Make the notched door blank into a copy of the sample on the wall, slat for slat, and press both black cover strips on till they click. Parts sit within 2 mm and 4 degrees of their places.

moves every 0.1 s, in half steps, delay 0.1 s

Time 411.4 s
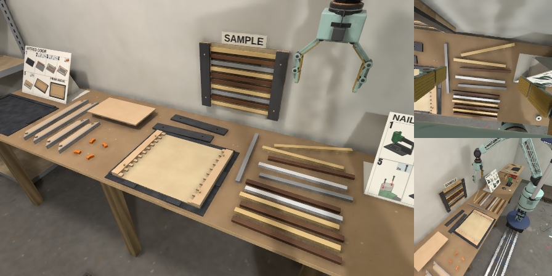C536 R606598455501600499590499457176e611461350

hold
B500499504
B500497515
B500495529
B500492543
B500489555
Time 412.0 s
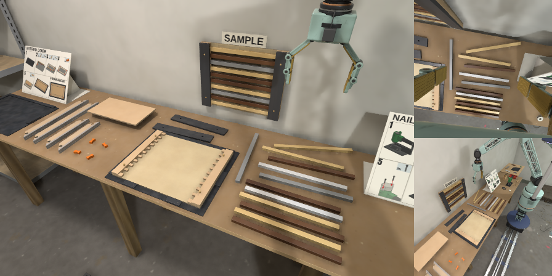C536 R594598453500600499592500462176e608461349

B499487564
B498487570
B498487573
B498486572
B496487569
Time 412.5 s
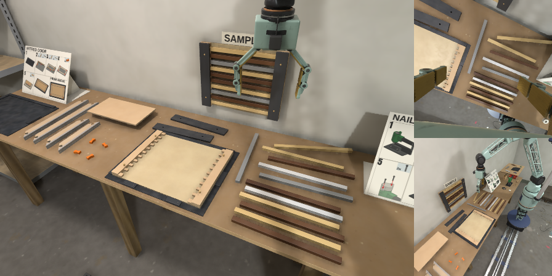C536 R548598438502600500599498486176e588462341

B495489563
B497491554
B497493542
B497495528
B499497514
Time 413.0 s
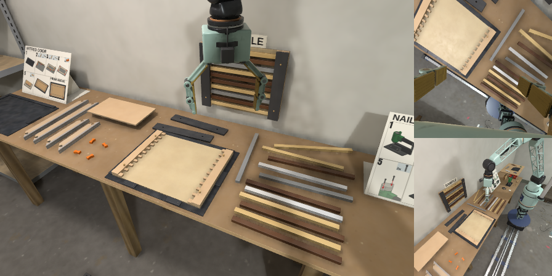C536 R515598416502600500600498507176e572462329

hold
hold
hold
hold
hold
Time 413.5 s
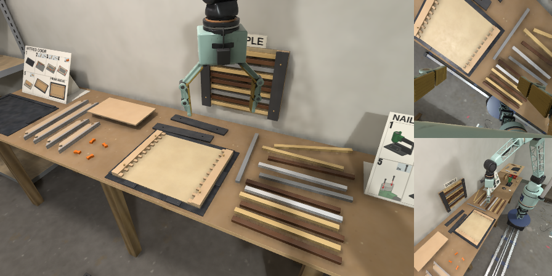C536 R513598415501600500600499508176e571461327

R511508491500494500460
R526516481500486500460
R542524466500478500460
R555530456500472500460
R562534448500468500460
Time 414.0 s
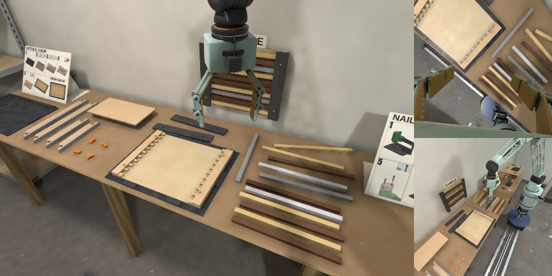C536 R519602410501600500598499521140e574459325

R566534447500466500460
R564534448498466500460
R566534451498468498460
R566536451498468498460
R564536450498466498460
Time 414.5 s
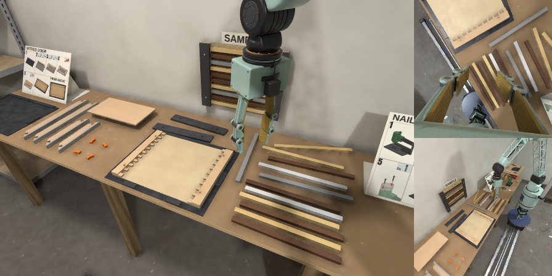C536 R537612396500600501586500550068e583452318

R561536452498466498464
R561534452498466498500
R564536450498466496500
R564538448498468496500
R562536448498468498500
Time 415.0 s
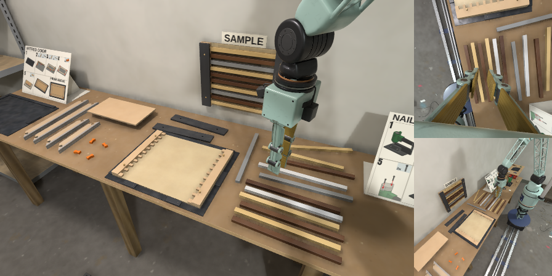C536 R554622382500600501565499576025e589448314

R561532452498470498500
R550528461498474498500
R537522470498480498500
R524516480498488498500
R515510490498494498500
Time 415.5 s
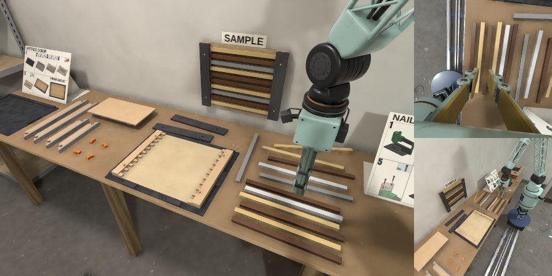C536 R567630371499600501545499589025e594446313

R507504495498496498500
hold
hold
hold
R494520499
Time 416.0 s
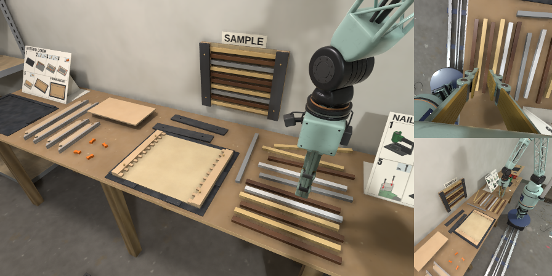C536 R568631370500600501543499590025e595446313

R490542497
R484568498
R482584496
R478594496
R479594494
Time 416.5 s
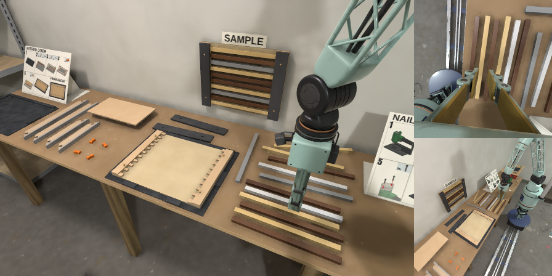C536 R564647370501600500543500590025e587454324

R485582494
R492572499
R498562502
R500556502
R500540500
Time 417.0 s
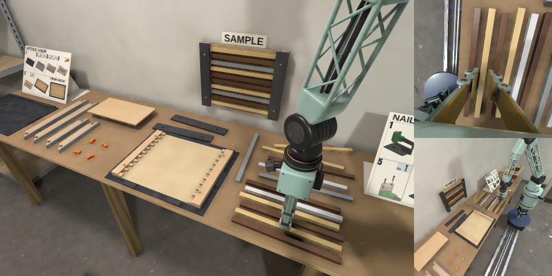C536 R561668369501600500543500590025e576469340

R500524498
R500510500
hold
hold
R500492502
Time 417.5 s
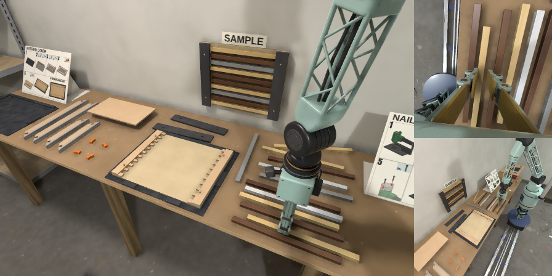C536 R561672369500600500543500590025e574473344

R500472502
R502440498
R504418496
R502410496
R498416500500500498500
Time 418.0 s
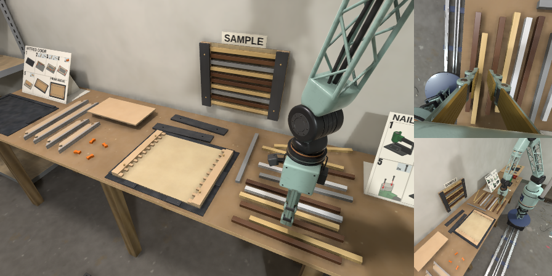C536 R562658369500600501543499590025e579464335

R498430500
R500444500
R502462502
R500478502
hold
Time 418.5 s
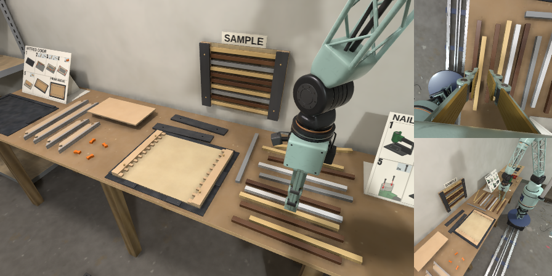C536 R562642369501600501543498590025e586453321

R500498502
hold
hold
R515500488
R531498477
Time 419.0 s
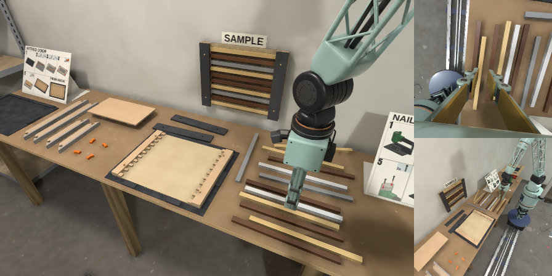C536 R562642369501600501543499590025e586452321

R543496470
R544498468
R533498473
R520498484
hold
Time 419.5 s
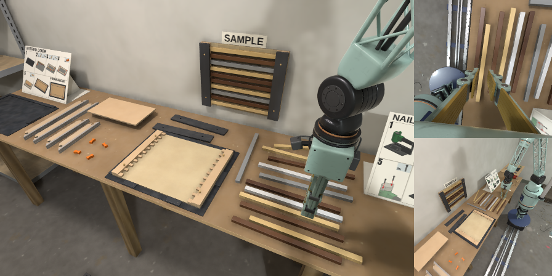C536 R572641361500600502543499590025e592449317

R502500498
hold
hold
R500518502
R500540502
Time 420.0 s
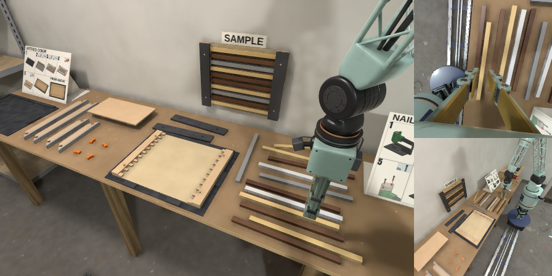C536 R572641361501600501543499590025e592449317

R502566504
R504580502
R504586500
R504580498
R502568498
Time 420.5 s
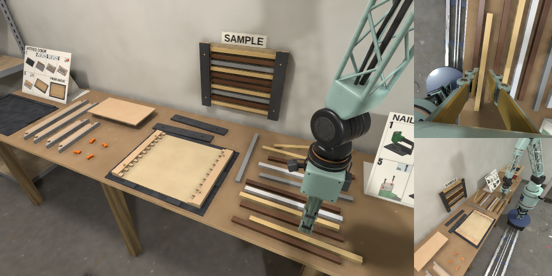C536 R573661361501600500543499590025e585460334

R502556500
R500540500
R500524500
R498510498
R500508498
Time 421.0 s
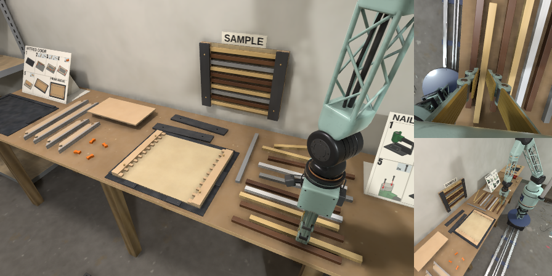C536 R573672361501600501543499590024e580471345

R500504500
hold
R500498502500498500475
hold
R500500500
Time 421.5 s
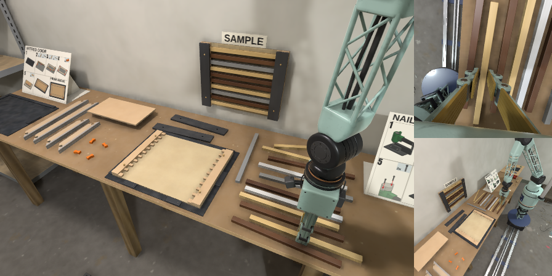C536 R573673361501600501542499591024e579472346

hold
hold
hold
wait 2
R500480500
R498458504
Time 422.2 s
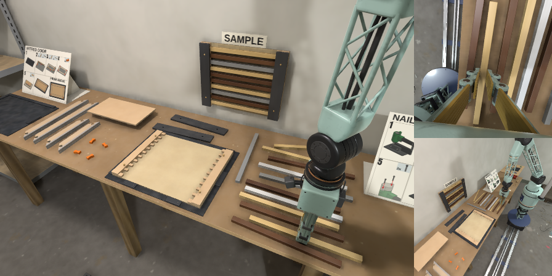C536 R573673361501600501542499591017e579472346

R477440512
R447438527
R420454534498500500500
R405480538
R397498541
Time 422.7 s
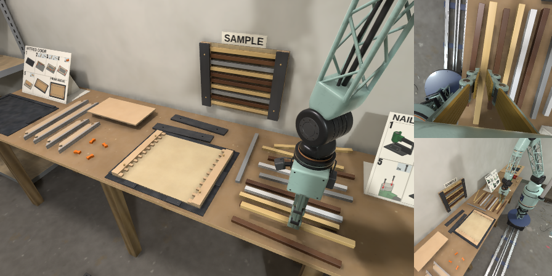C536 R564659366501600501543499590017e579463334

R399502542
R395502543
R393500541
R395498541
R399498545
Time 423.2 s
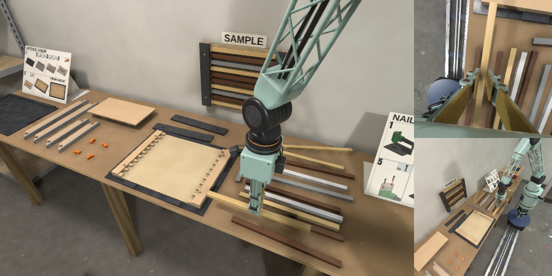C536 R536659378502600500543499591017e565469334

R399500545
R398502547
R398502547
R401502546
R399502545
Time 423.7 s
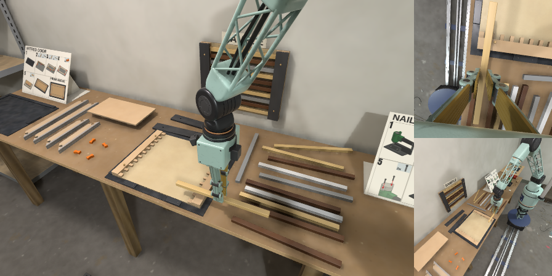C536 R509659391502600500543499591017e551479337

R398502547
R398502547
R399502545
R401502544
R403504542
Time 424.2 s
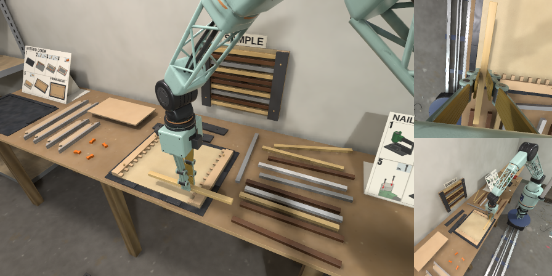C536 R481659403502600499543500591017e538493341

R405504542
R409506543
R424512538
R439518530
R462522518
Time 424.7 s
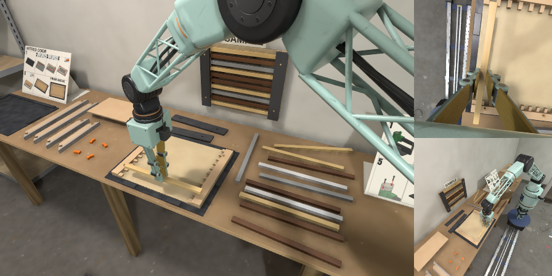C536 R457660415502600499542500591017e526512345

R483520510
R496512504
hold
R502500500
hold
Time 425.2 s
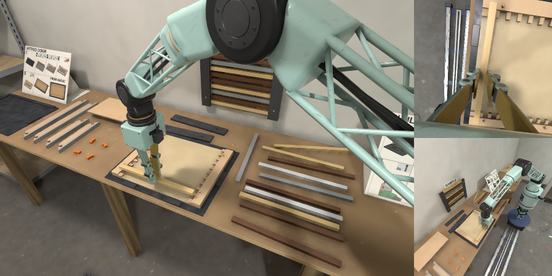C536 R452663417500600501542499591017e523517346

hold
hold
R502506500498498498500
R506512501498498496500
R504516502498500496500
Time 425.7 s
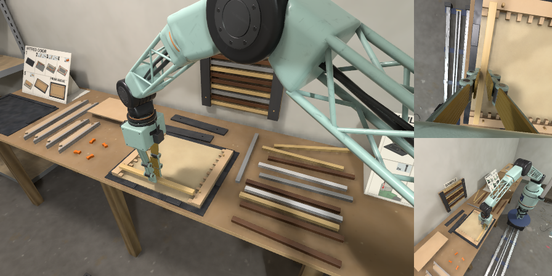C536 R452664417501600500542499591017e523518347

R502514500498500496500
R500514500
R498510500500500498500
R496504502
R496504504
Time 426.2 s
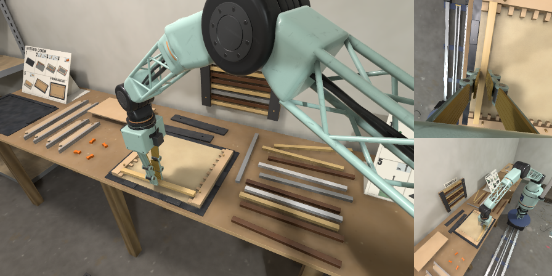C536 R452667418504600499542499591017e521522348

R498508502502500502500
R498512500502500504500
R500512500502500504500
R500514500
R500512500
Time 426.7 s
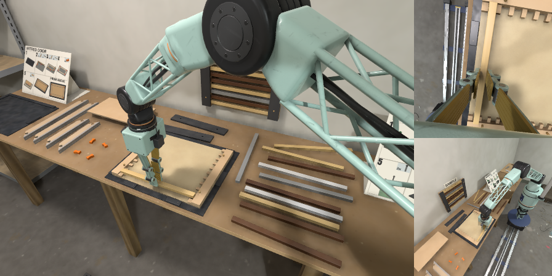C536 R452669418502600500542499591017e521522348

R500510500502500504500
hold
hold
R498510498
hold
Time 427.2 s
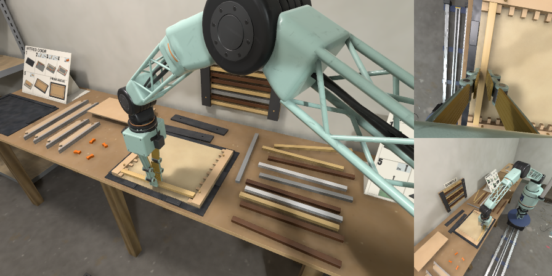C536 R452670418502600500542499591017e521522348

R498510496
R500512496
R502512498
R502512500
R500512502
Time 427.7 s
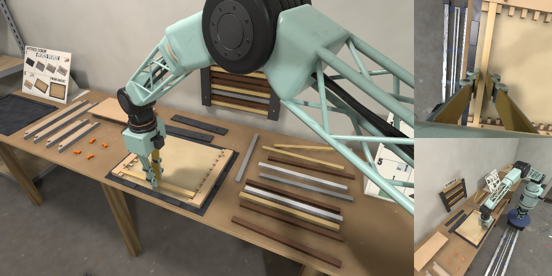C536 R452670418502600501542498591017e521521348

R498512502
R496512500
hold
R498510498
R500510498
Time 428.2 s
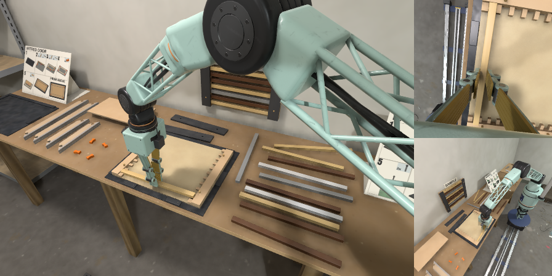C536 R452670418501600501542499591017e521522348

hold
hold
R498504500
R498498500
R498496500
R498494500500500500500
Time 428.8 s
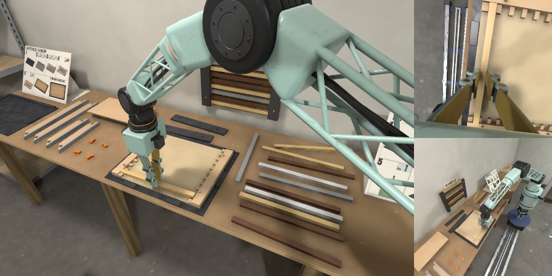C536 R452669418501600500542499591017e522521348

hold
hold
hold
R498500500
hold
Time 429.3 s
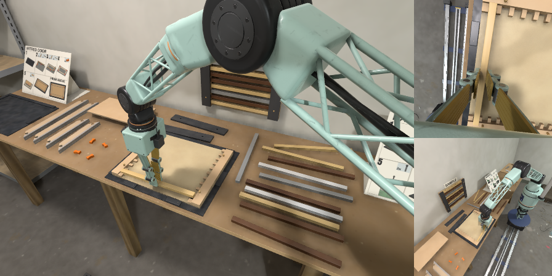C536 R452669418501600500542499591017e522521348

R498504500502500502500
R500506500
R500508500500500502500
R500510500500500502500
R500508500
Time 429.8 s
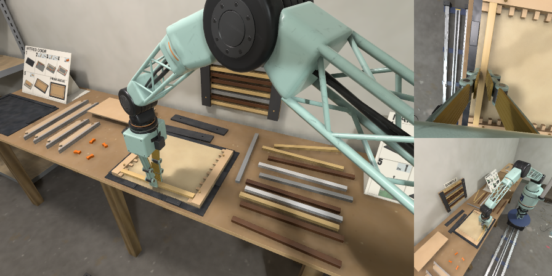C536 R452670417500600501542499591017e522520348

hold
hold
hold
R498502502500500502515
R498500502500500500505
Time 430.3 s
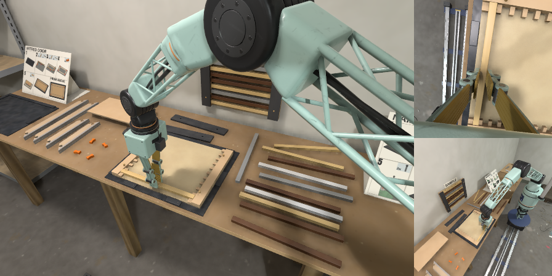C536 R452671417499600501542499591017e522520348

hold
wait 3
R500500500
hold
hold
R500480500
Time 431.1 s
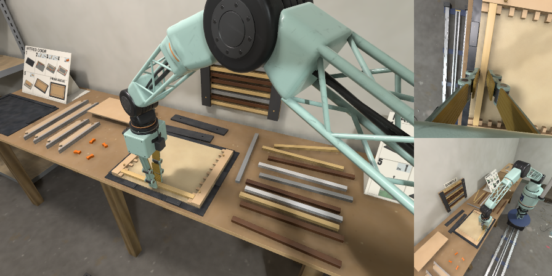C536 R451671418499600501542499591022e522521348

R506458497
R528442483498500498500
R554442470
R577454460
R591468453
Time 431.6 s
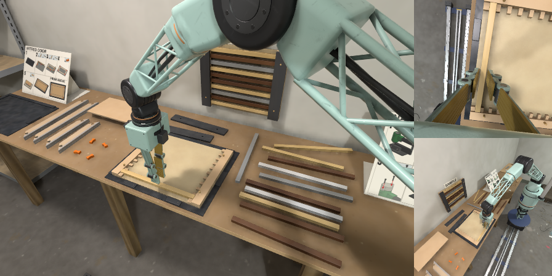C536 R457661414500600501542499591022e527509344

R594482452
R594482450
R596484450
R598486450
R596486450
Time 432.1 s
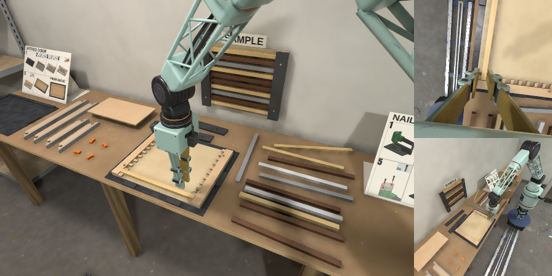C536 R482654401498600502542499591022e541487337

R594486450
R594484450
R596484450
R596484452
R595486456
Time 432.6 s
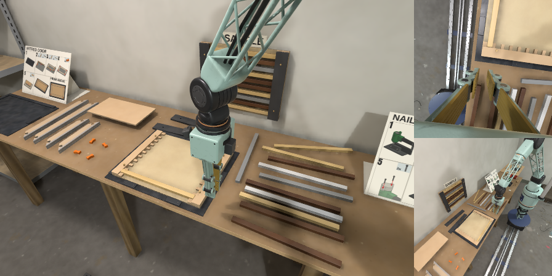C536 R508650387498600502542499591022e555472330

R595486456
R596486452
R594486452
R594486452
R594484452496502496500
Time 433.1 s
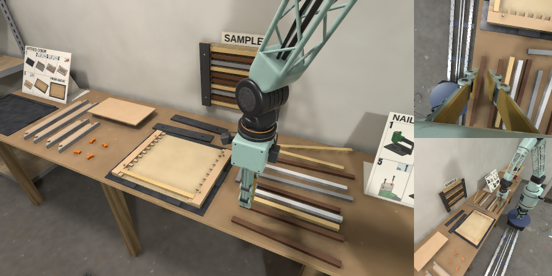C536 R533646373498600502542499591022e570460324

R587482453
R574484462
R560488470
R538492480
R523496488
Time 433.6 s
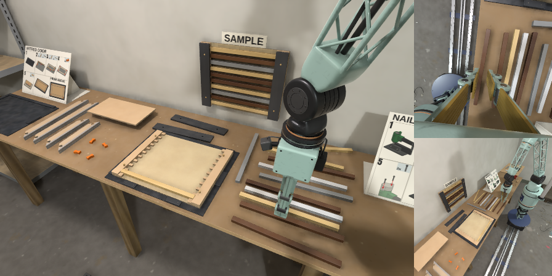C536 R555642362499600502543499590022e583451317

R510498497
hold
hold
R500520498500500498503
R500540498
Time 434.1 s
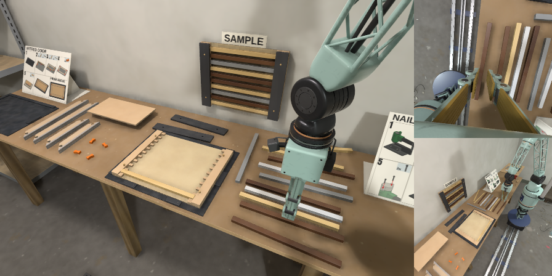C536 R558641360500600500543500590022e584450316

R500566498500504500500
R502582496
R504586496500504500500
R504580496
R504566496502502500500
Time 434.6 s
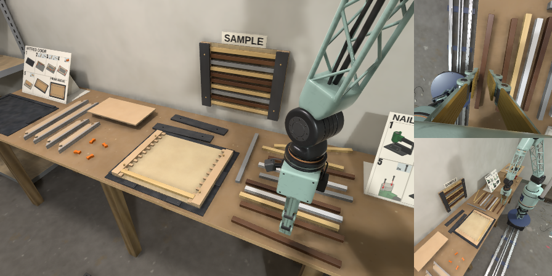C536 R558659359501600500545500589025e575462330

R502554496
R502538498
R500524500
R500510500
R500502500
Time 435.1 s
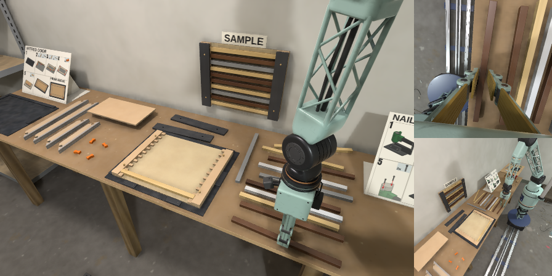C536 R559673359501600500546499589025e569472340

hold
hold
R500500500500500500475
hold
hold
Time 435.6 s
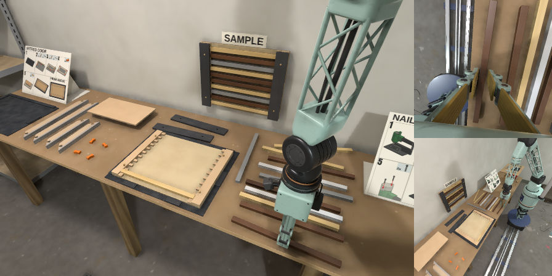C536 R559673359501600501546499589025e569472341

hold
hold
hold
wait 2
R500480500
R496458502
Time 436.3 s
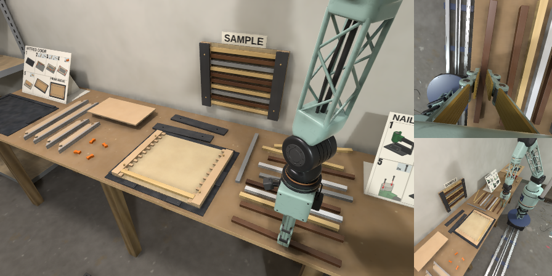C536 R559673359501600501546499589017e569472341

R477440512
R453440529
R429458543
R412480553500498500500
R403498558
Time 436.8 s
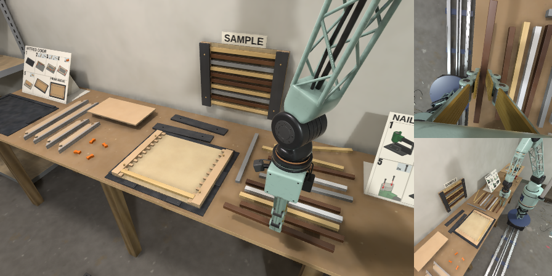C536 R550660364501600500546499589017e571464331

R401500558
R403500558502498504500
R405502556
R405502556
R403504558504498504500
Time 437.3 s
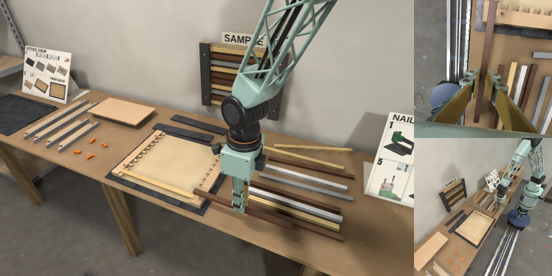C536 R525659380503600499545500590017e558473334

R405502556
R409502559
R409500559
R407502556504498504500
R403502558
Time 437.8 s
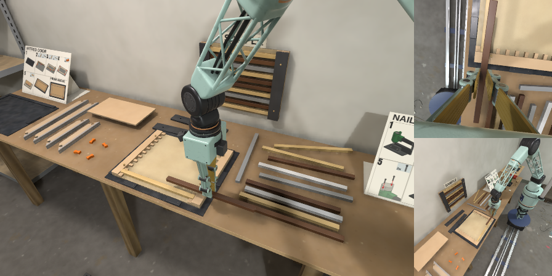C536 R500659396503600499544500590017e547484339

R401502558
R403502558
R405502560504498504500
R409504559
R414508553
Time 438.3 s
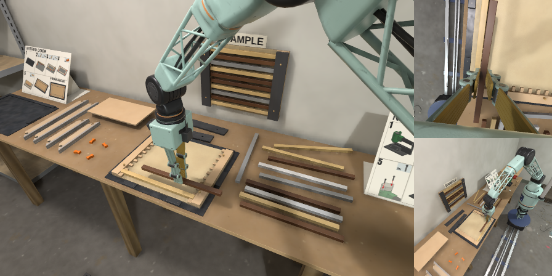C536 R474659413503600499543500590017e534501345

R427514544
R442520536
R466522520504498504500
R485518508
R498510504
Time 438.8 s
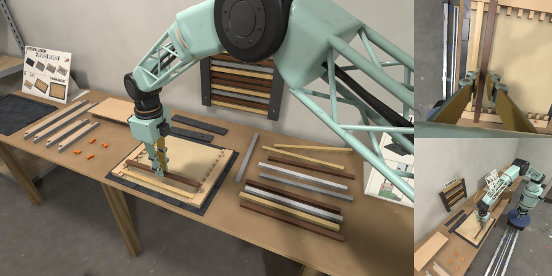C536 R457662423502600499542500591017e526519350

hold
hold
hold
R502504498498502498500
R502506498498502496500
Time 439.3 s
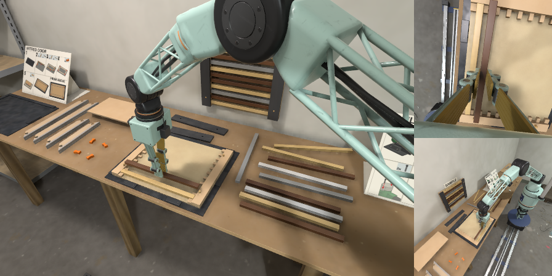C536 R456664424501600501542499591017e526519350

R502510498498500496500
R500512500
R500514500498500498500
R500510500
R498506502
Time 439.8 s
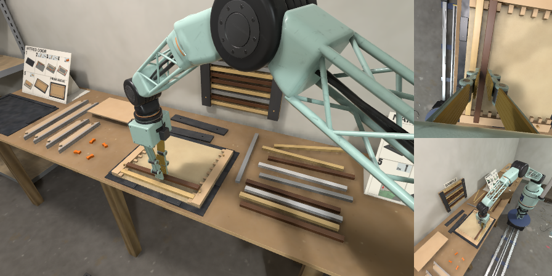C536 R457666424504600499542499591017e524522351

R496504504
R498508502502500502500
R500512500
R502512498504502504500
R504516498503500506500
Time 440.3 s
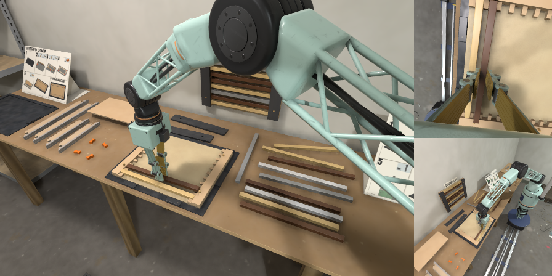C536 R456668424503600499542499591017e524524352

hold
hold
R502500500
hold
R502500500498500498514
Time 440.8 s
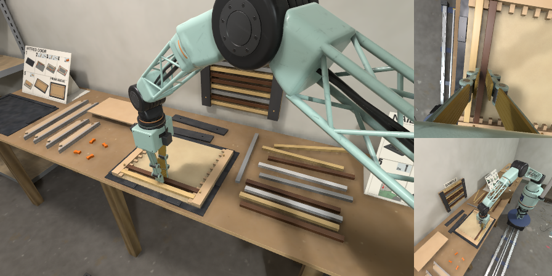C536 R456670424500600501542499591017e525521351

R502500502498500498505
R504500504
hold
hold
hold
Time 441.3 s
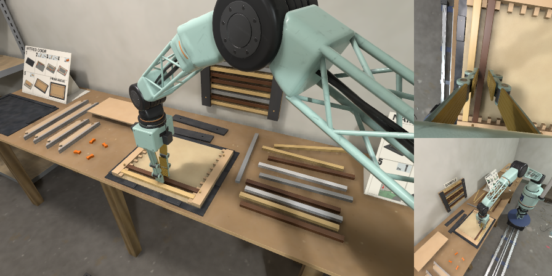C536 R457670424500600500542500591022e525522352

hold
hold
R500480500
R506458499
R533442495
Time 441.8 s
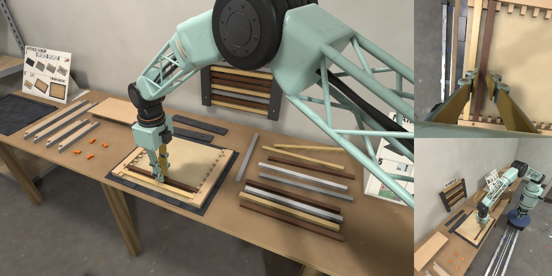C536 R457668424500600500542500591022e525522352

R565444495
R591456496
R605472493
R610482492498498498500
R608482489
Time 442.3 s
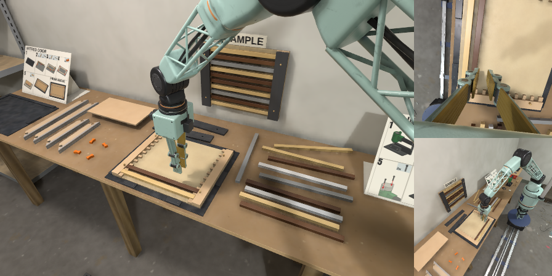C536 R478657422499600501542499591022e538503349

R606484491
R605488493
R605486493
R607484493498498496500
R607484495
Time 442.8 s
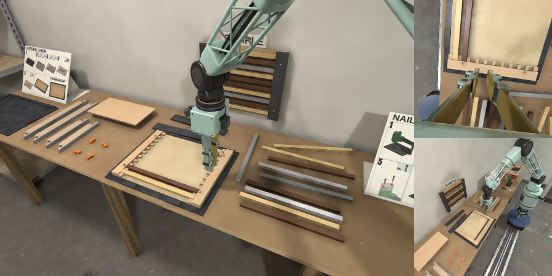C536 R507652419499600502541499591022e554488348

R605484493
R607484493
R610484492496498496500
R611484494
R611486494
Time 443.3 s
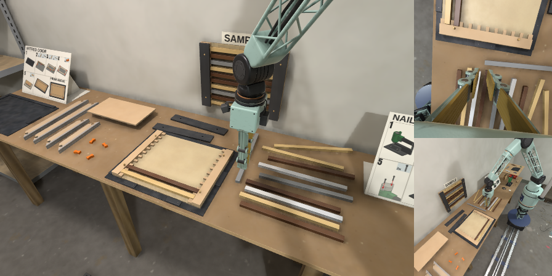C536 R536648417499600501540499592022e571476347

R609486494
R607486495498498496500
R605486495
R607486495
R605486497
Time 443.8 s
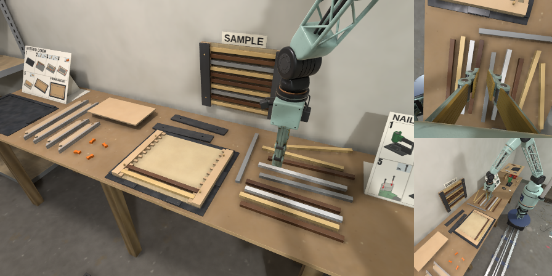C536 R565644415499600501539499592022e589468345

R601488497498498498500
R587490497
R569490495
R545494497
R528498499
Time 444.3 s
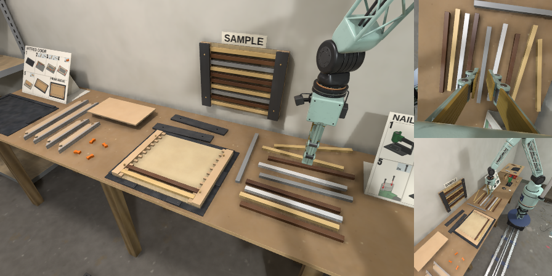C536 R588641413498600501538500593022e604463343

hold
R502500500
hold
hold
R498518498500500498503
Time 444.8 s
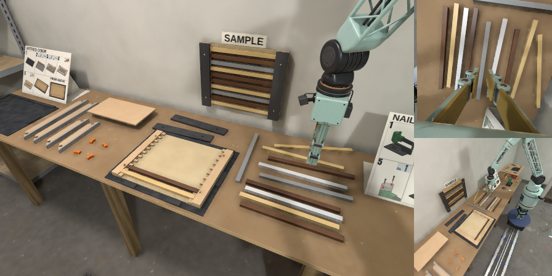C536 R591641413500600500538500592022e606462343

R498542498
R496570500
R494586497
R494588497
R498582498
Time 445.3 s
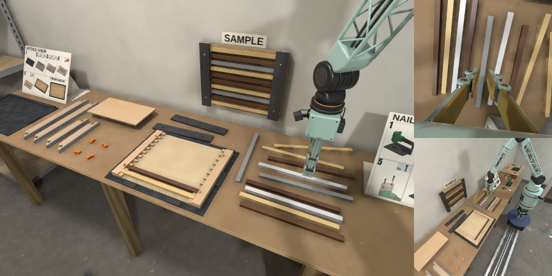C536 R590657413501600500538500592025e603470352

R502570498
R502560500
R500540500
R500522500
R500510498
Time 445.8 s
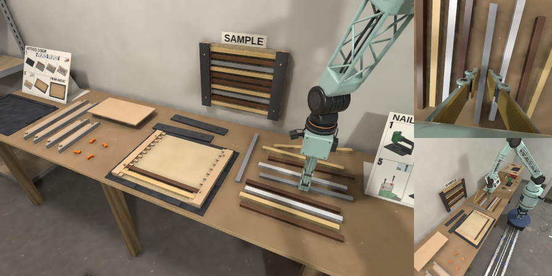C536 R590673413501600500538500592025e600481363

hold
hold
hold
R500500500500500500475
hold
hold
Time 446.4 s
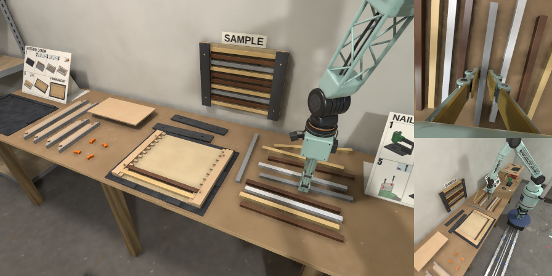C536 R590673412501600501538499592025e600482363

hold
hold
hold
hold
hold
R500478500
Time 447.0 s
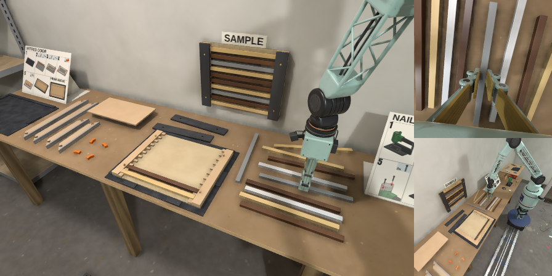C536 R590673412501600501538499592017e600482363

R496456500
R472440501
R441440506
R413456507
R396478509
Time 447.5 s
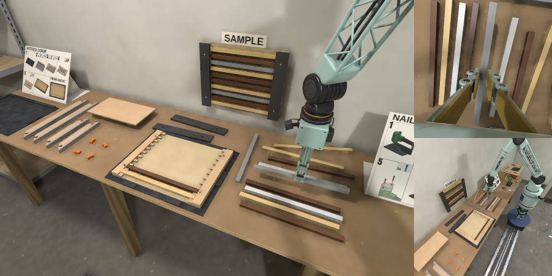C536 R581661413501600501538499592017e598475356

R388498514500500500500
R388502514500502502500
R390500514502502504500
R394502513
R394502515
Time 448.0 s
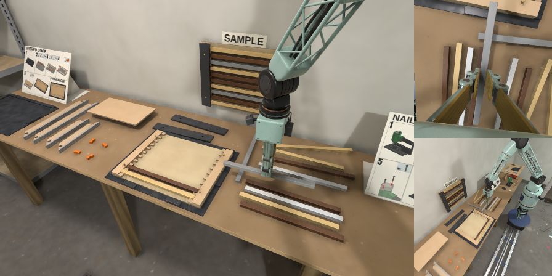C536 R552659417503600500539499592017e580479354

R394502517
R394502515502502504500
R394504513
R394502513
R394502515
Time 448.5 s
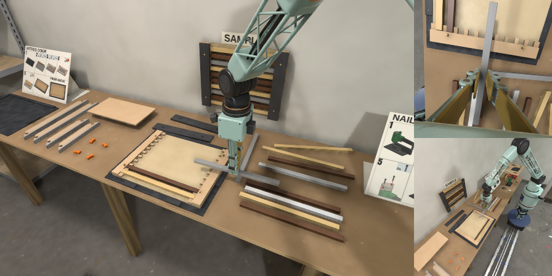C536 R523660421502600500540499592017e564487353

R394500515
R392502513502502504500
R392502515
R392500515
R390500514
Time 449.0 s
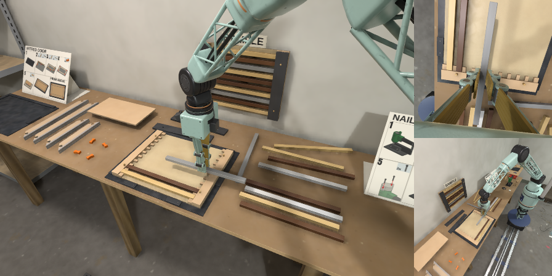C536 R494660426502600500541499591017e548498353

R390500512
R392502513502502502500
R398504513
R416510511
R437516509
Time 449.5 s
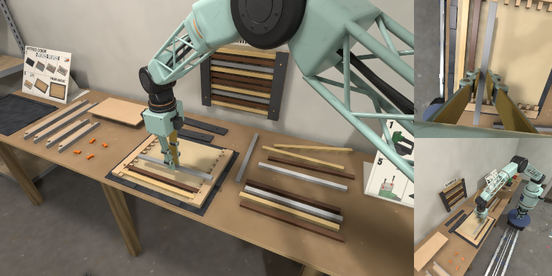C536 R465660429503600500542499591017e532514353

R461520506
R483520504
R498510504502500504500
hold
hold
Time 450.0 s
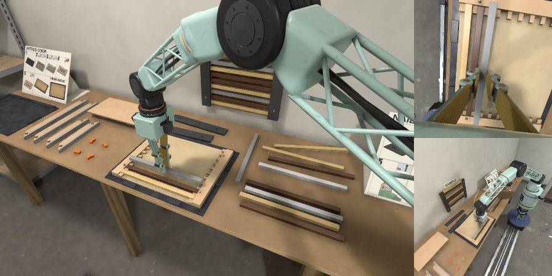C536 R458664431501600501542499591017e527522354

R500502498
hold
R500500500
R502502500
R504510500498500498500
R504516500498500496500
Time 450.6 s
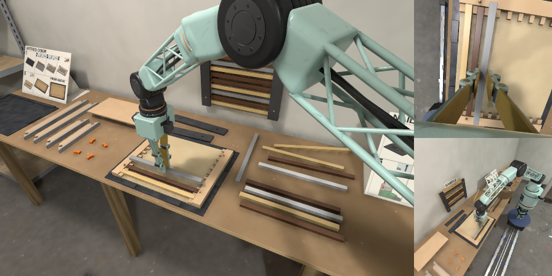C536 R458664431501600501542499591017e527522354

R502518502498500496500
R500514502498500496500
R498510502
R498506502
R496502502
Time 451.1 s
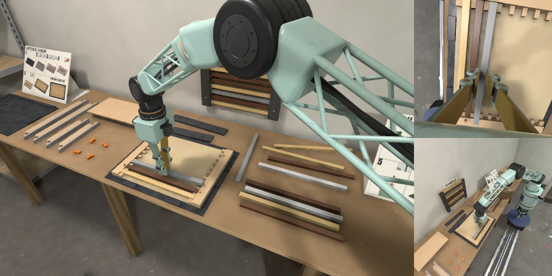C536 R459668431504600499542499591017e525527355

R496506502502500502500
R498510500
R502512498502500504500
R504512498501500506500
R504508498502500504500
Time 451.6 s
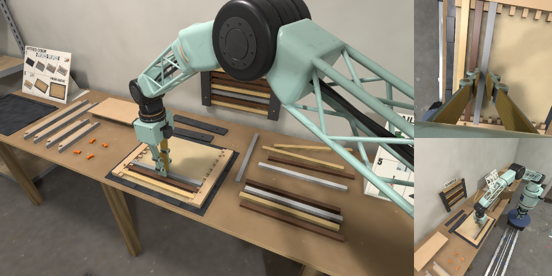C536 R458670431503600500542499591017e525527355

hold
hold
hold
R502502502500500500514
R502502504500500500505
hold
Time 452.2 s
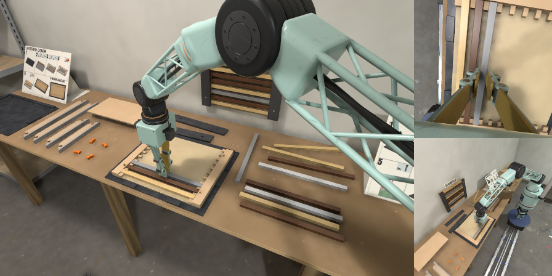C536 R459671431500600501542499591017e526526355

hold
hold
hold
hold
hold
R500480500
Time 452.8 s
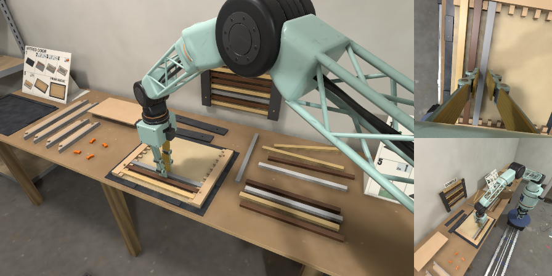C536 R459671431500600501542499591022e526526356

R504460498
R527442489
R554444482
R579452474
R592466470
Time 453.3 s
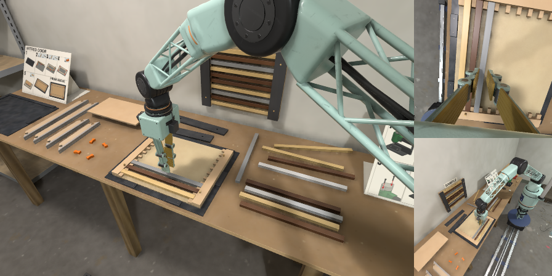C536 R465661429500600502542498591022e531515353

R596480464
R598482464
R599482462
R599480460
R597480460
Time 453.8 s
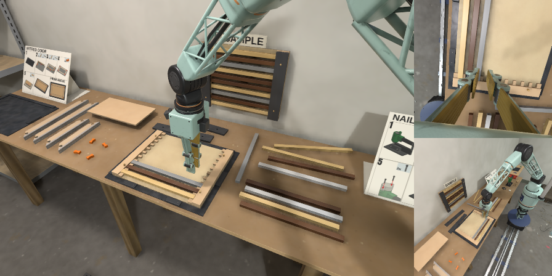C536 R490654419499600502542498591022e547493347

R595482458
R597484458
R597482460
R597482462
R595482462
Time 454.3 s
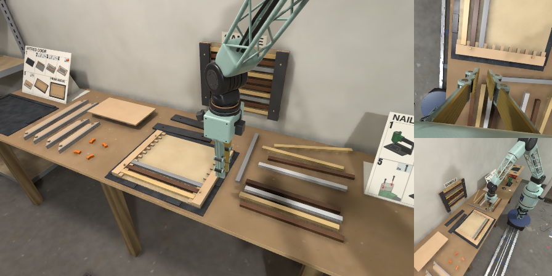C536 R517649408499600503542498591022e562476341

R596484464
R598484466
R598484466
R598482464
R594484464
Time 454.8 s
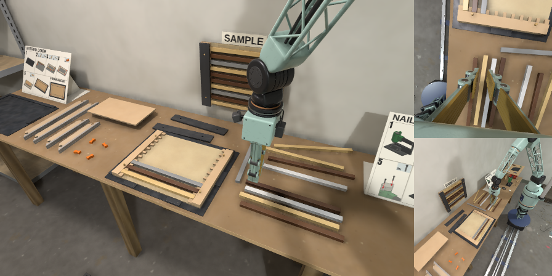C536 R543645397499600502542499591022e577464335

R588486465
R574490470
R559492478
R540496486
R525496491
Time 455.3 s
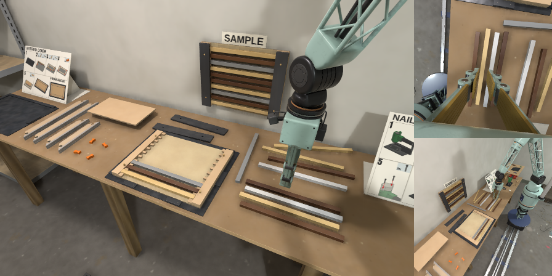C536 R564641388499600502542499591022e590456330

R510498497
R502500500
hold
hold
R500518500500500498503
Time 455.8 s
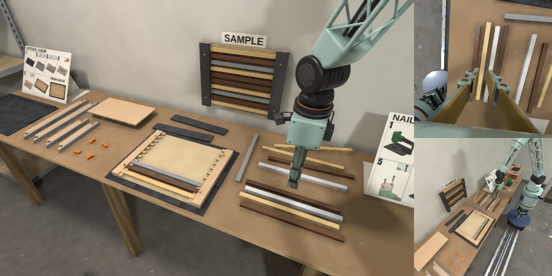C536 R567641387500600501542499591022e591456329

R500540500
R500568500
R500584496
R500588496
R502580496
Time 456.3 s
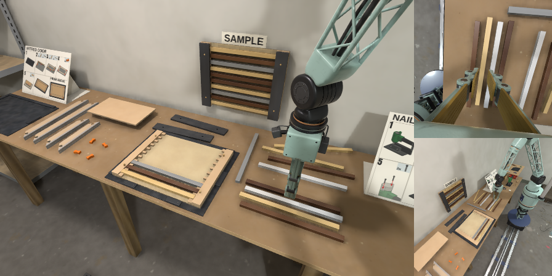C536 R567654387501600500542499591025e587463339

R502568498
R500558498
R500542498
R500524500
R502510500
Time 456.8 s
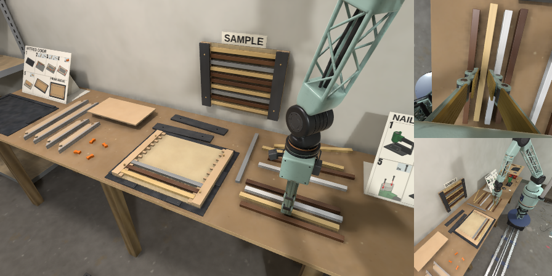C536 R568672386501600500542499591025e582475351

hold
hold
R498498500500502500500
hold
R500500500
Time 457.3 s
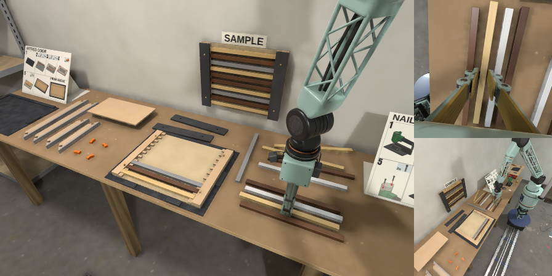C536 R568673386501600501543499590025e581476352

R500500500500500500475
R500500500
R500500500
hold
hold
hold
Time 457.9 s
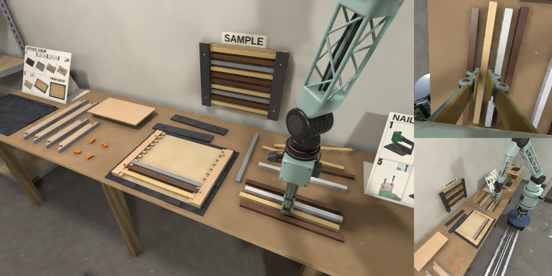C536 R568673386501600501543499590017e581476352

hold
hold
R500480502
R498460504
R477442512
R451442521
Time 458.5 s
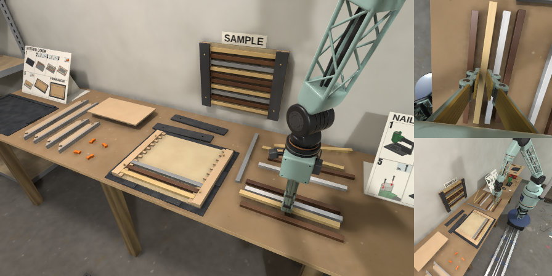C536 R568668387501600501543499590017e583473349

R426456532498498500500
R411478543
R402494548
R401500546
R398502547
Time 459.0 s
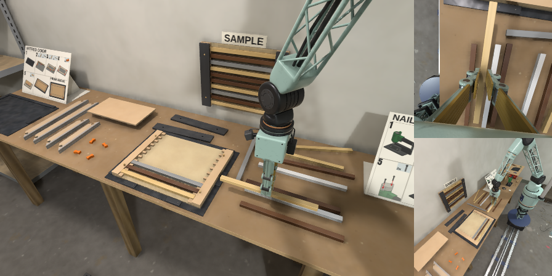C536 R548659396502600499542500591017e574472344

R399502545
R401500544
R403500544
R405500546
R409502545
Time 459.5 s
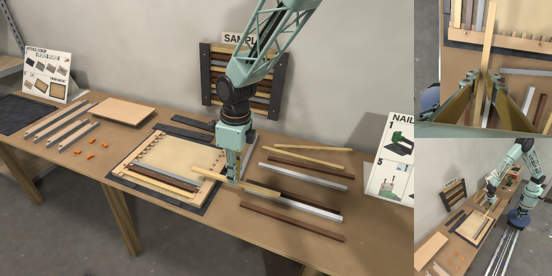C536 R521659409502600500542499591017e560483347

R407502544
R405502546
R403502546
R401502546
R403504546
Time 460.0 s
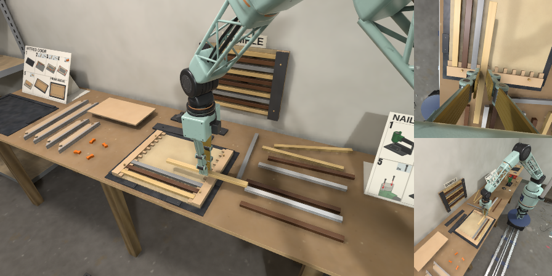C536 R496659422502600499542500591017e547496351

R405504544
R405504542
R409506539
R426512534
R445518528
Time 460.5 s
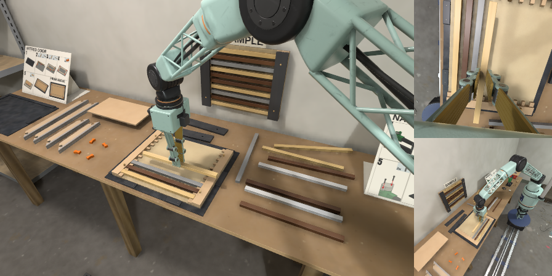C536 R470659434502600499542500591017e534516356

R468520519
R487518509
R498510504
hold
hold
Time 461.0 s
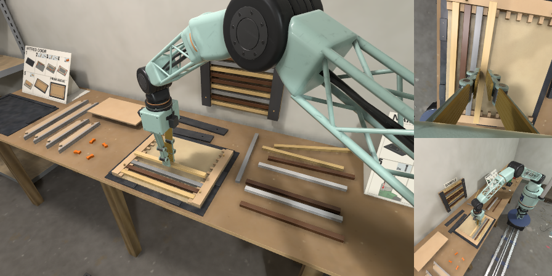C536 R462663438501600501542499591017e530525358

hold
R502506498498500498500
R504510496499500494500
R502514498
R500514500498500496500
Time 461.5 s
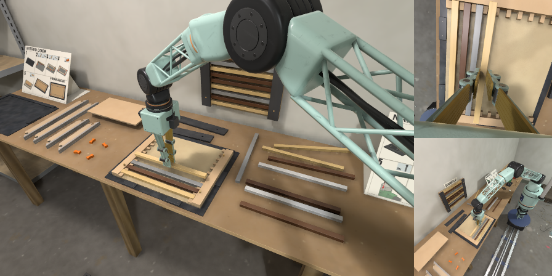C536 R463664438502600500542499591017e529526358

R500514500
R498512500
R496506500
R494504501
R496506502502500500500
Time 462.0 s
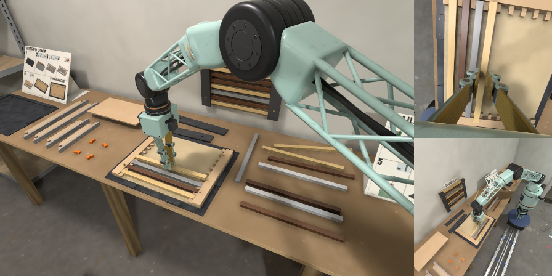C536 R462667438504600499542499591017e528530359

R500510500502500502500
R502512498502500504500
R502512500502500504500
R502506500
hold
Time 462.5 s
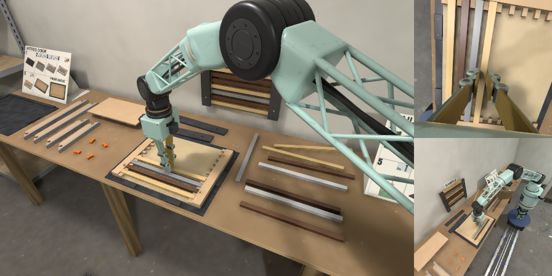C536 R462670438502600501542499591017e528529359

hold
hold
R502502502500500500515
R502502502500500500505
hold
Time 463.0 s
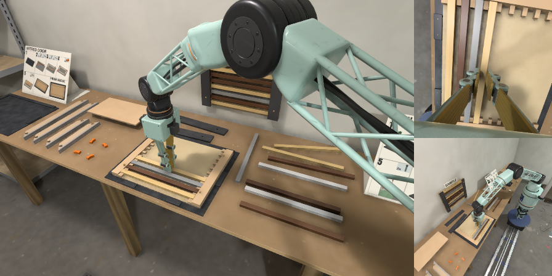C536 R462670438501600501542499591019e529528359

hold
hold
hold
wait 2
R502480500
R506458499
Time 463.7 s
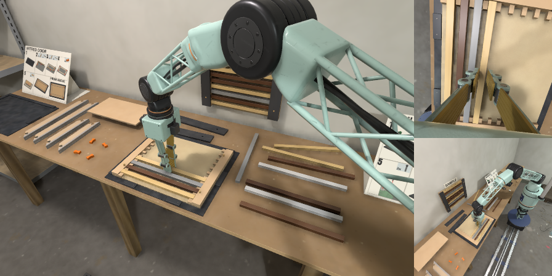C536 R462670438501600501542499591022e529529359

R528442485
R552442469
R575454458
R586466451498500500500
R592478447
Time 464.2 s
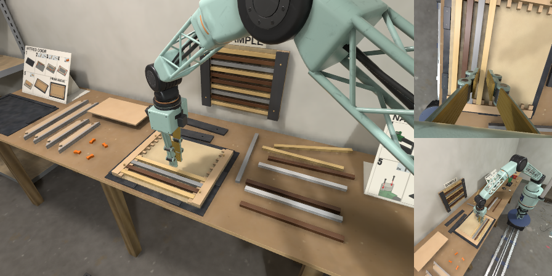C536 R472658432500600502542498591022e536510354

R592480447
R594484448
R596484446
R594484446
R594486446
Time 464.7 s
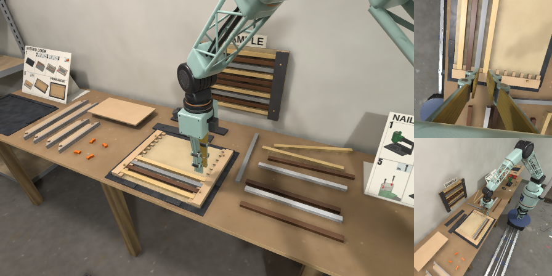C536 R497653417499600503542498591022e550488346

R596486446
R596484446
R596482446
R594480448
R594482450
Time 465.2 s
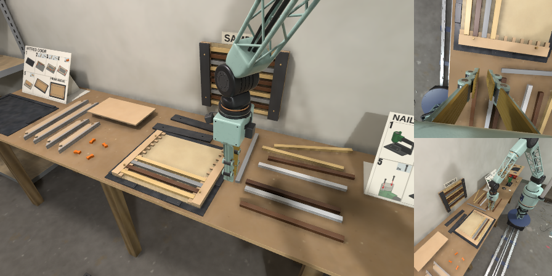C536 R523649402499600503542498591022e565472338

R596484450
R596484450
R594482448
R592486449
R586490451496498496500
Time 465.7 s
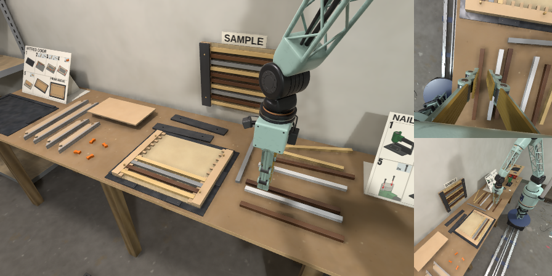C536 R549644388499600502542498591022e580460330

R573490459
R558490468
R541494478
R521498488
R509500495
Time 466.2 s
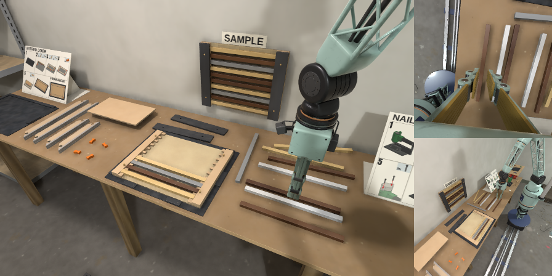C536 R567641377499600502541499591022e591453324

hold
hold
hold
R500518500500500500503
R500540500
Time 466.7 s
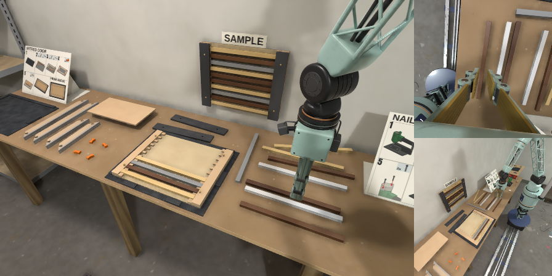C536 R568641376501600501541499591022e591453324

R498568500
R496586496
R498590498
R500582500
R500570500
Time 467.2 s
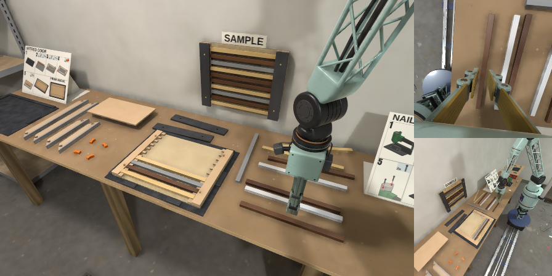C536 R567659376501600500541499591025e584464338

R500558500
R500538498
R500522498
hold
hold
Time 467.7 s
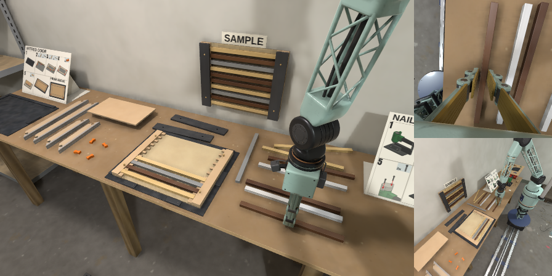C536 R567673376501600500541499591025e579474348

R500500500
hold
hold
hold
R500500500500502500475
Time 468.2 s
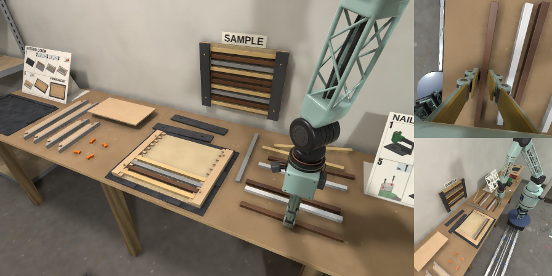C536 R567673376501600501541499591025e579475349

hold
hold
hold
hold
hold
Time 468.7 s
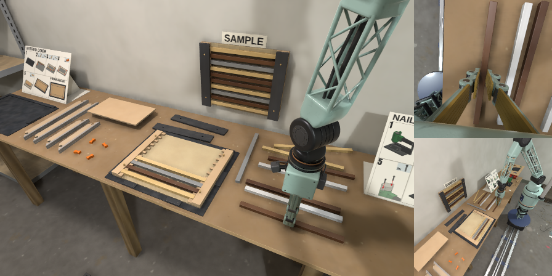C536 R567673376501600501542499591017e579474349

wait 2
R500480500
R494456503
R474438515
R450436531
R429456547
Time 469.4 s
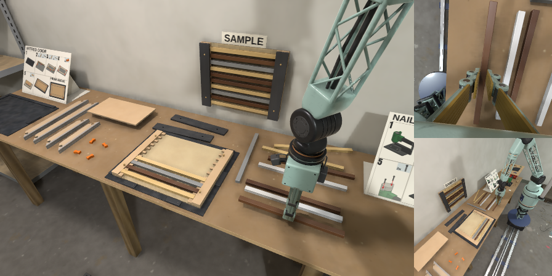C536 R565665377500600502542498591017e581469343

R415478557
R407498562
R407500562
R407502562
R407504560
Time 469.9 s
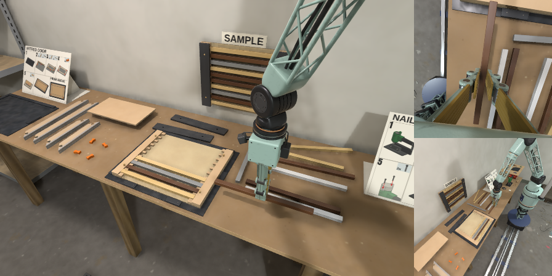C536 R543659392502600499542500591017e571472342

R405504560
R405502562
R407500562
R407500560
R407502558
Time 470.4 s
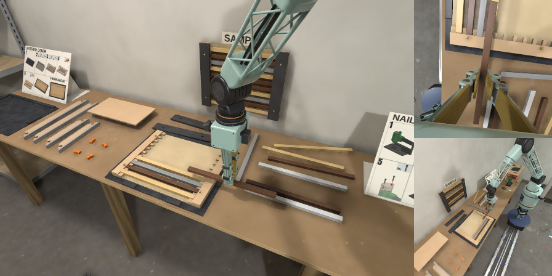C536 R518659409502600499542500591017e558484347

R405504558
R405502560
R403502562
R403502564
R407504564
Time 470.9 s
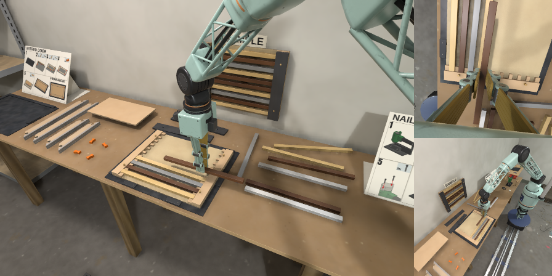C536 R493659426502600499542500591017e546500353

R407506560504500504500
R410510555
R425516546
R444520538
R467522525
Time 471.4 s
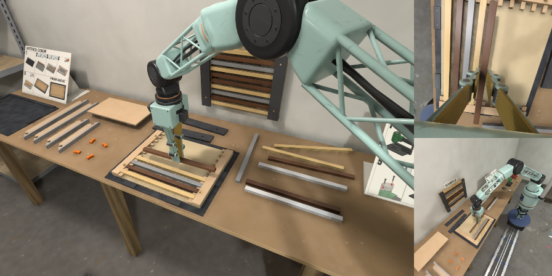C536 R470660441503600499542500591017e534523360

R485520512
R496512504
hold
hold
hold
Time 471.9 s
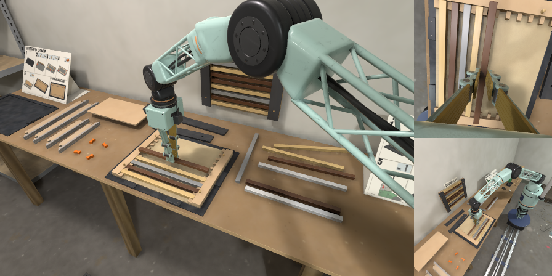C536 R465664445501600501542499591017e532529362

R502504498498500498500
R504506496498500496500
R504510496498500496500
R502510498
R500512502498500498500
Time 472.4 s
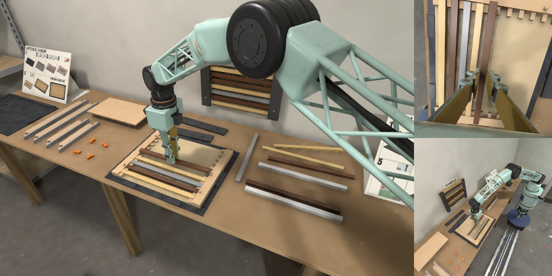C536 R466665444503600500542499591017e531530362

R498508502
R496506502
R496504502
R498506502502500502500
R500510500504500504500
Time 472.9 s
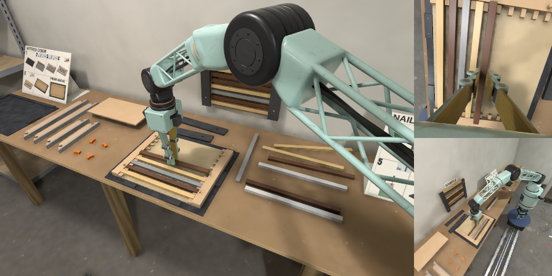C536 R465667445504600499542500591017e530534363

R502512498
R502512498502500502500
R500506500
R500500500
hold
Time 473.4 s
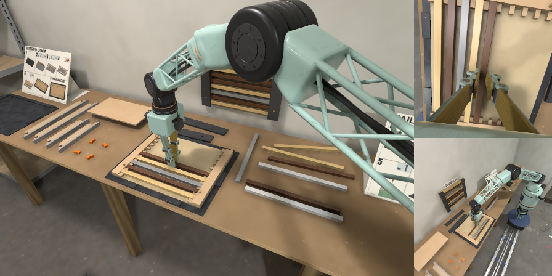C536 R465670444501600501542499591017e531532362

hold
R500500500500500500515
R502500502500500500505
hold
hold
hold
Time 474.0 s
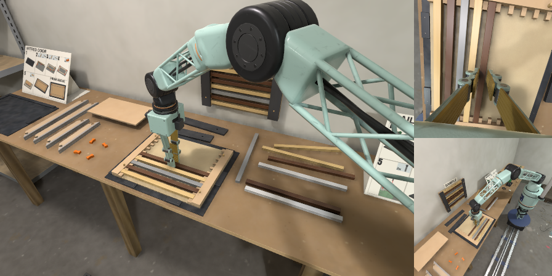C536 R466670445501600501542499591022e531532362

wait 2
R500482500
R504462498
R527442489
R554440482
R577450474
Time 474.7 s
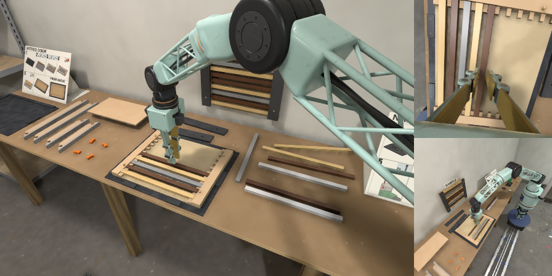C536 R468663444501600501542499591022e533525361

R590468471498500500500
R596482468
R598482466
R598482464
R597484462
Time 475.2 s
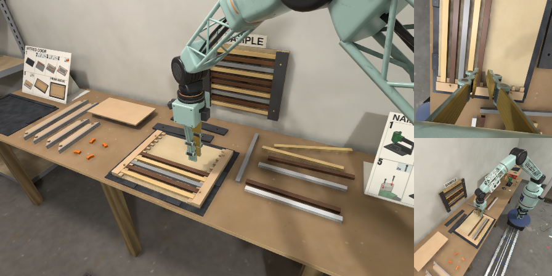C536 R491654435499600502542498591022e548501355

R597484462
R596484464
R598484466
R600484464
R600484464
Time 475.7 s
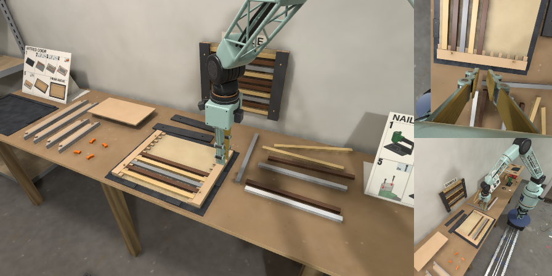C536 R518650425499600502542498591022e563484350

R598484464
R598484466
R598484466
R600484468
R600484466
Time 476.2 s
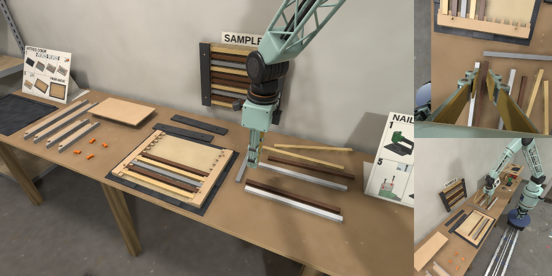C536 R544646415499600502542499591022e578471344

R596486466
R592488468
R579488474
R561492478
R540494486
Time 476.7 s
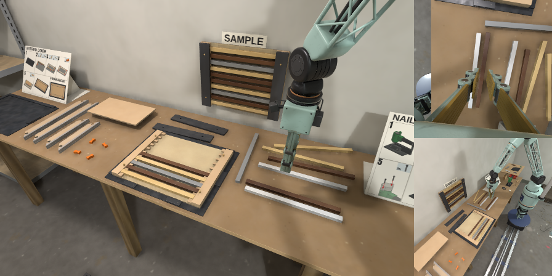C536 R569642405499600502542499591022e593462339

R525498493
R510500497
hold
hold
R500500500
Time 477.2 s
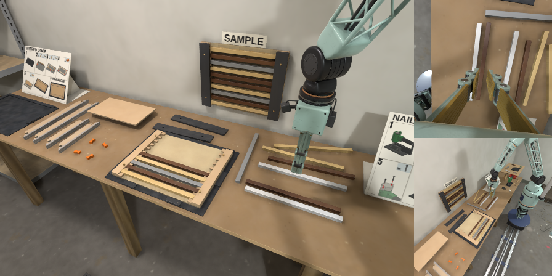C536 R575641403500600501542499591022e596460337

R500502500498500500503
R500518500
R502540500500500500500
R500568500
R500584498
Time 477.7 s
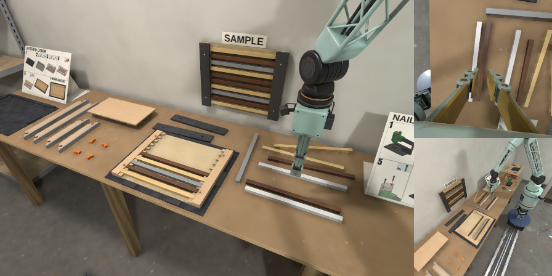C536 R575645403501600500542500591025e595463341

R498588500
R498578500
R500566498
R502558498
R502540498
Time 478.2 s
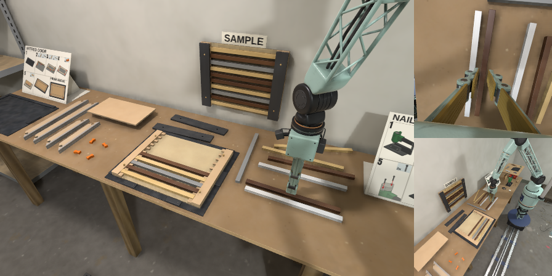C536 R575667403501600500542500591025e591476355

R500524498
hold
hold
hold
hold
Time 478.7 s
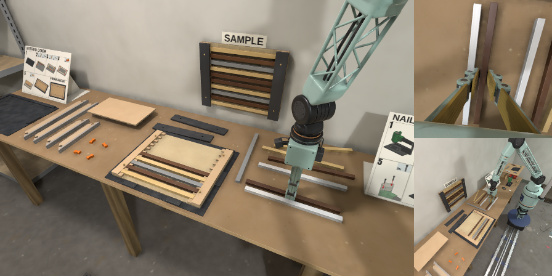C536 R575673402500600500542499591025e589480358

R500502500500500500475
hold
R500500500
hold
hold
hold
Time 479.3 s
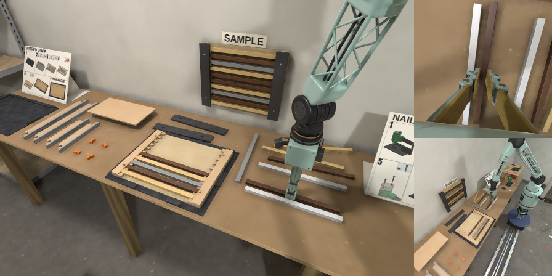C536 R575673402500600500542499591017e589480358

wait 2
R500480498
R500456498
R499438494
R495440491
R493458489
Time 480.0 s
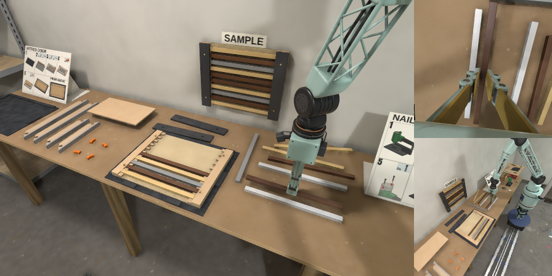C536 R575665402500600501542499591017e591474353

R491478491
R495494493
hold
hold
hold
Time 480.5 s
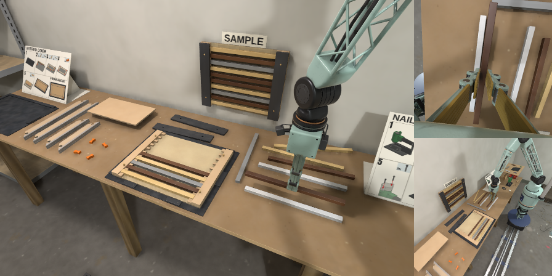C536 R574659400501600501542499591017e591469348

hold
B502504500
B506511500
B511519500
B515527500
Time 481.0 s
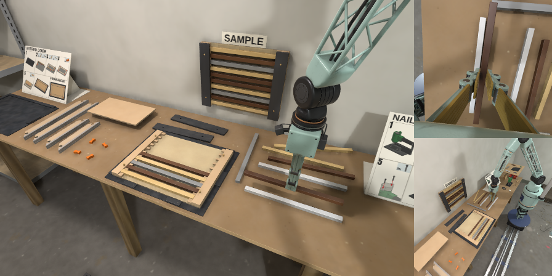C536 R572659401500600501542499591017e589469349

B519534500
B523540500
B526546500
B529551500
B531555501
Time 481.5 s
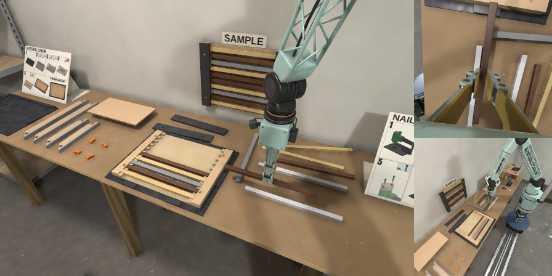C536 R552659410500600500542500591017e570470358

B532557501
B534560500
B535561500
B535561500
B534559501
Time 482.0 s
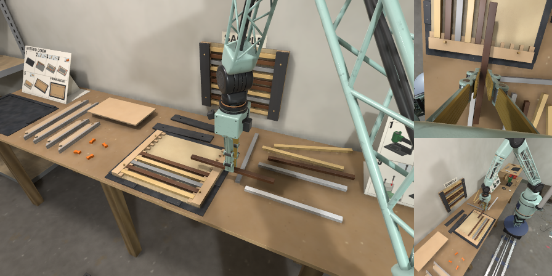C536 R519659426500600501542499591017e537470374

B533557500
B531555500
R500500500 B529551500
B526546501
B522540500
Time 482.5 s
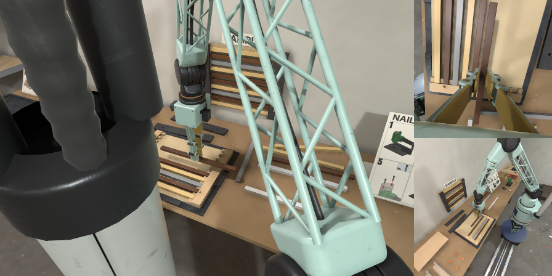C536 R487659441501600500542499591017e505470389

B519533500
B516526500
B511519500
B506511500
hold
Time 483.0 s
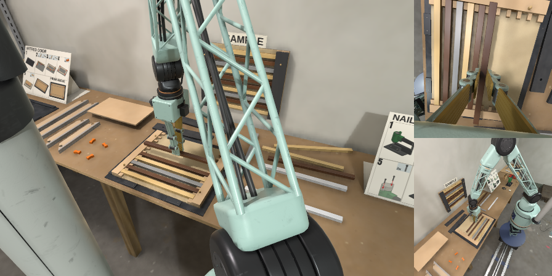C536 R470659450501600500542500591017e487470398

hold
hold
hold
hold
R498512502
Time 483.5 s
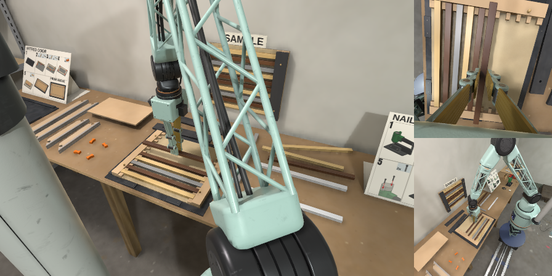C536 R469659450500600500542499591017e487470398

R496522504
R495522506
R496514504
R498506502
R500502500502500500500
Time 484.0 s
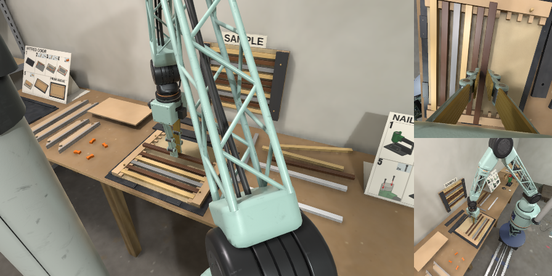C536 R468663451501600500542500591017e485473402

hold
hold
R502504500498500498500
R504510500
R504514500498502496500
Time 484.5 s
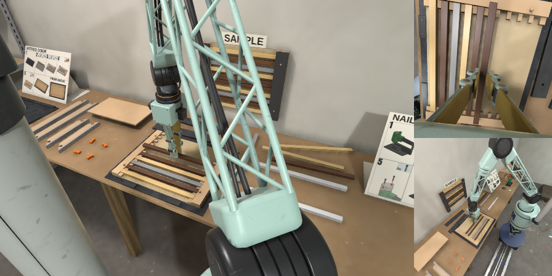C536 R468664451501600501542499591017e485473402

R502514498498502496500
R500512500
R500510502
R498504502
R496502502
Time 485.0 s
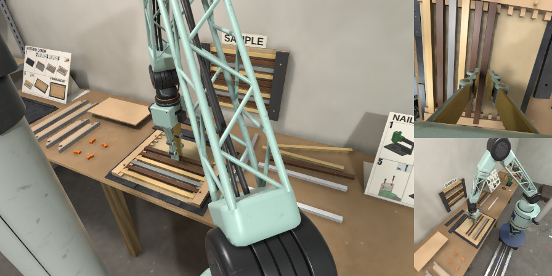C536 R469667451503600499543499590017e483476404

R498506502
R500510500502500502500
R502514500502500504500
R502512498502500504500
R502508500
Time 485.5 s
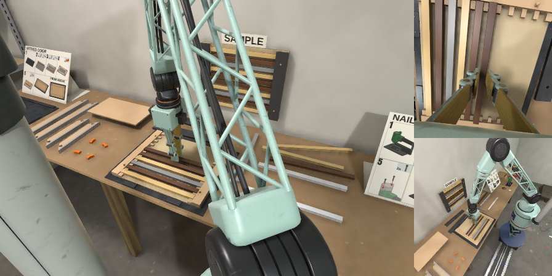C536 R468669451501600500542499591017e483477406

hold
R500500500
hold
R500500500500500500514
R500500502500500500505
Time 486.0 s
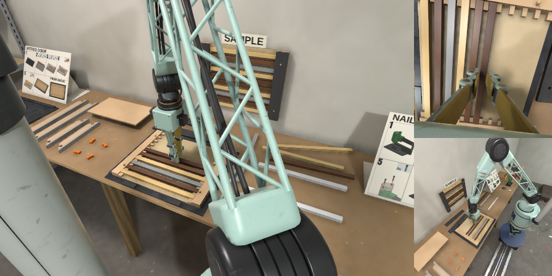C536 R468670451500600501542499591017e484478406

hold
R500500502
hold
R500500500
hold
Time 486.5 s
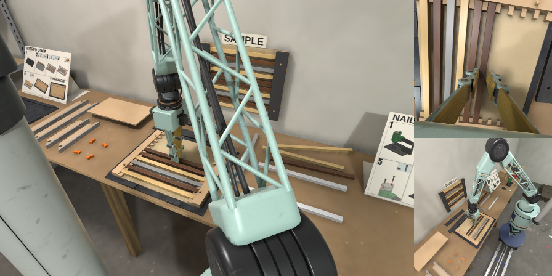C536 R468670452501600501542499591022e484478406

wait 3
R500482500
R506462501
R532446499
R562446501
R588458501
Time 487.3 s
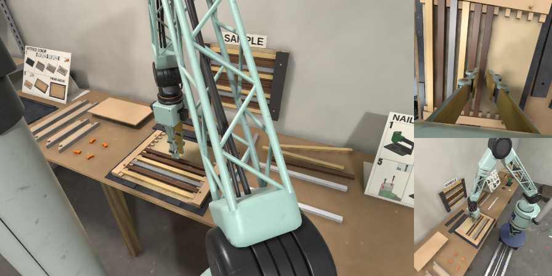C536 R471663452501600501542499591022e487472402

R600474503
R606486505
R606488505
R606488503
R606486503
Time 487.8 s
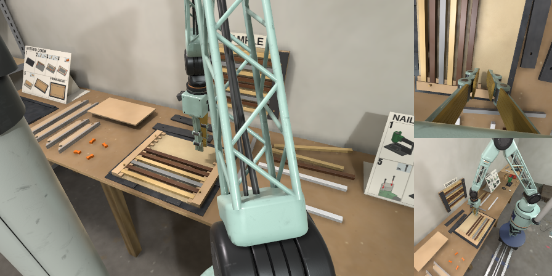C536 R498656452499600501542500591022e507466399

R606486503
R608488506
R608486506
R604484505
R604484501
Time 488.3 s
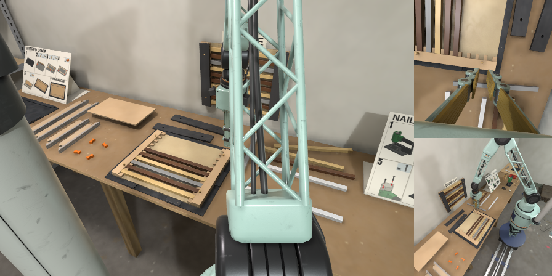C536 R526652453499600501542500591022e526463397

R605486499
R606484501
R606484503
R608486504
R608490502
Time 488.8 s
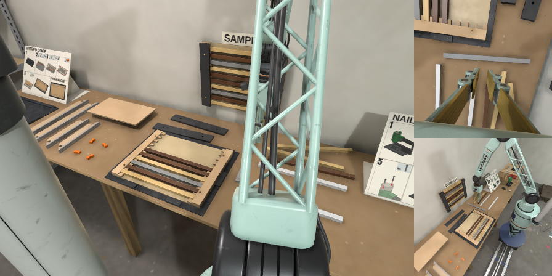C536 R555647453499600501542500591022e543461393

R606488503500502496500
R604486503
R604486503
R600488505
R584490505
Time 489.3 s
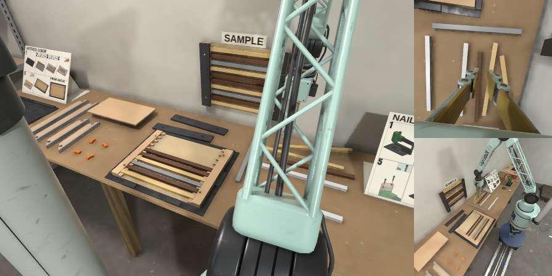C536 R583643453498600501543500590022e560462389

R568490503
R546494503
R526498501
R512500501
hold
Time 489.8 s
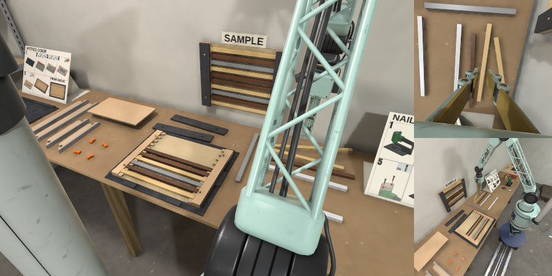C536 R599641453499600501543500590022e568464387

hold
R500500500
hold
hold
R500518500500500500503
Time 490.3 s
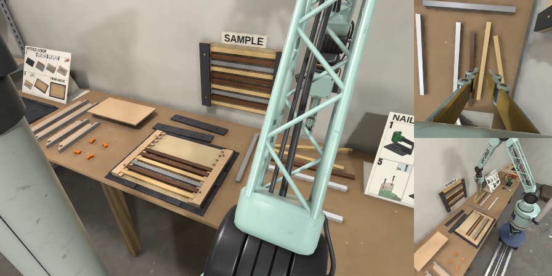C536 R600641453500600501543499590022e568464387

R502540500
R504568502
R504584502
R502588500
R502580498
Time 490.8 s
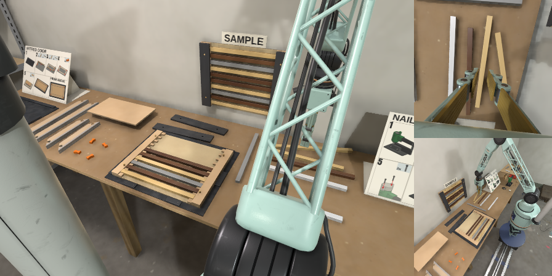C536 R600657454500600500543500590025e572471395

R502568498
R502558500
R498540498
R496522498
hold
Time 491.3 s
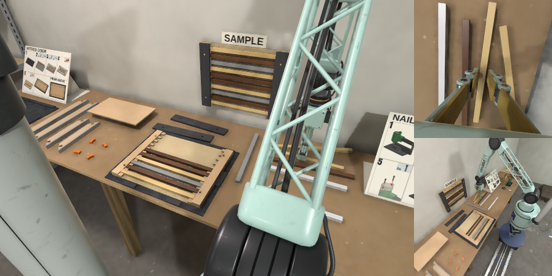C536 R600672453500600500543500590025e577482404

R500502500
hold
hold
R500500500500500500475
hold
hold
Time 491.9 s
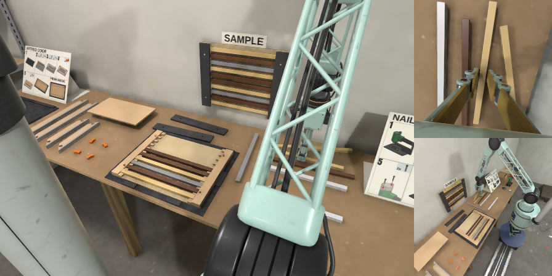C536 R600673453500600501543499590024e577483405

hold
hold
hold
R500480500
R494460499
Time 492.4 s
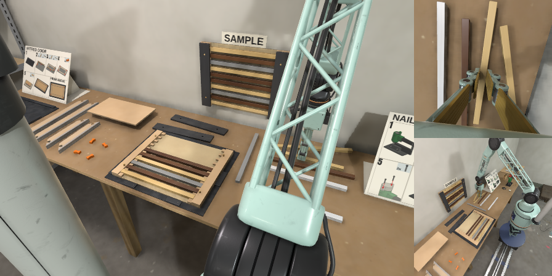C536 R600673453500600501543499590017e577483405

R472440497
R448438498
R422452500
R403476504498498500500
R397496507
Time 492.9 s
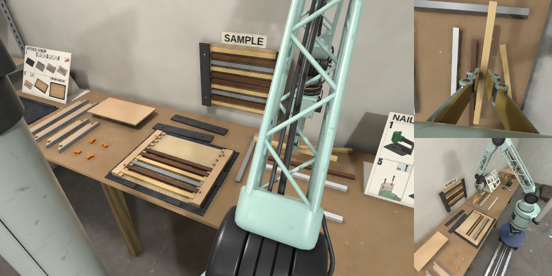C536 R587659453501600502543498590017e566472398

R395500505
R395502505
R393502505
R391500502
R393500503
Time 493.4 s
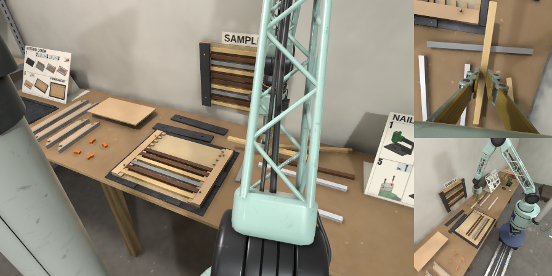C536 R559659455502600501542498591017e547469402

R394500499
R390502498
R389502500
R391502502
R391500502
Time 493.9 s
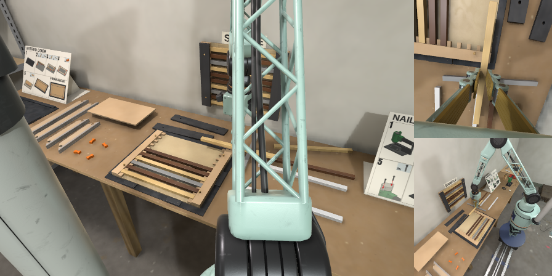C536 R529659456503600501542498591017e528468403

R391498504
R391498504
R393498503
R393500501
R393502501
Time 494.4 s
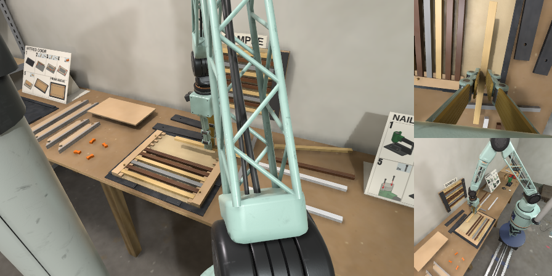C536 R500659457503600501542498591017e508469403

R397504503
R403506504
R419512501
R438516499
R462518498
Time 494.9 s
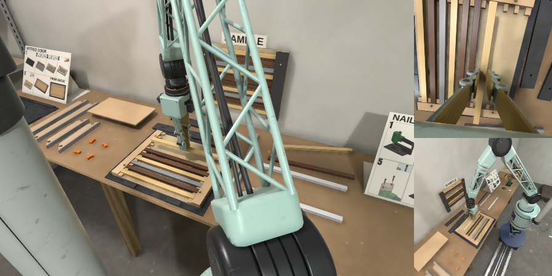C536 R475660457503600501542498591017e491472402

R482516500
R496510502
R500504500
hold
hold
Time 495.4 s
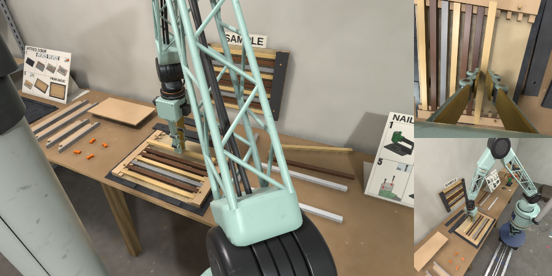C536 R472663457501600501542499591017e488474404

R502506500498500498500
R506512501
R504516500498498498500
R502514500498498498500
R500512502500500496500
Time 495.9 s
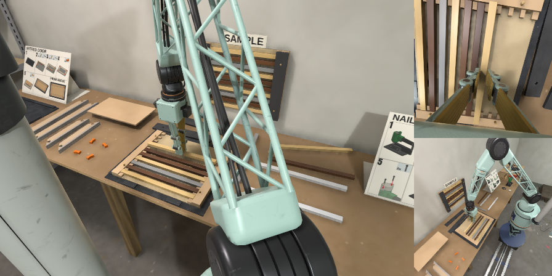C536 R472666457502600499541500591017e487476406

R498508502
R496506502
R496506502500500500500
R498508502500500502500
R500512500
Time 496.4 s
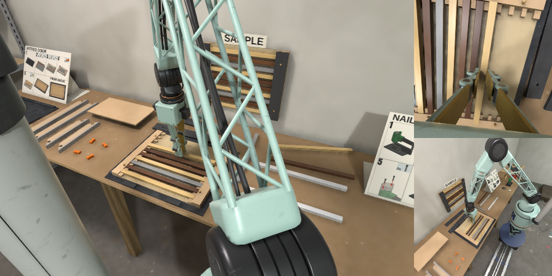C536 R472668458503600500542499591017e486478407

R502514500502498504500
R502512500501498506500
R502506498502500504500
R500502500
hold
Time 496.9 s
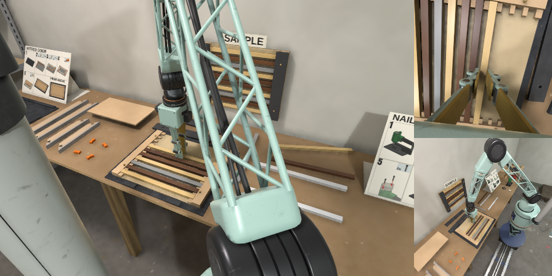C536 R472671458500600501542499591017e487479409

hold
R500502502500500500515
R502502502500500500505
hold
R502502502
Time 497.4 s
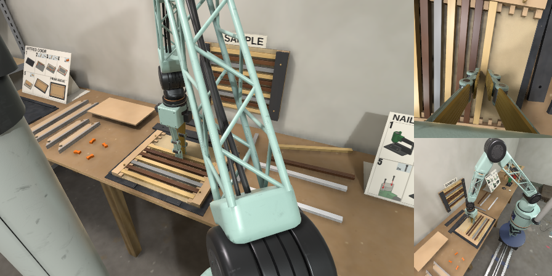C536 R472671458500600501542499591020e487479409

hold
hold
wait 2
R498478500
R502456502500502500500
R520436502500512500500
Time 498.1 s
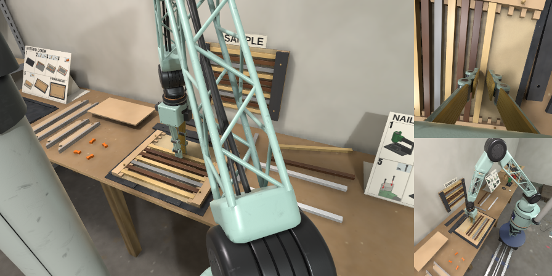C536 R472668458500600501542499591022e487479408

R540434502498524500500
R554444500498532500500
R560464500498536500500
R564480503498536498500
R566484503498536498500
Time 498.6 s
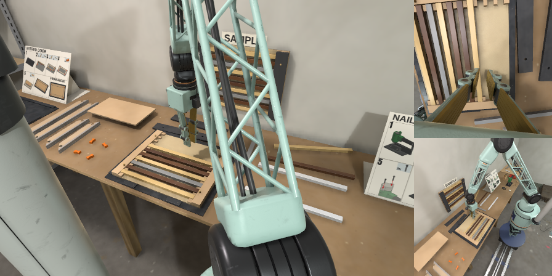C536 R485654458500600501564500577022e497468400

R564486501500538498500
R566488501500538498500
R564486501498538498500
R562488503498536498500
R560490502498536498500
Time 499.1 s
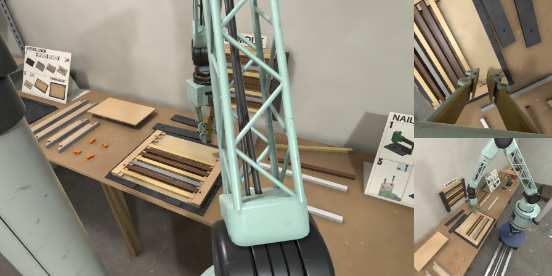C536 R503650458500600500587500549022e509465398

R560488500500538498500
R562486501500538498500
R562486501500536498500
R564486503498536498500
R566486501498538496500
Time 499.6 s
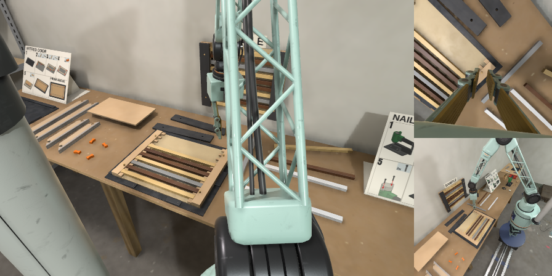C536 R519647458499600500599501516022e520462396

R566488501500538496500
R562488501500536498500
R560488502498536498500
R558490504498534498500
R552492502500530498500
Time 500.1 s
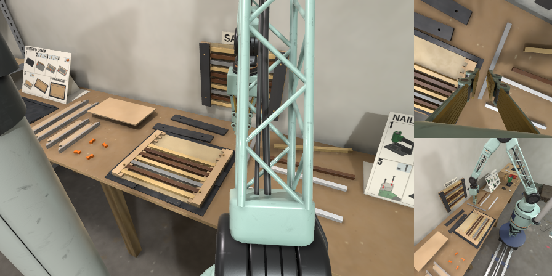C536 R537643458500600499598500481022e530460393

R542492500500524498500
R528494501500516496500
R516496502500508496500
R506498501500504498500
hold
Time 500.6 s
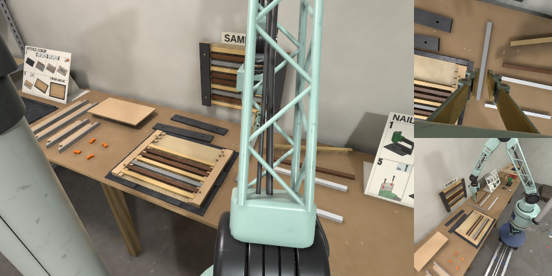C536 R545641458500600500594500465022e536460392

hold
R500500500
R500502500500500500503
R500518500
R500538500
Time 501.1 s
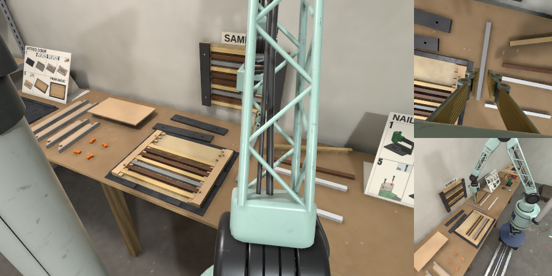C536 R545642458500600500593500464025e536460392

R498564500
R496582498500500498500
R496586498
R498580500
R500568498
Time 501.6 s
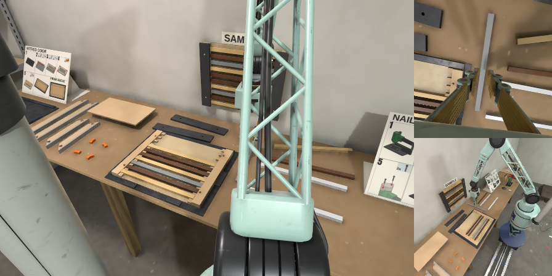C536 R545661458501600499593499464025e537470404

R500558500
R500540498
R500524498
hold
R500502500
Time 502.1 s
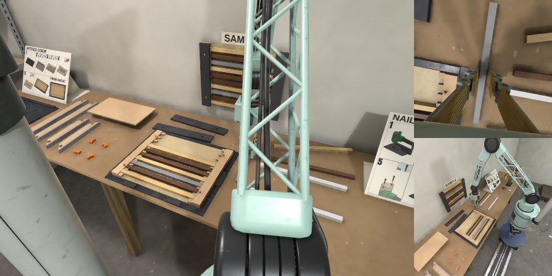C536 R545673457501600499593499464025e538479413

hold
hold
R500500502500500500475
hold
R500500500
hold
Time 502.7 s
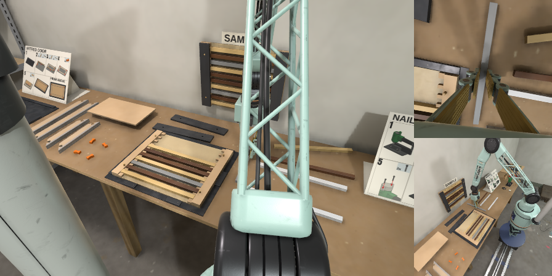C536 R545673458501600499593499464018e538479414

hold
hold
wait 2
R500478500
R496456502500498500500
R478440502500486500500
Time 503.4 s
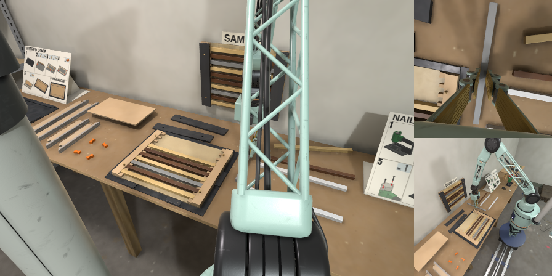C536 R545670458501600500593499464017e538478412

R457444505500474500500
R443458504498468500500
R439478506498464500500
R439494506498462502500
R439500506500462502500
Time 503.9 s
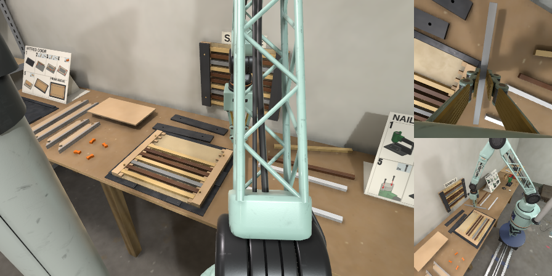C536 R532659459502600500600498491017e529470405

R439502504500464504500
R439502504500464502500
R437500503500464502500
R437500505500464502500
R439500506500464502500
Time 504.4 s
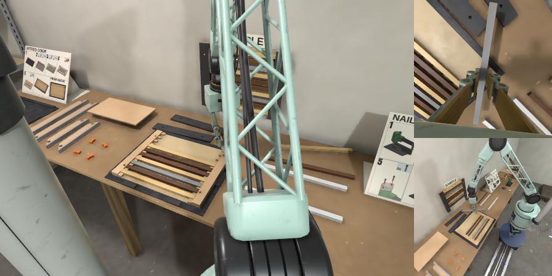C536 R515659461502600500597498526017e518471406

R439498504500462504500
R441498504500462504500
R441498504502464502500
R439498504500464502500
R439496502500464502500
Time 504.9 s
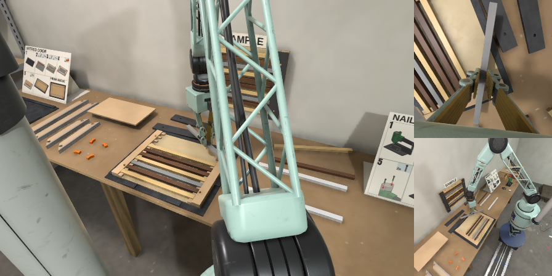C536 R499659463502600500581499558017e507472405

R439500504500464502500
R439502506500462502500
R439504506500462502500
R443506504500466502500
R451510505502472502500
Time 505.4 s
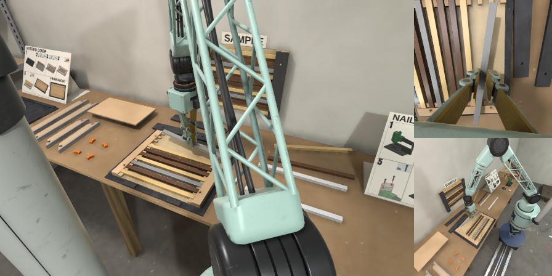C536 R482659464502600500556499583017e496473405

R462514502502478502500
R476516501502484502500
R488516501500492502500
R494510499500498502500
hold
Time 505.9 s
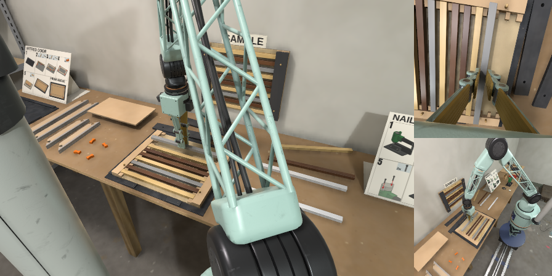C536 R474663465501600500542499591017e490477407

hold
hold
hold
hold
R504506498498498498500
R506512497
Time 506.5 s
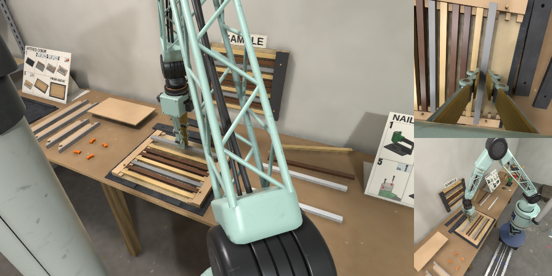C536 R474663465501600501542499591017e490477407

R506516499498500496500
R502514498
R498510500500500496500
R498508500
R498504502
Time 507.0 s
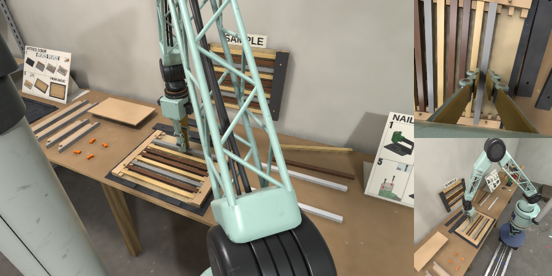C536 R475667465504600499542499591017e489479410

R498504504
R496506502500500502500
R498512500502500504500
R502514498
R502512498502500504500
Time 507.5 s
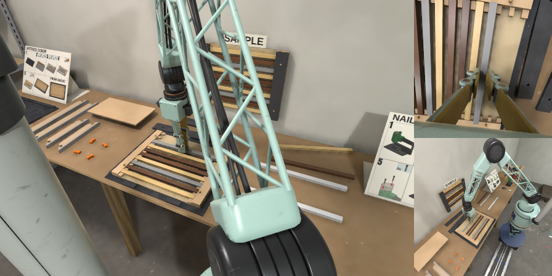C536 R474669465503600500542499591017e488481411

R502508498
hold
hold
R500500500
R500500500500500500514
R502500502500500500505
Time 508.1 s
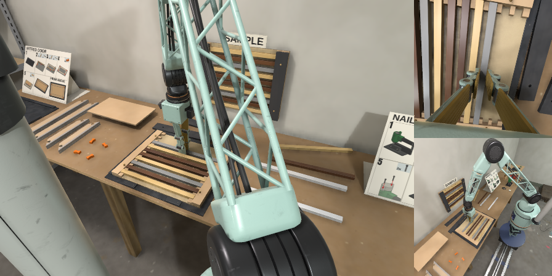C536 R475671465501600501542499591017e489481411

R502500504
hold
hold
hold
R500480500
R506460499
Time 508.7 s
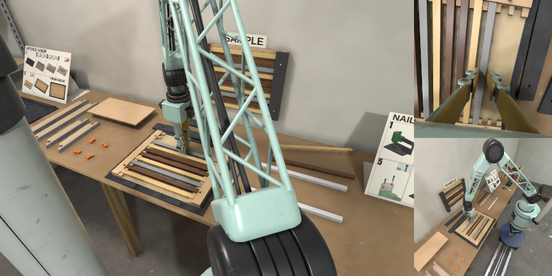C536 R475671465501600501542499591022e489482412

R533444493500498500500
R563444491
R590458487
R602474485
R606484483498498500500
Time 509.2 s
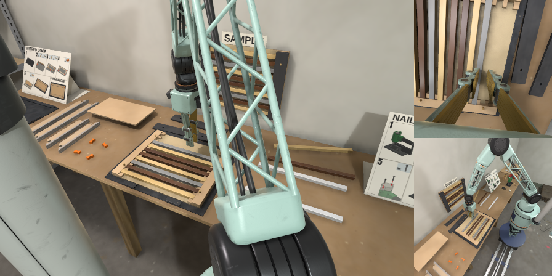C536 R487658463501600502541498591022e499471404

R607486479
R605486479
R603488481
R604488483498498498500
R606488483
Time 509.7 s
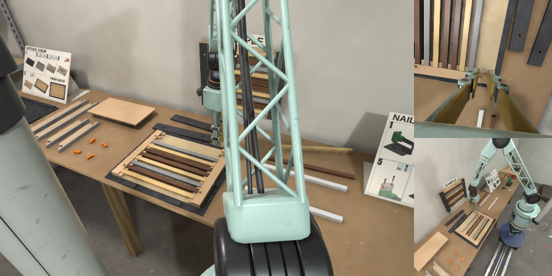C536 R515654457499600502540499592022e518466400

R607484481498498496500
R603482481
R601486481
R603488479498498496500
R605488477
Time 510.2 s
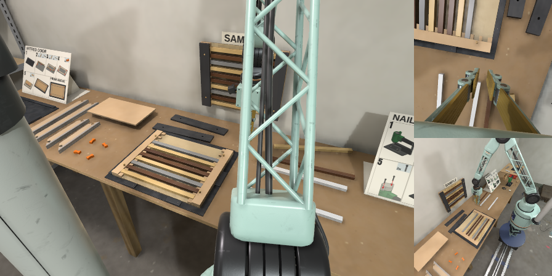C536 R543650452499600501539499592022e537462394

R605488477
R605486479
R605484481498498496500
R603484481
R601488481
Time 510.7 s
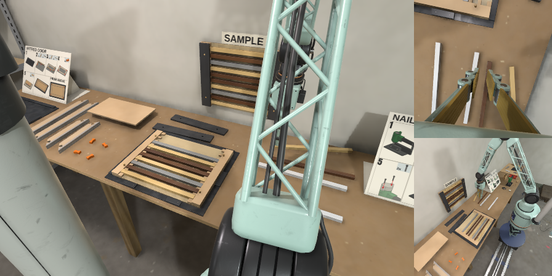C536 R572646446499600501537499593022e554460387

R601488481
R598488482498498496500
R584488485
R568492489
R545494493
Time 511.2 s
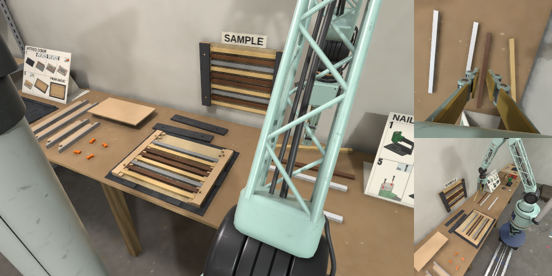C536 R597642440498600501536499593022e568460381

R526496497
R512498499
hold
hold
hold
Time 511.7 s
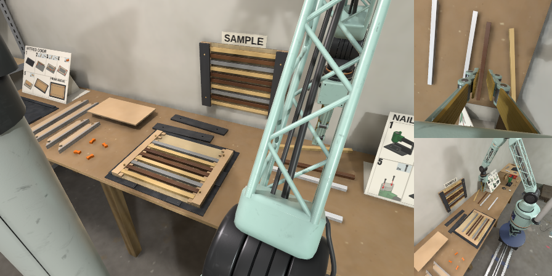C536 R604641439500600501536499593022e571460380

R500518500500500498503
R500538500
R500566500
R500584498
R500588498
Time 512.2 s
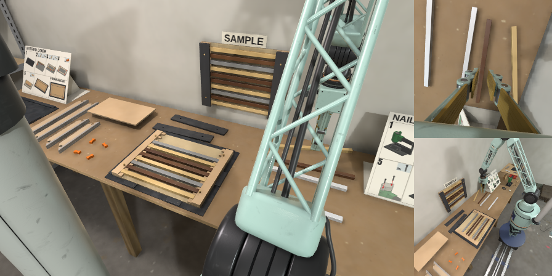C536 R604649439501600501536499593025e573464385

R500580498
R500566498
R500556502
R500538502
R500522500
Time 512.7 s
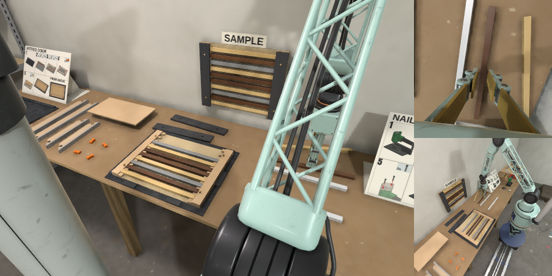C536 R604670439500600500536500593025e580477397

R500510498
hold
hold
hold
hold
R500500500500498500475
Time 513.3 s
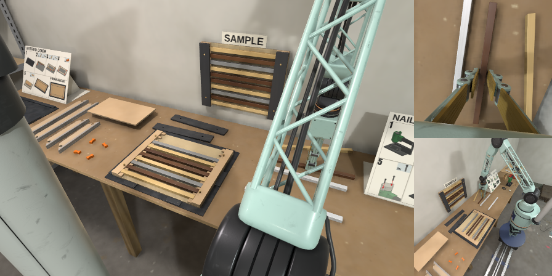C536 R604673439501600501536499593025e581479399

hold
hold
hold
hold
hold
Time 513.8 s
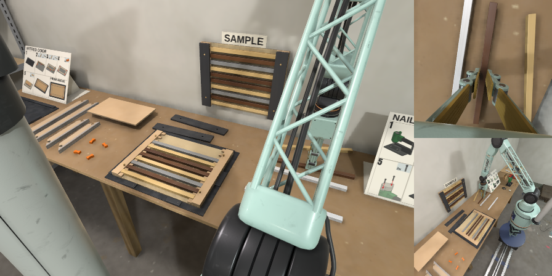C536 R604673439501600501535499594017e581479399

R500480500
R496458500
R474440503
R447438510500502500500
R420456518
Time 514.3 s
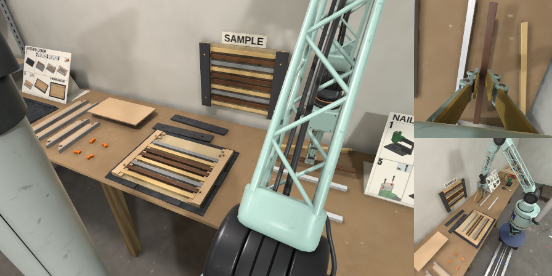C536 R601663440501600502536498593017e577473394

R405480522498502502500
R397498527
R395500525
R395502525
R393504523500502504500
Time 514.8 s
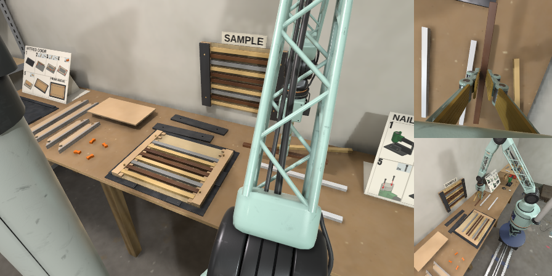C536 R574659446502600501537499593017e558468397

R393500523
R391500525502502504500
R391500525
R393502523
R395502523500502504500
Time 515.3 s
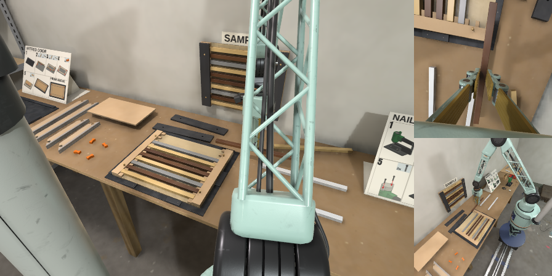C536 R546659453502600501538498592017e539468402

R397502525
R397500525
R397500523
R395500525502502504500
R393500527
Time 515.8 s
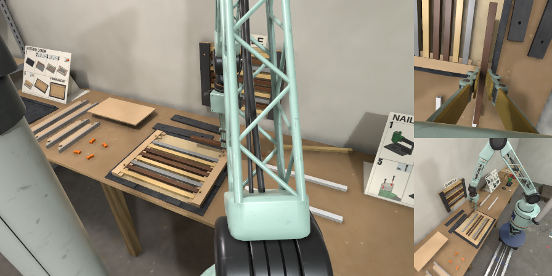C536 R518659460503600500540499592017e520470405

R393500525
R395502525502502504500
R399504525
R405504526
R419510526
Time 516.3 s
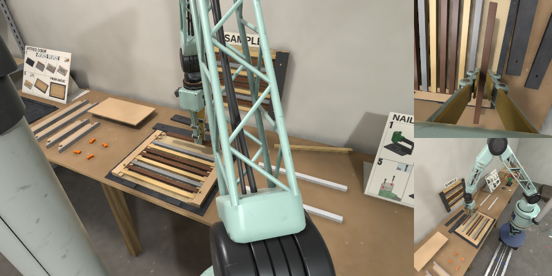C536 R490659467502600500541499591017e502473406

R436518519500502504500
R461522512
R483518506502500504500
R496512502
hold
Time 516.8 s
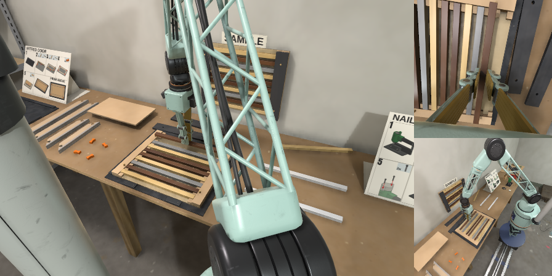C536 R478663471501600500542499591017e493479410

hold
hold
R502504500498500498500
R504510498498500496500
R504514498498500496500
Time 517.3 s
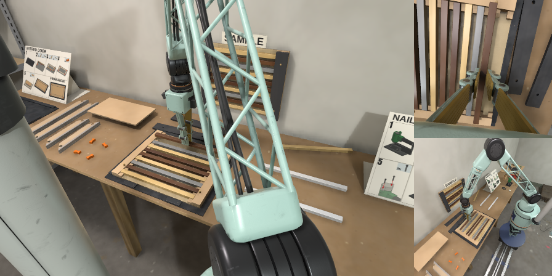C536 R478664471501600500542500591017e493479410

R502514500500500496500
R498512502500500496500
R498510502
R498508502
R498506502
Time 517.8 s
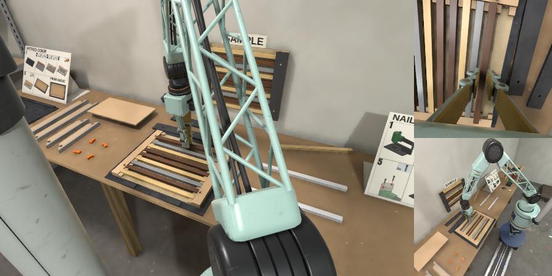C536 R478667471504600499542499591017e491482412

R498506500502500502500
R500510500502500504500
R500512498502500504500
R500512498502500504500
R500506498
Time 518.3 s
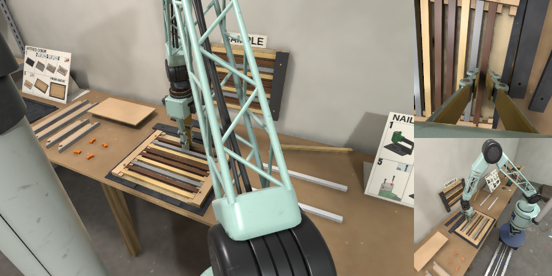C536 R478670471502600501542499591017e491483414

R500502500500500502500
hold
R500500500
R500500500500500500514
R502500502500500500505
hold
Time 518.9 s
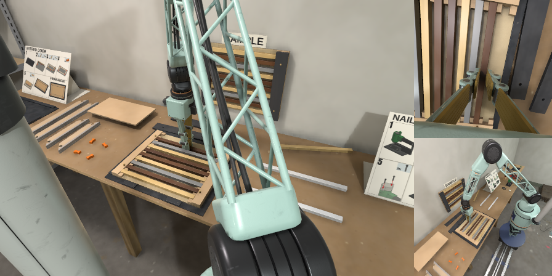C536 R478670471501600501542499591017e492483414

hold
hold
hold
hold
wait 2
R500480500
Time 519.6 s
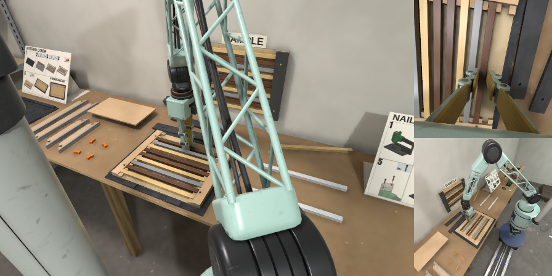C536 R478670472501600501542499591022e492483414

R506458499
R535444496500498500500
R569448497500496500500
R595460498498494502500
R607476499498492500500
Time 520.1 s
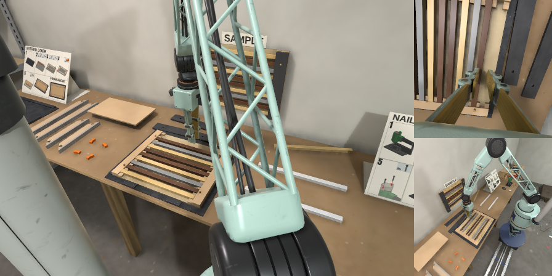C536 R488659471501600502540498592022e498476408

R611488500498492500500
R611488500498492498500
R613486500498494498500
R610484502498494496500
R613484500500492496500
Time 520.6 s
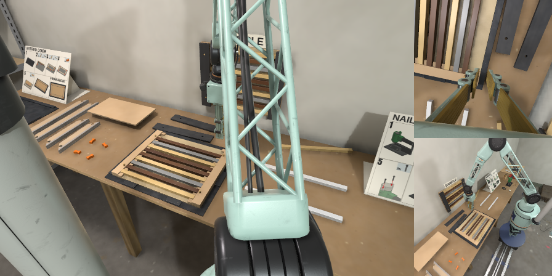C536 R518654470499600501534500594022e518471406

R611486500500492496500
R611486498500494496500
R609484500498494496500
R607484499498492496500
R608486504500492496500
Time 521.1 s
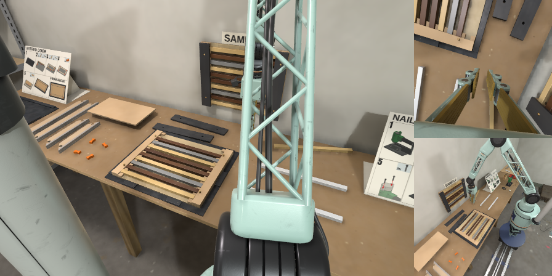C536 R548650470499600501527499596022e537469403

R612486506500494496500
R614486506500494496500
R612488502498492496500
R613486498498492496500
R611486498500492496500
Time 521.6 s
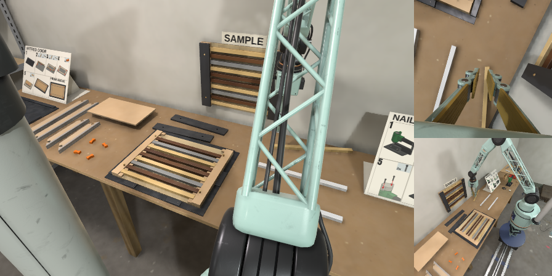C536 R578646470499600500520500598022e555469399

R609488498500494496500
R609488500500494496500
R605490499500494496500
R591490500500494496500
R573490498500494496500
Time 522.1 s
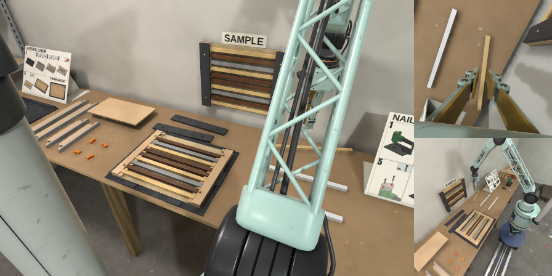C536 R607643469499600501513499599022e571472396

R548492499
R528494501
R510498501
hold
R500500500
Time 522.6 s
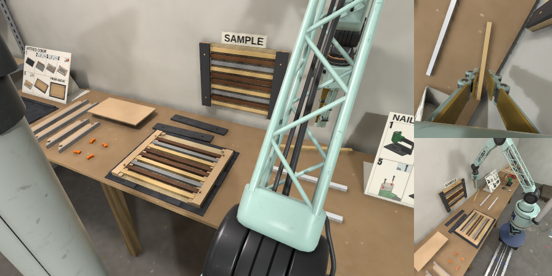C536 R617641468500600501511499599022e577473394

hold
R500504500500500500503
R500518502
R500538502
R500564502
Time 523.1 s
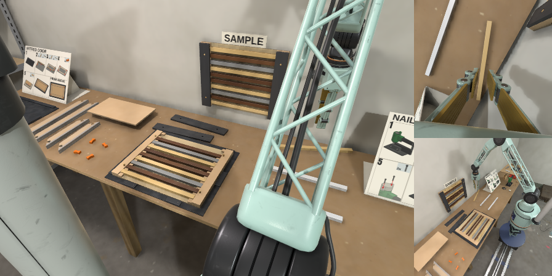C536 R617644469500600501511499599025e577474395

R500584502
R500588502
R498580500
R500568500
R502558502
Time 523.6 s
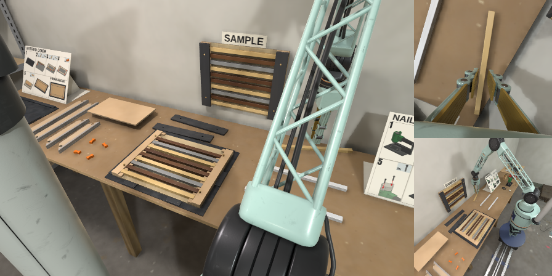C536 R617665469500600500511500599025e582486405

R502540500
R500524498
R500510498
hold
hold
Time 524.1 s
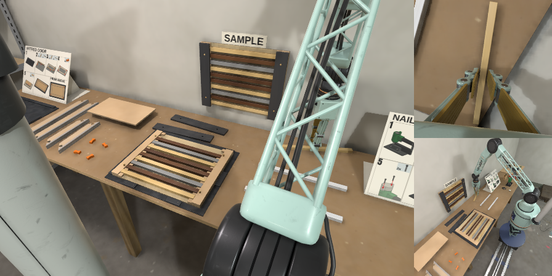C536 R617673469500600501511499599025e585492409

hold
hold
R500500500500500500475
hold
hold
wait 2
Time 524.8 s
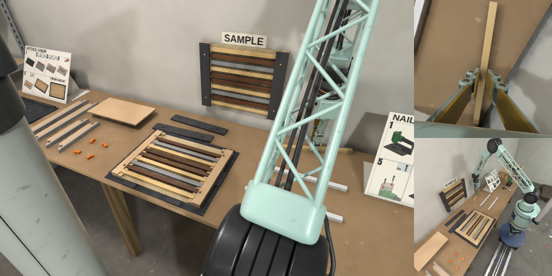C536 R617673469500600501511499599017e585491409

hold
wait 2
R500478502
R496456502
R470438501498502500500
R439440504498504500500
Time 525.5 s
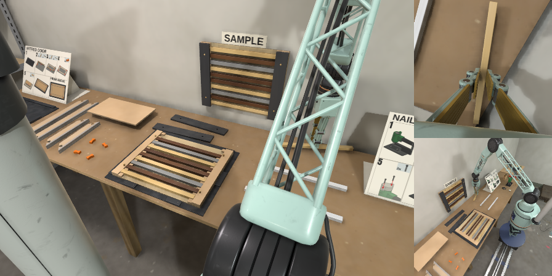C536 R617668469500600501511498599017e583488407

R409456506498506500500
R394480509498506500500
R388498508498506502500
R387498506498508504500
R387496504500508504500
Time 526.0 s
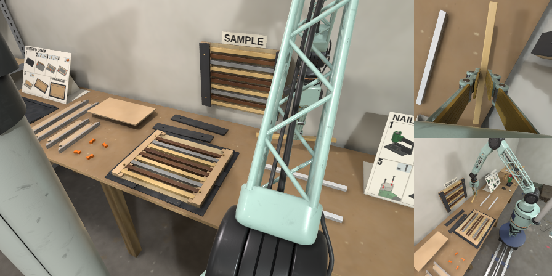C536 R593659471502600501517499599017e566479406

R387498506500506504500
R387500504500506504500
R389502502500508504500
R389502502500508504500
R387502504500508504500
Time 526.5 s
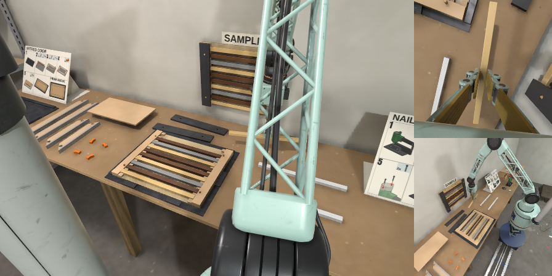C536 R563659473502600501524499597017e547476408

R387502508500508504500
R388502508500506504500
R389500506500506504500
R389498506502508504500
R391498504502508504500
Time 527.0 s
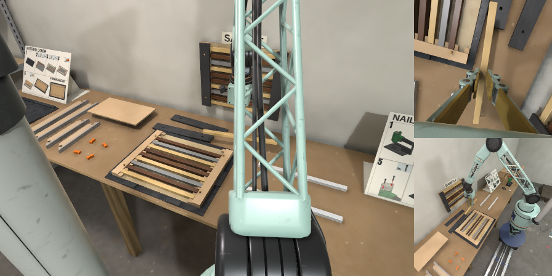C536 R533659475502600500530499595017e528475410

R393500505500506504500
R393500507500506504500
R393498507500508504500
R393500505500508504500
R395504505500508504500
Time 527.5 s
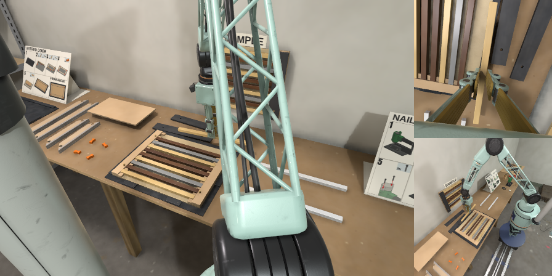C536 R503658477502600500537499593017e509476411

R411512507
R431518507502504502500
R457522503
R480516502
R494510501500500504500
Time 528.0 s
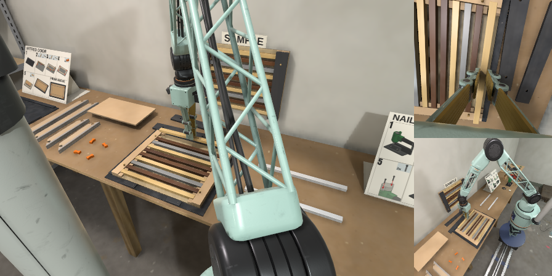C536 R482662478502600500542499591017e495480412

hold
hold
hold
R504506498500500498500
R506512497500502496500
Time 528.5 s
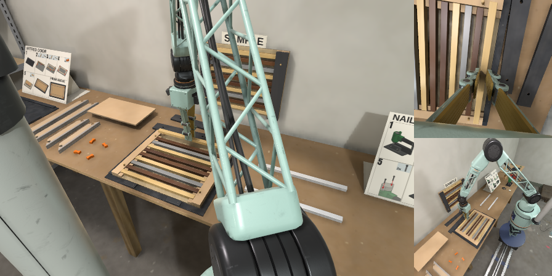C536 R481663478501600500542499591017e496481413

R502514498498502496500
R500514498498500496500
R500512500
R498510502500500498500
R498506504
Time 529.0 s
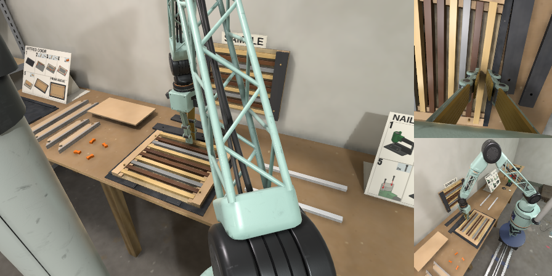C536 R482667478503600499542499591017e494484415

R496504504
R498506500502500502500
R500512498
R502514498502500504500
R500514500
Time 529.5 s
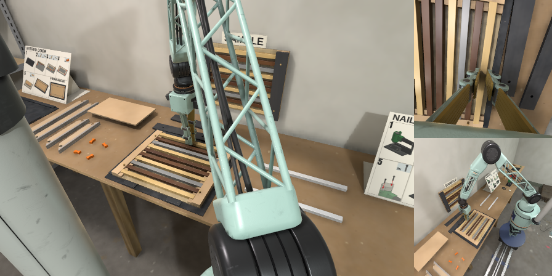C536 R481669478503600500542498591017e494485416

hold
R500504500500500502500
hold
R500502500
R500502500502500500515
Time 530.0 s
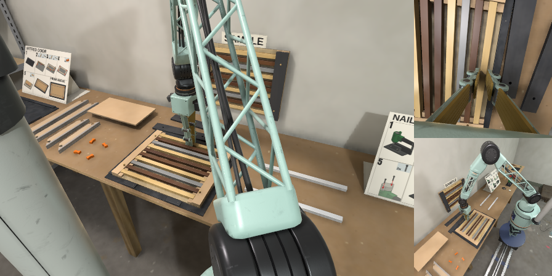C536 R481670478501600500542499591017e495486417

R500502502500500500505
R500502504
hold
R500500500
hold
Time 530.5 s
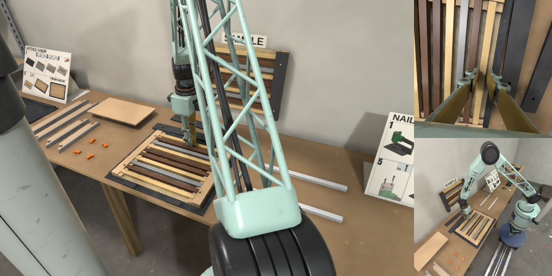C536 R482671479501600500542499591022e495486417

hold
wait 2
R500480500
R500456500
R501428510
R503414526500502500500
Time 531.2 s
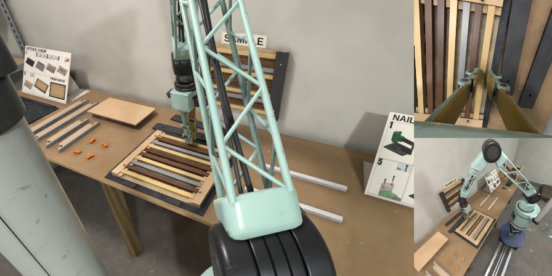C536 R482664479501600501542499591022e495483415

R508420553
R510436579498502500500
R512462598498504500500
R513474604500504500500
R515482606502504500500
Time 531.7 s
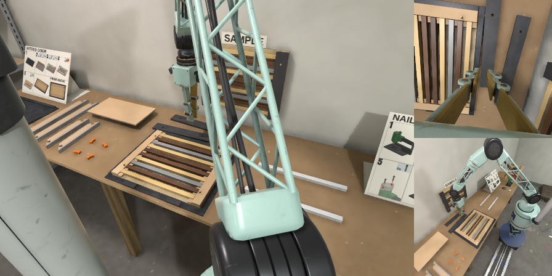C536 R484647497501600500545500590022e499480412

R517486600502504500500
R515490584502504500500
R513492568
R507494549504502498500
R505496531
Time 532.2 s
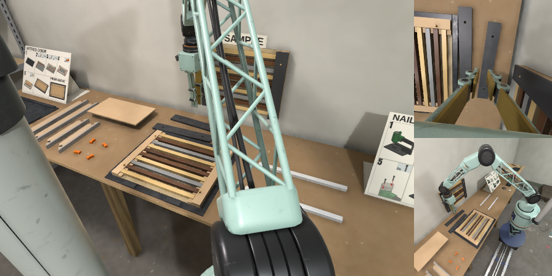C536 R488643520500600499547501588022e503492423

R501498514
R502502504504500500500
hold
R500500500
R500502500500500500540
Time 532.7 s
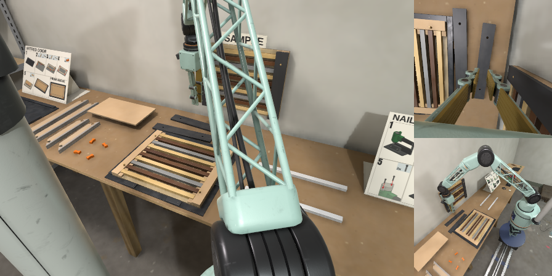C536 R489642522501600500548499588022e503493424

R500518500
R502540500
R502566502
R502582502
R500586502502500500500
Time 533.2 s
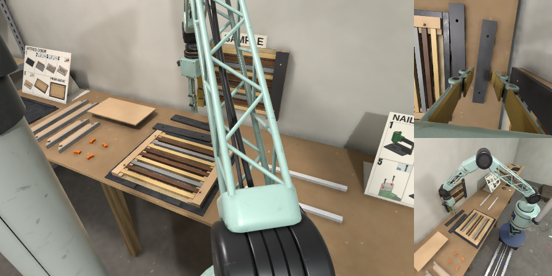C536 R489653523501600500547500588058e503497428

R500578502
R500566502
R498556502
R500540498
R502522498
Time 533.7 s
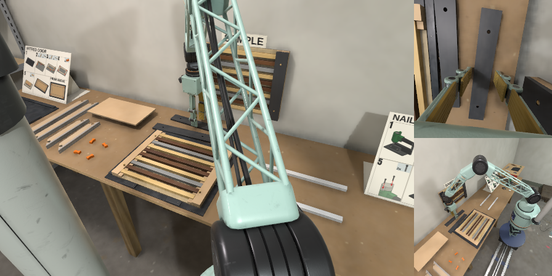C536 R489672523501600500547500588062e501509435

R502508500
hold
hold
R500500500500500500460
R500500500500500500460
R500500500500500500460
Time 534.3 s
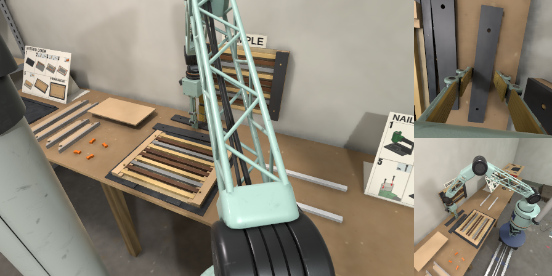C536 R489674523501600501547499588061e501510435

R500500500500500500460
R500500500500500500490
R500500500500500500490
R500500500500500500490
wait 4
R498480500
R496458498500502500500
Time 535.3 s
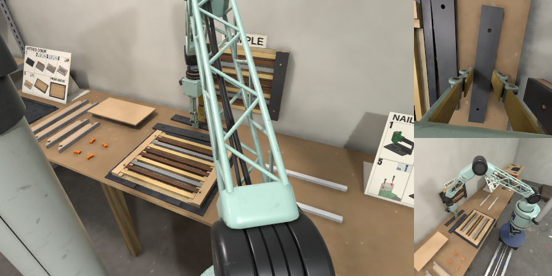C536 R489674523500600501547499588049e502510435

R487434487500510500500
R475428473500520500500
R464442458498528500500
R459462451498534500500
R457480451498536500500
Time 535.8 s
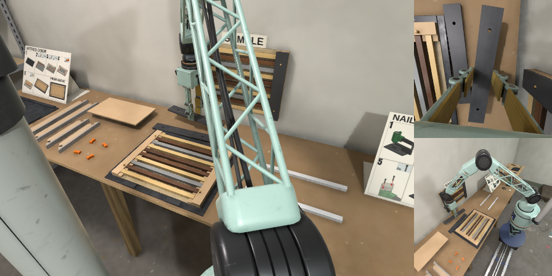C536 R484659517500600502559498581049e499498427

R457484449496536500500
R457488449496536500500
R457488447498534502500
R455486447498534502500
R457486447498536502500
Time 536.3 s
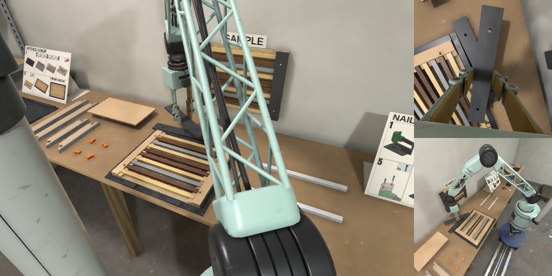C536 R472655503501600502583498556049e492489419

R457490449496536500500
R459488449496536500500
R457488449498536502500
R457488449498534502500
R457486449498534502500
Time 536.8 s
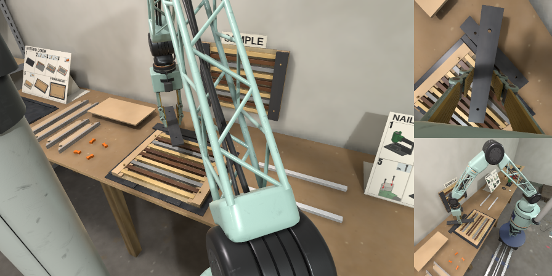C536 R460651489501600501597498523049e485482411

R455490447498536500500
R455488447498536502500
R453488449498536502500
R455492447496534502500
R455492449498534500500
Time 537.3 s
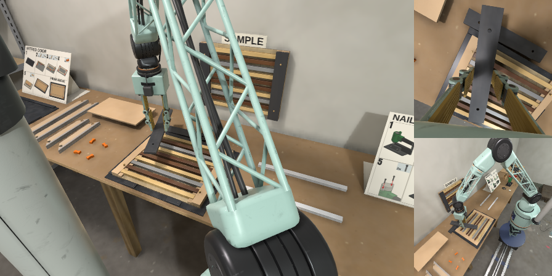C536 R448648475501600501599499489049e477476402

R462496456498530500500
R470500465498526502500
R475508471498522502500
R480514476498516502500
R487518487498510502500
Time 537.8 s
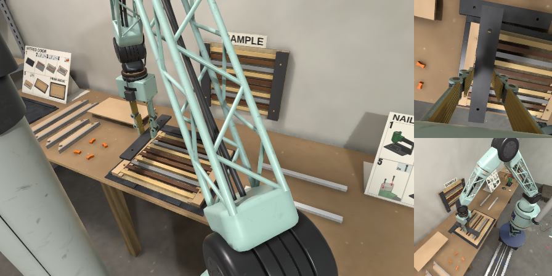C536 R438648464501600500593499462049e471473396

R494518495
R498512500
hold
hold
hold
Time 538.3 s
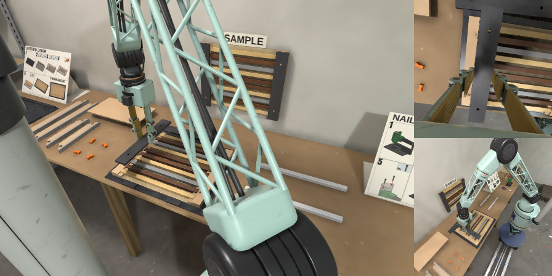C536 R436652462501600499591499458049e470475397

hold
R489508505
R477516510
R466528515
R464532514
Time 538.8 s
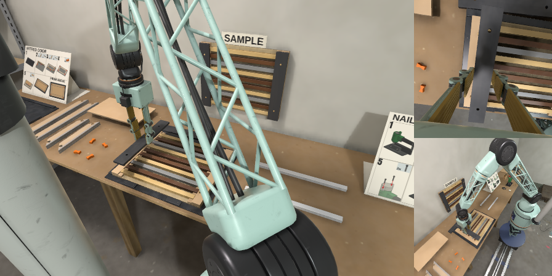C536 R433654463501600499591499458049e468477398

R471534511
R481528506
R490528503
R496528504
R500524502
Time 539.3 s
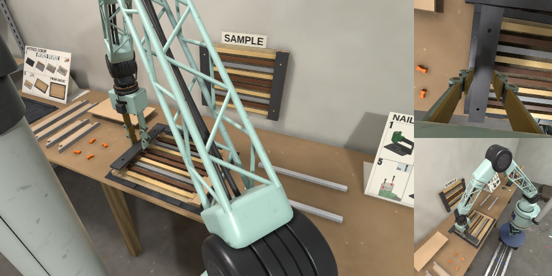C536 R427663466501600499591499458049e462485403

R500518500
R498510500
R500508500
R500504500
hold
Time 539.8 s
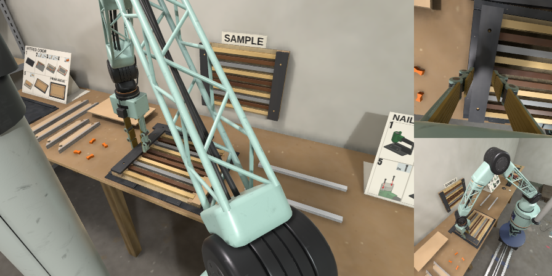C536 R427667466500600499591499458049e461487405

hold
R500502500
R500506500
R500510500
R500510500
R500510500
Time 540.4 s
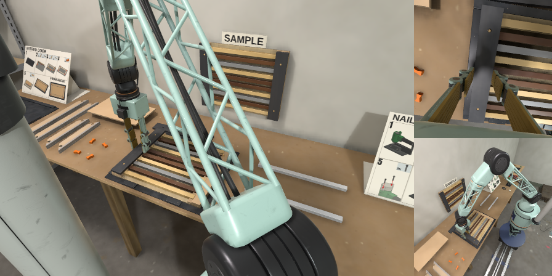C536 R427668466500600499591499458049e461488406

hold
hold
R500504500
R500498500
R500496500
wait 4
R500500500500500500515
R500502500500500500513
hold
hold
hold
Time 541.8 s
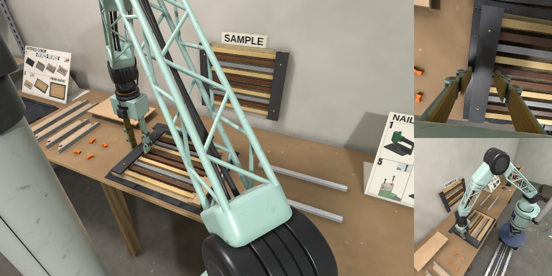C536 R427668466500600499591499458062e461488406

hold
hold
R500480500
R500460502502498500500
R502448516502486500500
R503452530500476498500
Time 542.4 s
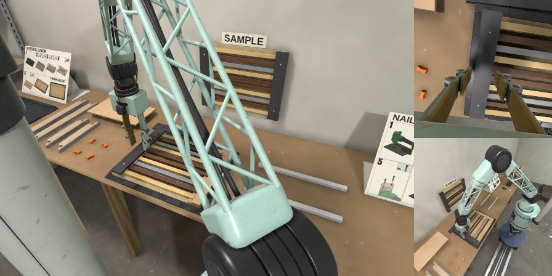C536 R427662466500600500592500460062e462485404

R506468539498468498500
R506480539498466500500
R505492545500464500500
R505496547500464500500
R505498545500466500500
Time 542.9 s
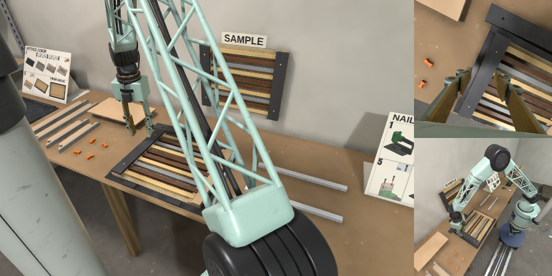C536 R429655477501600500600499490062e465485405

R505502545502466500500
R503500543502464500500
R503498543502464500500
R505500543502466500500
R505500543502466500500
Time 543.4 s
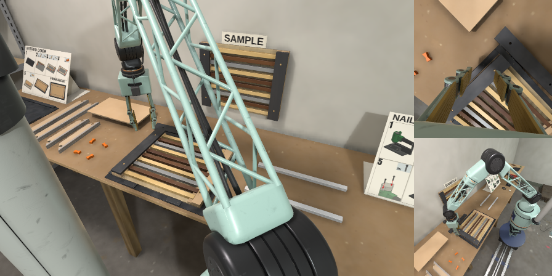C536 R430655490501600499597499524062e467490411

R505500543502464500500
R503500543502464500500
R503502543502466500500
R505500543502466500500
R505500543502466500500
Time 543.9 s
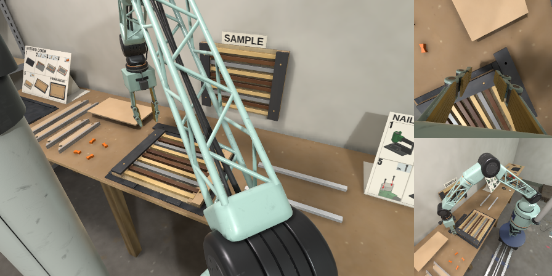C536 R431655502501600500584499555062e468497417

R505500543502466500500
R505502543502464500500
R506500541502464500500
R504502541502466500500
R504500539502470500500
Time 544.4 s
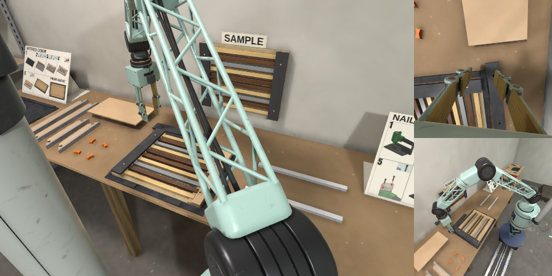C536 R433655513501600500560500580062e469504422

R504500535502474500500
R503502526502478500500
R500502518502486500500
R499500512502492500500
hold
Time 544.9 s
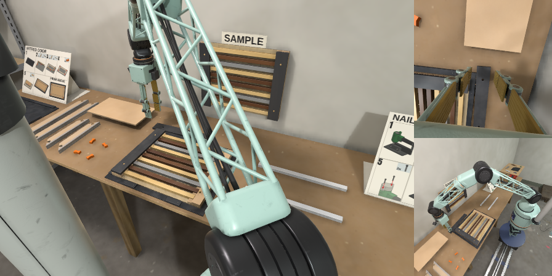C536 R434655521501600500543500590062e470509426

hold
R500500500502500500500
hold
R500502500
R502514498
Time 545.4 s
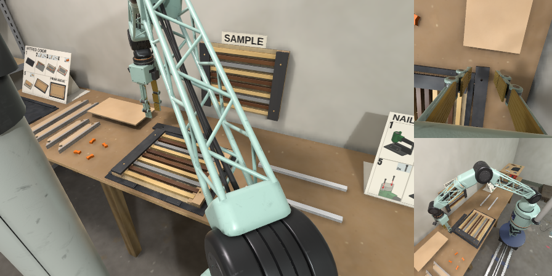C536 R434655521501600501542499591062e470509426

R502532498
R502550500
R502558502
R502554500
R500548500
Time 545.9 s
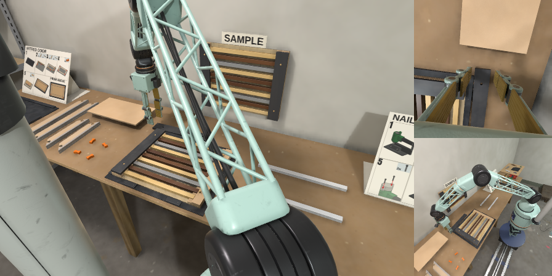C536 R434666521501600500542499591062e469515429

R498536500
R500524502
R501512506
R505508511
R508504519500502502500
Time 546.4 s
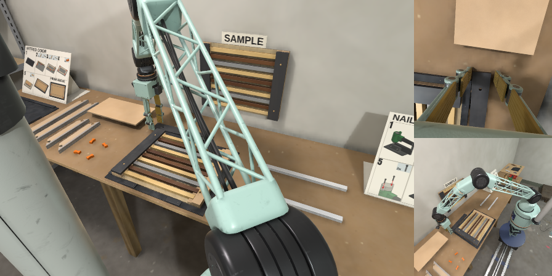C536 R434674522501600501542499591062e469520432

R511500525500504502500
R513498528502506500500
R511498525502508500500
R510498521502508500500
R508500515500506500500
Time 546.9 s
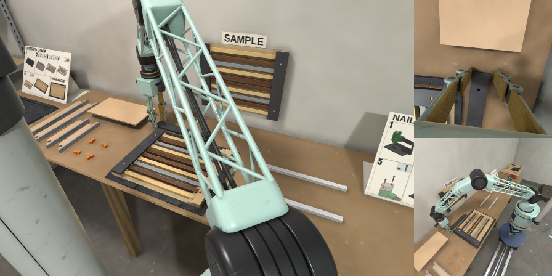C536 R437673528500600501547499588062e471524435

R503500506
hold
hold
hold
R505484494
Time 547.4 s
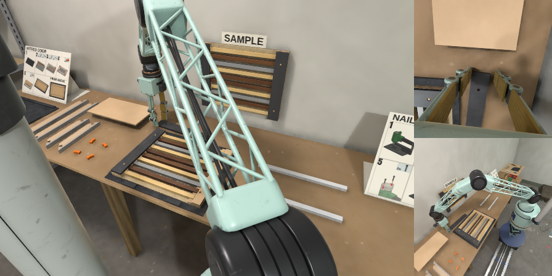C536 R438673530500600501548499587062e472525436

R514470485
R542470468
R571484455
R590492449
R594494450
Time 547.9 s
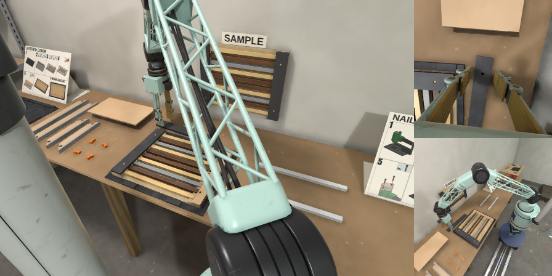C536 R449668522500600502548498588062e477514432

R590500451
R583502457
R564512465
R545520475
R523526488
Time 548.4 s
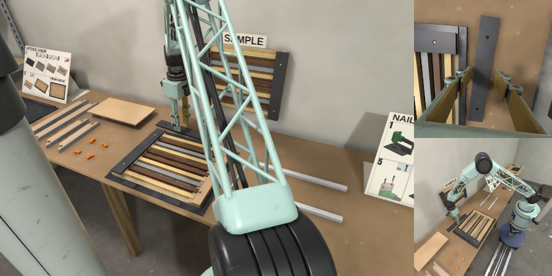C536 R470670510499600502548499587062e490501427

R508522497
R500514500
hold
hold
hold
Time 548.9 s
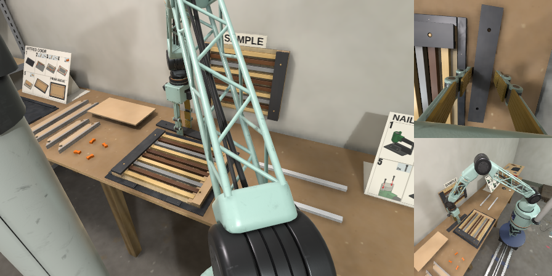C536 R472673509500600501548499587062e490503429

hold
R500500500500500500460
R500500500500500500460
R500500500500500500460
R500500500500500500460
R500500500500500500460
R500500500500500500490
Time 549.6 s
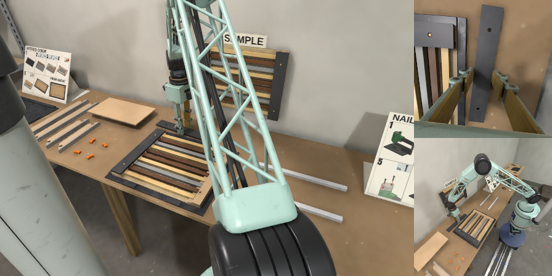C536 R472673509500600501548499587049e490503429

R500500500500500500490
R500500500500500500490
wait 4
R502480502
R502460498500502500500
R506438483500510500500
R512432467500520500500
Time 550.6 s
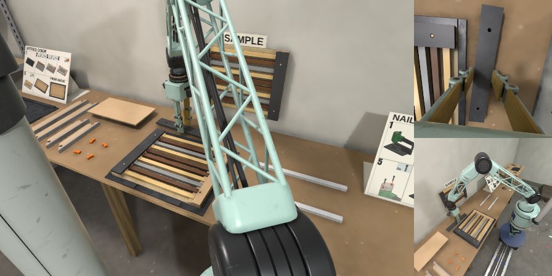C536 R472669509500600501549499587049e491501427

R519440450498530500500
R522460440496534500500
R523480436496534500500
R523484434496536500500
R521486436496536500500
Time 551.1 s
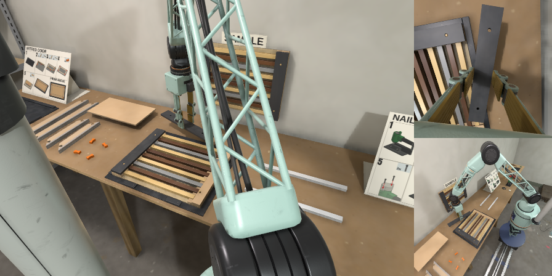C536 R477656495500600502570498571049e494485416

R521488436496536500500
R523488436496536500500
R523488436496536500500
R521488438496536500500
R519488438496534498500
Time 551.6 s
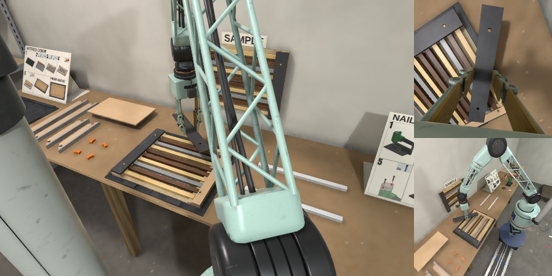C536 R483653478500600502591499542049e498474407

R519488436496534498500
R519488434496536500500
R521488436498536500500
R523490436496534500500
R523490436496536500500
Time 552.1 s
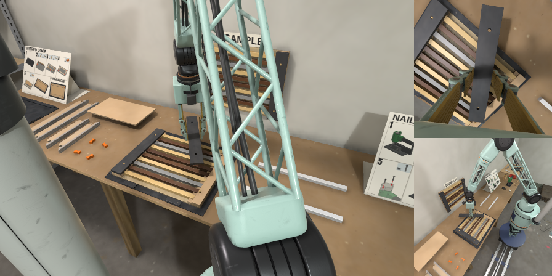C536 R488650460501600502600499509049e500465397

R523488436496536500500
R523488438496534500500
R524490440496534500500
R522496446496530500500
R517500452498526500500
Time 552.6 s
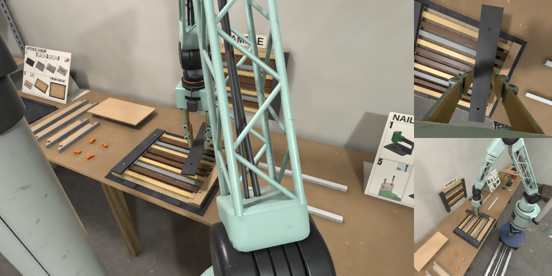C536 R494647442501600501597500476049e504458388

R512510461498522500500
R510516467498518500500
R506518481
R503518492498504500500
hold
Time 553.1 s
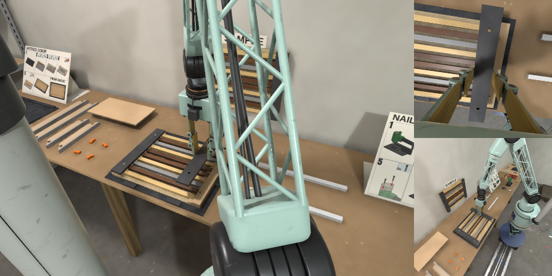C536 R497650432500600501591500458049e505457387

R500504500
hold
hold
R511508493500498498500
R521516488
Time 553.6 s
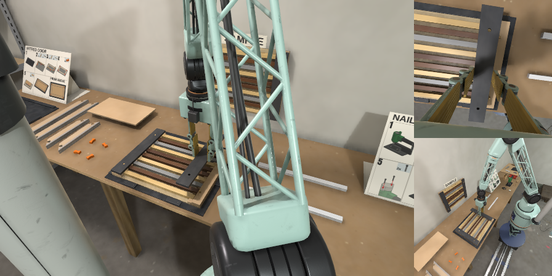C536 R497652432500600500590500457049e505458388

R532526483
R536528484
R530530487
R517530490
R509530495
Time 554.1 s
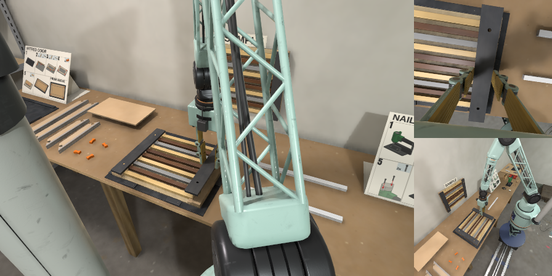C536 R504658428500600500591500458049e509461393

R502530498
R500524500
R500518500
R500510498
R500508500
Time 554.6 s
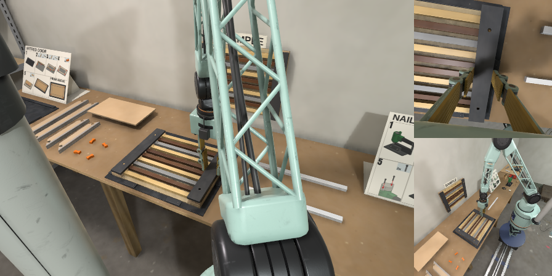C536 R505665427501600500591499458049e508466400

hold
hold
R500504500
R500508500
R500510500
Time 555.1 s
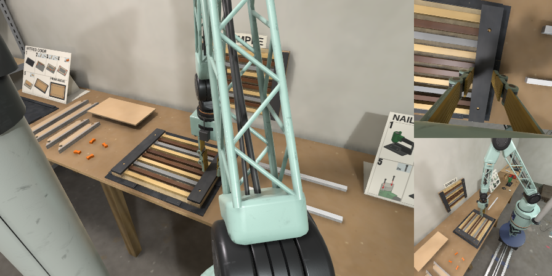C536 R505667427501600500591499458049e508467401

R500510500
hold
hold
hold
R500504502
R500498502
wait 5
R500500502500500500515
R500502502500500500513
hold
hold
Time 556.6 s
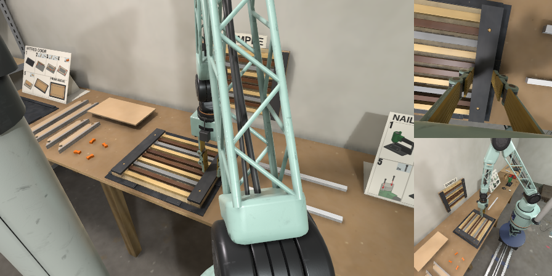C536 R505667427501600500591499458049e508468402

hold
hold
hold
hold
hold
R500484500
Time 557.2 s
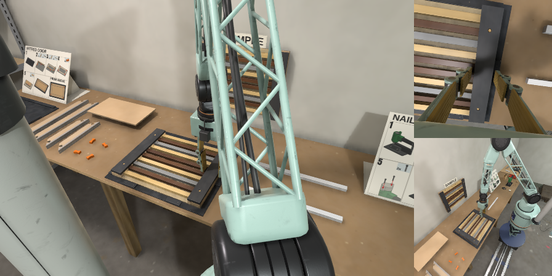C536 R505668428501600500591499458062e508468402

R500464500
R498438498
R498422498
R500412498
R500410500
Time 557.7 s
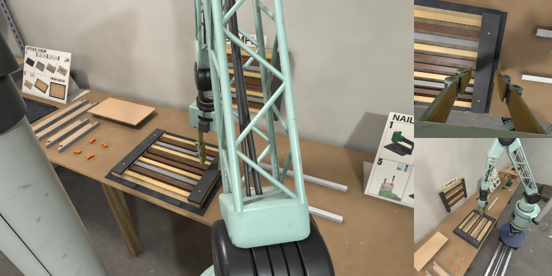C536 R505655427501600500591499458062e509459390

R500412502
R500418500
R502432502
R502448500
R500466502
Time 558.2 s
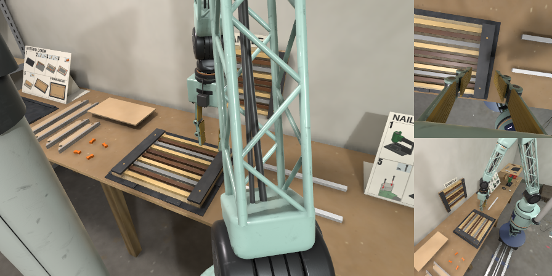C536 R505633427501600501591499458062e512446369

R500480502
R500492502
hold
hold
hold
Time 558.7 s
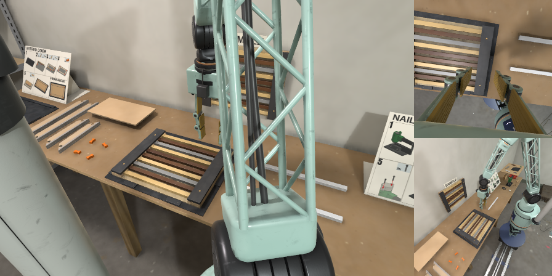C536 R505627427501600500591499458062e513443365

hold
hold
hold
hold
hold
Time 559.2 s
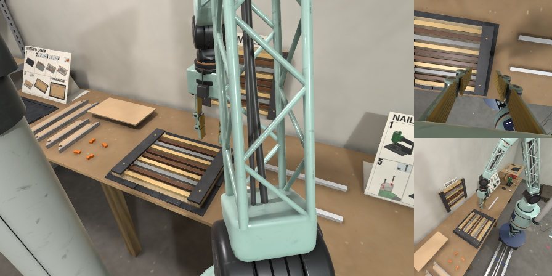C536 R505627427501600500591499458062e513443365

hold
hold
hold
hold
hold
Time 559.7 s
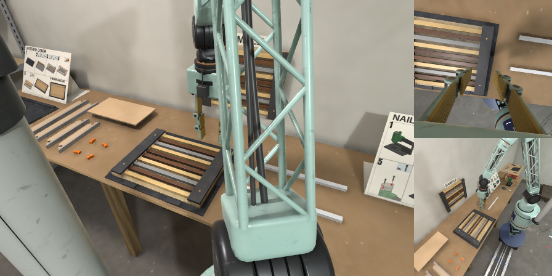C536 R505627427501600500591499458062e513443365

done
